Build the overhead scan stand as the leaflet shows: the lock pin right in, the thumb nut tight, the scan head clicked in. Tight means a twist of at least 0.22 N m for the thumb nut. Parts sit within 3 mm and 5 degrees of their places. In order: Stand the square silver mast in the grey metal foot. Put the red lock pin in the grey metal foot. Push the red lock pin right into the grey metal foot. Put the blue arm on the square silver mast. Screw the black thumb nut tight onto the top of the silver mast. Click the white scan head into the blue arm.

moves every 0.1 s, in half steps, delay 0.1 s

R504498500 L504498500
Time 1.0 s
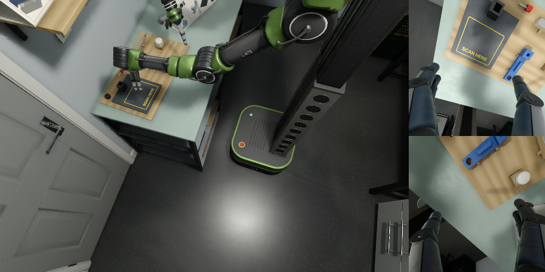C569 R449741486496600497437500578126t500425646i512574647m488574647e525670486 L407739421494600502501498600126t500575645i512426647m488426647e494675384

R517504510500510498500 L506506485500494502500
R535512526501526492500t500501500i500499500m500499500 L509518459499486506500
R564522550502544486500t500502501i500498501m500498501 L515532427499476510500
R586526569502560480500t500507503i500495502m500495502 L520544402499468512500
R605530579503570478500t500504500i500496500m500496500 L526550386498462514500
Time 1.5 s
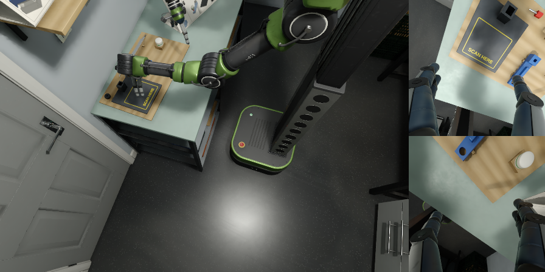C569 R456744492501600498452502588126t500427646i512572647m488572647e529674488 L408744413491600501492498600126t500575645i512426647m488426647e499680381

R615528583503576476500t500505499i500495499m500495499 L527554378498460516500
R619526583503576476500t500507498i500492499m500492499 L529554377498460516500
R619524583503576476500t500509499i500491499m500491499 L531552377498460518500
R617524581503576476500t500510499i500490499m500490499 L533550379498460518500
R619524577503576476500t500511500i500489500m500489500 L535548379498458518500
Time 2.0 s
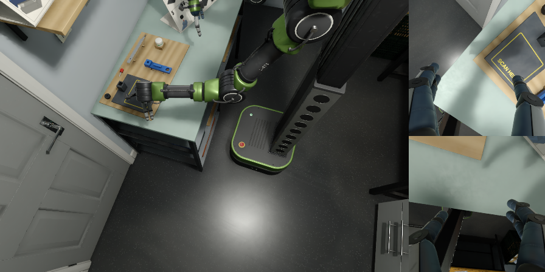C569 R481750510518598494509504600104t500438646i512560647m488560647e549688494 L414756386479598495462496592126t500575645i512426647m488426647e516691371

R620524575503576478500t500511500i500489500m500489500 L537548378496458518500
R620522573503576478500t500512500i500488500m500488500 L539546378496458518500
R618520573505576478500t500511500i500489500m500489500 L541544378496458518500
R618520573505574478500t500511500i500488500m500488500 L543542378496456518500
R620518571505574478500t500512500i500488500m500488500 L540538390496460516500
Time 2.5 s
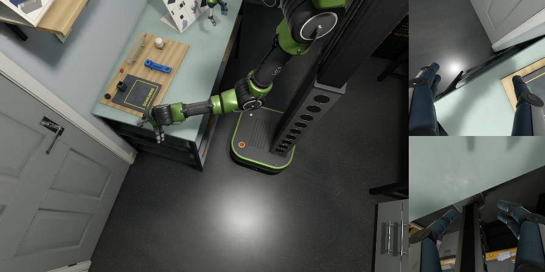C569 R508755527528594482564496577070t500456646i512543647m488543647e568695495 L422766358470594485435491575126t500575645i512426647m488426647e532697366

R622518569505576478500t500506500i500496500m500496500 L533530409496466514500
R623516567505576478500t500515497i500489498m500489498 L524520438497478508500
R623516567505576478500t500503500i500497500m500497500 L512510469498488504500
R611512560504568480500t500511498i500490499m500490499
R591510549504554482500t500496501i500502501m500502501 L502500498
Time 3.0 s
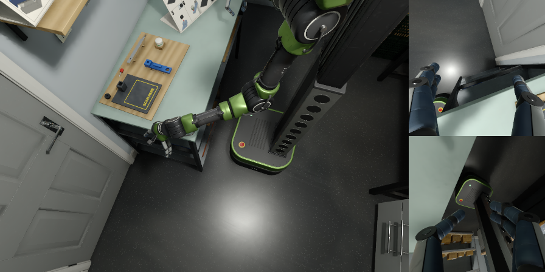C569 R535759542527590467594482528045t500470645i512531646m488531646e581698493 L427771342467592478422487561126t500575645i512426647m488426647e540699365

R564506534504538486500
R540504521503522492500
R521500511502512496500
R510500503
hold
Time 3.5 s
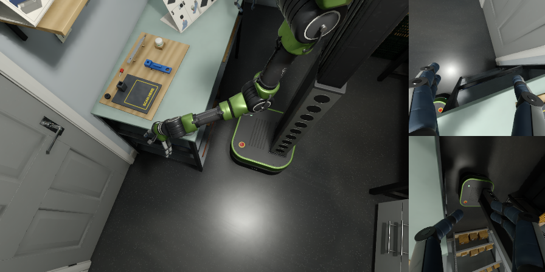C569 R546760548525589462597474504049t500467645i512533647m488533647e585699492 L427771342467592477422487561126t500575645i512426647m488426647e540699365

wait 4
R502498498
L502498498
hold
hold
hold
B500499502
B499498506
B498496513
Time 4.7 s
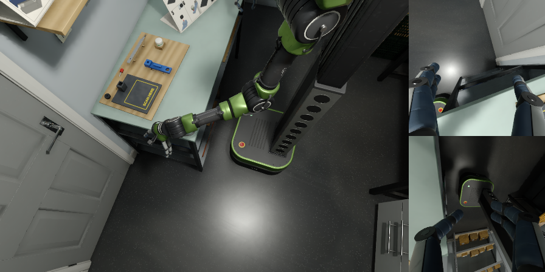C569 R546760548526589463596474505049t500466645i512533647m488533647e585699492 L427771342467592477422487561126t500575645i512426647m488426647e540699365

B498493520
R504498500 B497491527
B496489533
B496487538
B495484544
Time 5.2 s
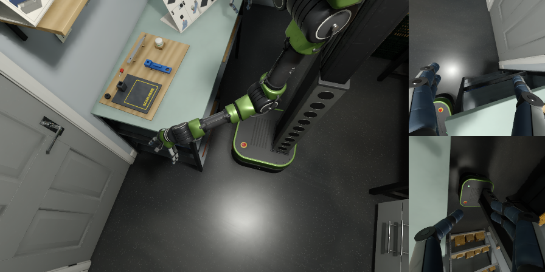C569 R538760547529589465596474512049t500466645i512533647m488533647e581699494 L436771331469592474417487555126t500575645i512426647m488426647e547699364

B495482550
B494481556
B494480561
B493478565
B493476569
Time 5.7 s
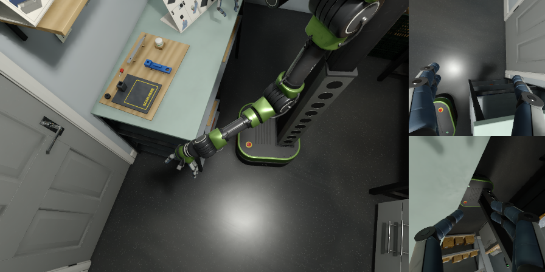C569 R519760542535589471592474531049t500466645i512533647m488533647e572699499 L461771311475592469408487537126t500575645i512426647m488426647e563699364

B493474573
B493473576
B492473579
B492472581
B492471583
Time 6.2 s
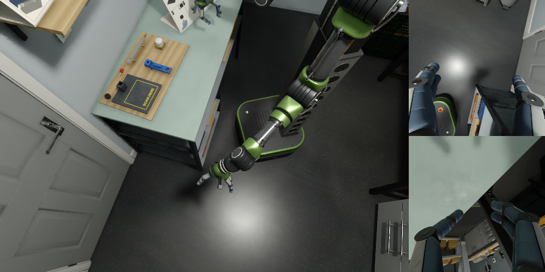C569 R494760529542589482579474555049t500466645i512533647m488533647e557699502 L502771291484592463401487511126t500575645i512426647m488426647e586699370

B492471584
B492471585
B492471585
B492471585
B492471584
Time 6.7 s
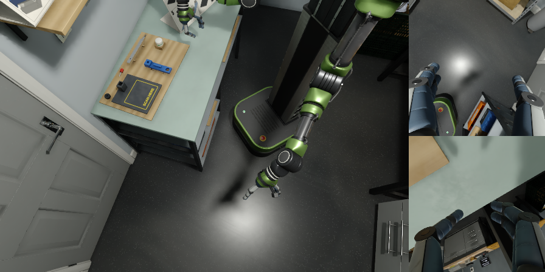C569 R472760506545589496558474577049t500466645i512533647m488533647e540699500 L554771283496592460403487479126t500575645i512426647m488426647e608699384

B492471583
B492472581
B492473578
B492474575
B493475573
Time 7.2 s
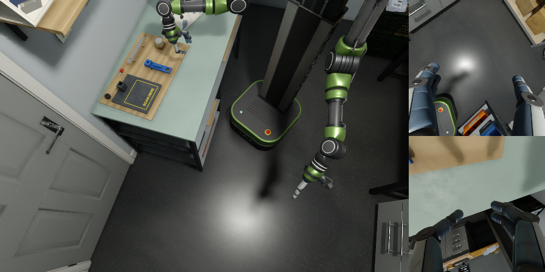C569 R458760478544589510532474591049t500466645i512533647m488533647e525699493 L605771291509592461414487451126t500575645i512426647m488426647e625699404

B493476569
B493478564
B494480559
B495481555
B495483550
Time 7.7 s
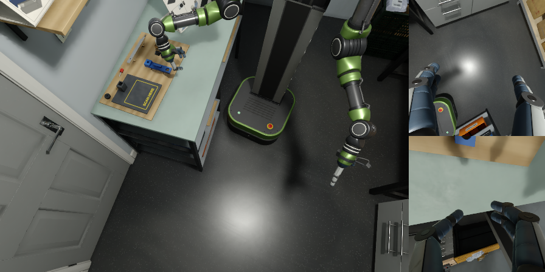C569 R453760453541589521508474596049t500466645i512533647m488533647e514699485 L642771309518592464429487431126t500575645i512426647m488426647e634699423

B495485544
B496487537
B496489531
B497492525
B498494519
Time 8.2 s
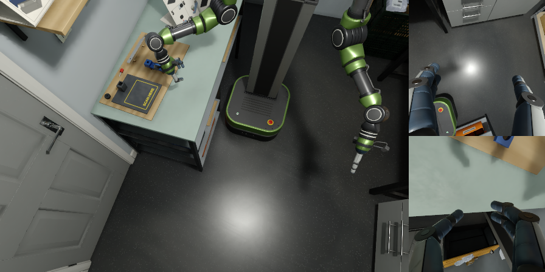C569 R454760438537589527493474596049t500466645i512533647m488533647e509699478 L663771324524592468441487420126t500575645i512426647m488426647e637699436

B499496512
B499498506
hold
hold
R491500511500484504500
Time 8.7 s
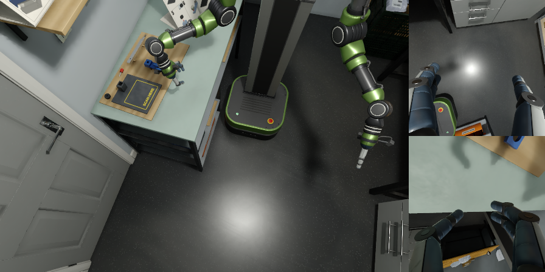C569 R454760433536589528489474596049t500466645i512533647m488533647e508699476 L668771329525592469444487418126t500575645i512426647m488426647e638699440

R477502521501466508500
R464504534503446512500
R454506543502434516500
R449508550502426518500
R449508552502422518500
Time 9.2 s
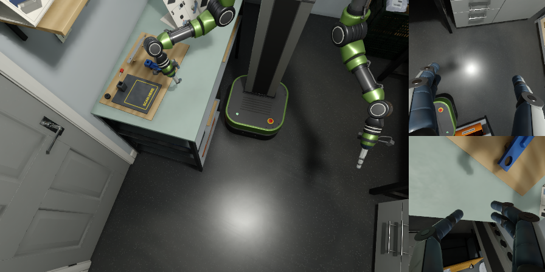C569 R448761438520591537465472589049t500466645i512533647m488533647e506698475 L668771329525592469444487418126t500575645i512426647m488426647e638699440

R449506552504422517500
R451502552504422517500
R449500552504422515500
R449498550504422513500
R448496548504422513500
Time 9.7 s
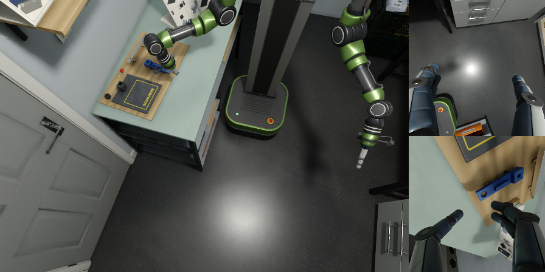C569 R436763450484590540425463554049t500466645i512533647m488533647e508699477 L668771329525592469444487418126t500575645i512426647m488426647e638699440

R448492548505420511500
R448486548505420511500
R446482546505420511500
R444478546507422509500
R442474545507422509500
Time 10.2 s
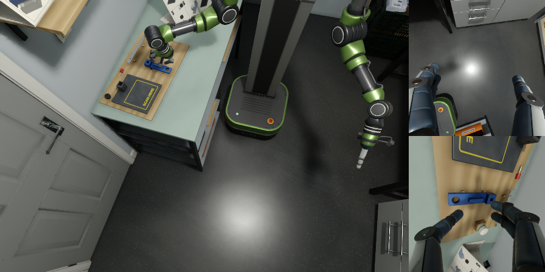C569 R423760460456587523411455501049t500466645i512533647m488533647e511700480 L668771329525592469444487418126t500575645i512426647m488426647e638699440

R444470546507422507500
R446468548507420505500
R450466548510420503500
R452464548512420503500
R456462549514422504500
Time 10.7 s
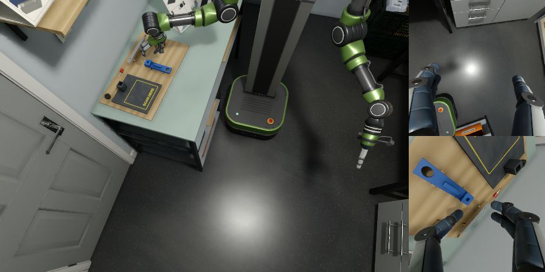C569 R410754470446584496430452448049t500466645i512533647m488533647e512700482 L668771329525592469444487418126t500575645i512426647m488426647e638699440

R457462551514422502500
R459462551514422502500
R461464552514422502500
R462462550514422502500
R462462548514422502500
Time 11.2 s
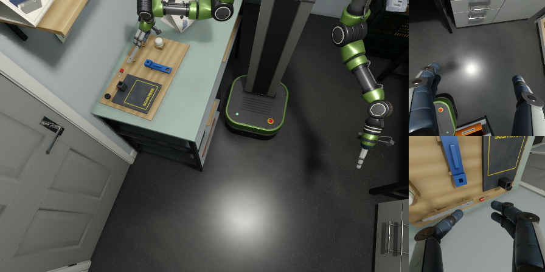C569 R400746480454585473475458413049t500466645i512533647m488533647e507699484 L668771329525592469444487418126t500575645i512426647m488426647e638699440

R462460548514422504500
R460460545513422506500
R460458547515422508500
R458458547515422508500
R458458549515424510500
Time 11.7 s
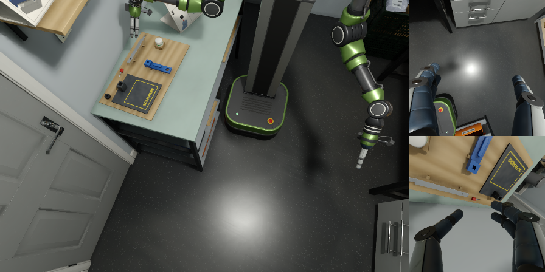C569 R391737490473587459531468411049t500466645i512533647m488533647e496696488 L668771329525592469444487418126t500575645i512426647m488426647e638699439

R456458549515424510500
R457458551515424510500
R460458549515424510500
R466464544513432508500
R474472535511444507500
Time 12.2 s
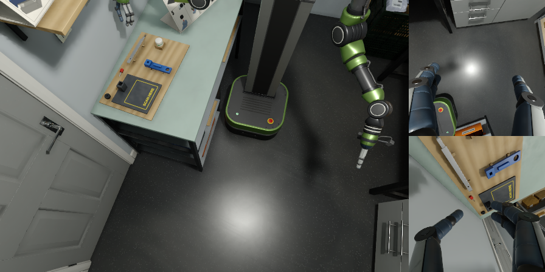C569 R382728500492591459579480442049t500466645i512533647m488533647e483690495 L668771329525592469444487418126t500575645i512426647m488426647e638699439

R485480522507462505500
R492488513504478502500
R499492508502490502500
R501496504
hold
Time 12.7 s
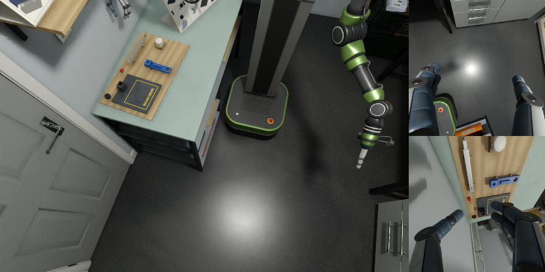C569 R377725505501593463593486466049t500466645i512533647m488533647e476686498 L668771329525592469444487418126t500575645i512426647m488426647e638699439

hold
R502498502500500500500
hold
R502504502e500506500 L502506502e500506500
R504516500e500518500 L502518502e500518500
R504530500e500534500 L502532502e500532500
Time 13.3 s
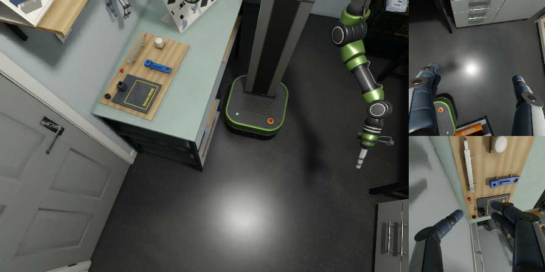C569 R377725505500593463593486466049t500466645i512533647m488533647e476686498 L668772329525592469444487418126t500575645i512426647m488426647e638699439

R504542500e500544500 L502544500e500544500
R502554502e502550500 L502556500e500548498
R502560502e502552500 L502560500e500550496
R502556502e502552500 L502556500e500550498
R504552502e502552500 L504554502e500550498
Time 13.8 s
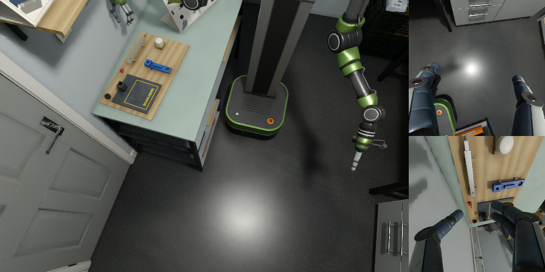C569 R377737505500593463593486466049t500466645i512533647m488533647e476695498 L668783329525592469444487418126t500575645i512426647m488426647e638708439

R504546502e500550500 L504548502e500550500
R504546502e500550500 L504548502e500550500
R502548500e500550500 L502548500e500550500
R502548500e500550500 L502550502e500550500
R502548500e500550500 L502550500e500550500
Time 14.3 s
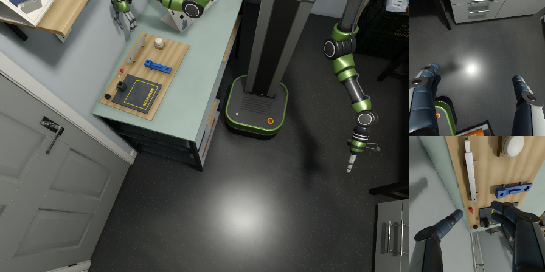C569 R377748505500593463593486466049t500466645i512533647m488533647e476707498 L668795329525592469444487418126t500575645i512426647m488426647e638719439

R502546502e500550500 L502548502e500550500
R502548502e500550500 L502550502e500550500
R504546502e500550500 L502548502e500550500
R504546502e500550500 L502548502e500550500
R504546502e500550500 L502548500e500550500
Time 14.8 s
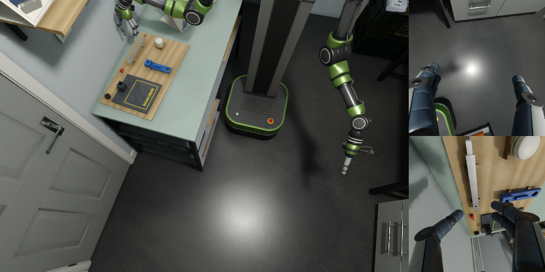C569 R378759505500593463593486466049t500466645i512533647m488533647e476718498 L668806329525592469444487418126t500575645i512426647m488426647e638731439

R502542502e498550500 L502542500e500550502
R502532502e498544500 L502532500e500548504
Re498528500 L502518502e500530504
hold
R502500500 L502502502
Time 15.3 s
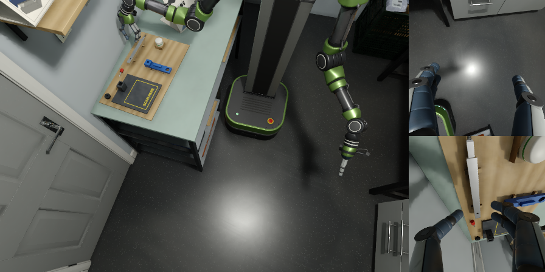C569 R377766505500593463593486466049t500466645i512533647m488533647e476728498 L668813329525592468444487418126t500575645i512426647m488426647e638741439

hold
hold
hold
R504524497t500502500i500498500m500498500
R505548491500502500500t500503500
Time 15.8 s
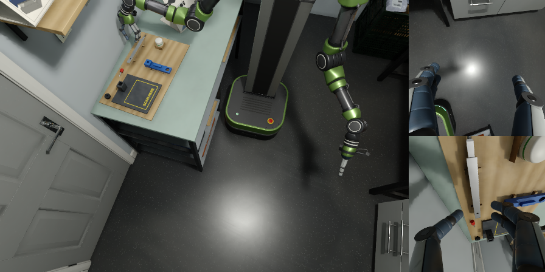C569 R377767505500593463593486466049t500466645i512533647m488533647e476728498 L668813329525592469444487418126t500575645i512426647m488426647e638741439

R506566487t500508499i500494499m500494499
R506566487t500502500i500498500m500498500
R505564489t500507499i500494499m500494499
R503560490t500499500i500500501m500500501
R503544494i500499500m500499500
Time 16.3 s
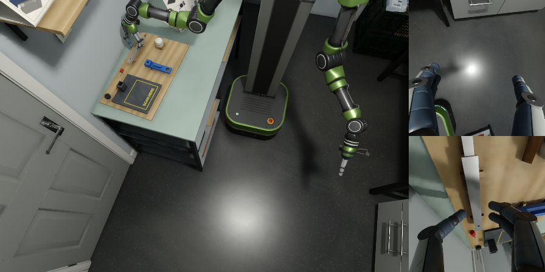C569 R378781502501593463593486465037t500473645i512528646m488528646e478730497 L668813329525592469444487418126t500575645i512426647m488426647e638741439

R502528498t500497501
R502512500
hold
hold
R502498500t500505500i500496500m500496500
Ri500495500m500495500
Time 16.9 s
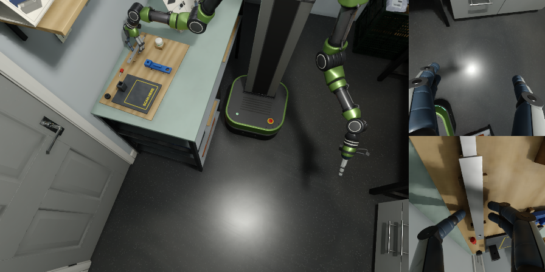C569 R378786502500593463593486465040t500470646i512528646m488528646e478730496 L668813329525592469444487418126t500575645i512426647m488426647e638741439

Rt500506500
Rt500505500i500495500m500495500
Rt500505500i500495500m500495500
Rt500505500i500495500m500495500
Rt500505500i500495500m500495500
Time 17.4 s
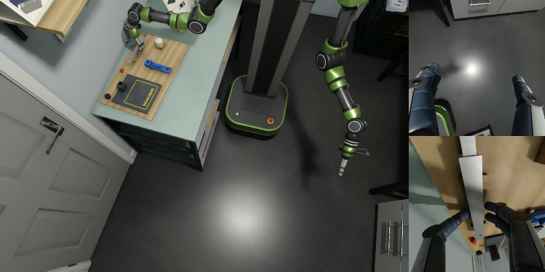C569 R378786501500593463593486465025t500478646i512521646m488521646e479730496 L668813329525592469444487418126t500575645i512426647m488426647e638741439

Rt500505500i500495500m500495500
Rt500501500i500495500m500495500
Ri500495500m500500499
Rt500507497i500497498m500496498
Rt500513495i500493497m500492497
Rt500518493i500490496m500488496
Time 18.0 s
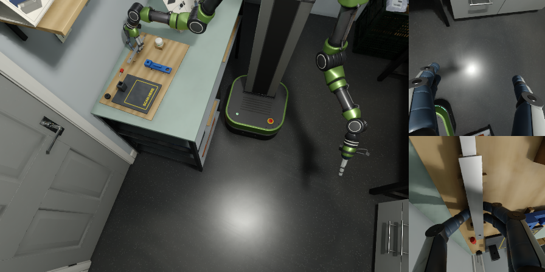C569 R378786501500593463593486465016t500482646i512515647m488517646e479730496 L668813329525592469444487418126t500575645i512426647m488426647e638741439

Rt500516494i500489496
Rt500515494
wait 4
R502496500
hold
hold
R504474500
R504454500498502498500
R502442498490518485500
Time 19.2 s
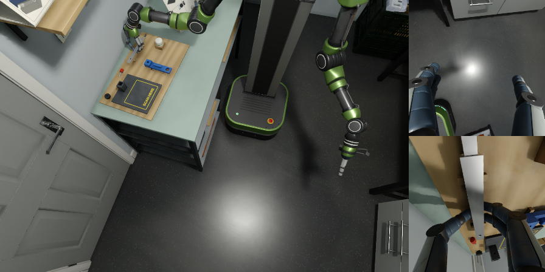C569 R378786501500593463593486465015t500484645i512516646m488516646e479730496 L668813329525592469444487418126t500575645i512426647m488426647e638741439

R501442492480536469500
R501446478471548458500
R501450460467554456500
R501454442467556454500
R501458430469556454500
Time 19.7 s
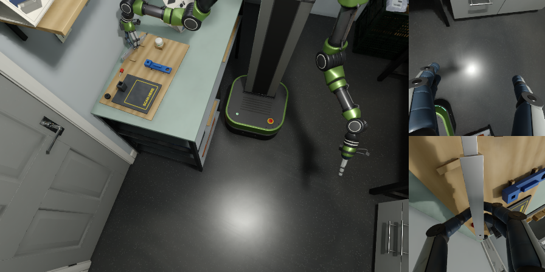C569 R379774497508585448575460447015t500484645i512516646m488516646e471725498 L668813329525592469444487418126t500575645i512426647m488426647e638741439

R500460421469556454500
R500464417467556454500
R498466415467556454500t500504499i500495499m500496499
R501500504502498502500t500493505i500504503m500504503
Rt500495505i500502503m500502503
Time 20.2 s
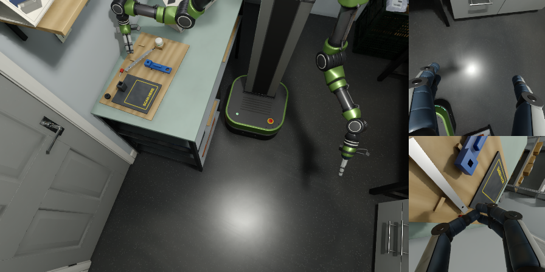C569 R378765479507566425528427438000t500497640i512506643m488506643e464720495 L668813329525592469444487418126t500575645i512426647m488426647e638741439

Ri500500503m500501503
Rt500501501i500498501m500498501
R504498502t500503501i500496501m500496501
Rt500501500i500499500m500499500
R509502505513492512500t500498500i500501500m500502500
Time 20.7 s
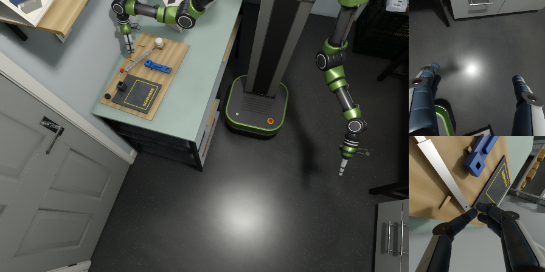C569 R378767483509571430540433437000t500493645i512506647m488507647e465721496 L668813329525592469444487418126t500575645i512426647m488426647e638741439

R519510508531484528500t500498500i500501500m500501500
R529514512545476540500t500491500i500508500m500508500
R533514512553472545500t500483500i500517500m500516500
R529518510549474540500t500476500i500524500m500521500
R524528505540480535500t500481500i500520500m500519500
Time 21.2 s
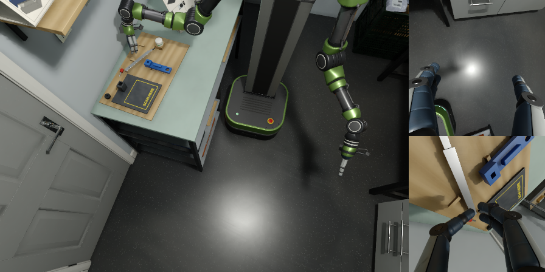C569 R382769485500586450559459431011t500485645i512513647m488514647e476729491 L668813329525592469444487418126t500575645i512426647m488426647e638741439

R514530502527486524500
R506526501516492514500
R502516500507496507500m500503500
R502508500
hold
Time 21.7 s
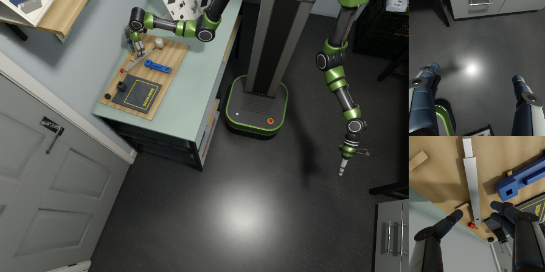C569 R384775486489594468572486432049t500466645i512533647m488532647e488735487 L668813329525592469444487418126t500575645i512426647m488426647e638741439

hold
R499520496t500505500i500495500m500495500
R495542491t500504499i500496499m500497499
R495558489t500503500i500497500m500497500
R497556492t500504499i500497499m500497499
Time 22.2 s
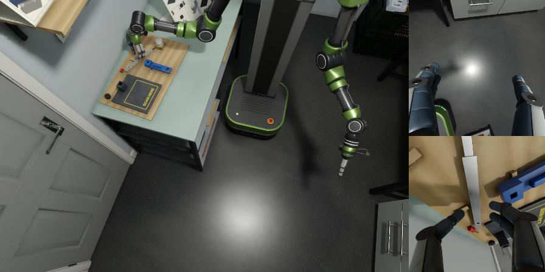C569 R384780485489594468572486432043t500469645i512529646m488530646e488736487 L668813329525592469444487418126t500575645i512426647m488426647e638741439

R499544494t500509498i500493499m500493499
R500528498t500502500i500498500m500498500
Rt500498501i500501501m500501501
hold
R502502500t500495501i500502500
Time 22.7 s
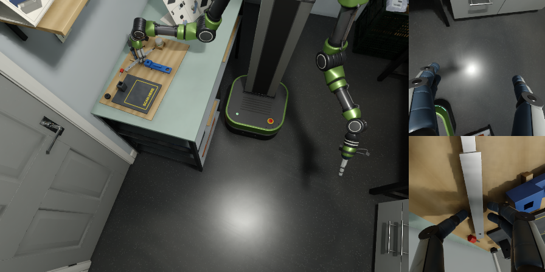C569 R383788484488594468572486432035t500475644i512527647m488527646e488736487 L668813329525592469444487418126t500575645i512426647m488426647e638741439

Rt500501501i500495500m500496500
Rt500502501m500495500
Rt500503501i500495500m500495500
Rt500503501i500495500m500495500
Rt500504501i500495500m500495500
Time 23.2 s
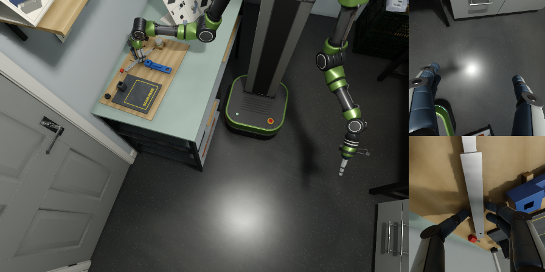C569 R383788484488594468572486432029t500476645i512522647m488523647e488736487 L668813329525592469444487418126t500575645i512426647m488426647e638741439

Rt500504500i500495500m500495500
Rt500505500i500495500m500495500
Rt500505500i500495500m500495500
Rt500505500i500494500m500500499
Rt500505500i500499500m500501500
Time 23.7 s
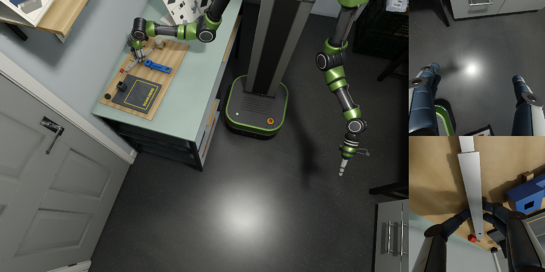C569 R383788484488594468572487432018t500481646i512516647m488517647e488736487 L668813329525592469444487418126t500575645i512426647m488426647e638741439

Rt500504499i500497499m500496499
Rt500509496i500492497m500491498
Rt500515493i500488495m500487496
Ri500488495
Rt500515494
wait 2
R502478500500500500500
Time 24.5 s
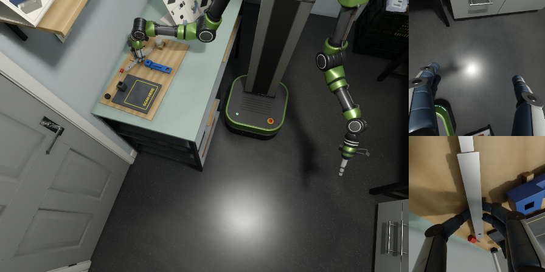C569 R383788484488594468572486432015t500483645i512514646m488515646e488736487 L668813329525592469444487418126t500575645i512426647m488426647e638741439

R500452500498504498500
R496422498487518488500
R497406496473536476500
R494410485464548465500
R487422472458552461500
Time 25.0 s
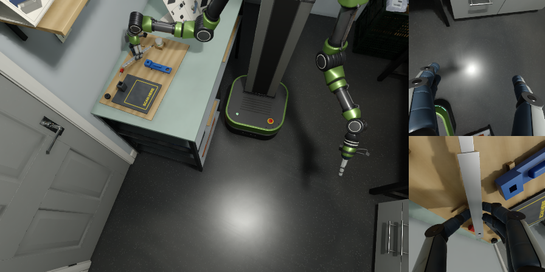C569 R383777483491592463564477427015t500483645i512514646m488515646e484734487 L668813329525592469444487418126t500575645i512426647m488426647e638741440

R483440458457552458500
R478452449457552458500
R477462443457552456500
R477466439459552457500
R480470437459552457500
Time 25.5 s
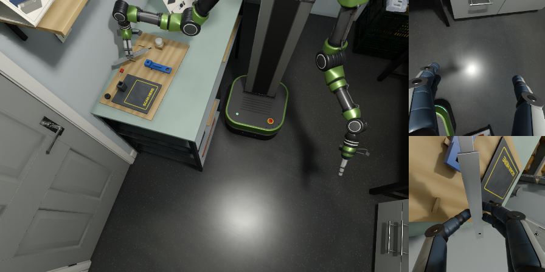C569 R378764473497578437519439423015t500483645i512514646m488515646e469724489 L668813329525592469444487418126t500575645i512426647m488426647e638741439

R480472437459552457500
R479472441459552457500
R481470443459552457500
R483468445459552457500
R482466447459552455500
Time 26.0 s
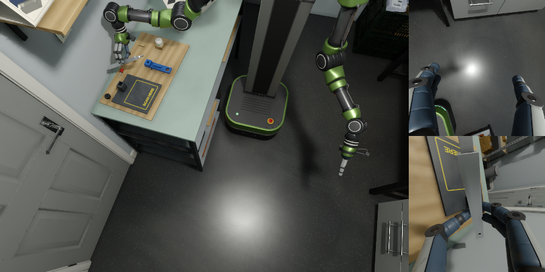C569 R373758458490557418467421449015t500483645i512514646m488515646e459716489 L668813329525592469444487418126t500575645i512426647m488426647e638741439

R482462449459552455500
R484460452461550453500
R488458454462548451500
R491458457462546449500
R495462461462542445500
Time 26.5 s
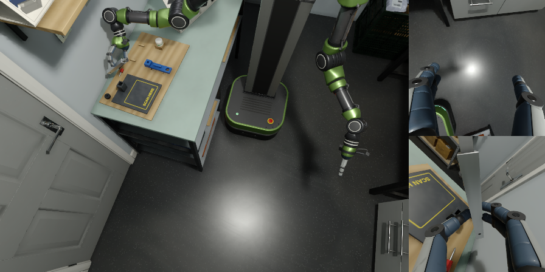C569 R368750446472538412428431493015t500483645i512514646m488515646e457714489 L668813329525592469444487418126t500575645i512426647m488426647e638741439

R498468466463540443500
R501482472465536439500
R505496478467532440500
R504508486473528444500
R505516493477522455500
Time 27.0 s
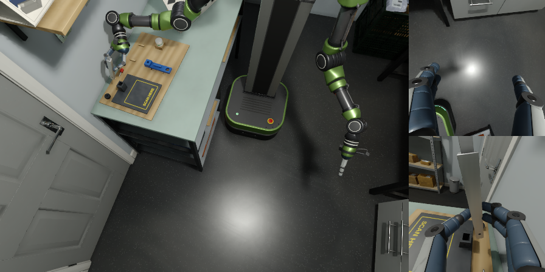C569 R367745438460530413409473532015t500483645i512514646m488515646e459716488 L668813329525592469444487418126t500575645i512426647m488426647e638741440

R504516499486516468500
R504512500490510481500t500514495m500488495
R504504502
hold
hold
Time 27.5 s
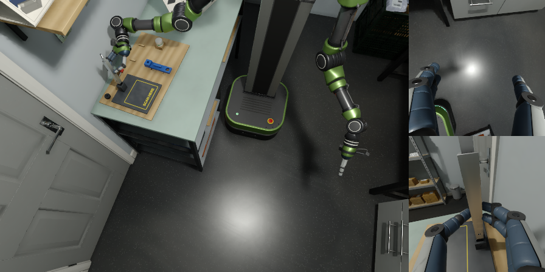C569 R367748437457531415411500545014t500483645i512514646m488515646e461718488 L668813329525592469444487418126t500575645i512426647m488426647e638741440

R504496502500500500500
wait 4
R502498500
R500500500498502500500
R500502500
R502506500
R504508500
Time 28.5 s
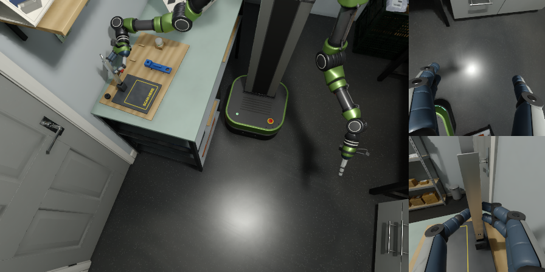C569 R367749437457530415411500546014t500483645i512514646m488515646e461718488 L668813329525592469444487418126t500575645i512426647m488426647e638741440

R504510502
R502510502
R502510502
R504510502
R504510502
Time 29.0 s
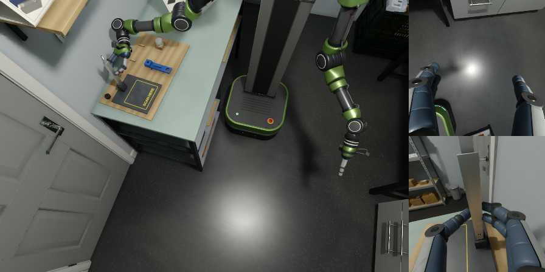C569 R367752437457530415411500546014t500483645i512514646m488515646e460717488 L668813329525592469444487418126t500575645i512426647m488426647e638741440

R504510502
R502508500
R502508500
R502508500
R502510502
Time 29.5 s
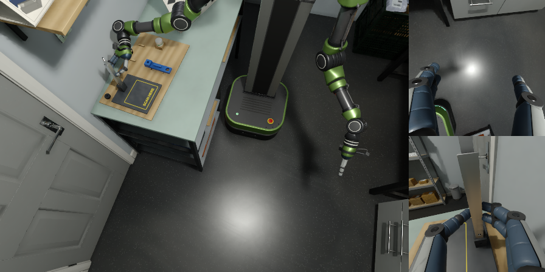C569 R367755437457530415411500546014t500483645i512514646m488515646e459716488 L668813329525592469444487418126t500575645i512426647m488426647e638741440

R504510502
R504510502
R504510502
R502510500
R502508500
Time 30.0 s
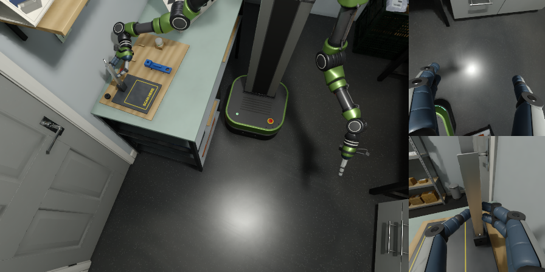C569 R367758437457530415411500546014t500483645i512514646m488515646e458715489 L668813329525592469444487418126t500575645i512426647m488426647e638741440

R504510500
R504508502
R504510502
R502508502
R502510502
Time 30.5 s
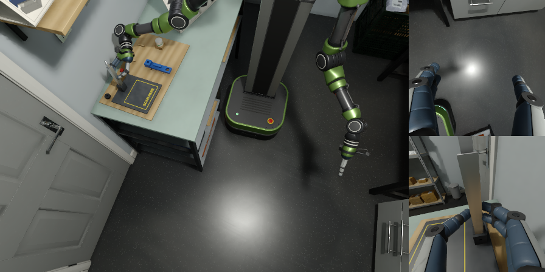C569 R367761437457530415411500546014t500483645i512514646m488515646e457713489 L668813329525592469444487418126t500575645i512426647m488426647e638741440

R502510502
R504510500
R504508500
R504506500
hold
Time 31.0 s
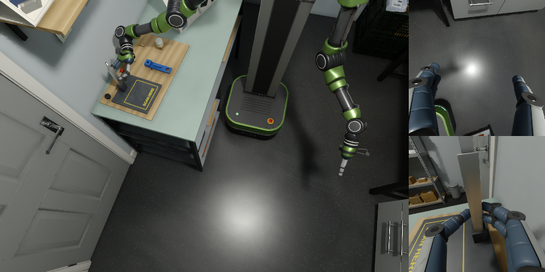C569 R367764437457530415411500546014t500483645i512514646m488515646e454711489 L668813329525592469444487418126t500575645i512426647m488426647e638741440

hold
hold
R502500502500500500500t500510497i500491497m500491497
R504496502t500503499i500497499m500497499
R505496507t500499500i500501500m500501500
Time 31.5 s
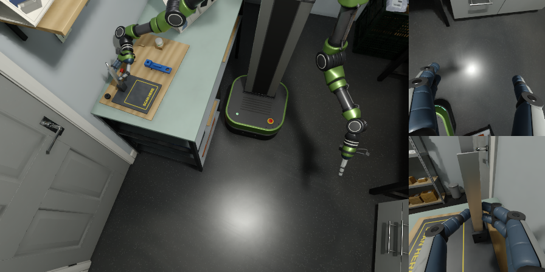C569 R367764437456530415411500546015t500482645i512514646m488515646e453710489 L668813329525592469444487418126t500575645i512426647m488426647e638741439

R507494511t500498500i500502500m500502500
R515488526t500497500i500503500m500503500
R523482541500498504500t500496500i500504500m500504500
R528482552506488519500t500491500i500511500m500510500
R530484552513474538500t500493500m500509500
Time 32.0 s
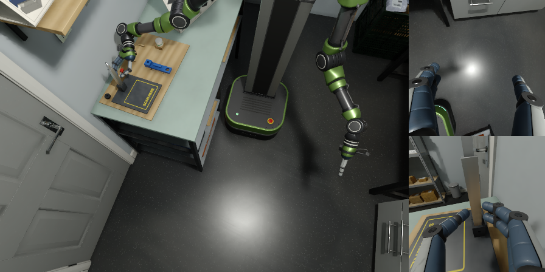C569 R369762442457529415411499545024t500478645i512519647m488519646e458715490 L668813329525592469444487418126t500575645i512426647m488426647e638741440

R525492541524464553500t500495500m500507500
R521500529529458558500
R514508516533454558500
R511512507533452556500i500501500
R512518501536448555500
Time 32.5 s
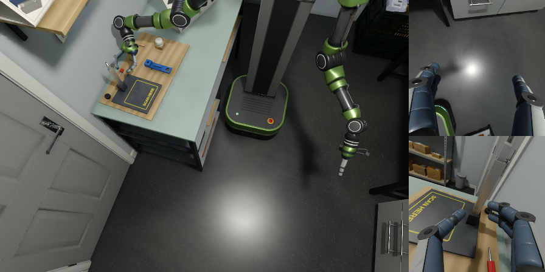C569 R374762449470531410411456514039t500471645i512527647m488528646e459715493 L668813329525592469444487418126t500575645i512426647m488426647e638741439

R512518499536446553500
R512516499536444551500
R514514500535442547500
R516510500535440545500
R514506504535438543500
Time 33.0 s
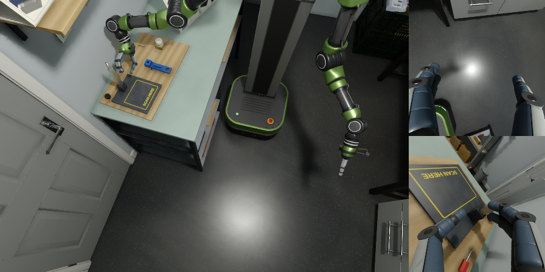C569 R377767449494548412440428465039t500471645i512528647m488528646e455712489 L668813329525592469444487418126t500575645i512426647m488426647e638741439

R513506506535436541500
R509506509533436540500t500501500i500499500
R504506513533436540500
R500506516533438542500
R494508519533438542500
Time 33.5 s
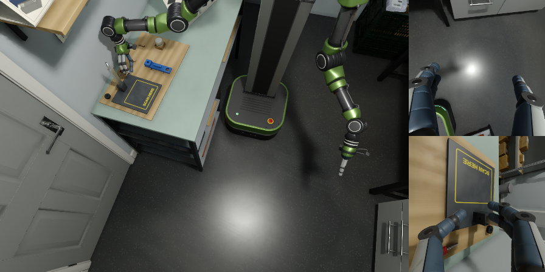C569 R379769451514570430491431428038t500472645i512527647m488528646e456712482 L668813329525592469444487418126t500575645i512426647m488426647e638741440

R487510523533440544500
R476512527533440546500
R472514531532442548500
R466510532532442550500
R462508532534442549500
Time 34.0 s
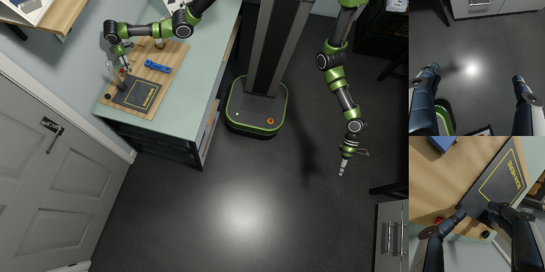C569 R374773457512590458548458423038t500472645i512527647m488528646e461717478 L668813329525592469444487418126t500575645i512426647m488426647e638741440

R458504531535440547500
R456504529537440543500
R455506525536436535500
R453510520537434525500
R462516515531440510500
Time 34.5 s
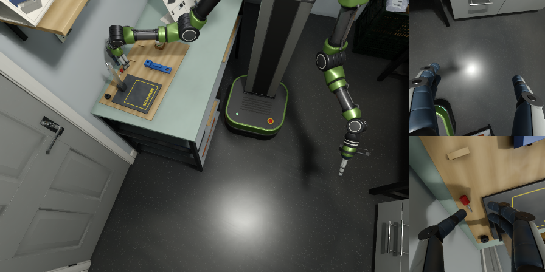C569 R364774464496599486587497451038t500472645i512527647m488528646e467723477 L668813329525592469444487418126t500575645i512426647m488426647e638741440

R470522510524452499500
R483518506513466492500
R494512503507480491500
hold
hold
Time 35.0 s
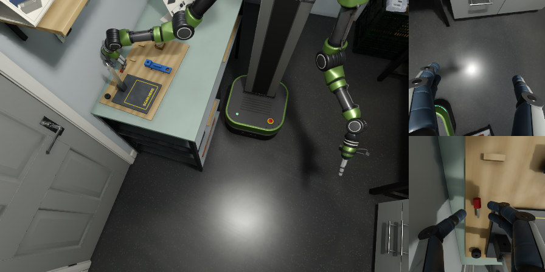C569 R358779466500600500598500480038t500472645i512527647m488528646e462718476 L668813329525592469444487418126t500575645i512426647m488426647e638741440

hold
hold
hold
R503510504500506500500t500505500i500495500m500495500
R503522504500510500500
R503538504500510500500
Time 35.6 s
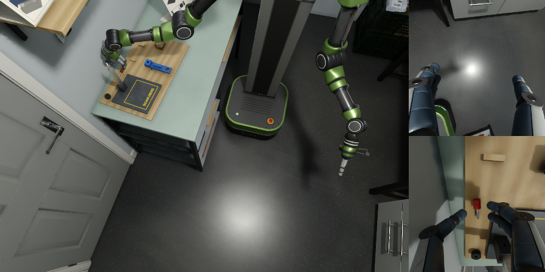C569 R359780466500600500598500478033t500475645i512525647m488526646e461717476 L668813329525592469444487418126t500575645i512426647m488426647e638741440

R504546502m500499500
R504542502t500506498i500495498m500496499
R502528500t500500501i500499500m500499500
Rt500499500i500501500
R502502500t500497501i500502501
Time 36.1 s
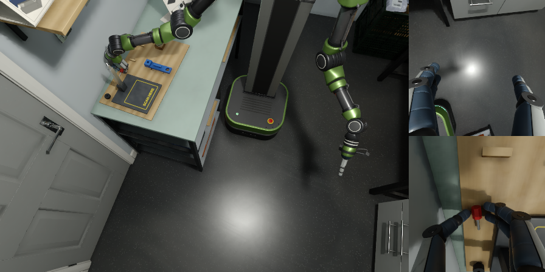C569 R359788467500600500597500475025t500479645i512520646m488522646e460716475 L668813329525592469444487418126t500575645i512426647m488426647e638741440

hold
Rt500504500i500496500m500497500
Ri500495500m500496500
Rt500505500i500495500m500496500
Rt500505500i500495500m500496500
Rt500505500i500495500m500496500
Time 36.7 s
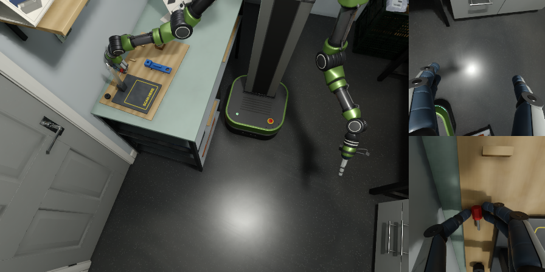C569 R359788467500600500597500475020t500481645i512518647m488519646e460716475 L668813329525592469444487418126t500575645i512426647m488426647e638741440

Rt500505500i500495500m500496500
Rt500499500i500500499m500496500
Rt500505498i500496498m500497499
R502496502t500511495i500491496m500493497
R502480502t500516493i500488496m500490496
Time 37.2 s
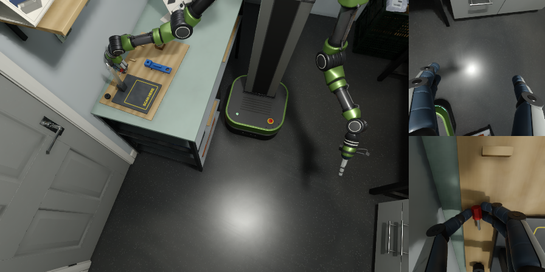C569 R359788467500600500597500475015t500483646i512515646m488516647e460716475 L668813329525592469444487418126t500575645i512426647m488426647e638741440

R502458500500500504500
R510436497505500521500m500490496
R527424491509500537500t500513495
R555422477513504542500
R577426463511508538500
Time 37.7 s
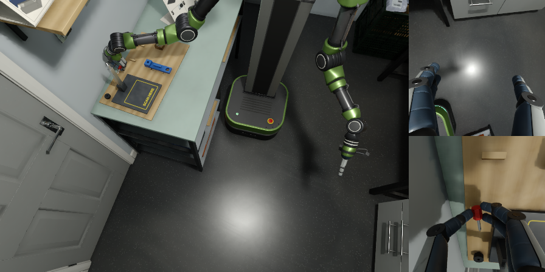C569 R360779466490599503596511475012t500486644i512514646m488515646e468723475 L668813329525592469444487418126t500575645i512426647m488426647e638741440

R578436459509508539500
R565452466505504543500
R546504469503502539500
R528558467505502529500
R513582461509508521500
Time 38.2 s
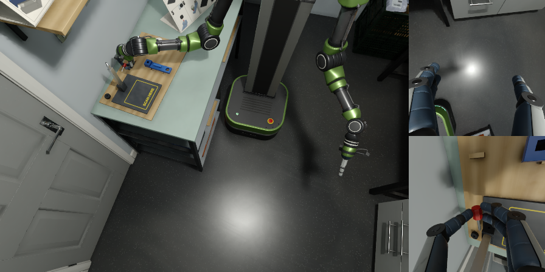C569 R373768458460591509587541473012t500486644i512514646m488515646e492737475 L668814329525592469444487418126t500575645i512426647m488426647e638741440

R501570460512512520500
R496540465512512518500
R495516477508508515500
R497502490505504509500
R500498496
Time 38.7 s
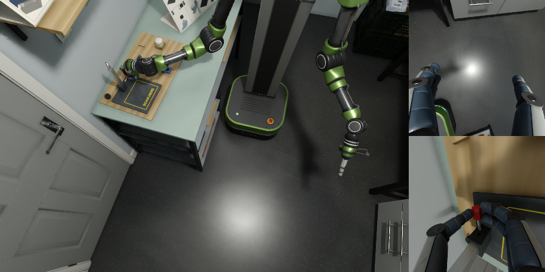C569 R374781451448583519578556471012t500486644i512514646m488515646e495737471 L668814329525592469444487418126t500575645i512426647m488426647e638741440

hold
hold
hold
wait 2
R500498502
R498498500500502502500
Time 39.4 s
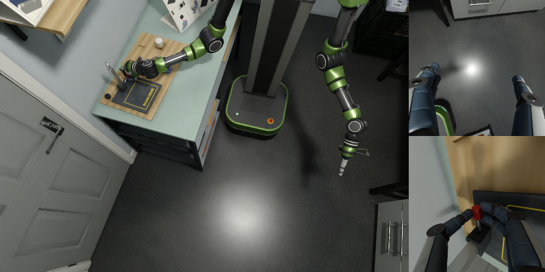C569 R374781450447582520577557471012t500486644i512514646m488515646e495737471 L668814329525592469444487418126t500575645i512426647m488426647e638741440

R497498496
R497498492
R497498492
R499498494
R499498496
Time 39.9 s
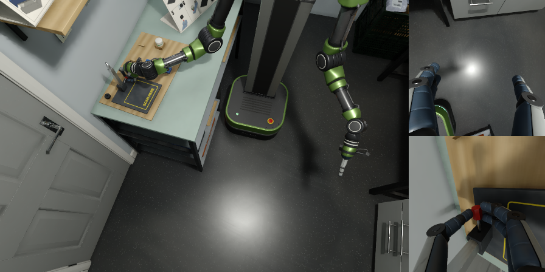C569 R373780449446582521576558470012t500486644i512514646m488515646e493736470 L668814329525592469444487418126t500575645i512426647m488426647e638741440

R499498496
R499498494t500512495i500488495m500489495
R499498492
R497498490
R497498490
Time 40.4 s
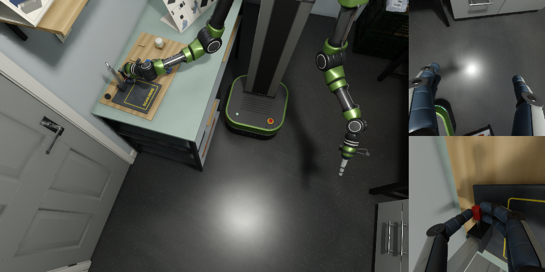C569 R372780447446582521576558470012t500485644i512514646m488515646e492736469 L668813329525592469444487418126t500575645i512426647m488426647e638741440

R497498490
R497498490
R497498490
R497498490
hold
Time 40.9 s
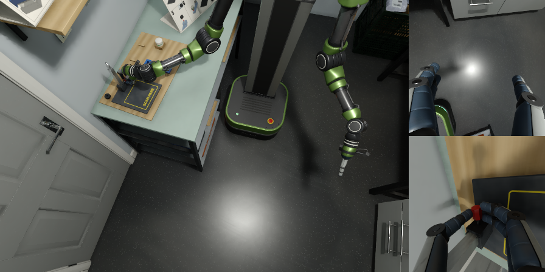C569 R371781444446582521576558470012t500485644i512514646m488515646e491735467 L668813329525592469444487418126t500575645i512426647m488426647e638741440

hold
hold
hold
R502498502t500507498i500493498m500494498
R501498504t500501500i500499500m500499500
R503498506t500499500i500501500m500501500
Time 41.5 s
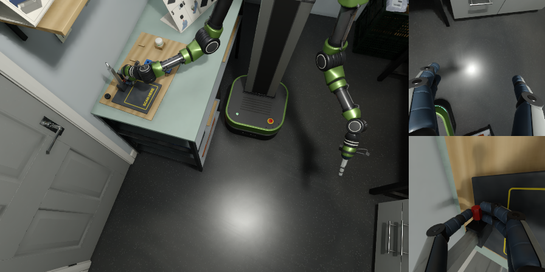C569 R371781444446582521576558470013t500485645i512514646m488515646e490734467 L668813329525592469444487418126t500575645i512426647m488426647e638741440

R506498515t500498500i500503500m500503500
R511496540t500497500i500504500m500504500
R516494564t500494500i500507500m500506500
R513496556m500504500
R508496531t500496500
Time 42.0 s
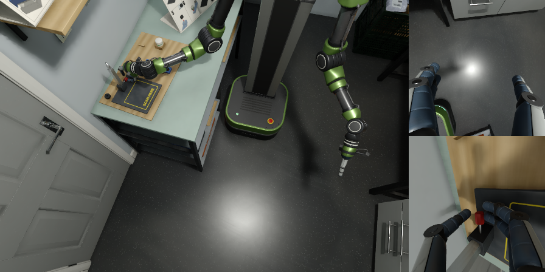C569 R373780451446582521576558470024t500479645i512520647m488521646e493736470 L668814329525592469444487418126t500575645i512426647m488426647e638741440

Rt500498500m500501500
hold
Rt500499500
hold
hold
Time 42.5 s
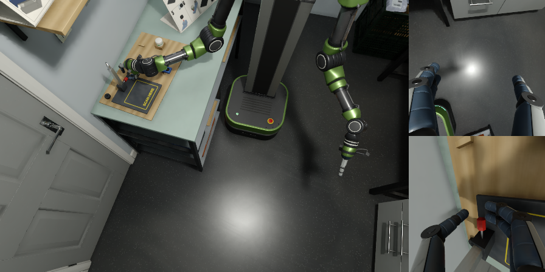C569 R373780453446582521576558470029t500476645i512523647m488522646e495737472 L668814329525592469444487418126t500575645i512426647m488426647e638741440

hold
R501500504
hold
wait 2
Rt500503500i500496500m500497500
R500498500t500504500i500495500m500496500
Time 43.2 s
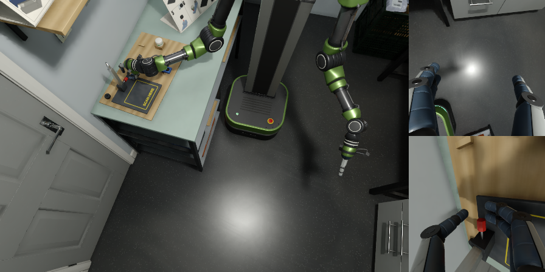C569 R373780453446582521576558470029t500476645i512523647m488522646e495737472 L668814329525592469444487418126t500575645i512426647m488426647e638741440

Rt500504500i500495500
R500498498t500504501i500495500m500496501
R500498498t500504501i500495500m500496501
R499498496t500505500i500495500m500496500
R497498494t500506500i500495500m500494500
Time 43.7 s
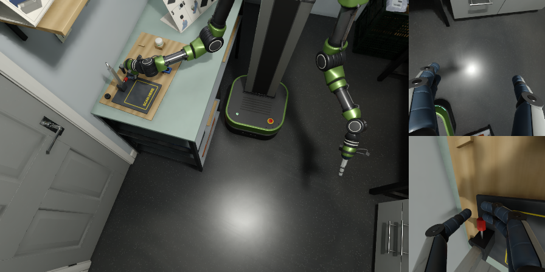C569 R373780453446582521576558470016t500482646i512515647m488517647e495737472 L668813329525592469444487418126t500575645i512426647m488426647e638741440

R497498492t500506500i500495500m500494500
R497496490t500506500i500495500m500494500
R497496490t500506500i500494500m500494500
R496496487t500506500i500494500m500493499
R494496485t500503500i500498500m500496499
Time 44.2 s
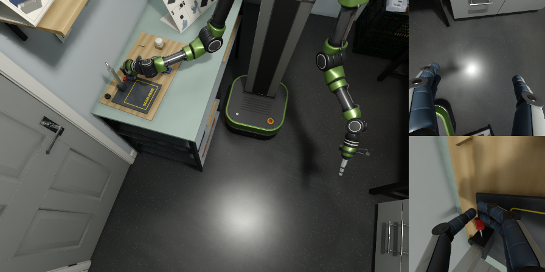C569 R373780452447582521576558470001t500491646i512508647m488512648e494736471 L668813329525592469444487418126t500575645i512426647m488426647e638741440

R490496483t500503498i500498498m500494497
R500498502500500500500t500507495i500495496m500490495
R501500510500500500500t500512493i500491495m500484493
hold
Rt500508496
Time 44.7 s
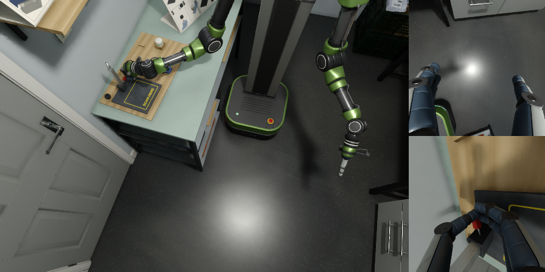C569 R373781450447582521577557471000t500498642i512504645m488509646e493736470 L669814329525592469444487418126t500575645i512426647m488426647e638741439

R499496508
hold
R495496505500502502500i500492497
R494494503t500507496
R490492501500502504500
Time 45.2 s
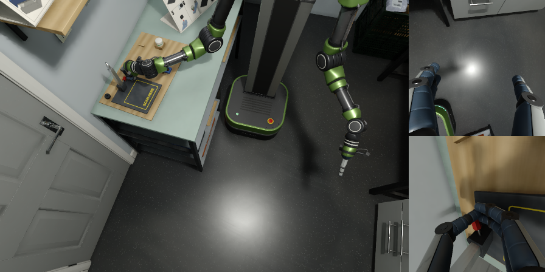C569 R373780451446582521576557470000t500499642i512504645m488508646e494737471 L669814329525592469444487418126t500575645i512426647m488426647e638741440

R490492499
R488494497
R489496495
R489496493m500487495
R489496493
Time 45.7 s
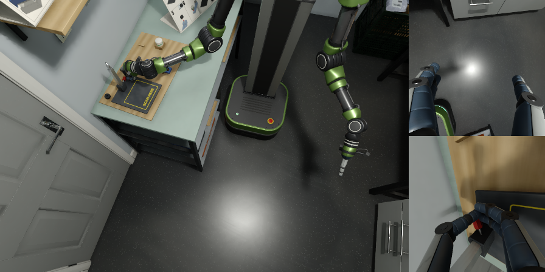C569 R372780450446581521576558470000t500499642i512504645m488510646e493736470 L669814329525592469444487418126t500575645i512426647m488426647e638741440

R487494490
hold
hold
R502502502500500500500
hold
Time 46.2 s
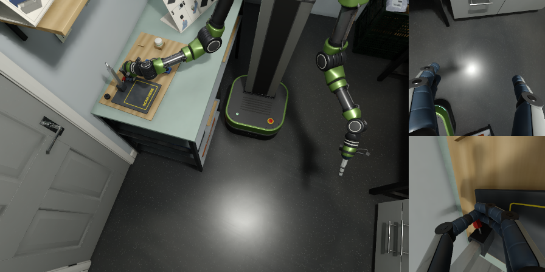C569 R372780449446581522576558470000t500499642i512504645m488510647e492736469 L668814329525592469444487418126t500575645i512426647m488426647e638741440

R500500502
hold
hold
hold
hold
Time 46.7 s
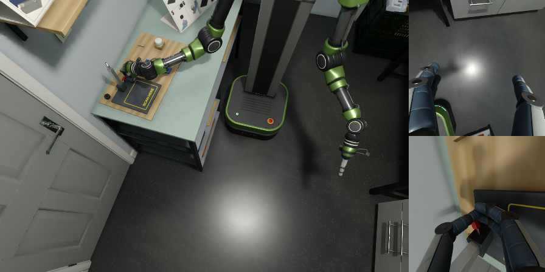C569 R372781449446582522576558470000t500499642i512504645m488508646e493736470 L668814329525592469444487418126t500575645i512426647m488426647e638741440

R494494499498500502500
R492492497
R491492495
R491492493
R491494491
R489494491
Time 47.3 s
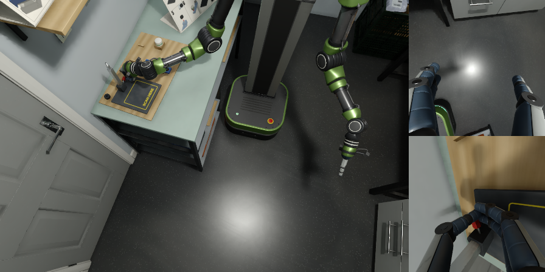C569 R372780449446582522576558470000t500499642i512504645m488508646e492736469 L669814329525592469444487418126t500575645i512426647m488426647e638741440

hold
hold
hold
hold
R496496500
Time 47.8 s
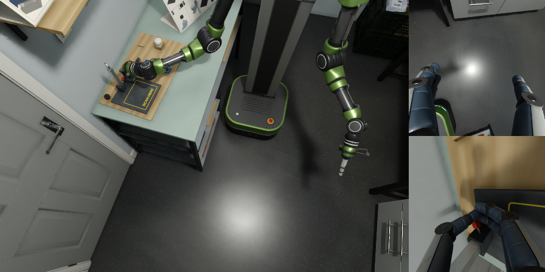C569 R372780449446582522576558470000t500499642i512504645m488508646e492735469 L668814329525592469444487418126t500575645i512426647m488426647e638741439

R500496504t500501499i500497498m500494497
R501496508t500488502i500509500m500505499
R503496512t500480503i500516501m500514500
R503496527t500479503i500517502m500515501
R505496539
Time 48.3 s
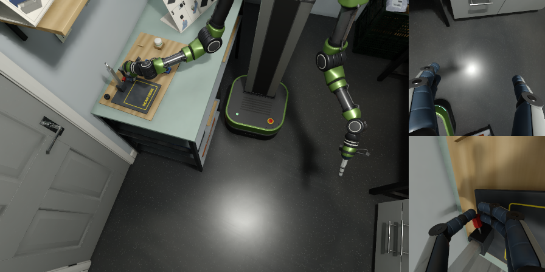C569 R372780450446581521576558470012t500485644i512514645m488516646e493736470 L668814329525592469444487418126t500575645i512426647m488426647e638741440

R504496535
Rm500501500
hold
Ri500501500
hold
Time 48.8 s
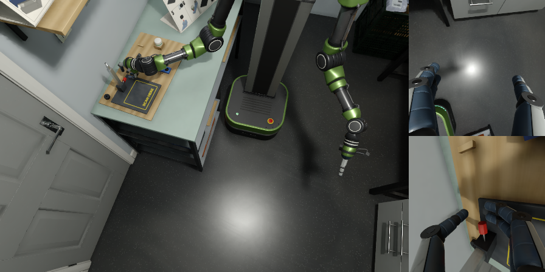C569 R372779455446581521576558470029t500476645i512522647m488523646e495737472 L668813329525592469444487418126t500575645i512426647m488426647e637741440

Rt500503500i500496500m500496500
R498500504t500504500i500495500
R494504503t500504500i500495500m500495500
R492506503t500504500i500495500m500495500
R492504501t500504500i500495500m500495500
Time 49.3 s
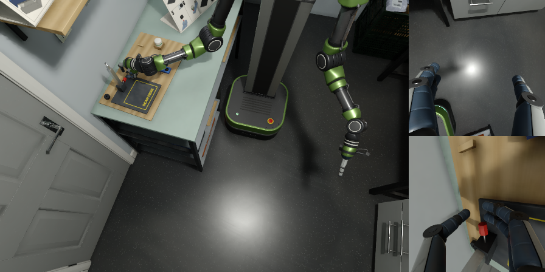C569 R371780455446581521576558470021t500480645i512518647m488519646e494737472 L668813329525592469444487418126t500575645i512426647m488426647e638741440

R494500497t500504500i500495500m500495500
R497500494t500504500i500495500m500495500
R497498492t500504500i500495500m500495500
R497498490t500504500i500495500m500495500
R499498490t500504500i500495500m500495500
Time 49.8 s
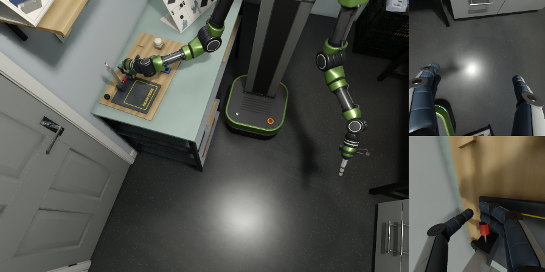C569 R370781454446581521576558470008t500486645i512511647m488511647e492736471 L668813329525592469444487418126t500575645i512426647m488426647e638741440

R499498490t500504500i500495500m500495500
R501496490t500504500i500495500m500495500
R501494488t500504500m500496500
R502492486t500504501
R500492484t500501500i500498499m500497499
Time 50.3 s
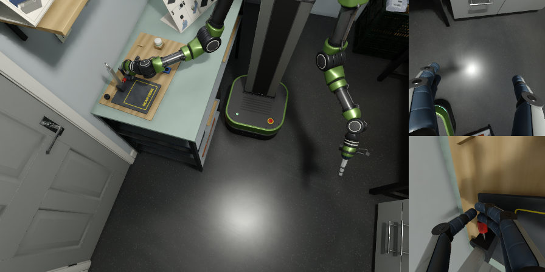C569 R370781452446581521576558470000t500492645i512504647m488507647e492736470 L668813329525592469444487418126t500575645i512426647m488426647e638741440

R498494486t500506497i500495497m500492497
R499496488t500510495i500492496m500490496
R499496492t500514493i500489495m500488495
R499496494m500490495
R499498494
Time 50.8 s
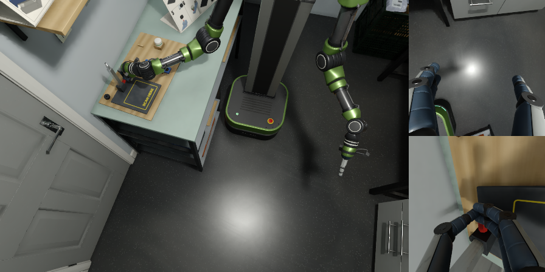C569 R370780448446581521576558470000t500496644i512502645m488502646e491735469 L668813329525592469444487418126t500575645i512426647m488426647e638741440

Rt500510495i500491496
hold
Rm500492496
Ri500492496
hold
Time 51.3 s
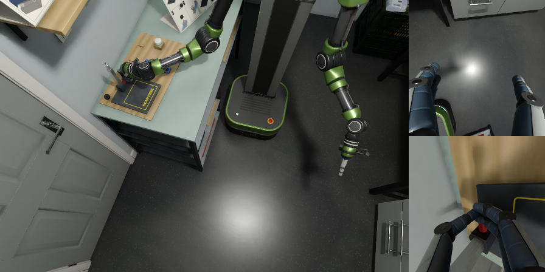C569 R369780447446581521576558470000t500496644i512501646m488501646e490735468 L668814329525592469444487418126t500575645i512426647m488426647e638741440

hold
hold
R500498500
hold
R500498498
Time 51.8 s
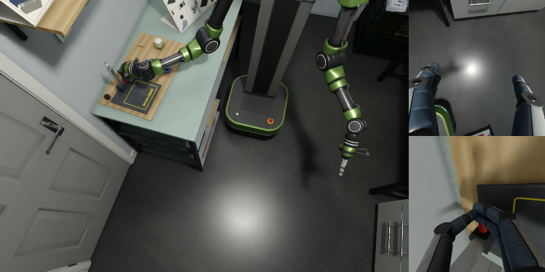C569 R369780448446581521576558470000t500496644i512501646m488501646e490735468 L668813329525592469444487418126t500575645i512426647m488426647e638741440

R499498496
R499498494
R497498492
R500498502
R502498502
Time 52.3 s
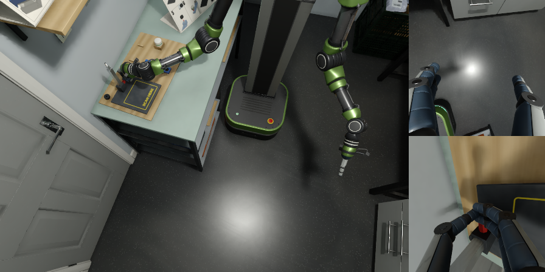C569 R369780447446581521576558470000t500496644i512501646m488501646e490734468 L668813329525592469444487418126t500575645i512426647m488426647e638741440

hold
hold
R500498500
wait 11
R503498506
R508496513
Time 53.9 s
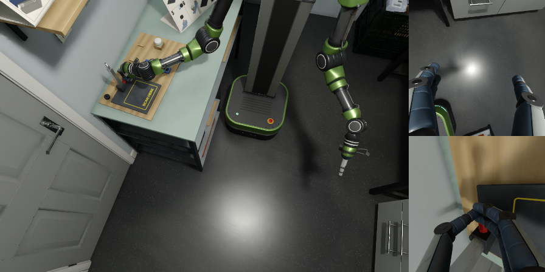C569 R369780448446581521576558470000t500496644i512501646m488501646e490735468 L668813329525592469444487418126t500575645i512426647m488426647e638741440

R522482519498500500500
R534468522496504501500
R538460523479522505500
R536464521463540509500
R530470516452554512500
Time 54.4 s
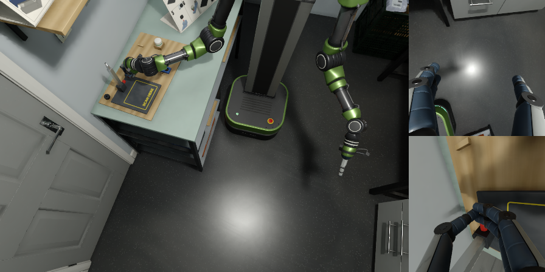C569 R375775451446582519572557460000t500496644i512501646m488501646e495737471 L668813329525592469444487418126t500575645i512426647m488426647e638741440

R526478515448558512500t500508496i500493497m500494497
R524480515448560512500t500509495i500493496m500493496
R522484515446560512500i500492496
R521488513448560514500t500505497i500496498m500496498
R519492512448560514500t500499500i500503500m500503500
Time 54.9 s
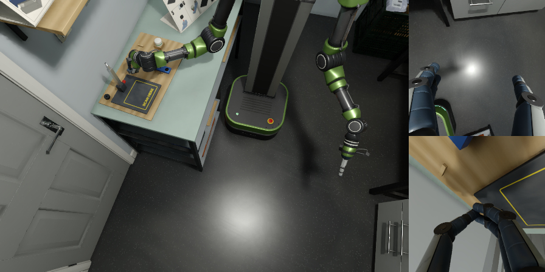C569 R380770454444582510539536415000t500496644i512502645m488502645e496737471 L668813329525592469444487418126t500575645i512426647m488426647e638741440

R519496510448560514500t500489502i500513501m500513501
R517496510448560514500t500494502i500507501m500507501
R515498510450560514500t500488501i500513501m500513501
R513498510450560512500t500496500i500505500m500505500
R513500508448560514500t500490500i500510500m500510500
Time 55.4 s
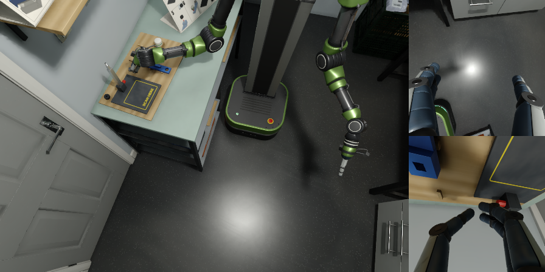C569 R384769456438578505492499400011t500485646i512513647m488513646e495737472 L668814329525592469444487418126t500575645i512426647m488426647e638741440

R513498508448560514500t500497500i500504500m500504500
R513498508448560514500t500491500i500509500m500509500
R513496508450560514500t500496500i500504500m500504500
R513496508450560514500t500492500i500508500m500508500
R513496508448560514500t500496500i500504500m500504500
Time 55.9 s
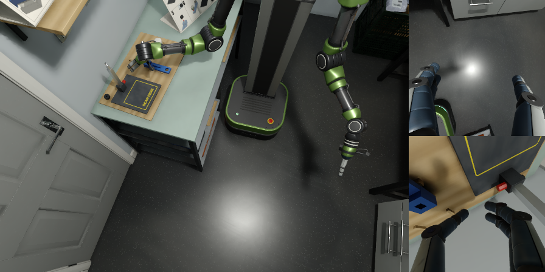C569 R386769457431573505451459423029t500476646i512523646m488523646e495737473 L668813329525592469444487418126t500575645i512426647m488426647e638741440

R515498510448560512500t500492500i500508500m500508500
R517498512448560512500t500497500i500504500m500504500
R519498512448560510500t500493500i500508500m500508500
R518498514448562510500t500497500i500504500m500504500
R520500515450562510500t500492500i500508500m500508500
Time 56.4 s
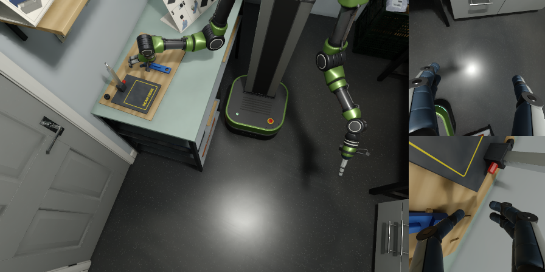C569 R390769460428569510431432474047t500468646i512532647m488532647e497738476 L668813329525592469444487418126t500575645i512426647m488426647e638741440

R522500517450562510500t500496500i500503500m500503500
R524500519450562510500t500492500i500508500m500508500
R524500521449562508500t500496500i500504500m500504500
R523500523449562508500t500495500i500505500m500505500
R525502525449562508500
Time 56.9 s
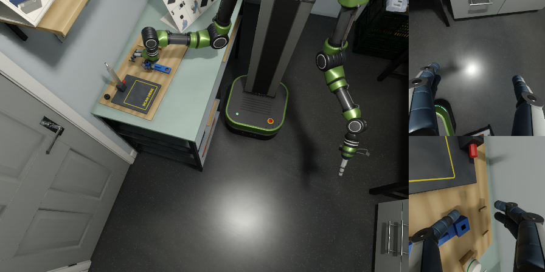C569 R394769463430569518438429535063t500459646i512539647m488539647e502740479 L668814329525592469444487418126t500575645i512426647m488426647e638741440

R525504525450562510500
R523504525450562510500
R521504525450562510500
R519504525451562508500
R517506522451562508500
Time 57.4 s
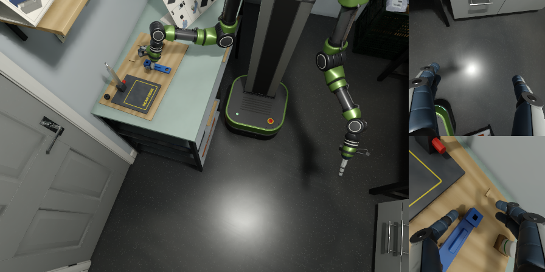C569 R399770469436573523472449582067t500457646i512541647m488541647e512742483 L668814329525592469444487418126t500575645i512426647m488426647e638741440

R516508520451562506500
R512508518449562506500
R508510515451560506500
R505510511457552507500
R501510508465542506500
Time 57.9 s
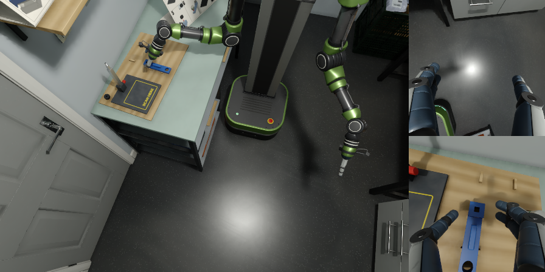C569 R402772473444580523518485597067t500457646i512541647m488541647e520743485 L668814329525592469444487418126t500575645i512426647m488426647e638741439

R500508504473530503500
R500506502484518502500
R500502502492508501500
hold
hold
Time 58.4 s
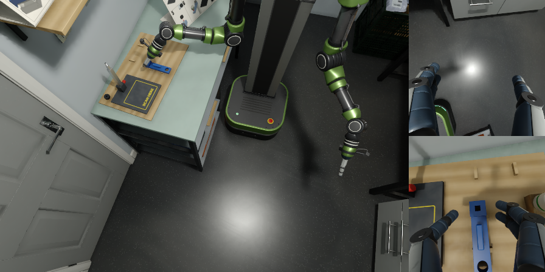C569 R402774473447582520536501593067t500457646i512541647m488541647e523743485 L668814329525592469444487418126t500575645i512426647m488426647e638741439

R498516504t500504500i500496500m500496500
R493534505502500500500t500503500i500498500m500498500
R489550507t500508499i500494500m500494500
R489552507t500502500i500499500m500499500
R491542505t500507499i500494499m500494499
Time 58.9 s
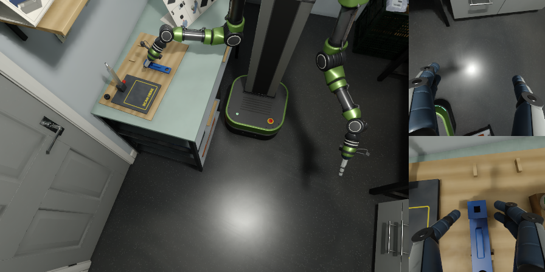C569 R401780474447582521536500593058t500462645i512538647m488538647e523743485 L668814329525592469444487418126t500575645i512426647m488426647e638741439

R495528505t500499500i500499500m500499500
hold
R500504502i500502500
Ri500501500m500501500
Rt500504500i500496500m500496500
Rt500505500i500495500m500495500
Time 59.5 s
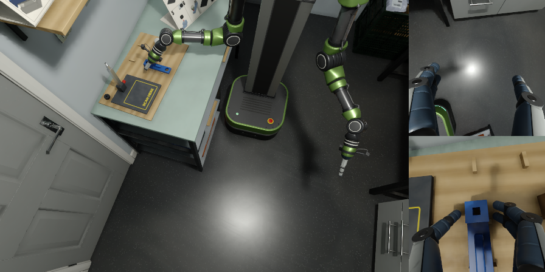C569 R400785474447582521536500593057t500462645i512537646m488536647e522743485 L668814329525592469444487418126t500575645i512426647m488426647e638741439

Rt500505500i500495500
Rt500505500i500495500m500495500
Rt500505500i500495500m500495500
Rt500505500i500495500m500495500
Rt500505500i500495500m500495500
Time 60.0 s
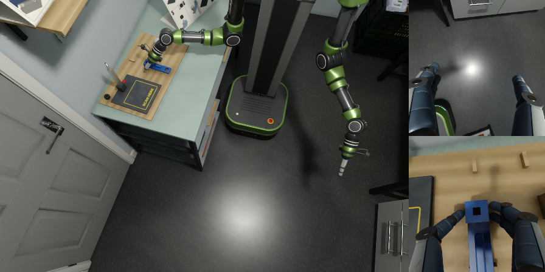C569 R400785474447582521536500593043t500469645i512530647m488530647e522743485 L668814329525592469444487418126t500575645i512426647m488426647e638741439

Rt500505500i500495500m500495500
Rt500504500i500495500m500495500
Rt500502500i500498500m500498500
Rt500508497i500494498m500494498
Rt500513496i500490497m500490497
hold
Rt500509497i500492498m500492498
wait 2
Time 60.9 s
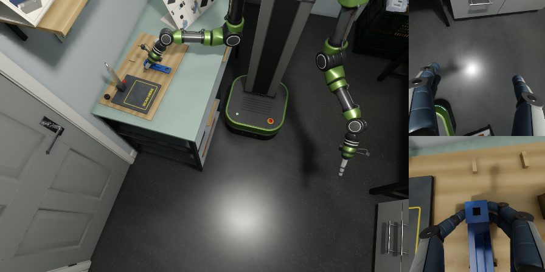C569 R400785474447582521536500593033t500475645i512525646m488525647e522743485 L668814329525592469444487418126t500575645i512426647m488426647e638741439

R502476502
R500450500
R489410491
R478382479
R462368463498500498500t500511497m500491497
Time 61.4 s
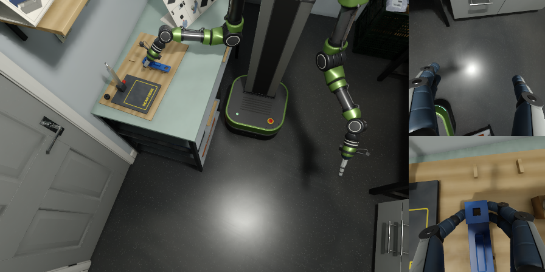C569 R399778474447582521536500593033t500475645i512525646m488525647e521743485 L668814329525592469444487418126t500575645i512426647m488426647e638741439

R450372449t500512496i500490497m500490497
R443376441t500514496i500489497m500489497
R441376436496498500500
R443374437
R445374437t500513496
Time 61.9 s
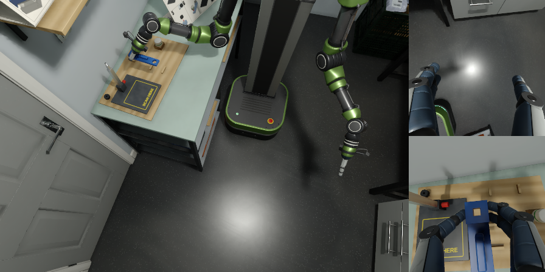C569 R389749462447583520535500594033t500475644i512525646m488525646e501740481 L668814329525592469444487418126t500575645i512426647m488426647e638741439

R444378433498500498500
R439386426
R432404415499500496500
R433428409
R445470421499500496500
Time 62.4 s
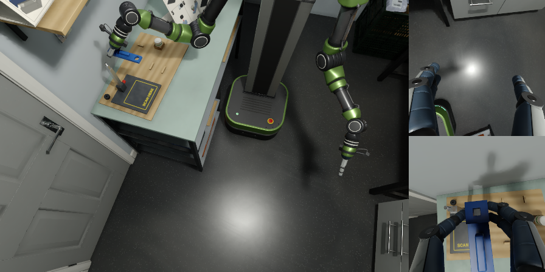C569 R375724446448584519535501594033t500475644i512525646m488525646e477728471 L668813329525592469444487418126t500575645i512426647m488426647e638741440

R463506443500500496500
R481522472500500496500
R493520489
hold
R504504502498500500500
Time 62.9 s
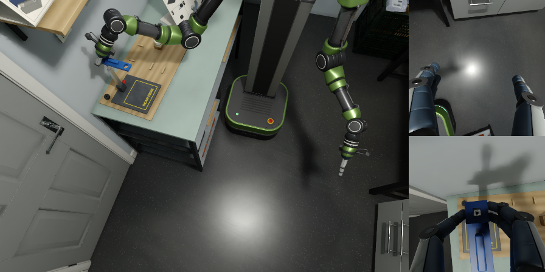C569 R366723434451585519535499593033t500475644i512525646m488525646e468721465 L668813329525592469444487418126t500575645i512426647m488426647e637741440

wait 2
R502498502
hold
R504500502500502500500
R504504502
R504508500500502502500
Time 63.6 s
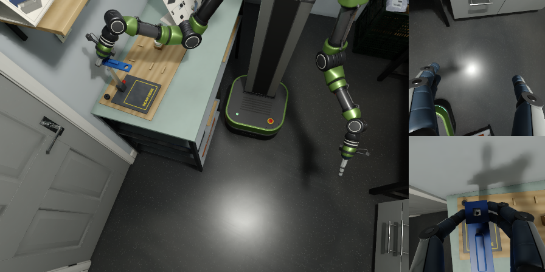C569 R366724434451585519536500593033t500475644i512525646m488525646e469722465 L668813329525592469444487418126t500575645i512426647m488426647e638741440

R504510500
R504510500
R502510502
R502510502
R502510502
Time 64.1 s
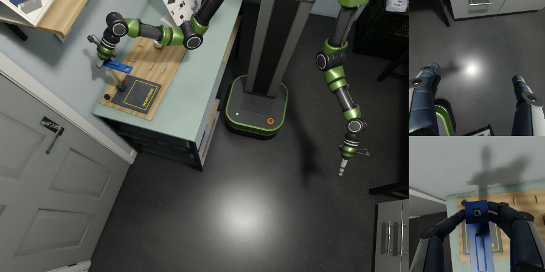C569 R366727434451585519537500593033t500475644i512525646m488525646e470723465 L668813329525592469444487418126t500575645i512426647m488426647e638741440

R504510502
R504510500
R504510500
R502510500
R502510502
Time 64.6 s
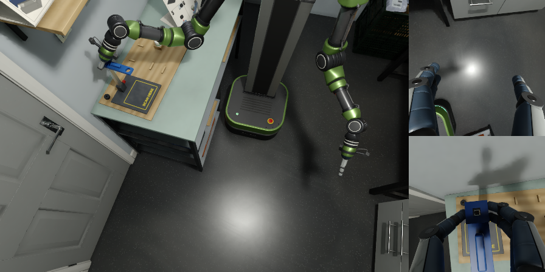C569 R366730434451585519537500593033t500475644i512525646m488525646e471724466 L668813329525592469444487418126t500575645i512426647m488426647e638741440

R502510502
R502512502
R504512502
R504512502
R504510502
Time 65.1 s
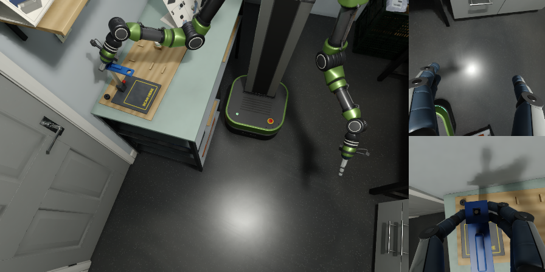C569 R366733434451585519537500593033t500475644i512525646m488525646e472725466 L668813329525592469444487418126t500575645i512426647m488426647e638741440

R502510502
R502510502
R502510500
R502510500
R502510500
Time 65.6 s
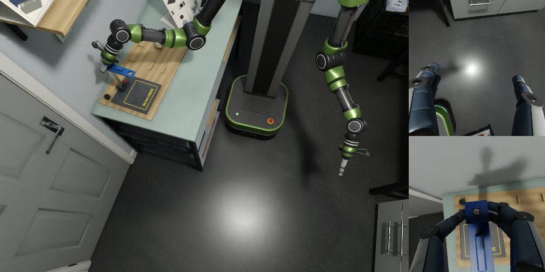C569 R366736434451585519537500593033t500475644i512525646m488525646e474725467 L668813329525592469444487418126t500575645i512426647m488426647e638741440

R502510502t500513497m500488496
hold
hold
hold
R502502502
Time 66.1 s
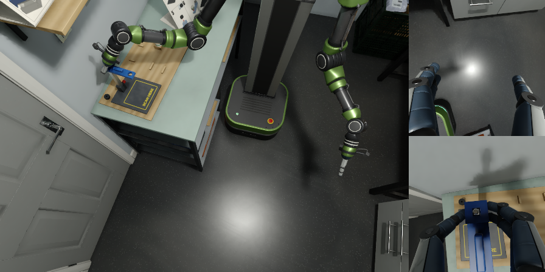C569 R366738434451585519537500593033t500475645i512524646m488525646e474726467 L668814329525592469444487418126t500575645i512426647m488426647e638741440

hold
Rt500510497i500492498m500492498
R502500502t500503499i500497499m500497499
R502496502t500499500i500501500m500501500
R502492502t500498500i500502500m500502500
R504488500t500497500i500503500m500503500
R506472501t500496500i500504500m500504500
R510454497t500490500i500510500m500510500
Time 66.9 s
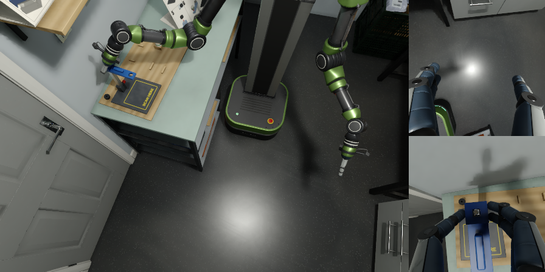C569 R367737434451585519537500593039t500471645i512527646m488527646e474726467 L668813329525592469444487418126t500575645i512426647m488426647e638741440

R515426496
R515408492502500500500t500497500i500504500m500504500
R489412478502498502500t500498500i500503500m500502500
R457428460501498506500i500501500
R424460444501496508500t500499500
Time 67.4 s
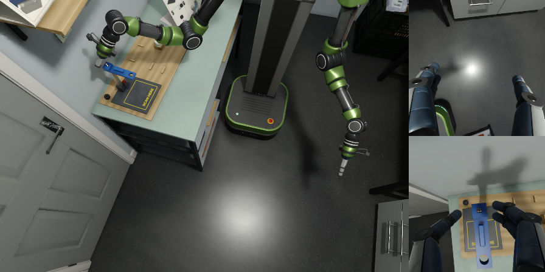C569 R367720431450584519536500593055t500463645i512535646m488535646e469722464 L668813329525592469444487418126t500575645i512426647m488426647e638741440

R409482436501494508500
R416496443499494508500
R435500456
R459500471497498506500
R478498483
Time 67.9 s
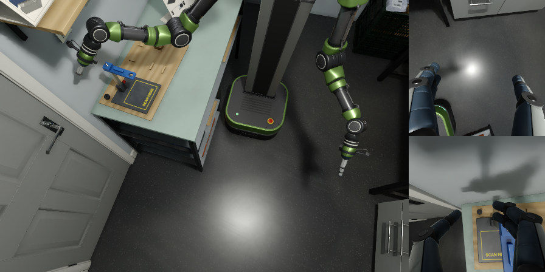C569 R349717419446582518533501594056t500463645i512536646m488536646e458709457 L668813329525592469444487418126t500575645i512426647m488426647e638741440

hold
hold
hold
R502498502
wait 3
R503496504 B501500500
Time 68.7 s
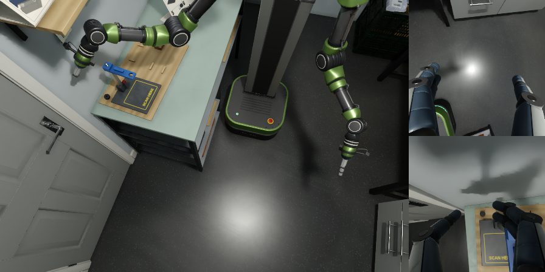C569 R347717417444581517533502594056t500463645i512536646m488536646e457707456 L668813329525592469444487418126t500575645i512426647m488426647e638741440

hold
R503498506 B502500500
R505498509 B503500500
R505498511 B504500500
R505498511 B505500500
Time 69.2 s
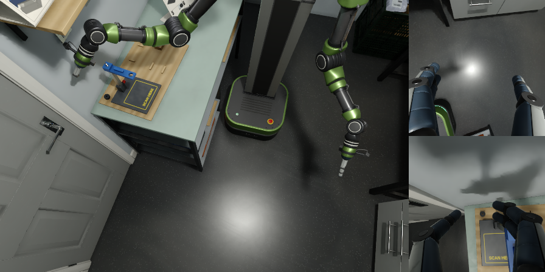C569 R347717417444581517533502594056t500463645i512536646m488536646e457707455 L668813328525592469444487418126t500575645i512426647m488426647e637741439

R505498511 B505500500
R506498513 B505500500
R508496515 B506500500
R508496517 B507500500
R506498517 B507500500
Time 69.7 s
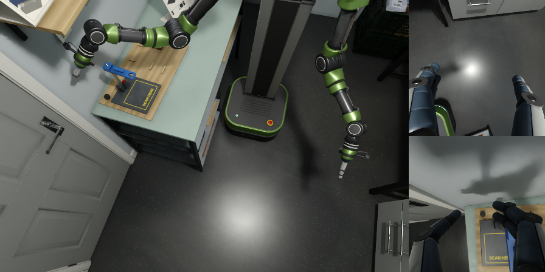C569 R347717417444581517533503594056t500463645i512536646m488536646e456708454 L667813325525592469444487418126t500575645i512426647m488426647e637741436

R506500519 B508500500
R507498521 B509500500
R507496521 B509500500
R509496521 B509500500
R509496525 B510500500
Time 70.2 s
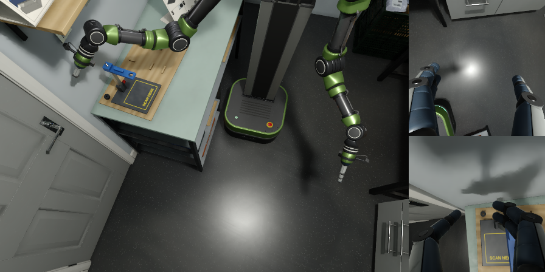C569 R347717416444581517533503594056t500463645i512536646m488536646e456710452 L666813321525592469444487418126t500575645i512426647m488426647e635741432

R509498527 B511500500
R509498527 B511500500
R509498527 B512500500
R510496530 B513500500
R510498530 B513500500
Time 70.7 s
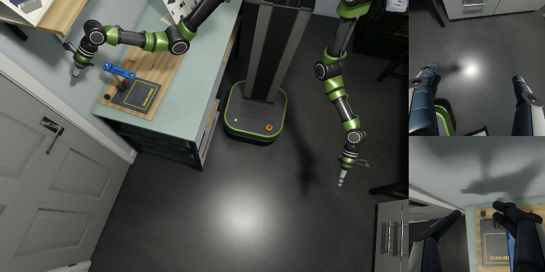C569 R347717416444581517533503594056t500463645i512536646m488536646e456712449 L665813315525592469444487418126t500575645i512426647m488426647e634741426

R510498530 B513500500
R510498531 B513500500
R512496534 B514500500
R512498534 B514500501
R512498534 B515500501
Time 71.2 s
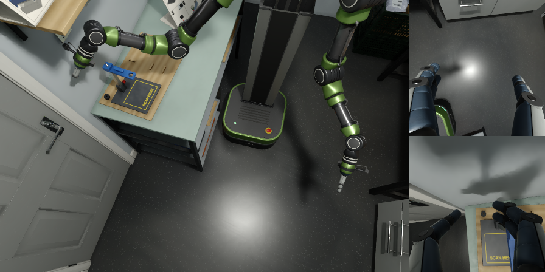C569 R347717416444581517533503594056t500463645i512536646m488536646e455715445 L663813308525592469444487418126t500575645i512426647m488426647e632741419

R512498536 B515500500
R511496538 B516500500
R511498538 B516500500
R511498538 B516500500
R511498538 B516500500
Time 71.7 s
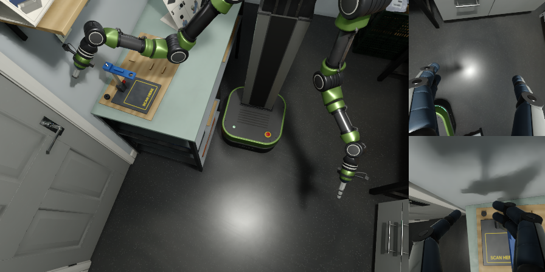C569 R347717415444581517533503594056t500463645i512536646m488536646e455717441 L661813300525592469444487418126t500575645i512426647m488426647e630741411

R513498538 B517500500
R513496540 B517500500
R513498540 B517500500
R513498540 B517500500
R513498542 B517500500
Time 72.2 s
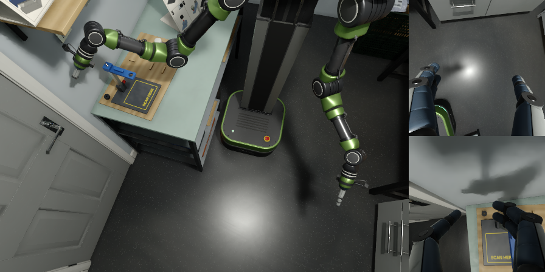C569 R347717415444581517533503595056t500463645i512536646m488536646e454720436 L658813291525592469444487418126t500575645i512426647m488426647e628741402

R511498540 B517500500
R513498540 B518500500
R513498542 B518500500
R513498540 B518500501
R513496542 B518500501
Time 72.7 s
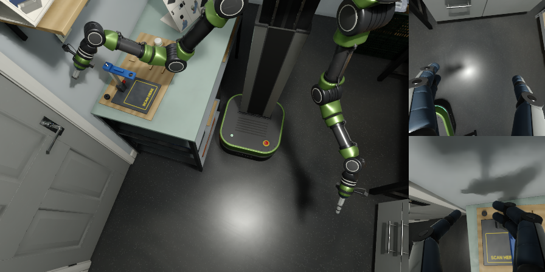C569 R346717414444581517533502595056t500463645i512536646m488536646e454722431 L656813282525592469444487418126t500575645i512426647m488426647e625741393

R513498542 B518500500
R513498542 B517500500
R513498542 B517500500
R513498542 B518500500
R513498542 B518500500
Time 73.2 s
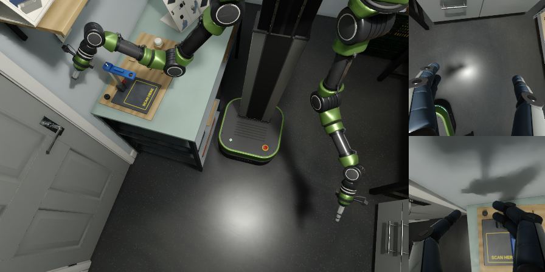C569 R346717414444581517533503595056t500463645i512536646m488536646e453723426 L654813273525592469444487418126t500575645i512426647m488426647e623741384

R513498538 B517500500
R513498540 B517500500
R513496542 B517500500
R513498542 B517500500
R511498540 B517500500
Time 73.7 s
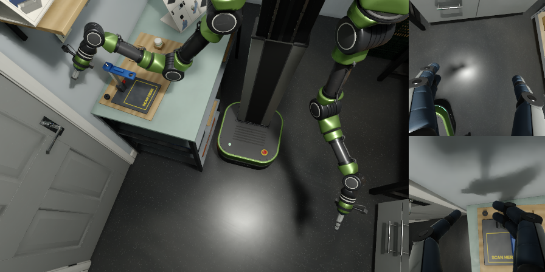C569 R346717413444581517533503595056t500463645i512536646m488536646e452725421 L651813263525592469444487418126t500575645i512426647m488426647e621741375

R511498538 B517500500
R511498538 B516500500
R514498536 B516500500
R513498538 B516500501
R511496538 B515500501
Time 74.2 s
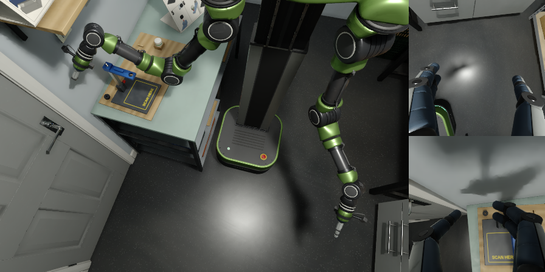C569 R346717413444581517533503595056t500463645i512536646m488536646e451725416 L649813255525592469444487418126t500575645i512426647m488426647e618741366

R510498535 B515500500
R510498535 B515500500
R512498534 B514500500
R512498532 B513500500
R512498532 B513500500
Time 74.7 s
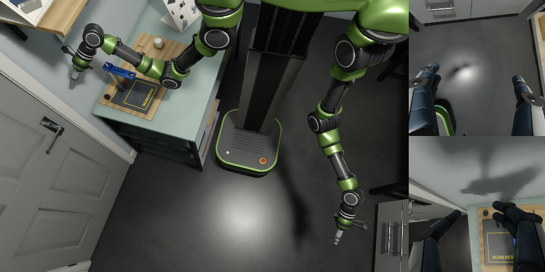C569 R346717412444581517532502595056t500463645i512536646m488536646e450726411 L647814247525592469444487418126t500575645i512426647m488426647e616741358

R510498531 B513500500
R508498531 B513500500
R509498527 B512500500
R509498527 B512500500
R511498528 B511500500
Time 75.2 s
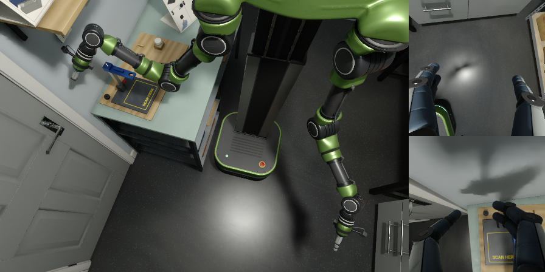C569 R346717412444581517532502595056t500463645i512536646m488536646e449726407 L646814241525592469444487418126t500575645i512426647m488426647e615741352

R509498527 B510500500
R509498525 B510500500
R507498523 B510500500
R508498519 B509500500
R508498519 B508500500
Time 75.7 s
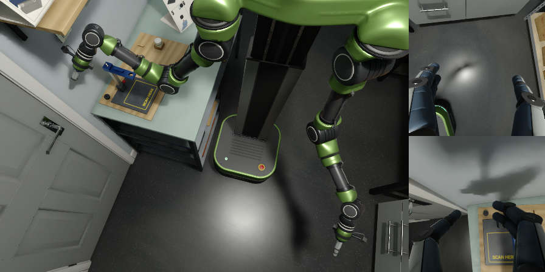C569 R346717412444581517532503595056t500463645i512536646m488536646e448726404 L644813235525592469444487418126t500575645i512426647m488426647e613741346

R507498521 B508500500
R508498519 B507500500
R506498517 B506500500
R506498515 B506500500
R506498515 B505500500
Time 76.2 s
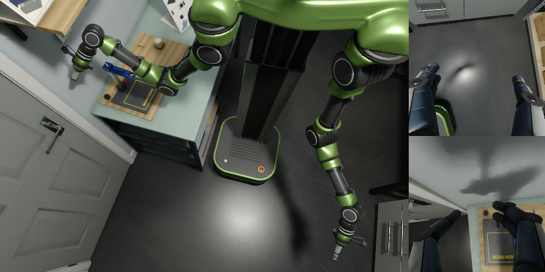C569 R346717412444581517532502595056t500463645i512536646m488536646e448726402 L643813232525592469444487418126t500575645i512426647m488426647e612741342

R504498513 B504500500
R505498511 B504500500
R505498511 B504500500
B503500500
R503498504
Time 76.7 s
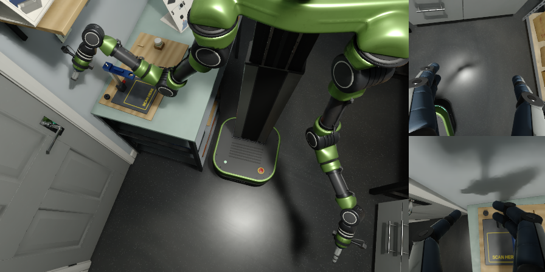C569 R346717412444581517532502595056t500463645i512536646m488536646e447726401 L643813229525592469444487418126t500575645i512426647m488426647e612741340

R503498504 B501500500
R503498506
hold
hold
hold
R500516500508486499500
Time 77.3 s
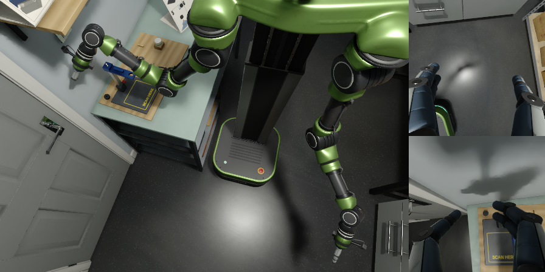C569 R346717412444581517532502595056t500463645i512536646m488536646e447726400 L643813229525592469444487418126t500575645i512426647m488426647e611741339

R498536500518470498500
R496560500529454497500
R494576499537444496500
R494586499540436499500
R494588499542434499500
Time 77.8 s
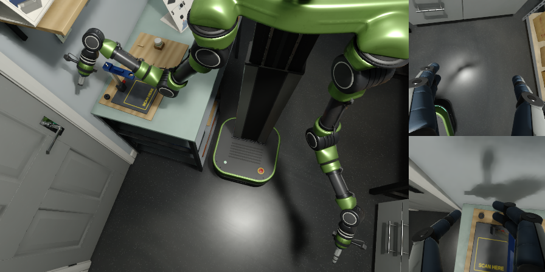C569 R345727412441579516509487599056t500463645i512536646m488536646e448727400 L643813229525592469444487418126t500575645i512426647m488426647e611741339

R496588500542432501500
R496588500542432499500
R498586498540432499500
R497582496539432497500
R497576494539432495500
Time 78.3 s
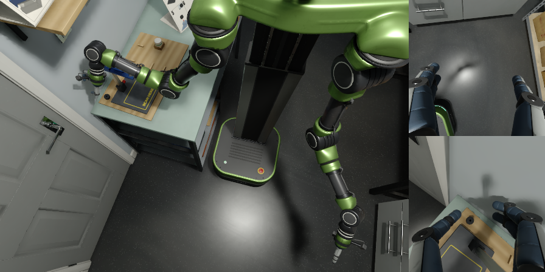C569 R343747411435575509461456581056t500463645i512536646m488536646e450728399 L643813229525592469444487418126t500575645i512426647m488426647e611741339

R495570491537432492500
R495562489537432491500
R495554489536432488500
R495546491536432486500
R495540493536432484500
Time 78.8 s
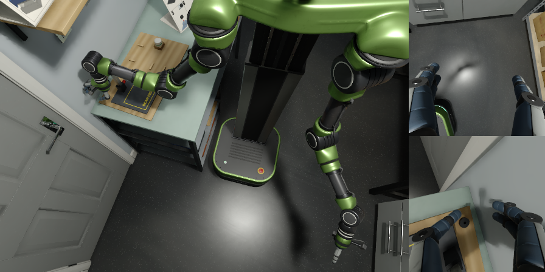C569 R342763409438578496426442534056t500463645i512536646m488536646e446726397 L643813229525592469444487418126t500575645i512426647m488426647e611741339

R497534496536432482500
R498528500535432480500
R501522504535432480500
R501516510537432480500
R504514519537434480500
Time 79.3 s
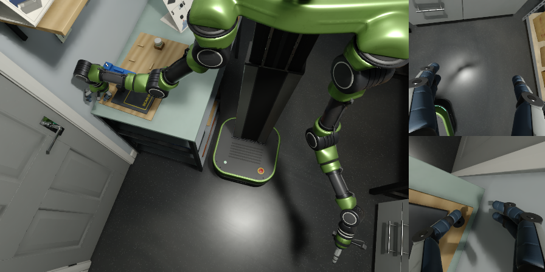C569 R341771408453588489416452476056t500463645i512536646m488536646e437719395 L643813229525592469444487418126t500575645i512426647m488426647e611741339

R505510523537434478500
R507508529537434478500
R506504533535434478500
R508504535533434476500
R508504537529432473500
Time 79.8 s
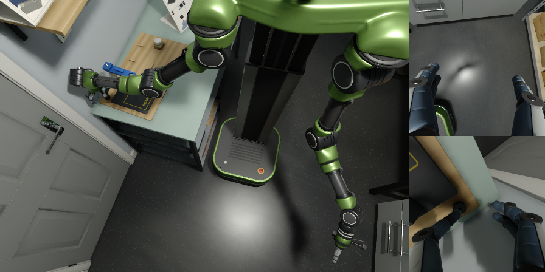C569 R342774413473596496437479426056t500463645i512536646m488536646e432715393 L643813229525592469444487418126t500575645i512426647m488426647e611741339

R508506537524430473500
R506508533518432472500
R505510525507440475500
R502512516500450480500
R501508510496466487500
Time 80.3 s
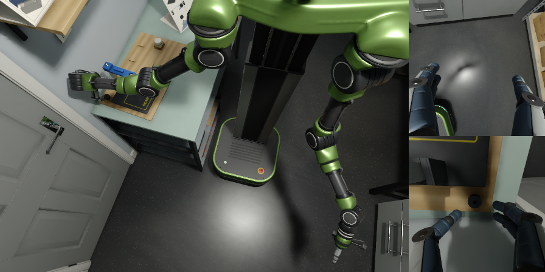C569 R343777421494600503481502402056t500463645i512536646m488536646e429712393 L643813229525592469444487418126t500575645i512426647m488426647e611741339

R501506506495478493500
hold
hold
hold
R502498500500500500500
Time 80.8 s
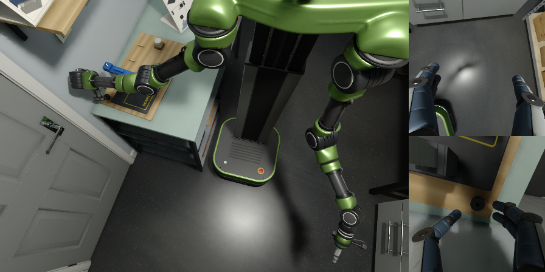C569 R343778422500600500498500400056t500463645i512536646m488536646e428711394 L643813229525592469444487418126t500575645i512426647m488426647e611741339

hold
R502504500t500505500i500495500m500495500
R504516500
R504530502t500501500i500500501m500499500
R504544502t500504500i500497500m500497500
R502544502t500500501i500500501m500500501
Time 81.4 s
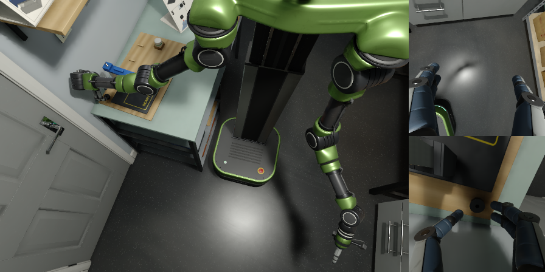C569 R344781422500600500499500400048t500467645i512532646m488532646e428710394 L643813229525592469444487418126t500575645i512426647m488426647e611741339

R502534500t500504500i500496500m500497500
R502518500t500500501i500499500m500499500
R504508500t500500499
Rt500499500
hold
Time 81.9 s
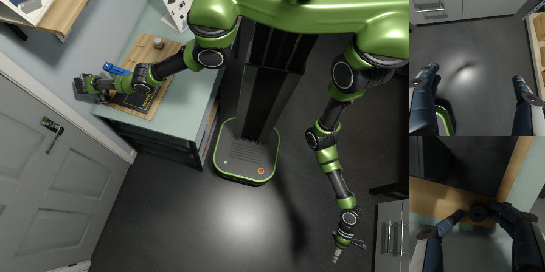C569 R344788422500600500498500400045t500468646i512531647m488531647e425708394 L643813229525592469444487418126t500575645i512426647m488426647e611741339

Rt500505500i500495500m500495500
Rt500505500
Rt500505500i500495500m500495500
Rt500505500i500495500m500495500
Rt500505500i500495500m500495500
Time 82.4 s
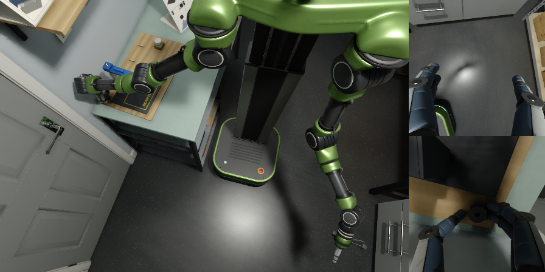C569 R344788422500600500498500400036t500473645i512526647m488526647e426708394 L643813229525592469444487418126t500575645i512426647m488426647e611741339

Rt500505500i500495500m500495500
Rt500505500i500495500m500495500
Rt500499500i500495500m500500499
Rt500501500i500499500m500498500
R502498502t500506498i500497499m500495499
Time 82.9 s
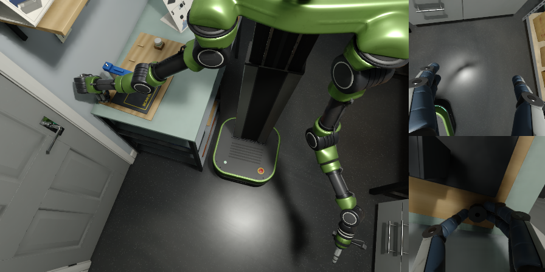C569 R344788422500600500498500400027t500477646i512521647m488522647e426708394 L643813229525592469444487418126t500575645i512426647m488426647e611741339

Rt500511497i500495498m500493498
Rt500509497m500494498
Ri500494498m500493498
hold
R502494500t500508498m500492498 L502496502
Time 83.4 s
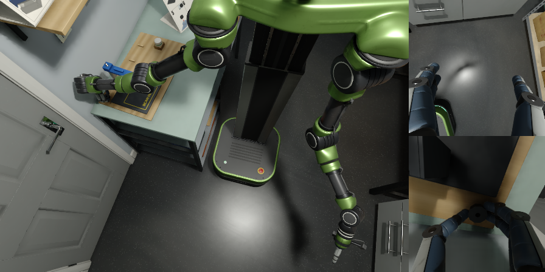C569 R344788422500600500498500400025t500478645i512520647m488522647e426708394 L643813229525592469444487418126t500575645i512426647m488426647e611741339

R502486500i500493498e498486500 L502488502e500488500
R502472500e498472500 L502474502e500474500
R502456502t500509497e498456500 L502460500e500458498
R504444502e502454500 L502446500e500452500
R504436502m500492498e504454499 L502438500e500450502
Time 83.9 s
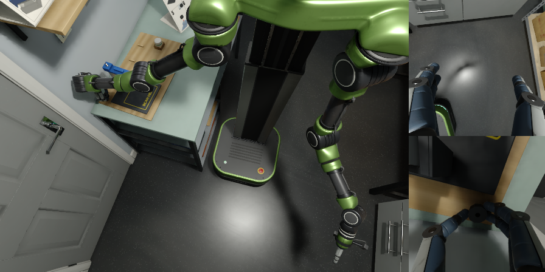C569 R343784422500600500499500400025t500478645i512520647m488522647e426704394 L643809229525592469444487418126t500575645i512426647m488426647e611737340

R504440500e502452498 L502442500e500450502
R504446500t500509497m500491497e500450500 L502448500e500450500
R502448500i500492497e498448500 L502450500e500450500
R502448500e498450500 L502450500e500450500
R502448500e500450500 L502448502e500450500
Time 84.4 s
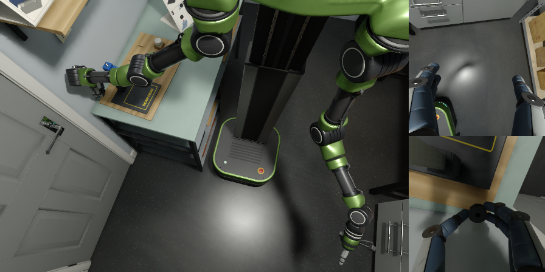C569 R344771422500600500498500400025t500479645i512520647m488521647e426693394 L643797229525592469444487418126t500575645i512426647m488426647e611726340

R504448502e500448500 L502450502e500450500
R504446502t500510497e500448500 L502448502e500448500
R504446502e498446500 L504448500e500448500
R502448500e498446500 L504450500e500448498
R502448500t500511497e498448500 L502450500e500450500
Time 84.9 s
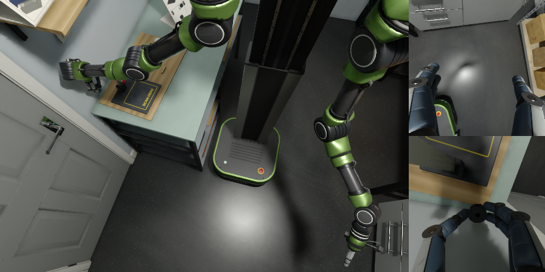C569 R344760422500600500498500400025t500478645i512520646m488521646e426682394 L642785229525592469444487418126t500575645i512426647m488426647e611715340

R502448500e498448500 L502452502e500450500
R502454502e496444500 L502456502e500450498
R504468502e494448501 L502470502e500456496
hold
hold
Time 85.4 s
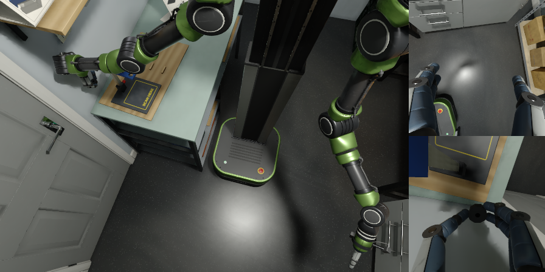C569 R343750422500600500499500400025t500479645i512520646m488521646e426670394 L643775229525592469444487418126t500575645i512426647m488426647e611704340

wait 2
R502496500
hold
R502492500500502502500
R504474502499512506500
R504454500499526512500
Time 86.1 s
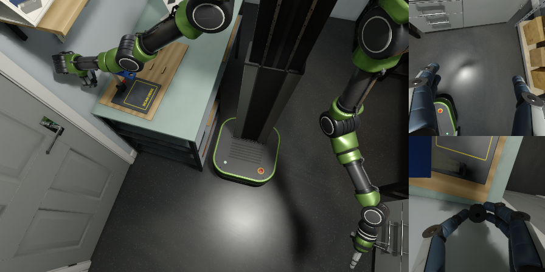C569 R343749422500600500498500400025t500479645i512520646m488521646e426669394 L642775229525592469444487418126t500575645i512426647m488426647e611702340

R507446495496546518500
R505448489491562523500
R504458482489572527500
R502466480485574526500
R498476480483574524500
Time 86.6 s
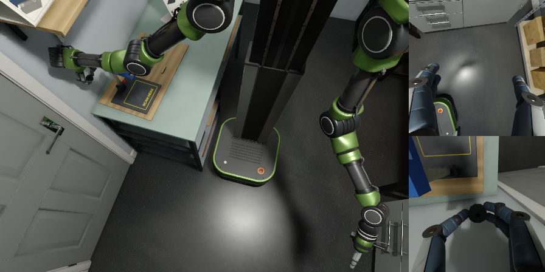C569 R344739420485599498464493407025t500479645i512520646m488521646e431675394 L643775229525592469444487418126t500575645i512426647m488426647e611702340

R496482481481574520500
R496490481482576518500
R496492483480576518500
R496496487480576518500
R497496492478576515500
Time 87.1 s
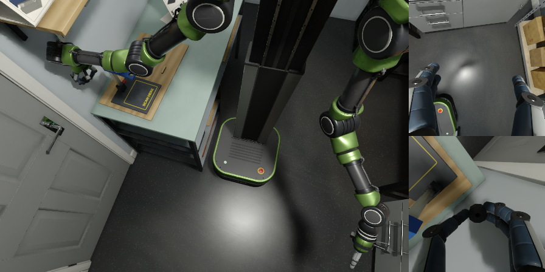C569 R342736415468595500421473444025t500479645i512520646m488521646e432676394 L642775229525592469444487418126t500575645i512426647m488426647e611702340

R500494496478576515500
R502492498476576515500
R506490503474576515500
R509486507474574515500
R512482514474574515500
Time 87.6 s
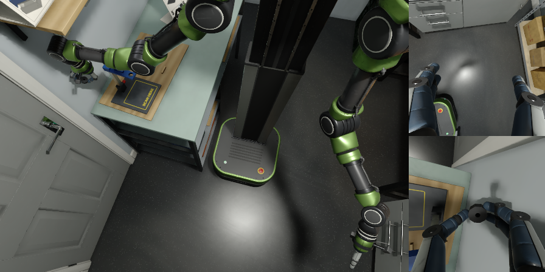C569 R341735414458590506410458503025t500479645i512520646m488521646e434678396 L642775229525592469444487418126t500575645i512426647m488426647e611702340

R518478518474574513500
R521472523472576513500
R529468528472576511500
R538462535473576509500
R545456540473576505500
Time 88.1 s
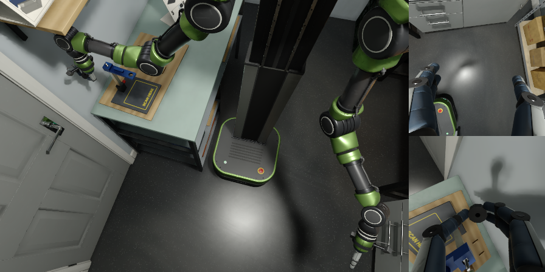C569 R344730418455588514433456560025t500479645i512520646m488521646e441683399 L642775229525592469444487418126t500575645i512426647m488426647e611702340

R555454543471576503500
R559454544472574499500
R565460544471574492500
R565468542469572486500
R558484539466568478500
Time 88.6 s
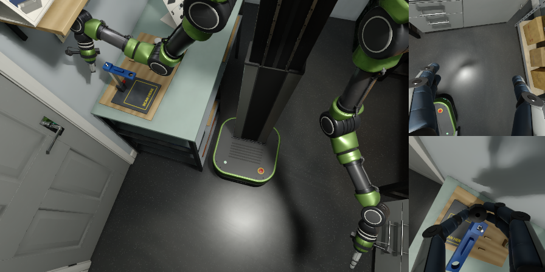C569 R356721427465591520480472594025t500479645i512520646m488521646e450689403 L642775229525592469444487418126t500575645i512426647m488426647e611702339

R546502534465560470500
R529516526466546466500
R514524518472532466500
R505522509479518473500
R501516504488510482500
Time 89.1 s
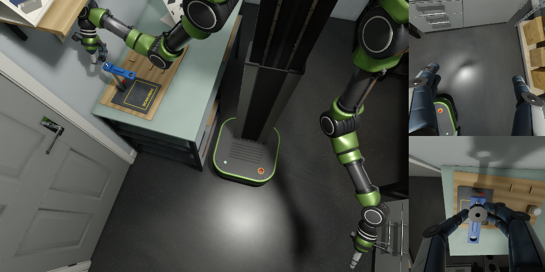C569 R366722433492600505519496598024t500479645i512520646m488521646e448686410 L643775229525592469444487418126t500575645i512426647m488426647e611702339

hold
R504502500 L504500500
hold
hold
hold
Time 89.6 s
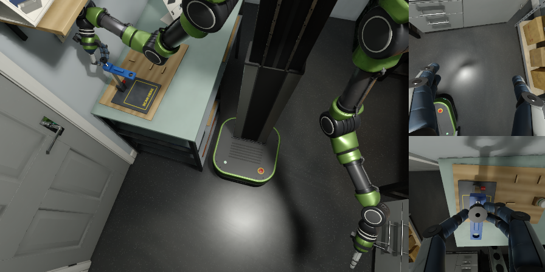C569 R366724433500600500523500597024t500479645i512520646m488521646e446683412 L643775229525592469444487418126t500575645i512426647m488426647e611702339

hold
R500498502
R500500502
R502504502
R504506502
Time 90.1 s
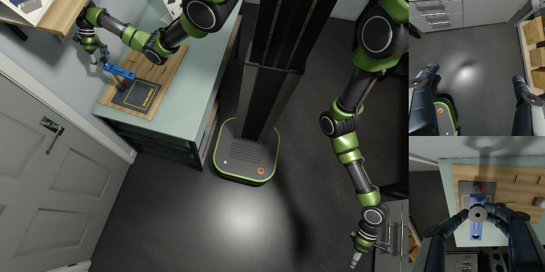C569 R365724433500600500523500597024t500479645i512520646m488521646e445683412 L643775229525592469444487418126t500575645i512426647m488426647e611702339

R504508502
R502510502
R502510500
R502510500
R502510500
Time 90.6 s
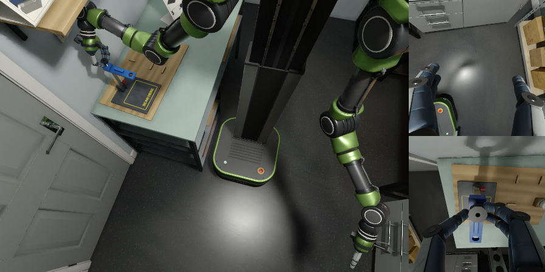C569 R366727434500600500523500597024t500479645i512520646m488521646e446683412 L643775229525592469444487418126t500575645i512426647m488426647e611702340

R502510502
R504510502
R504510502
R504510500
R502508500
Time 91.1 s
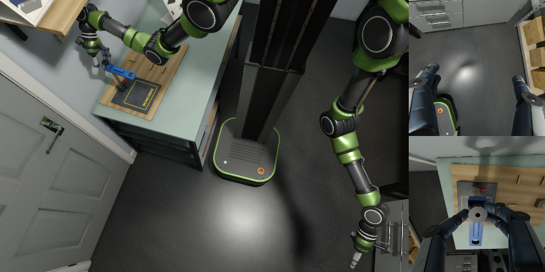C569 R366730434500600500523500597024t500479645i512520646m488521646e446683412 L643775229525592469444487418126t500575645i512426647m488426647e611702339

R502506500
hold
hold
R504498502498520500500
R504496502498542500500
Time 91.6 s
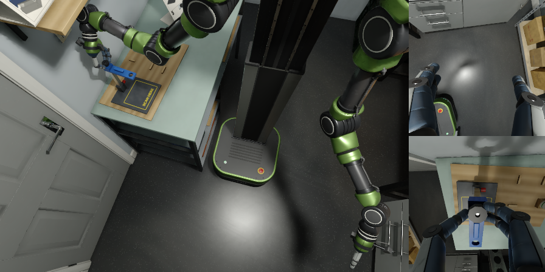C569 R366730434500600501523500597024t500479645i512520646m488521646e446683412 L643775229525592469444487418126t500575645i512426647m488426647e611702339

R504496502498576500500
R504496502500602500500
R504496500500620502500
R502496500500626502500
R502496500500626502500
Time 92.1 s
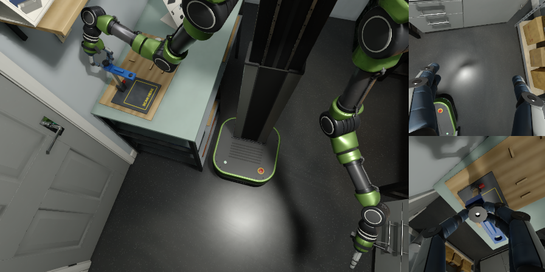C569 R366730434501600500579500561024t500479645i512520646m488521646e454690408 L643775229525592469444487418126t500575645i512426647m488426647e611702340

R502496502502616502500t500508497i500494498m500493498 L502500500
R502496502502564502500t500503499i500498499m500498499
R502498500502500502500t500499500i500501500m500501500
R502498500502434500500t500498500i500502500m500502500
R502498502500390500500t500497500i500503500m500503500
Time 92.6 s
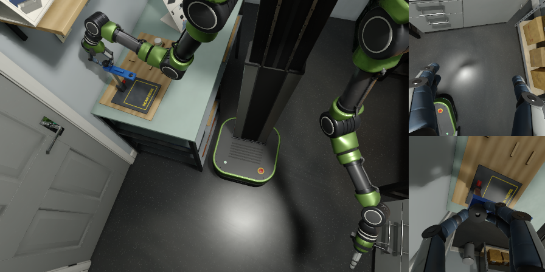C569 R366730434500600500599500516027t500477645i512521646m488523647e460694402 L643775229525592469444487418126t500575645i512426647m488426647e611702339

R502498502500366500500t500496500i500504500m500504500
R502498502498358500500t500493500i500506500m500505500
R502498502498356500500t500495500i500505500
R502496500498368500500t500505500i500496500m500495500
R502496498498424502500t500512500i500489500m500488500
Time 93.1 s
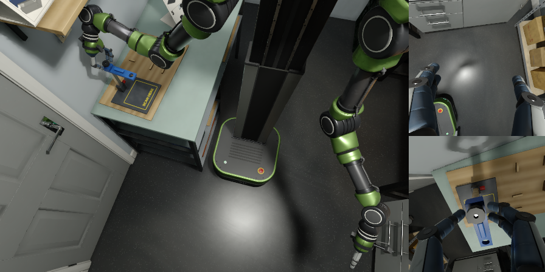C569 R366730434500600501538499593040t500470645i512527646m488528647e450687410 L643775229525592469444487418126t500575645i512426647m488426647e611702339

R502496498498494500500t500512500i500489500m500488500
R504498502498566500500t500501500i500499500m500499500
R504498502500612500500t500504498i500500499m500496498
R504500502500634500500t500508496i500497498m500493497
R502498500500642500500t500510496i500495498m500491497
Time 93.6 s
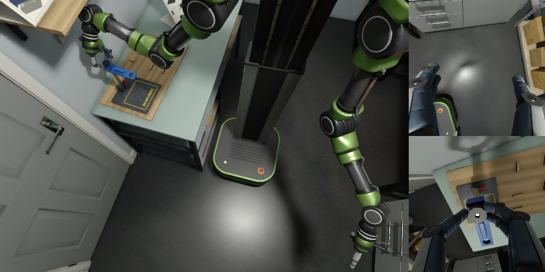C569 R366730434500600500557499582026t500478646i512520646m488523647e450687410 L643775229525592469444487418126t500575645i512426647m488426647e611702339

R502498500500644502500t500511497i500493498m500489497
R500496500500632502500t500507498i500495499m500492498
R500496500500576504500t500502500i500498500m500497500
R500496500502506502500t500499500i500501500m500501500
R502498500502436502500t500497500i500503500m500502500
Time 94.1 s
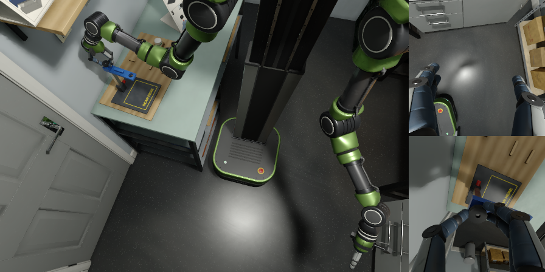C569 R366730434500600499600500509026t500478645i512519646m488523647e460694402 L643775229525592469444487418126t500575645i512426647m488426647e611702339

R502498502502390500500t500497500i500504500m500503500
R502498502500366500500t500496500i500504500m500505500
R502498502498358502500t500494500i500506500m500505499
R502498502498356502500i500505500
R502496500498368502500t500504500i500496500m500494499
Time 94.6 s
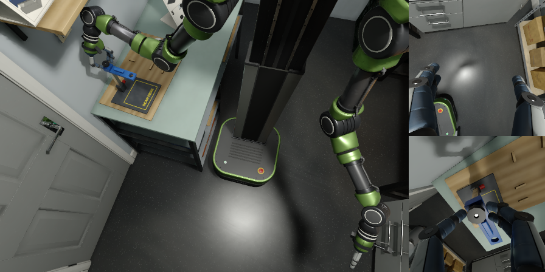C569 R366730434500600501557499582038t500472645i512526646m488528647e453689408 L643775229525592469444487418126t500575645i512426647m488426647e611702339

R502496500498426500500t500512500i500489500m500488500
R502496500498496500500i500489500
R504498502498566498500t500502500i500500499m500499500
R504498500500610498500t500502498i500501499m500497498
R504500500500634500500t500507496i500497498m500494497
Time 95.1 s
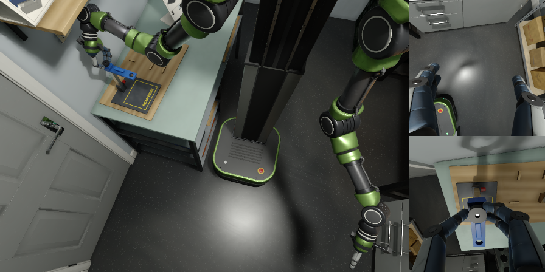C569 R366730434500600500539500592027t500477646i512520646m488523647e447684411 L643775229525592469444487418126t500575645i512426647m488426647e611702339

R502498500500642502500t500509496i500494498m500492497
R502498502500642502500m500493498
R500496502500632502500t500506499m500494499
R500496500502574502500t500502500i500498500m500498500
R500496500502506502500t500499500i500501500m500501500
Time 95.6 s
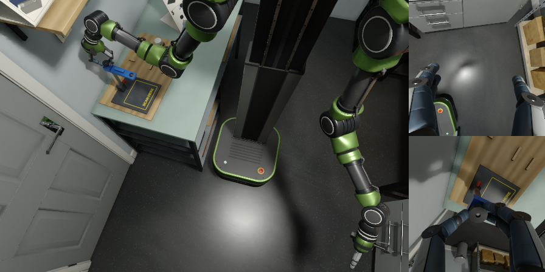C569 R366730434501600499599499513025t500478645i512520646m488522646e459693403 L643775229525592469444487418126t500575645i512426647m488426647e611702339

R502498500502436502500t500498500i500503500m500502500
R502498502500390500500t500497500i500504500m500504500
R501498504500366502500t500496500i500504500m500505500
R502498502500358502500t500494500i500505500
R502498502498356502500i500505500m500503500
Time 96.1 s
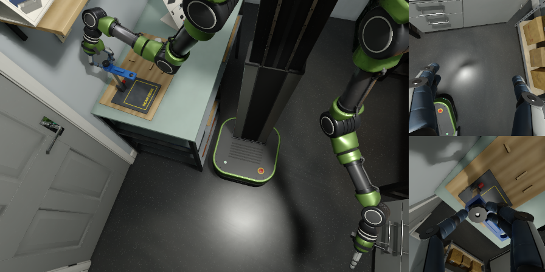C569 R366730434500600501574499567034t500474645i512524646m488527647e455691406 L643775229525592469444487418126t500575645i512426647m488426647e611702339

R502498500498368500500t500504501i500497501m500495500
R502496500496424500500t500511501i500489501m500488500
R502496498498494500500t500511500m500488500
R504498500500566500500t500502499i500499499m500499499
R504498500500612500500t500504498i500500499m500496498
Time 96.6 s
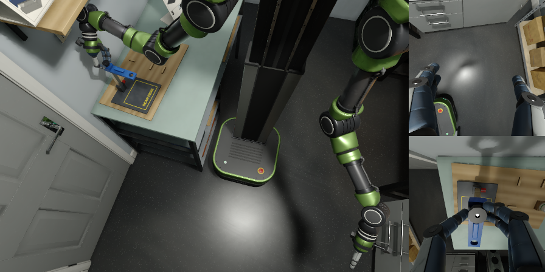C569 R365730434500600500524500597026t500478646i512519647m488522648e446683412 L642775229525592469444487418126t500575645i512426647m488426647e611702339

R504498500498634500500t500508496i500497498m500493497
R502498502498642500500t500510497i500494498m500492498
R502498502500644500500t500510497i500493498m500491498
R502496502502636502500
R500496500501594504500m500491497
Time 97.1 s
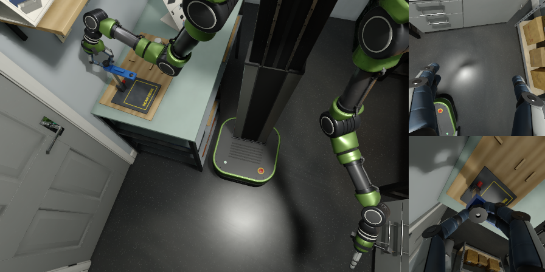C569 R366730434502600499595499530025t500479645i512520646m488522647e457692405 L643775229525592469444487418126t500575645i512426647m488426647e611702339

R500496500501548504500
Rt500508498i500494499m500492498
Rt500506498i500496499m500493498
hold
hold
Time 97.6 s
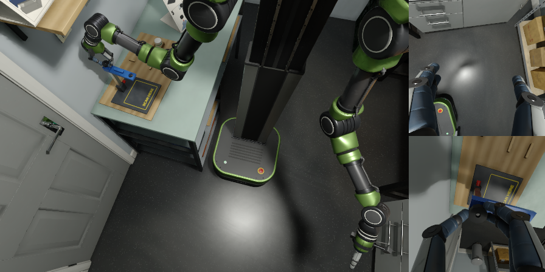C569 R365730434500600500600500499025t500478645i512520646m488522647e460695401 L643775229525592469444487418126t500575645i512426647m488426647e611702339

hold
R504496502
hold
R504496500
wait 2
R504496502500482500500t500503499i500498499m500497499
R504496502500458500500t500499500i500499500m500499500
R504496500500420500500t500499500i500502500m500502500
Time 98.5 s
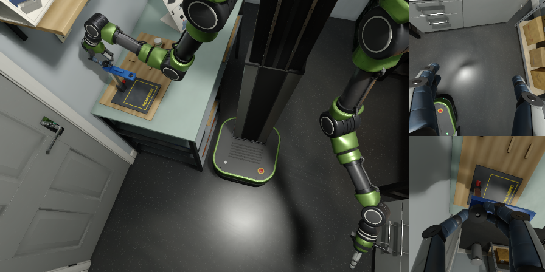C569 R366730434500600500600500502025t500478645i512520646m488522647e460695401 L643775229525592469444487418126t500575645i512426647m488426647e611702339

R502496500500386500500t500498500i500503500m500503500
R502498502498366500500t500497500i500504500m500504500
R502498502498358500500t500494500i500507500m500506500
R502498502498358502500t500494500
R502498500498368502500t500504500i500495500m500495500
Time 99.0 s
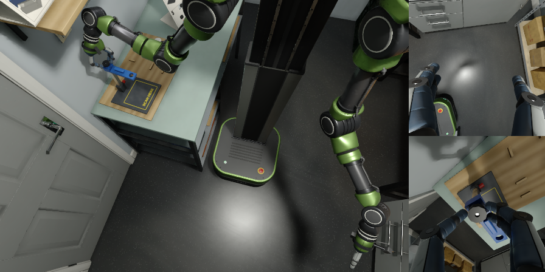C569 R366730434501600501566499575034t500474645i512524647m488526647e453689408 L643775229525592469444487418126t500575645i512426647m488426647e611702339

R502498498498424500500t500512500i500488500m500488500
R502496498498494500500i500488500m500488500
R502498500498566498500t500501500i500499500m500498500
R504498502500612500500t500504498i500499499m500496498
R504500502500634500500t500508496i500496497m500493496
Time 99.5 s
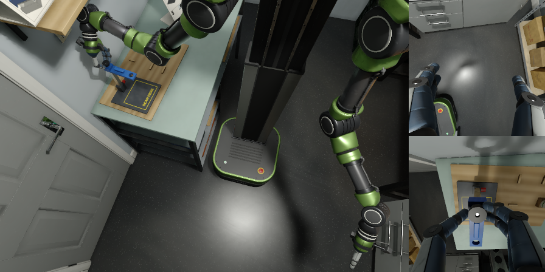C569 R366730434500600500531500595026t500477646i512519647m488522648e447685411 L642775229525592469444487418126t500575645i512426647m488426647e611702339

R504498500500642502500t500510496i500494497m500492497
R502498500500644502500
R502496500500634502500t500508498i500495499m500493498
R500496500500576502500t500502500i500498500m500498500
R500496500502506502500t500499500i500501500m500501500
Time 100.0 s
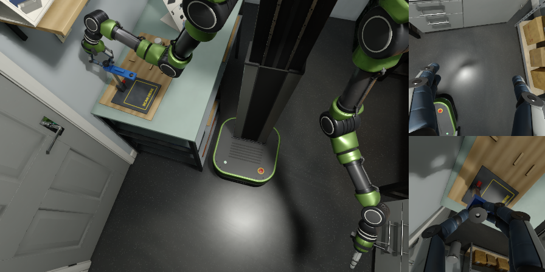C569 R366730434501600499598499521024t500479645i512519646m488522647e459694403 L643775229525592469444487418126t500575645i512426647m488426647e611702339

R502496500502436502500t500497500i500502500m500502500
R504498502502390502500t500496500i500503500m500503500
R504498502500366502500t500496500i500504500m500504500
R502498502498358500500t500494500i500507500m500505500
R500498502498358500500
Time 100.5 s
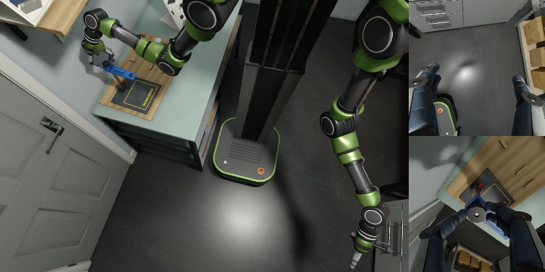C569 R366730434500600501581499559033t500474645i512523647m488525647e456691406 L643775229525592469444487418126t500575645i512426647m488426647e611702339

R500496500498368500500t500504501i500495500m500494500
R502496500498426500500t500511501i500488500m500487500
R502496500498494500500t500512500i500488500m500487500
R504498502498566500500t500506500i500495500m500497500
R504498502500610500500t500504498i500499499m500496498
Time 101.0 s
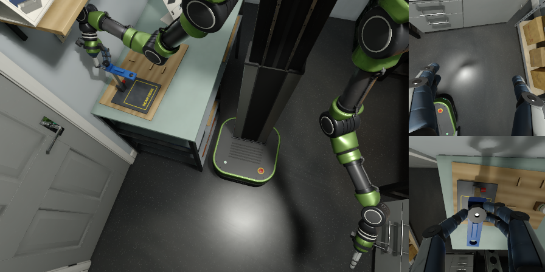C569 R366730434500600500520500598026t500477646i512518647m488521648e446683412 L642775229525592469444487418126t500575645i512426647m488426647e611702339

R504500500500634500500t500508497i500496498m500492497
R502500500500642500500t500512495i500492497m500489496
R502498500500644502500t500513495i500491497m500488496
R502498500500634502500t500509497i500493498m500491497
R500496500501576504500t500503499i500498499m500497499
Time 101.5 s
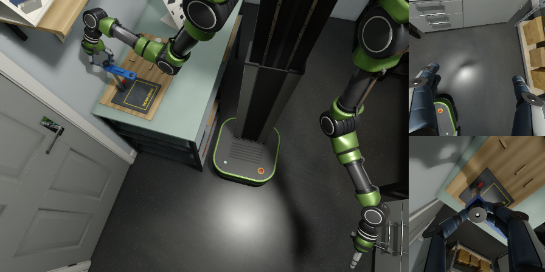C569 R366730434502600500591499540024t500478645i512518647m488521647e457692405 L643775229525592469444487418126t500575645i512426647m488426647e611702339

R500496500501506504500t500499500i500501500m500501500
R502498500502436502500t500497500i500502500m500502500
R502498502500392500500t500496500i500503500m500503500
R502498502500366500500t500496500i500504500m500504500
R502498502498358502500t500492500i500509500m500507500
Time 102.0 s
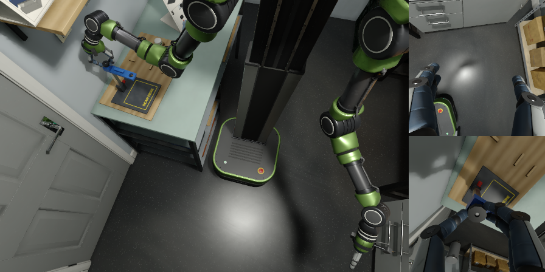C569 R366730433501600500592499540030t500475645i512521647m488523647e458693404 L643775229525592469444487418126t500575645i512426647m488426647e611702339

R502498502498356502500t500495500i500507500m500505499
R502496500498368500500t500505500i500494500m500493499
R502496500498426500500t500512500i500487500m500487499
R502496500498496500500t500512500m500487500
R502498502498566500500m500501500
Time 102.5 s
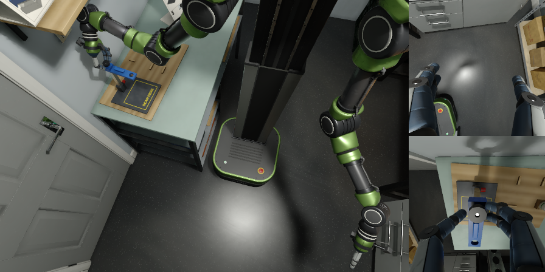C569 R366730434500600500517500598029t500475646i512521647m488522647e446683412 L643775229525592469444487418126t500575645i512426647m488426647e611702339

R504498500500610500500t500503499i500498499m500497499
R504500500500634500500t500507497i500495497m500493497
R504500500500642500500t500510495i500491496m500489496
R502498500500644500500t500511496
R500498500500632502500t500508498i500494498m500493498
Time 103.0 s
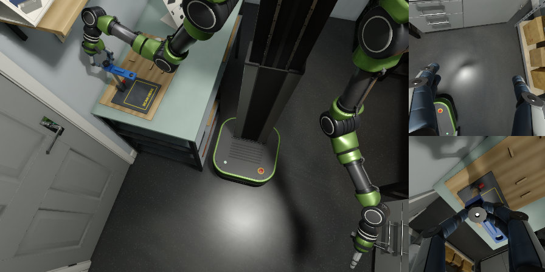C569 R366730434501600500580499559024t500478645i512518647m488521647e455691407 L643775229525592469444487418126t500575645i512426647m488426647e611702339

R500496500501576504500t500502500i500498500m500498500
R500496500501506504500t500499500i500501500m500501500
R502498502502436502500t500498500i500503500m500503500
R502498502500390500500t500497500i500504500m500504500
R501498504500366500500t500496500i500504500m500505500
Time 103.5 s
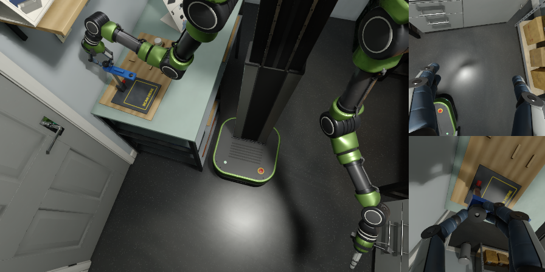C569 R366730433500600500597500523028t500476645i512520647m488522647e459694403 L643775229525592469444487418126t500575645i512426647m488426647e611702339

R502498502498360500500t500493500i500509500m500506500
R502498502498358502500t500495500i500507500
R502496500498366502500t500498500
R502496498498406500500
R502496498498452500500
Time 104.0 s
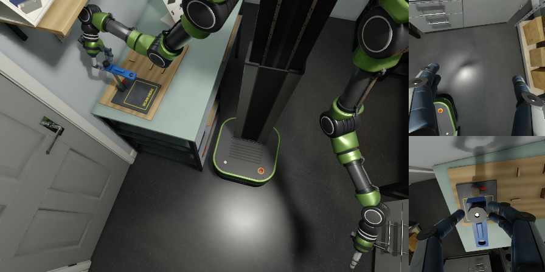C569 R366730434499600501529500596042t500469645i512529647m488529647e448685411 L643775229525592469444487418126t500575645i512426647m488426647e611702339

hold
hold
hold
R504498502500520498500t500504500i500494500m500495500
R502498502500544498500t500512500i500487500m500487500
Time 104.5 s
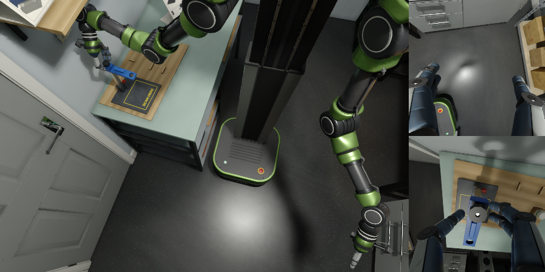C569 R366730433499600500508500600042t500470645i512529647m488529647e444682413 L643775229525592469444487418126t500575645i512426647m488426647e611702339

R502500502500582500500t500512500i500487500m500487500
R502500502500612500500t500511500i500493499m500493500
R504498500500634502500t500502499m500497499
R504500500500642502500t500506497i500495497m500494497
R502500500500644502500t500510496i500491497m500490496
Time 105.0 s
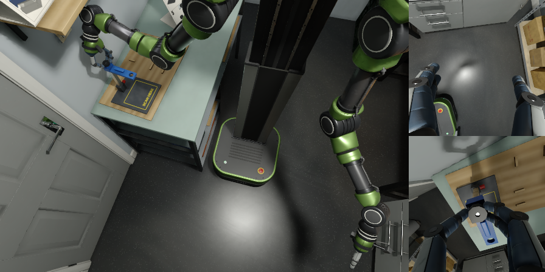C569 R366730434501600500566499575026t500478647i512520648m488522648e453689409 L643775229525592469444487418126t500575645i512426647m488426647e611702339

R500498500500632502500t500509497i500493498m500492498
R500496500502574502500t500503500i500498500m500498500
R500498500502506502500t500499501i500502501m500502501
R502498502502434500500t500497500i500503500m500503500
R504500502500390500500t500496500i500504500m500504500
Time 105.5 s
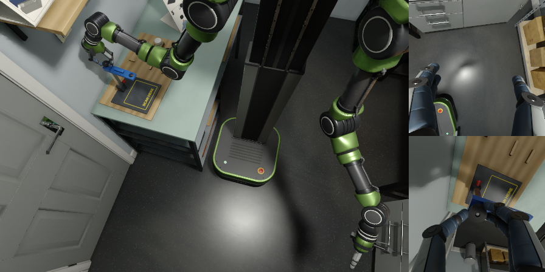C569 R366730434500600499599500511027t500477646i512520648m488522648e460694402 L643775229525592469444487418126t500575645i512426647m488426647e611702339

R502498502500366500500t500495500i500504500m500505500
R500498502498358502500t500494500i500508500m500507500
R500496502498356502500i500506499m500505499
R502496500498368502500t500506500i500492499m500492499
R502496498498424500500t500513499i500486499m500486499
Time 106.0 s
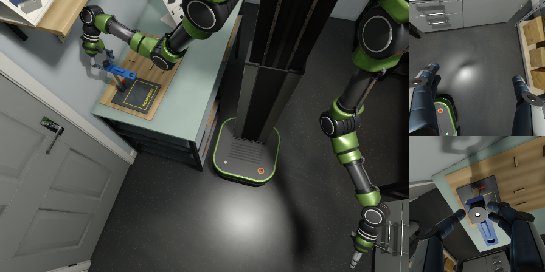C569 R366730434500600501548499588041t500470646i512528647m488529647e450687410 L643775229525592469444487418126t500575645i512426647m488426647e611702339

R504498499498494500500t500513500
R504498500498566498500t500502499i500499499m500499499
R504498502500610500500t500505497i500499498m500496497
R504500502500634500500t500510495i500496497m500492496
R504498500500642500500i500494498
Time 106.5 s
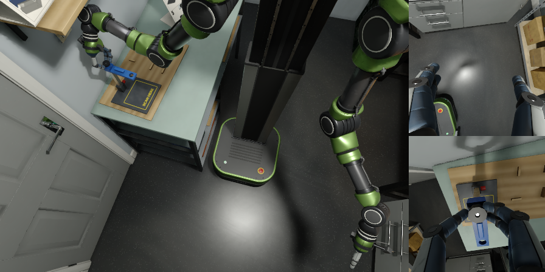C569 R366730434500600500548499588026t500477646i512519646m488522647e450687410 L643775229525592469444487418126t500575645i512426647m488426647e611702339

R502496500500646502500t500510497m500491498
R502496500500634502500t500507498i500495499m500493499
R502496500500576504500t500502500i500498500m500498500
R502496498501506504500t500499500i500501500m500501500
R502498500502436502500t500498500i500502500m500502500
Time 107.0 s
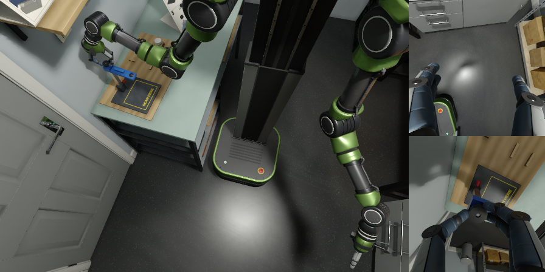C569 R366730434501600499600499510025t500478645i512519646m488522647e460694402 L643775229525592469444487418126t500575645i512426647m488426647e611702339

R502498500500392500500t500497500i500504500m500503500
R502498502500368500500t500496500i500504500m500505500
R502498502498360502500t500494500i500506500
R502498502498356502500t500495500i500505500m500503500
R502496500498368500500t500504500i500496500m500495500
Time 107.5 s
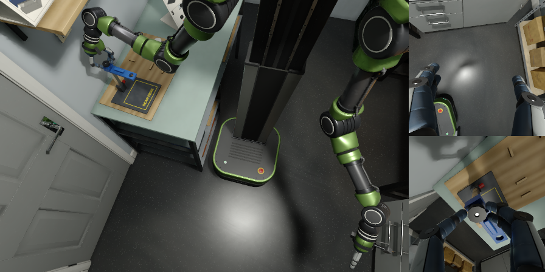C569 R366730434500600501566499575036t500473645i512524646m488527647e453689408 L643775229525592469444487418126t500575645i512426647m488426647e611702339

R502496500498424500500t500511500i500488500m500488500
R502496500498494500500t500511500m500488500
R502498502500566500500t500501500i500499500m500498500
R502498502500612500500t500504498i500499499m500497498
R504500500500634500500t500508497i500497498m500494497
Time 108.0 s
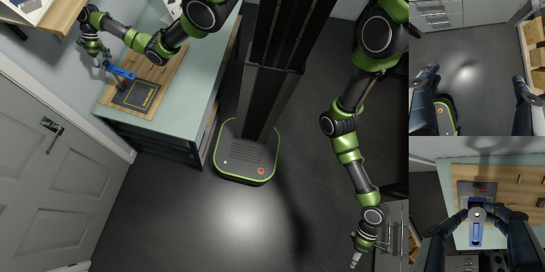C569 R366730434500600500531500595026t500477646i512519647m488521648e448685411 L642775229525592469444487418126t500575645i512426647m488426647e611702339

R502498500500642500500t500510496i500494497m500492496
R502498500500644502500
R502496502500634504500t500508498i500494498m500493498
R500496500501576504500t500502500i500498500m500498500
R500496500502506502500t500498501i500501501m500501501
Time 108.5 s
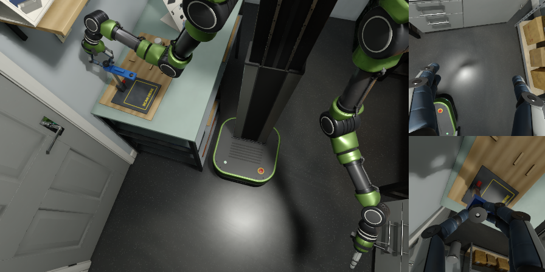C569 R366731434501600499598499520024t500478644i512519646m488521646e459694403 L643775229525592469444487418126t500575645i512426647m488426647e611702339

R502496500502436500500t500497500i500502500m500502500
R504498502500390500500t500496500i500503500m500503500
R501498504500366500500t500496500i500504500m500504500
R500498502498358502500t500494500i500507500m500506500
R502498502498356502500t500496500
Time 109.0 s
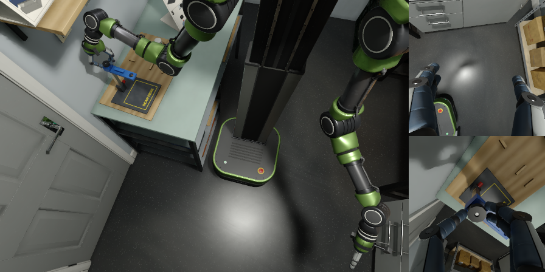C569 R366730434501600501581499559033t500474645i512523647m488525647e456691406 L643775229525592469444487418126t500575645i512426647m488426647e611702339

R502496500498368500500t500504500i500495500m500494500
R502496500498424500500t500511500i500488500m500487500
R502496498498494500500t500511500i500488500
R504498500498566500500t500510500i500495499m500499499
R504498502498612500500t500502499m500496498
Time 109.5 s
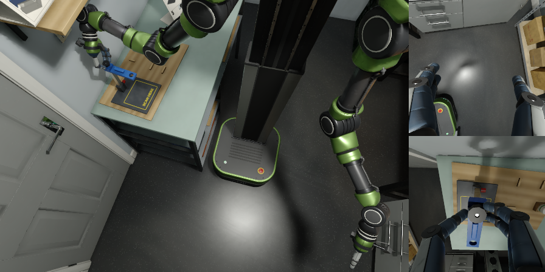C569 R366730434500600500519500598026t500477646i512518647m488521648e446683412 L642775229525592469444487418126t500575645i512426647m488426647e611702339

R504500502498634500500t500506497i500496498m500492497
R504500500500642500500t500509496i500491497m500487496
R502498500500644500500t500511496i500491497
R502498500500636502500
R500496500501594504500m500489497
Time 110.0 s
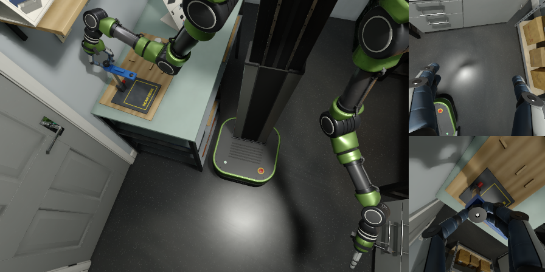C569 R366730434501600500592499540024t500478645i512518646m488521647e457692405 L643775229525592469444487418126t500575645i512426647m488426647e611702339

R500496500501548504500
Rt500508497i500493498m500490497
Rt500507498i500494498m500491497
hold
R502498502500498500500t500506499i500496499m500494499
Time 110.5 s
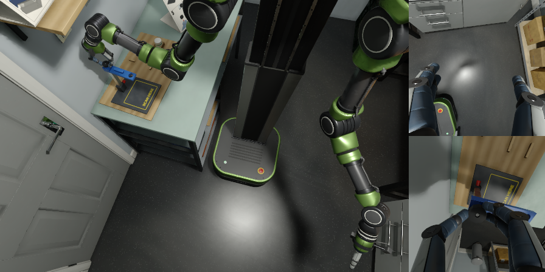C569 R366730434499600500600501499024t500478645i512518646m488521647e461695401 L643775229525592469444487418126t500575645i512426647m488426647e611702339

R502498500500482500500t500502500i500499500m500498500
R504498500500458500500t500499500i500501500m500501500
R504498500500420498500t500498500i500502500m500502500
R504498502500388500500t500497500i500503500m500503500
R502498502500366500500t500496500i500504500m500505500
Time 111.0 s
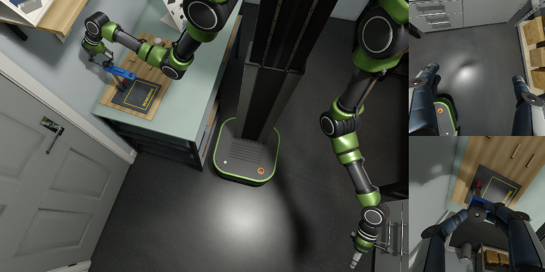C569 R366730434500600500597500523028t500476646i512520647m488522647e459694403 L643775229525592469444487418126t500575645i512426647m488426647e611702339

R502498502498358502500t500493500i500508500m500507500
R500498502498356502500
R502498500498368502500t500505500i500495500m500493499
R502496498498426500500t500512500i500488500m500486499
R502496498498496500500t500512500i500488500
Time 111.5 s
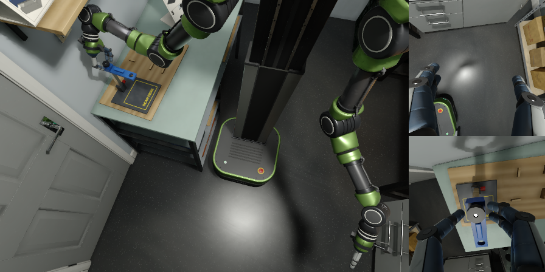C569 R366730434499600501528500596039t500470646i512526647m488528647e448685411 L643775229525592469444487418126t500575645i512426647m488426647e611702339

R502498502500566498500t500506500i500494500m500494500
R504498502500610500500t500504499i500498499m500497499
R504500502500634500500t500508496i500495497m500494497
R502500500500642502500t500512495i500492496m500491496
R502498500500644502500
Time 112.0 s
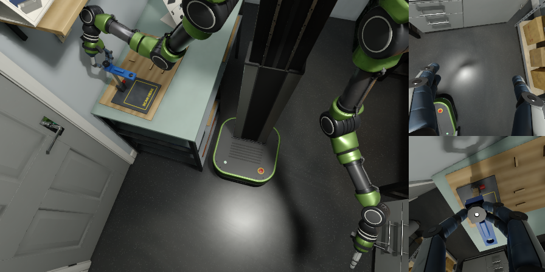C569 R366730434501600500566499575025t500477646i512518647m488520647e453689408 L643775229525592469444487418126t500575645i512426647m488426647e611702339

R500496502500632502500t500508498i500494498m500493498
R500496502500576502500t500502500i500498500m500498500
R500496502502506502500t500499500i500501500m500501500
R502498500502436502500t500497500i500502500m500502500
R504498502502390502500t500496500i500503500m500503500
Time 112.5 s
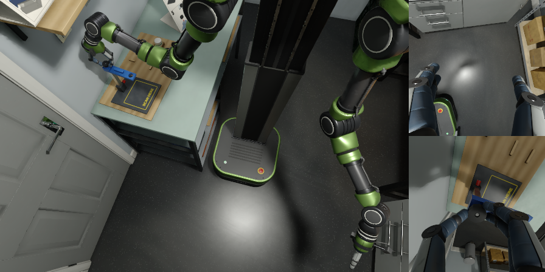C569 R366730434501600499599500511026t500477646i512519647m488521647e460694402 L643775229525592469444487418126t500575645i512426647m488426647e611702339

R504498502500366502500t500496500i500504500m500504500
R502498502498358500500t500493500i500509500m500507500
R500498502498358500500t500495500i500507500
R500496500498368500500t500505500i500494500m500494500
R502496498498424500500t500512500i500487500m500487500
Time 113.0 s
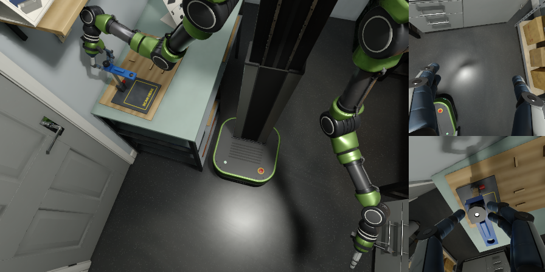C569 R366731434500600501548499588041t500469646i512527647m488528647e450687410 L643775229525592469444487418126t500575645i512426647m488426647e611702339

R502496498498494500500t500512500m500487500
R504498500498566500500t500506500i500493499m500499499
R504498502500612500500t500503499i500498499m500496498
R504500502500634500500t500508497i500495498m500492497
R502498502500642500500t500512495i500492496m500489496
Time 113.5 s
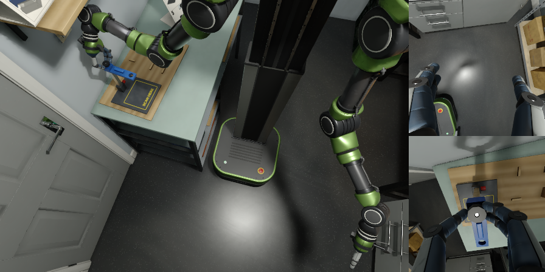C569 R366730434500600500548500588026t500477646i512518648m488521647e450687410 L643775229525592469444487418126t500575645i512426647m488426647e611702339

R502498500500644502500i500491496
R502498500500634502500t500508498i500494498m500492498
R500496500501576504500t500502500i500498500m500497500
R500496500501506504500t500499500i500501500m500501500
R502498502502436502500t500498500i500502500m500502500
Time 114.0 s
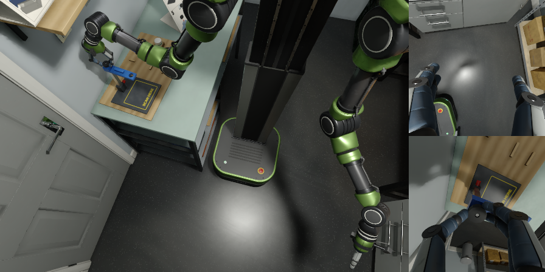C569 R366731434501600499600499509025t500477646i512518647m488521647e460694402 L643775229525592469444487418126t500575645i512426647m488426647e611702339

R502498502500390500500t500497500i500503500m500504500
R501498504500366500500t500496500i500504500m500505500
R502498502498358500500t500492500i500510500m500507500
R502498502498358502500i500508499m500505499
R502496500498368502500t500506500i500493499m500493499
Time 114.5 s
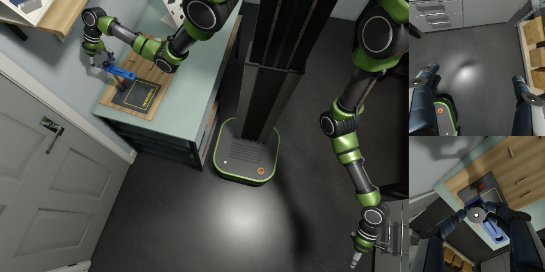C569 R366731434501600501566499575036t500472646i512524647m488526647e453689408 L643775229525592469444487418126t500575645i512426647m488426647e611702339

R502496498498426500500t500513500i500487500m500487500
R502496498498494500500t500513500i500488500
R502498500500566498500t500506500i500494500m500498500
R504500502500610500500t500504498i500498499m500496498
R504500502500634500500t500508497i500495498m500493497
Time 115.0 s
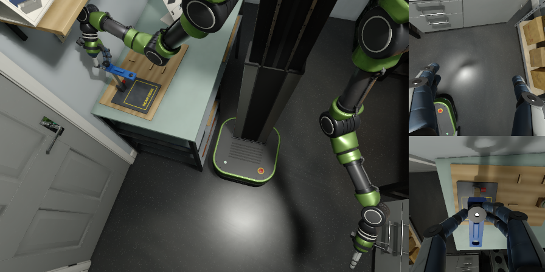C569 R366730434500600500531500595026t500477647i512518648m488521648e448685411 L642775229525592469444487418126t500575645i512426647m488426647e611702339

R504500502500642502500t500512495i500491496m500489496
R502498500500644502500
R500498500500634502500t500509497i500494498m500492498
R500496500500576504500t500503500i500498500m500498500
R500496500502506502500t500499500i500501500m500501500
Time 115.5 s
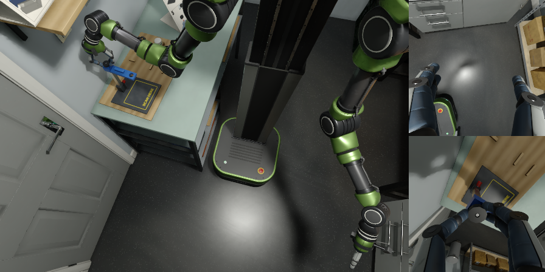C569 R366731434501600499598499521024t500478645i512518647m488521647e459694403 L643775229525592469444487418126t500575645i512426647m488426647e611702339

R502498502502436502500t500497500i500502500m500502500
R502498502500390500500t500496500i500503500m500503500
R502498502500366500500t500496500i500504500m500504500
R502498502498358502500t500492500i500509500m500507500
R502498502498358502500t500495499m500505499
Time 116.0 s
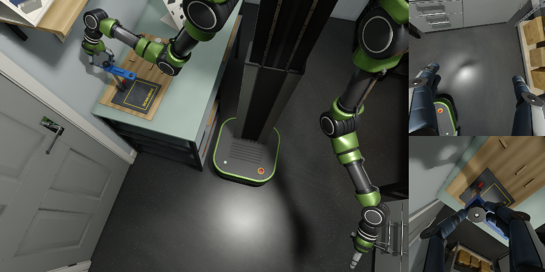C569 R366731434501600501581499559032t500473646i512522647m488524647e456691406 L643775229525592469444487418126t500575645i512426647m488426647e611702339

R502498500498366500500t500498499i500505499
R502496498498406500500t500501500
R502496498498452500500
hold
hold
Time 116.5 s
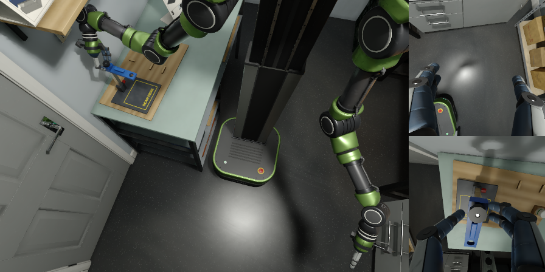C569 R366731433499600500509500600042t500470645i512529646m488529647e445682412 L642775229525592469444487418126t500575645i512426647m488426647e611702339

hold
R504498502500520500500t500504500i500496500m500496500
R502498502500544500500t500512500i500488500m500488500
R502500502500582500500t500512500m500488500
R502498502500612500500t500511500i500489500m500489500
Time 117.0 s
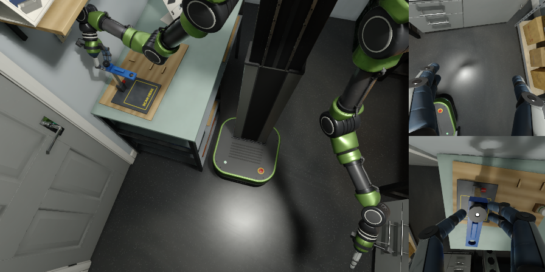C569 R366730434500600500519500598034t500474646i512525647m488525647e446683412 L643775229525592469444487418126t500575645i512426647m488426647e611702339

R504498500500634500500t500502499i500501500m500499499
R504500500500642500500t500506496i500498498m500496497
R502500500500644502500t500510495i500495497m500493496
R500498502500632502500t500507497i500496498m500495498
R500496500501574504500t500502500i500499500m500499500
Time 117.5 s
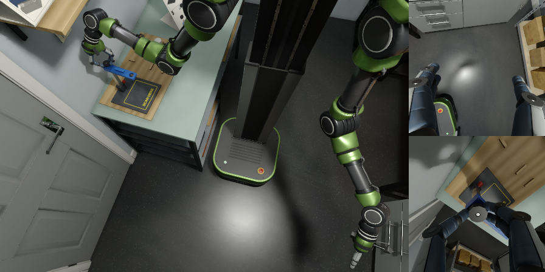C569 R366731434502600500592499540025t500479645i512521646m488522646e457692405 L643775229525592469444487418126t500575645i512426647m488426647e611702339

R502496500502506502500t500498501i500501501m500501501
R504498500502436502500t500497501i500502501m500502501
R504498502500390500500t500496501i500503501m500504501
R502498502500366500500t500495500i500505500m500505500
R500498502498358502500t500492500i500507500m500506500
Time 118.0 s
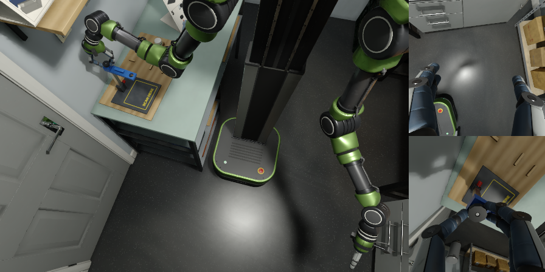C569 R366731434501600500592499540031t500476646i512523647m488524647e458693404 L643775229525592469444487418126t500575645i512426647m488426647e611702339

R500498502498356502500t500494499m500504499
R502498500498368502500t500506499i500493499m500493499
R502496498498424500500t500513500i500487500m500487500
R502496498498494500500i500487499m500488500
R504498502500566498500t500505500i500494500m500498500
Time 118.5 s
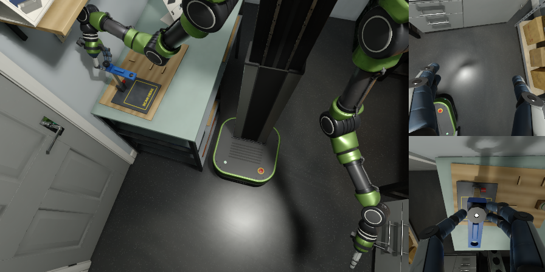C569 R366731434499600500517500598030t500476645i512522647m488523647e446683412 L643775229525592469444487418126t500575645i512426647m488426647e611702339

R504498502500612500500i500498499m500496499
R504498502500634500500t500508497i500495498m500493497
R504498500500642500500t500512496i500492497m500490497
R502498500500644502500t500512495i500491496m500489496
R502498500500634502500t500509497i500493498m500492498
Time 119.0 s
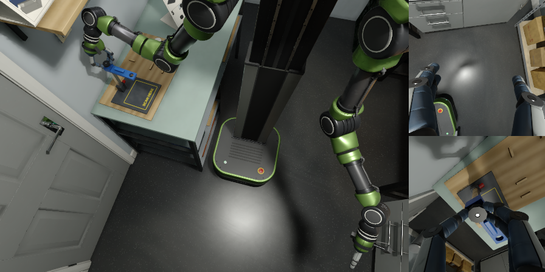C569 R366731434501600500580499560025t500478646i512519647m488521647e455691407 L643775229525592469444487418126t500575645i512426647m488426647e611702339

R500496500500576504500t500503499i500498499m500497499
R500496500501506504500t500499500i500501500m500501500
R502498500502436502500t500497500i500502500m500502500
R504498502502392500500t500496500i500503500m500503500
R501498504500366500500t500496500i500504500m500505500
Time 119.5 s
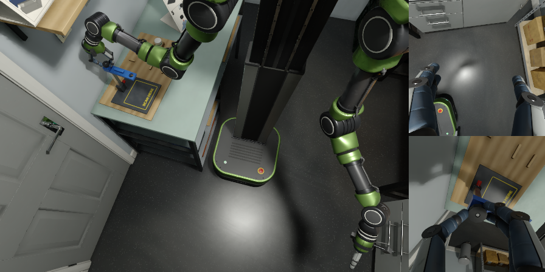C569 R366731433500600500597500523028t500477646i512521647m488523647e459694403 L643775229525592469444487418126t500575645i512426647m488426647e611702339

R502498502498358500500t500493500i500509500m500507500
R502498502498356500500i500507500m500505500
R502498500498368500500t500505500i500494499m500493499
R502496498498426500500t500512500i500487499m500486499
R502496498498496500500t500512500i500487500
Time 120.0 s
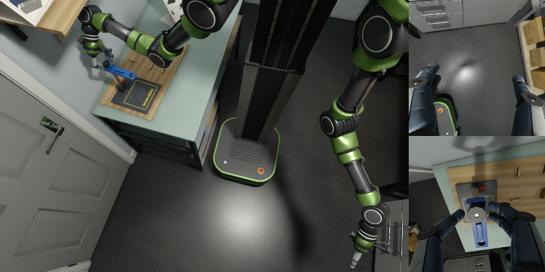C569 R366731434500600501529499596040t500470646i512527647m488528647e447685411 L643775229525592469444487418126t500575645i512426647m488426647e611702339

R504498500498566500500t500502499i500499499m500498499
R504498502500610500500t500504498i500499499m500497498
R504498502500634500500t500508496i500497497m500494497
R502498502500642502500t500509497i500495498m500493498
R502498500500644502500t500509497m500493498
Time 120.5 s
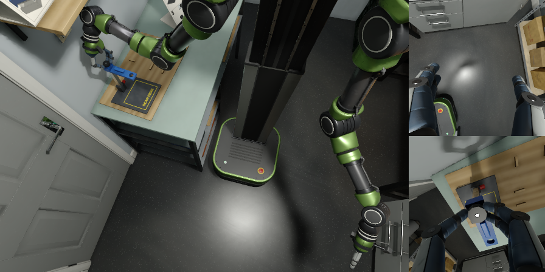C569 R366731434501600500566499576025t500477645i512519646m488521646e453689408 L643775229525592469444487418126t500575645i512426647m488426647e611702339

R502496500500632502500t500507498m500494498
R500496500500576504500t500502500i500499500m500498500
R500496500501508504500t500499500i500501500m500501500
R502496500502436502500t500497500i500502500m500502500
R502498502502390500500t500496500i500503500m500503500
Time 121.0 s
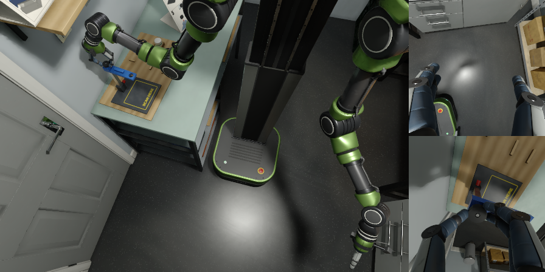C569 R366731434500600499599500511026t500477645i512520646m488522647e460694402 L643775229525592469444487418126t500575645i512426647m488426647e611702339

R501498504500366500500t500496500i500504500m500505500
R502498502498358500500t500495500i500507500m500506500
R502498502498358500500
R502496500498368502500t500504500i500496500m500495500
R502496498498424500500t500511500i500489500m500488500
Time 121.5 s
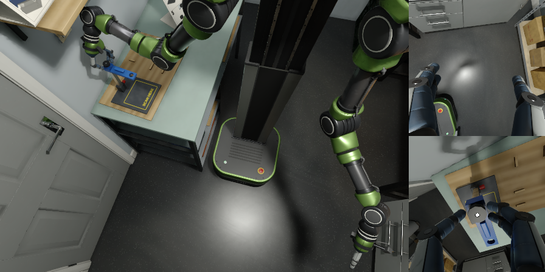C569 R366731434500600501548499588039t500471645i512527646m488528647e450687410 L643775229525592469444487418126t500575645i512426647m488426647e611702339

R502496498498494500500t500511500i500489500m500488500
R504498500498566498500t500502500i500501500m500499499
R504498502498612500500t500502498i500501499m500497498
R504500502500634500500t500505497i500498498m500494497
R502498502500642502500t500509497i500493498m500492498
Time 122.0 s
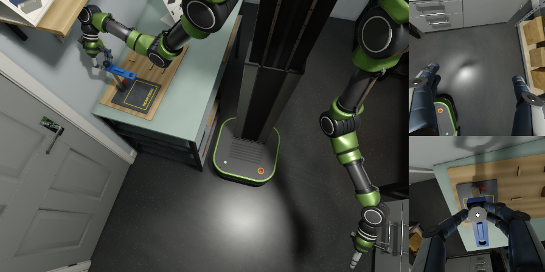C569 R366731434501600500548500588027t500477645i512521646m488522647e450687410 L643775229525592469444487418126t500575645i512426647m488426647e611702339

R502498500500644502500m500493498
R500496500500636502500i500493498m500492498
R500496500502594502500t500509498i500493498
R500496502502548502500
Rt500507498i500494498m500493498
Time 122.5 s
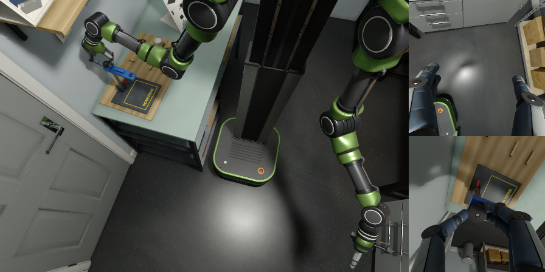C569 R366731434501600499600499506025t500478645i512520646m488521646e460694402 L643775229525592469444487418126t500575645i512426647m488426647e611702339

Rt500505498i500495499m500494498
hold
R502498502500496502500t500504499i500497499m500496499
R502498500500480500500t500502500i500499500m500499500
R504498500500458500500t500499500i500501500m500501500
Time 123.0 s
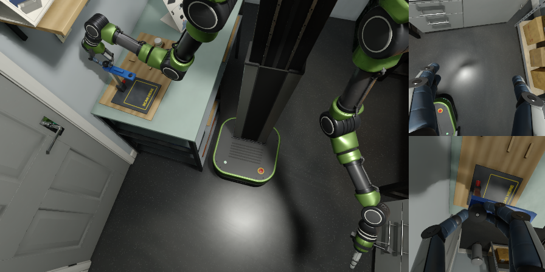C569 R366731434500600500600500500025t500478645i512520646m488521646e461695401 L643775229525592469444487418126t500575645i512426647m488426647e611702339

R504498500500422500500t500498500i500502500m500502500
R504498502500388500500t500497500i500503500m500504500
R502498502500366500500t500496500i500504500m500505500
R500498502498358502500t500495500i500506500m500506500
R500498502498356502500
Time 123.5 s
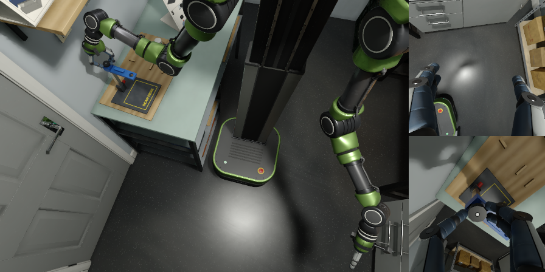C569 R366731434501600501581499559033t500474645i512523646m488525647e456691406 L643775229525592469444487418126t500575645i512426647m488426647e611702339

R502496500498364500500t500504500i500495500m500495500
R502496498498406500500t500511500i500488500m500488500
Rt500511500m500488500
R504498500498486500500t500501500i500499500m500499500
Rt500503498i500500499m500497498
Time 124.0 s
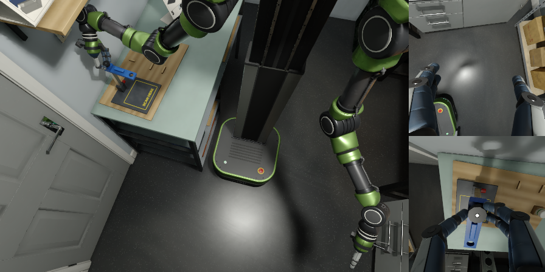C569 R366731434499600500509500600026t500477646i512519647m488522647e444682412 L642775229525592469444487418126t500575645i512426647m488426647e611702339

Rt500506497i500498498m500495497
R502498502500502500500
R502498502500508500500t500507498i500495499m500493498
R502496500500516500500
R504496500500526500500m500492498
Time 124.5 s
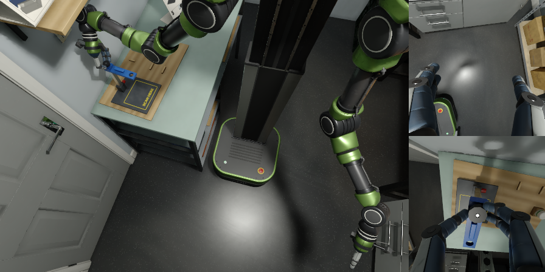C569 R366731434500600500509500600025t500478645i512519646m488522646e444682412 L643775229525592469444487418126t500575645i512426647m488426647e611702339

R504498500500542500500
R504498502500574500500
R502498502500608500500
R502498500500630500500
R502498500500638502500t500508498i500495498m500491498
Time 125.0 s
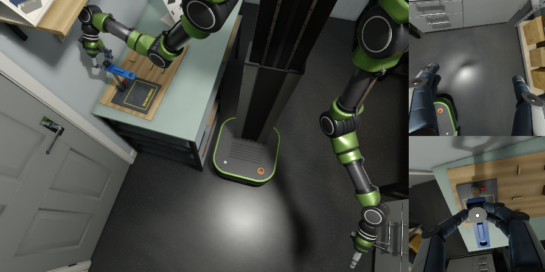C569 R366731434501600500550499586025t500478645i512519646m488522646e450687410 L643775229525592469444487418126t500575645i512426647m488426647e611702339

R502498500500640502500t500509497i500494498
R502496502500630502500t500507498i500495498m500493498
R500496500502574502500t500502499i500499499m500498499
R500498500502504502500t500499500i500501500m500501500
R502498500502434500500t500498500i500502500m500502500
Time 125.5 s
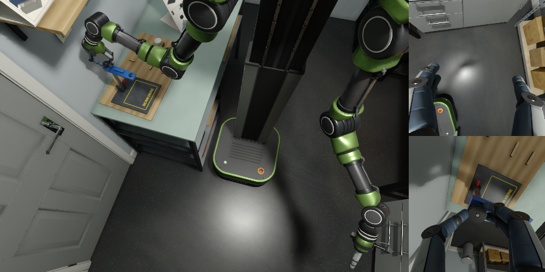C569 R366731434500600499600500508025t500478645i512519646m488522647e460694402 L643775229525592469444487418126t500575645i512426647m488426647e611702339

R504498502500390500500t500497500i500503500m500503500
R503498504500366502500t500496500i500504500m500504500
R502498502498358502500t500493500i500508500m500505499
R502498502498356502500t500495501m500504500
R502496500498364500500t500503501i500496500m500495500
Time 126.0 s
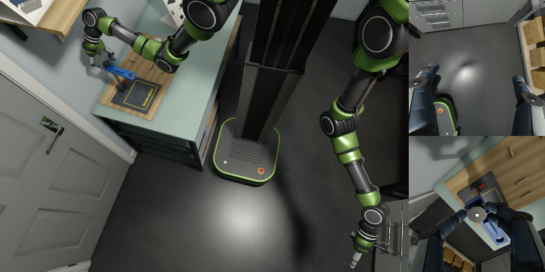C569 R366731434500600501566499575036t500472645i512524646m488527647e453689408 L643775229525592469444487418126t500575645i512426647m488426647e611702339

R502496498498406500500t500511500i500489500m500489500
Rt500512500i500489500m500488500
Rt500502500i500499500m500499500
Rt500503498i500500499m500497498
Rt500508496i500496498m500494497
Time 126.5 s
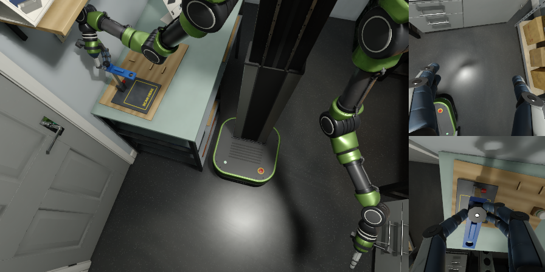C569 R366731433500600500508500600026t500477646i512520647m488522647e444682412 L642775229525592469444487418126t500575645i512426647m488426647e611702339

Rt500510496i500494498m500492497
R502498502500506500500t500508497
R502496502500514500500t500509497i500493498m500490497
R504496502500526500500
R504496502500542500500
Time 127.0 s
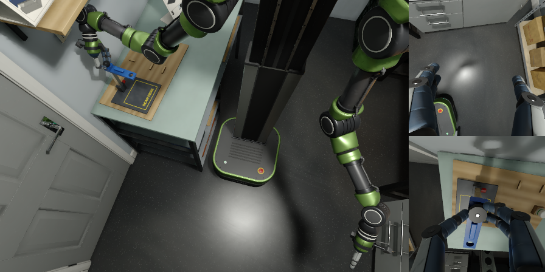C569 R366731434500600500512500599025t500478644i512519646m488522646e445682412 L642775229525592469444487418126t500575645i512426647m488426647e611702339

R504498502500574500500
R502498500500608500500
R502498500500630502500
R502498500500638502500
R502496500500640502500
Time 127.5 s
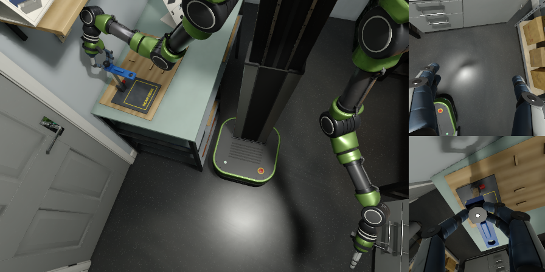C569 R366731434501600500567499574025t500479644i512519646m488522646e453689408 L643775229525592469444487418126t500575645i512426647m488426647e611702339

R502496500500630502500t500506498i500495498m500493498
R500496500502574502500t500502500i500498500m500497500
R500496502502504502500t500499500i500501500m500501500
R502498502502434500500t500498500i500502500m500502500
R504498502500390500500t500497500i500503500m500503500
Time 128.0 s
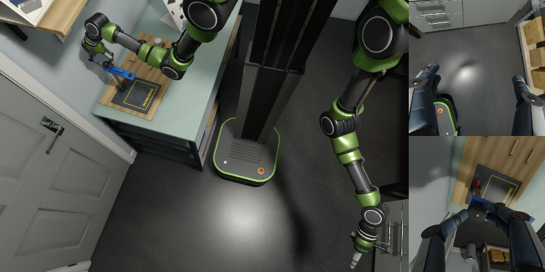C569 R366731434500600500599500511027t500477645i512520646m488523647e460694402 L643775229525592469444487418126t500575645i512426647m488426647e611702339

R504500502500366502500t500496500i500504500m500504500
R502498500498358502500t500494500i500507500m500505500
R502498500498356502500t500496500
R502496500498366500500t500504501i500496501m500495500
R502496500498406500500t500511501i500489501m500488500
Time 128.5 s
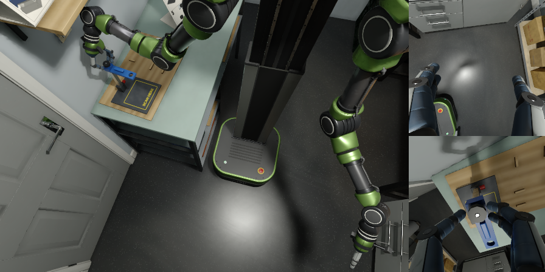C569 R366731434500600501548499588039t500471645i512527646m488528647e450687410 L643775229525592469444487418126t500575645i512426647m488426647e611702339

Rt500511500i500488500m500488500
Rt500502499i500498499m500498499
Rt500504498i500498498m500497498
Rt500509496i500495497m500494497
Rt500510496i500493497m500492497
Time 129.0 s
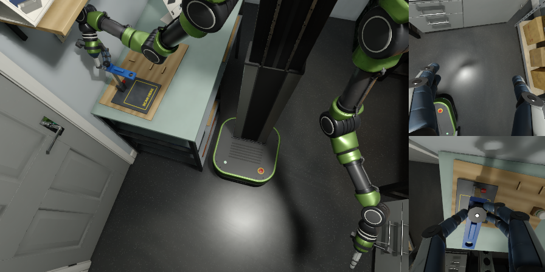C569 R366731434500600500508500600027t500477646i512520647m488522647e444682412 L643775229525592469444487418126t500575645i512426647m488426647e611702339

R502498500500506500500t500511497i500492498m500491498
R504496500500514500500t500510497
R504496500500526500500m500491497
R504498502500542500500
R502498502500574500500
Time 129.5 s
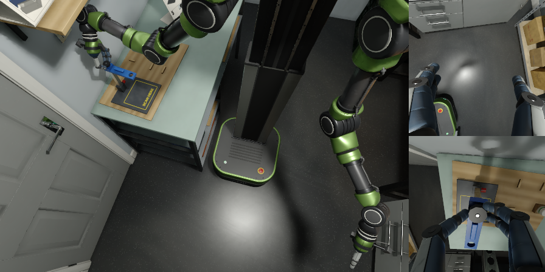C569 R366731434500600500516500599025t500478645i512519646m488522647e445683412 L642775229525592469444487418126t500575645i512426647m488426647e611702339

R502498502500608500500
R504498500500630502500
R504498500500638502500
R502496500500640502500
R502496500500632502500
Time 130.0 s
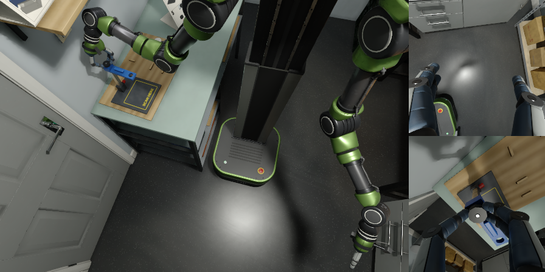C569 R366731434501600500581499558024t500478645i512518646m488522646e456691406 L643775229525592469444487418126t500575645i512426647m488426647e611702339

R500496500502592502500
R502496500502548502500i500496498m500490497
hold
Ri500499499m500488496
R502498500
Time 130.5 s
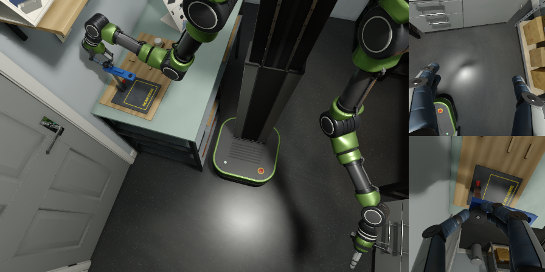C569 R366731434500600500600500500022t500479645i512515645m488523646e461695401 L642775229525592469444487418126t500575645i512426647m488426647e611702339

R502498500500498500500t500507498i500499500m500491498
R502498500500482500500t500502499m500497499
R502498500500458500500t500499500i500501500m500501500
R504498500500420500500t500498500i500502500m500502500
R504498500500388500500t500497500i500503500m500503500
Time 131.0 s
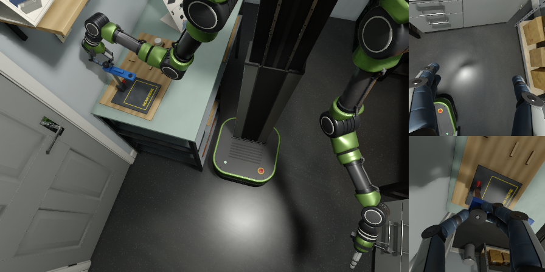C569 R366731434500600500599500515025t500477645i512517646m488524647e460694402 L643775229525592469444487418126t500575645i512426647m488426647e611702339

R504500500500366500500t500497500i500504500m500504500
R502498500498360502500t500494500i500509500m500504500
R502498500498358502500t500494500i500509501
R502496502498366502500t500503501i500497501m500495500
R502496500498406500500t500511501i500489501m500488500
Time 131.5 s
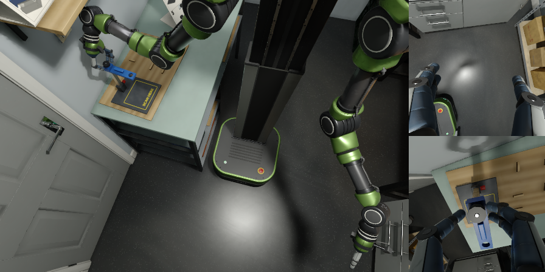C569 R366731434500600501538499592040t500470645i512526646m488528647e450687410 L643775229525592469444487418126t500575645i512426647m488426647e611702339

R502496500498452500500i500489500m500488500
Rt500506500i500494500m500495500
Rt500504498i500497498m500498499
Rt500509496i500494497m500496497
Rt500512495i500491496m500492497
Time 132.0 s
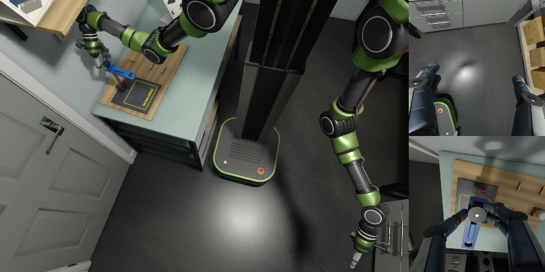C569 R366731433499600500508500600026t500477646i512519647m488521647e444682412 L643775229525592469444487418126t500575645i512426647m488426647e611702339

Rt500512496i500490497m500491497
R502496502500502500500i500490497
R502496500500506500500
R502496500500514500500
R504496500500526500500
R504496502500542500500
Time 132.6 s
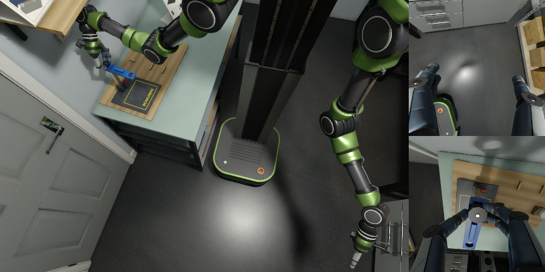C569 R366731433500600500511500599024t500478645i512519647m488521646e445682412 L643775229525592469444487418126t500575645i512426647m488426647e611702339

R504498502500576500500
R504498502500610500500
R504498500500632500500
R506496499498640500500i500496499m500488497
R508496497500642502500
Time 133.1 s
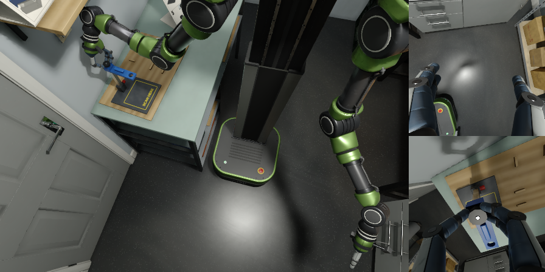C569 R365731434501600501567499574022t500479645i512514646m488523647e453689408 L642774229525592469444487418126t500575645i512426647m488426647e611702339

R509496495500630502500t500508498i500500499m500490497
R505498495500574504500t500502499i500501500m500497499
R503498494500510502500t500499500i500503501m500501500
R503498494500456502500t500497500i500505501m500502500
R503500494500430500500t500497500i500506501m500503500
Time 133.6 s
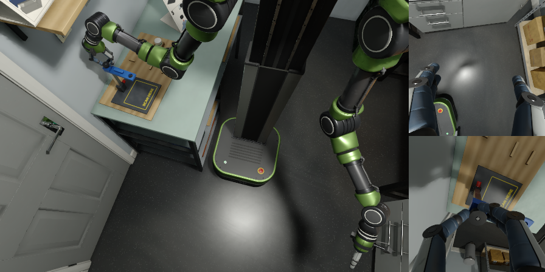C569 R366731435500600500599500511021t500478645i512510644m488524647e460694402 L643775229525592469444487418126t500575645i512426647m488426647e611702339

R504500497500418500500t500496500i500507501m500504500
R504500497500420500500t500499500i500502502m500494499
R502498498500442502500i500504502m500491500
Rt500505499i500499500m500496499
Rt500509498i500495498m500497498
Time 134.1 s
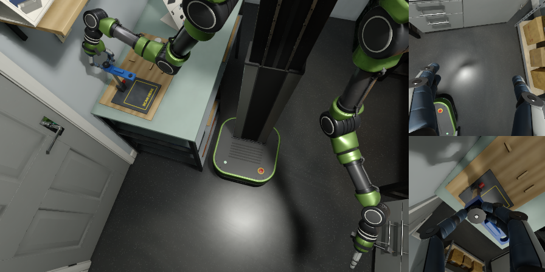C569 R366731433500600500579500561028t500474645i512517647m488522647e456691406 L643775229525592469445487418126t500575645i512426647m488426647e611702339

Ri500494498
R504498502500508500500i500493498m500495498
R504498502500516500500
R504498500500526500500m500495499
R504498500498538500500i500493498
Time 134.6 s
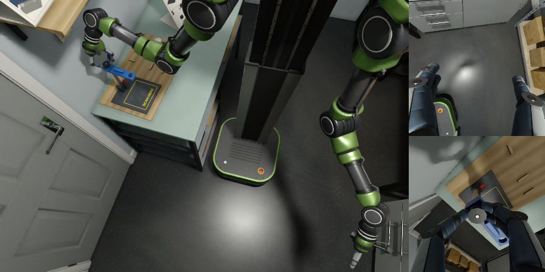C569 R366731434499600500579500561025t500477645i512516646m488522646e456691406 L643775229525592469444487418126t500575645i512426647m488426647e611702339

R504498502500554500500
R504498502500570500500t500509498i500493498m500494499
R504498500500578500500t500510497m500493498
R502496498500574500500t500507498i500497499m500494499
R502496498500534500500t500502499i500500499m500497499
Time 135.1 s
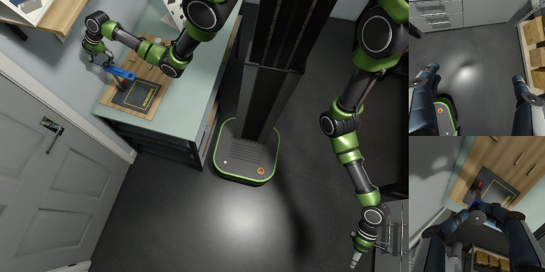C569 R366731434500600500597500523022t500478645i512512645m488522646e459694403 L642775229525592469444487418126t500575645i512426647m488426647e611702339

R502496496500488500500t500498501i500503501m500499500
R503498494500440500500t500496501i500505501m500501500
R503498494500410500500t500495500i500506501m500502499
R502498496500394500500t500495499i500507500m500504499
R502498498498390502500t500493500i500516501m500505500
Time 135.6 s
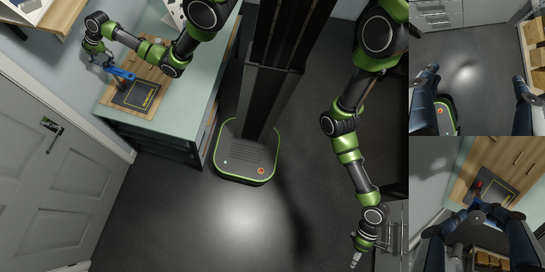C569 R366731434501600500594499535027t500475646i512514645m488524647e458693404 L643775229525592469444487418126t500575645i512426647m488426647e611702339

R502498500498390502500i500518500
R502496502498396502500t500499501i500512501
R502496502498428500500t500501500i500503500
R502496502498464500500t500501500
Ri500498500
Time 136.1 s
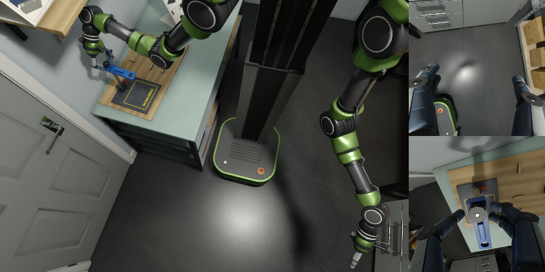C569 R366731433500600500541500591043t500470646i512531646m488528646e449686410 L643775229525592469445487418126t500575645i512426647m488426647e611702339

hold
hold
R502498500t500505500i500496500m500495500
hold
Rt500505500i500496500m500495500
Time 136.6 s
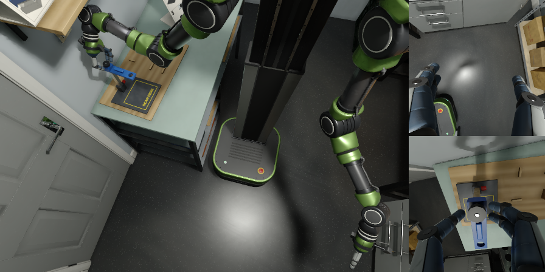C569 R366731434500600500537500593040t500471646i512529646m488528646e448685411 L643775229525592469444487418126t500575645i512426647m488426647e611702339

Rt500505500i500496500m500495500
Rt500505500i500496500m500495500
Rt500505500i500496500m500495500
Rt500499500i500496501m500501500
Ri500496501
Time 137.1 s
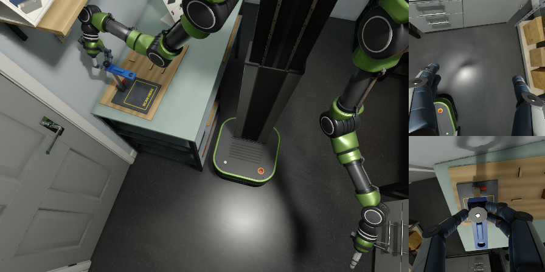C569 R366731433500600500537500593028t500477646i512522646m488522647e448685411 L643775229525592469444487418126t500575645i512426647m488426647e611702339

R502498502500508500500t500502499i500501500m500498499
R502500502500524500500t500513496i500495497m500491497
R500500504500540500500t500519494i500490496m500486496
R500498504500546500500t500519493i500487496m500484495
R501498504500548500500t500519492i500486495m500482494
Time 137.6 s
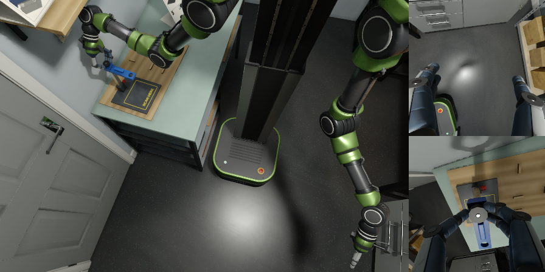C569 R365731434500600500548500588025t500480645i512520646m488522646e450687410 L643775229525592469444487418126t500575645i512426647m488426647e611702339

R501498504500548500500t500521491i500485495m500479493
R504498502500544502500t500523489i500484494m500477492
R504498502500534502500t500524489m500476491
R504498500500524500500
R504498500500520500500
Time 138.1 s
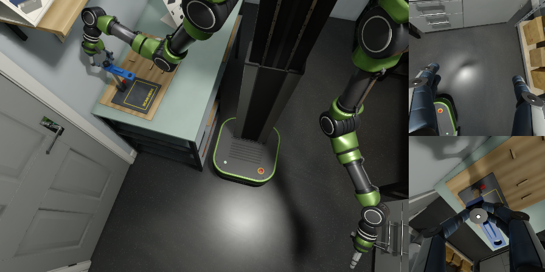C569 R365731434500600499574500568022t500480645i512517645m488523647e454690408 L642775229525592469444487418126t500575645i512426647m488426647e611702339

R504498500500518500500
R506496501500520500500
R506496501500518500500
R506498501500518500500
R506498501500520502500
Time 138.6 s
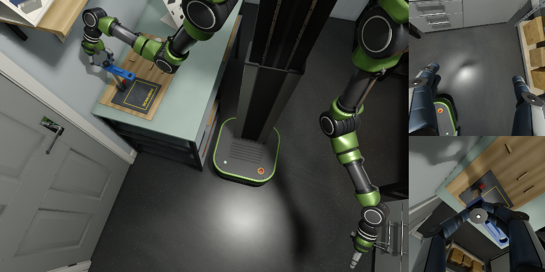C569 R365731434500600500582500558022t500480645i512517645m488523647e455691407 L642775229525592469444487418126t500575645i512426647m488426647e611702339

R506498501500520500500
R506498501500520500500
R504498500500496500500
hold
hold
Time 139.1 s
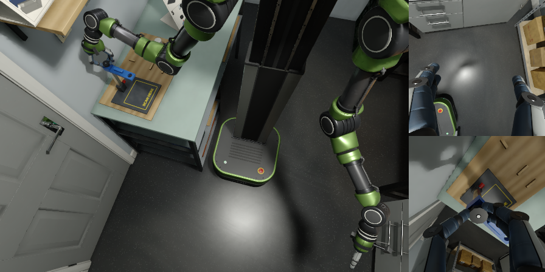C569 R365731434500600500587500550022t500480645i512517645m488523647e456692406 L643775229525592469444487418126t500575645i512426647m488426647e611702339

hold
hold
R504496500t500517493i500490496m500482494
R504494500t500505498i500497499m500495499
R504492502t500499500i500501500m500501500
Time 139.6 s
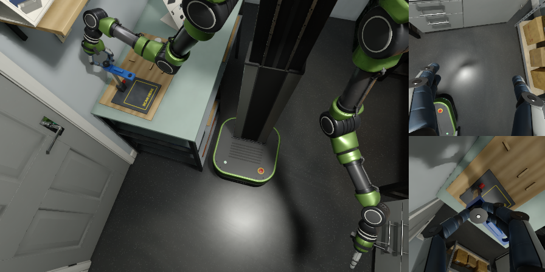C569 R365731434500600500584500554023t500480645i512517645m488523647e456691406 L643775229525592469444487418126t500575645i512426647m488426647e611702339

R504486502t500498500i500502500m500502500
R504468502t500497500i500503500m500503500
R502448498501500504500t500501500i500500499m500500499
R498434480505492521500t500495500i500507500m500505500
R495430459509482541500i500507501m500504500
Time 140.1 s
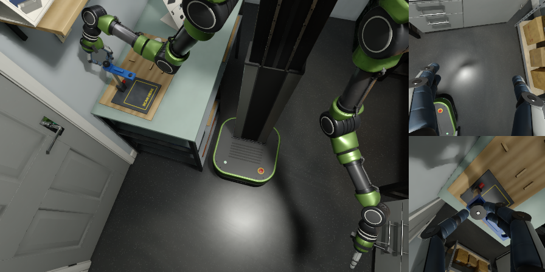C569 R365726434499600500585501553029t500477645i512520645m488526647e455691407 L643775229525592469444487418126t500575645i512426647m488426647e611702339

R492440431513474558500t500486500i500515501m500512500
R492452414516470564500t500481501i500519501m500517500
R493464410515472560500i500516500m500513500
R495472425512478552500t500491500i500510500
R496482449508484537500
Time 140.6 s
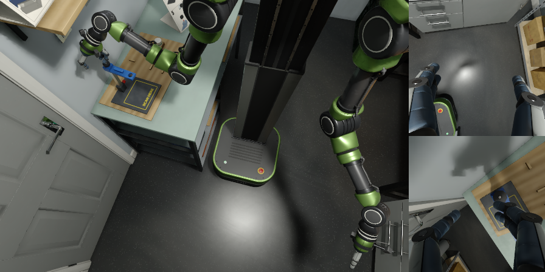C569 R362714420460592506569525568065t500458646i512539647m488542647e470699397 L643775229525592469444487418126t500575645i512426647m488426647e611702339

R497490471505490523500
R497496488
R500500496500498504500
hold
hold
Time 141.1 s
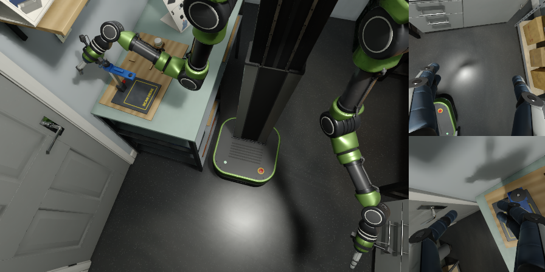C569 R361711413445583506558534574071t500455645i512543647m488544647e477701393 L643775229525592469444487418126t500575645i512426647m488426647e611702339

R502498502
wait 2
R500500502
hold
R500500502
hold
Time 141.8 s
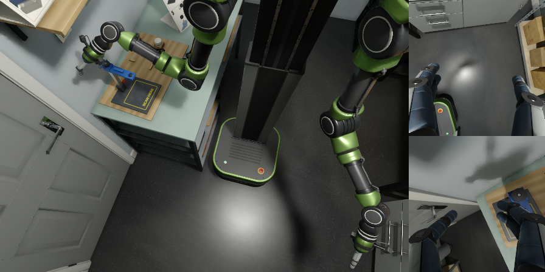C569 R361712412444583505558534574071t500455645i512543647m488544647e477701393 L643775229525592469444487418126t500575645i512426647m488426647e611702339

hold
B498500499
B490502497
B479504494
B468505491
B459507488
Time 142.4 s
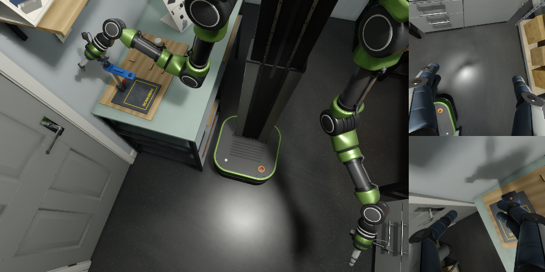C569 R363712419445583507559533574071t500455645i512543647m488544647e479701398 L643775232525592469443488418126t500575645i512426647m488426647e613702343

B450509486
B444510484
B439510482
B436511481
B434512481
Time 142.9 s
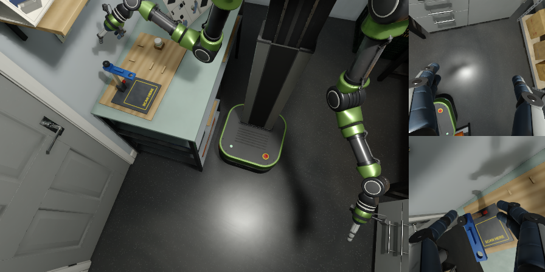C569 R378712459445583509563534570071t500455645i512543647m488544647e491701427 L646775256523592467439487422126t500575645i512426647m488426647e622702365

B435512481
B438511482
B442511483
B448510484
B455508487
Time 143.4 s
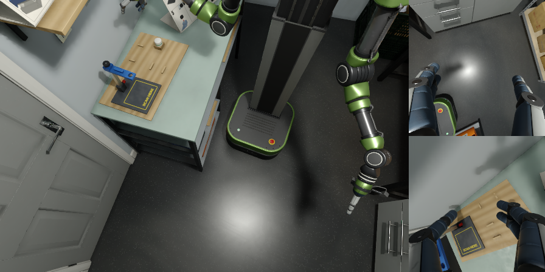C569 R399712502446583513567534565071t500455645i512543647m488544647e509701463 L652774281521591465434487426126t500575645i512426647m488426647e635702392

B464506490
B475504492
B486502495
hold
hold
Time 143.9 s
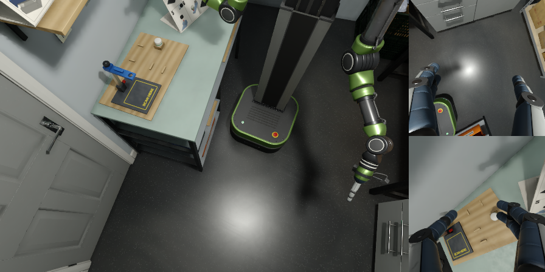C569 R409711520446583514569534563071t500455645i512543647m488544647e519701481 L655774292519591465431487428126t500575645i512426647m488426647e642702405

hold
hold
hold
hold
R508530499504494499500
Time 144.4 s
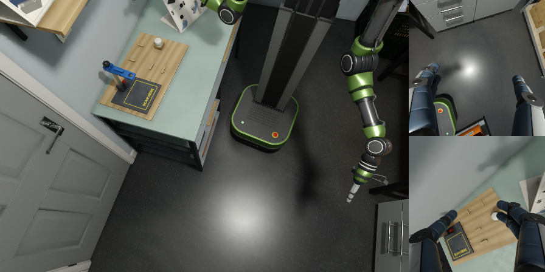C569 R408712519446583515569534563071t500455645i512543647m488544647e519701481 L655775291520592465431487428126t500575645i512426647m488426647e642702405

R512566487510486497500
R517606478519476494500
R523628475523472493500
R527642473525468493500
R529648473525466493500
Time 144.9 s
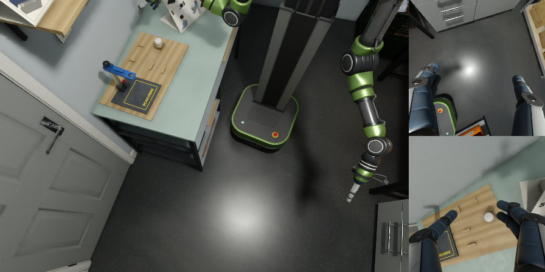C569 R411731516447583517560523576071t500455645i512543647m488544647e524703478 L655775291520592465431487428126t500575645i512426647m488426647e643702405

R529646473525466493500
R529642473525468493500
R523620481523472495500
R514594488519478496500
R504558497512486497500
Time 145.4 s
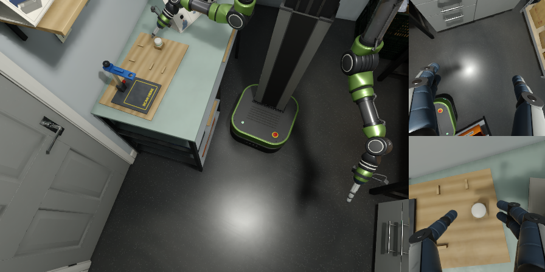C569 R416762510446582520541505591071t500455645i512543647m488544647e528703475 L655775291520592465431487428126t500575645i512426647m488426647e642702405

R500534500506490499500
R500514502
hold
hold
hold
R494520503t500501500i500499500m500499500
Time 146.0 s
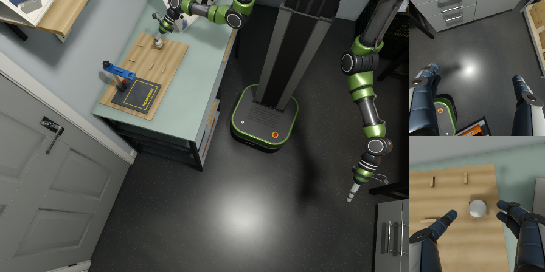C569 R416768510446582520535501594071t500455645i512543647m488544647e527703475 L655775291520592465431487428126t500575645i512426647m488426647e642702405

R489542507t500505500i500496500m500496500
R485558506t500503500i500497500m500497500
R489556507t500504500i500497500m500497500
R491542505t500509499i500493499m500493499
R496528503t500503500i500498500m500498500
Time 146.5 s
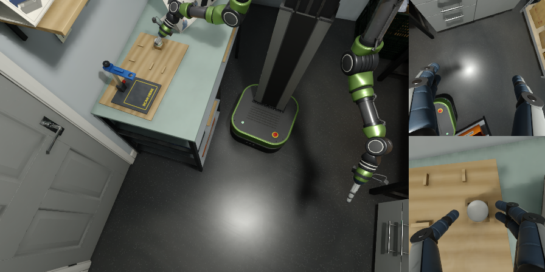C569 R414776510446582520535501594065t500459645i512541647m488541647e522702478 L655775291520592465431487428126t500575645i512426647m488426647e642702405

Rt500499500
hold
hold
Rt500505500i500496500m500496500
R502500502t500505500i500495500m500495500
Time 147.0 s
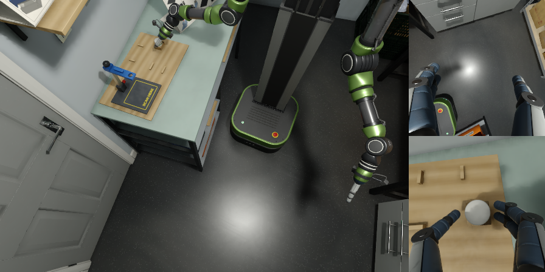C569 R413780511446582520535501594060t500461645i512538647m488538647e520702479 L655775291520592465431487428126t500575645i512426647m488426647e642702405

Rt500505500i500495500m500495500
Rt500505500i500495500m500495500
Rt500505500i500495500m500495500
Rt500505500i500495500m500495500
Rt500505500i500495500m500495500
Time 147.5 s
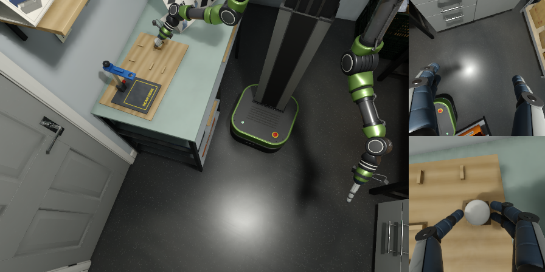C569 R413780511446582520535501594046t500468645i512532647m488532647e520702479 L655775291520592465431487428126t500575645i512426647m488426647e642702405

Rt500505500i500495500m500495500
Rt500502500i500495500m500495500
Rt500502499i500498499m500498499
Rt500508498i500495499m500494499
Rt500513496i500492497m500491497
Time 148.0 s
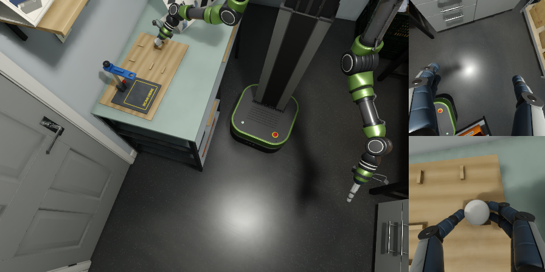C569 R413780511446582520535501594039t500471646i512527647m488527647e520702479 L655775291520592465431487428126t500575645i512426647m488426647e642702405

Rt500514496i500491497m500490497
Ri500490497m500489497
Ri500490498
hold
hold
R502476502
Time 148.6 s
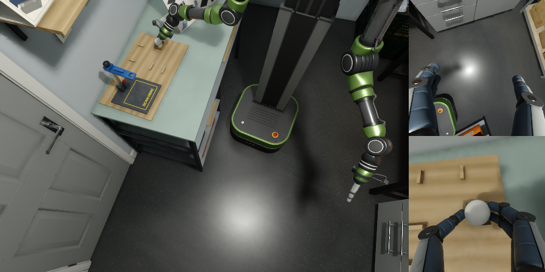C569 R413780511446582520535501594036t500473645i512527646m488527646e520702479 L655775291520592465431487428126t500575645i512426647m488426647e642702405

R502450500
R497416490500496502500
R494394469500492500500
R485388438500488500500
R479396407500486500500
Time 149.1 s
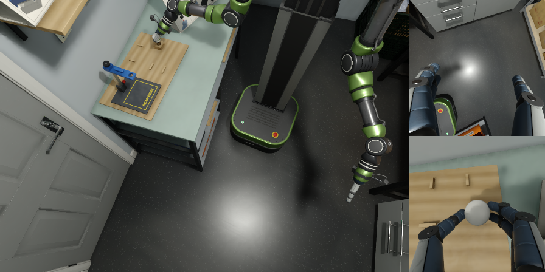C569 R412768509445581519533501594036t500473645i512527646m488527646e524703477 L655775291520592465431487428126t500575645i512426647m488426647e642702405

R474406386500486502500
R473412378498486502500
R471412378498486502500
R473410378498486502500
R472408380498486502500
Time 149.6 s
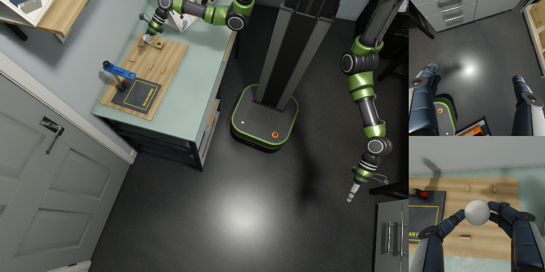C569 R407746484443581513523501597036t500473645i512527646m488527646e526703472 L655775291520592465431487428126t500575645i512426647m488426647e642702405

R474408380500488502500
R475410378500488502500
R477416374500488502500
R478422370498486502500
R478434364498486502500
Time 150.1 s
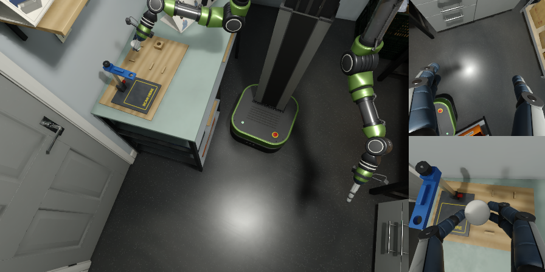C569 R401727456441581508514501599036t500473645i512527646m488527646e520702469 L655775291520592465431487428126t500575645i512426647m488426647e642702405

R481454361498486502500
R483478363500486502500
R489510396500488500500
R494536435500492498500
R499540472500494498500
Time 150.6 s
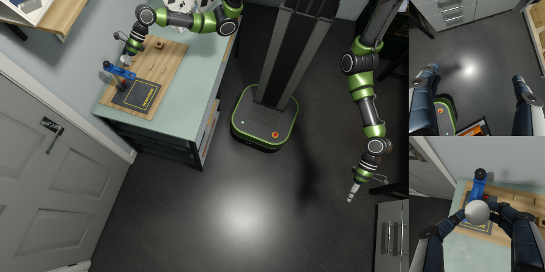C569 R396719426440580502504501600036t500473645i512527646m488527646e510700462 L655775291520592465431487428126t500575645i512426647m488426647e642702405

R501530492
R502514500
hold
hold
hold
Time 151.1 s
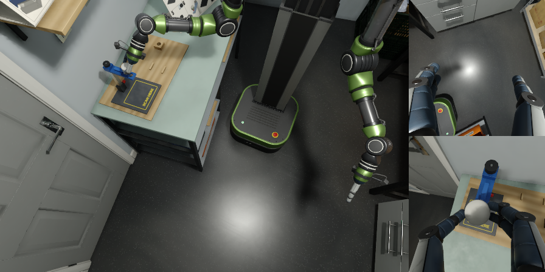C569 R396725422441581500501500600036t500473645i512527646m488527646e510699461 L655775291520592465431487428126t500575645i512426647m488426647e642702405

hold
R504498500500500502500
R506500501
R508500499502500502500
R506502499
R504506499
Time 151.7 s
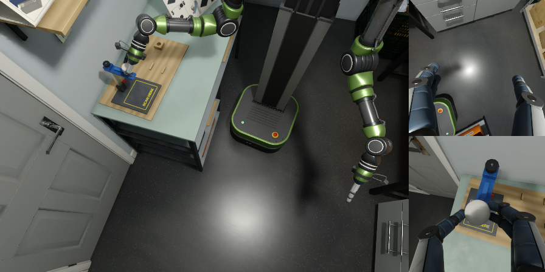C569 R396725422441580501501500600036t500473645i512527646m488527646e511700461 L655775291520592465431487428126t500575645i512426647m488426647e642702405

R502510500
R502512502
R502512502
R502512502
R502510502
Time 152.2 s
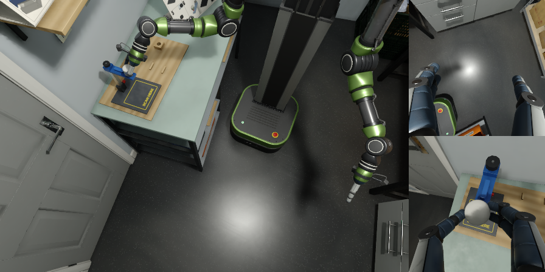C569 R397727422440580501501500600036t500473645i512527646m488527646e512700461 L655775291520592465431487428126t500575645i512426647m488426647e642702405

R502510502
R502512502
R502512502
R502512502
R502514502
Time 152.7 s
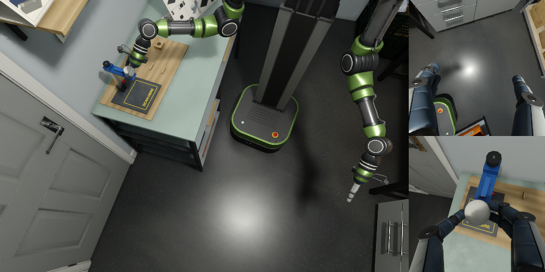C569 R397730422440580501501500600036t500473645i512527646m488527646e512700461 L655775291520592465431487428126t500575645i512426647m488426647e642702405

R500516502
R500516502
R500514502
R502516502
R502516502
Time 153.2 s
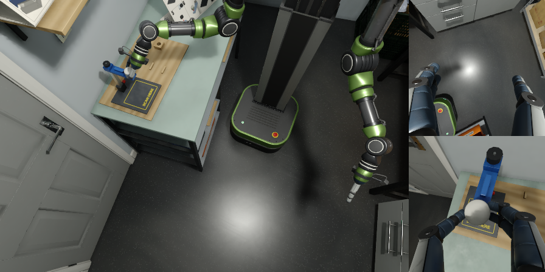C569 R397732422440580501501500600036t500473645i512527646m488527646e513700462 L655775291519592465431487428126t500575645i512426647m488426647e642702405

hold
R500514502
hold
hold
hold
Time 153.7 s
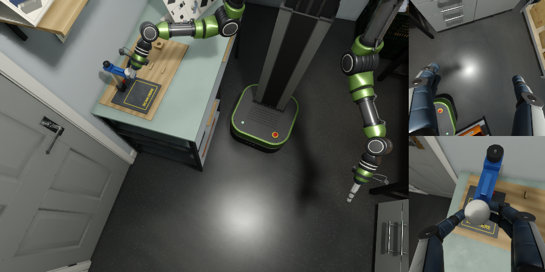C569 R397734422440580501501500600036t500473645i512527646m488527646e513700462 L655775291519592465431487428126t500575645i512426647m488426647e642702405

R497498506500500500500
R493490507
R489486507
R489486507
R493488505
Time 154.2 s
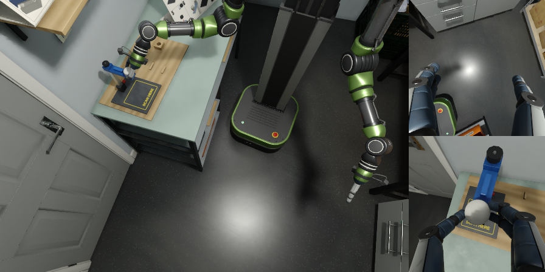C569 R395733422440580501501500600036t500473645i512527647m488527646e512700462 L655775291520592465431487428126t500575645i512426647m488426647e642702405

hold
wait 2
R504498500i500489497
R508502501
R510502501
R508502501t500509498i500491497m500492498
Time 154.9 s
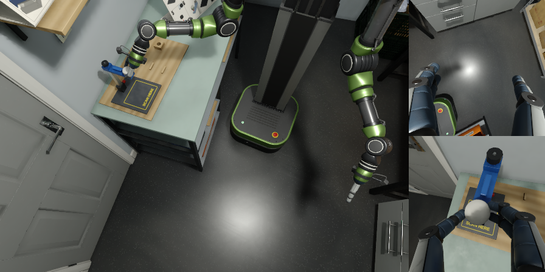C569 R395732423440580501501500600036t500473645i512527647m488527646e511700461 L655775291520592465431487428126t500575645i512426647m488426647e642702405

R506500501t500503499i500497499m500497499
R504498500t500499500i500501500m500501500
R504494500t500498500i500502500m500502500
R504488500t500499500i500501500m500501500
R508474501t500499500i500502500m500502500
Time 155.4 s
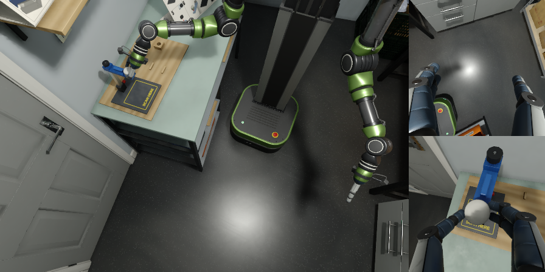C569 R396733422440580501501500600040t500471645i512529647m488528646e512700462 L655775291520592465431487428126t500575645i512426647m488426647e642702405

R514456504t500494500i500507500m500506500
R519442508t500486500i500514500m500514500
R524434519
R526420537t500491500
R527412556
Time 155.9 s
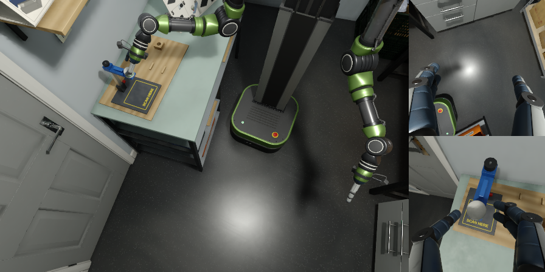C569 R399723423440580501501500600062t500460645i512540647m488539646e513700462 L655775291520592465431487428126t500575645i512426647m488426647e642702405

R528422568
R528444570
R521470557
R513486538
R508496519
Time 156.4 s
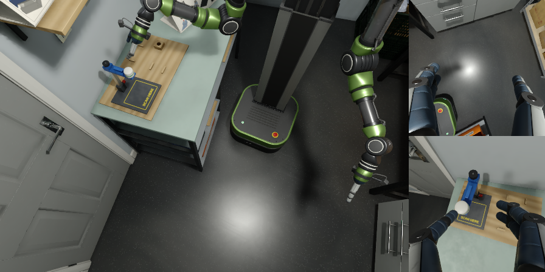C569 R404708437440580501501500600069t500456645i512543647m488543646e515701465 L655775291520592465431487428126t500575645i512426647m488426647e642702405

hold
R502500502
hold
hold
hold
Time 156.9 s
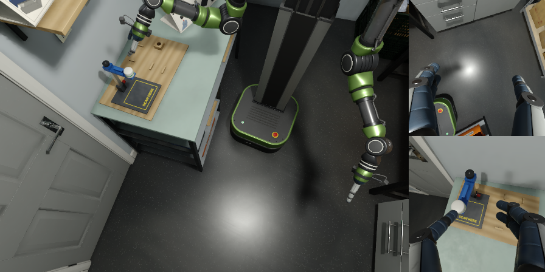C569 R405708439440580501501500600069t500456645i512543647m488543646e516701466 L655775291520592465431487428126t500575645i512426647m488426647e642702405

hold
hold
hold
hold
hold
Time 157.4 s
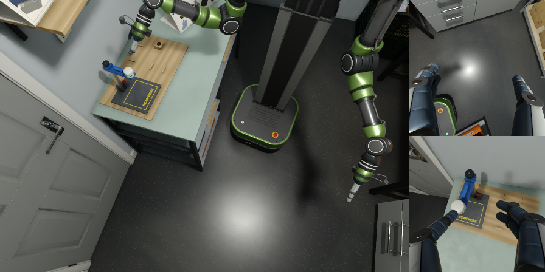C569 R405708439440580501501500600069t500456645i512543647m488543646e516701466 L655775291520592465431487428126t500575645i512426647m488426647e642702405

done
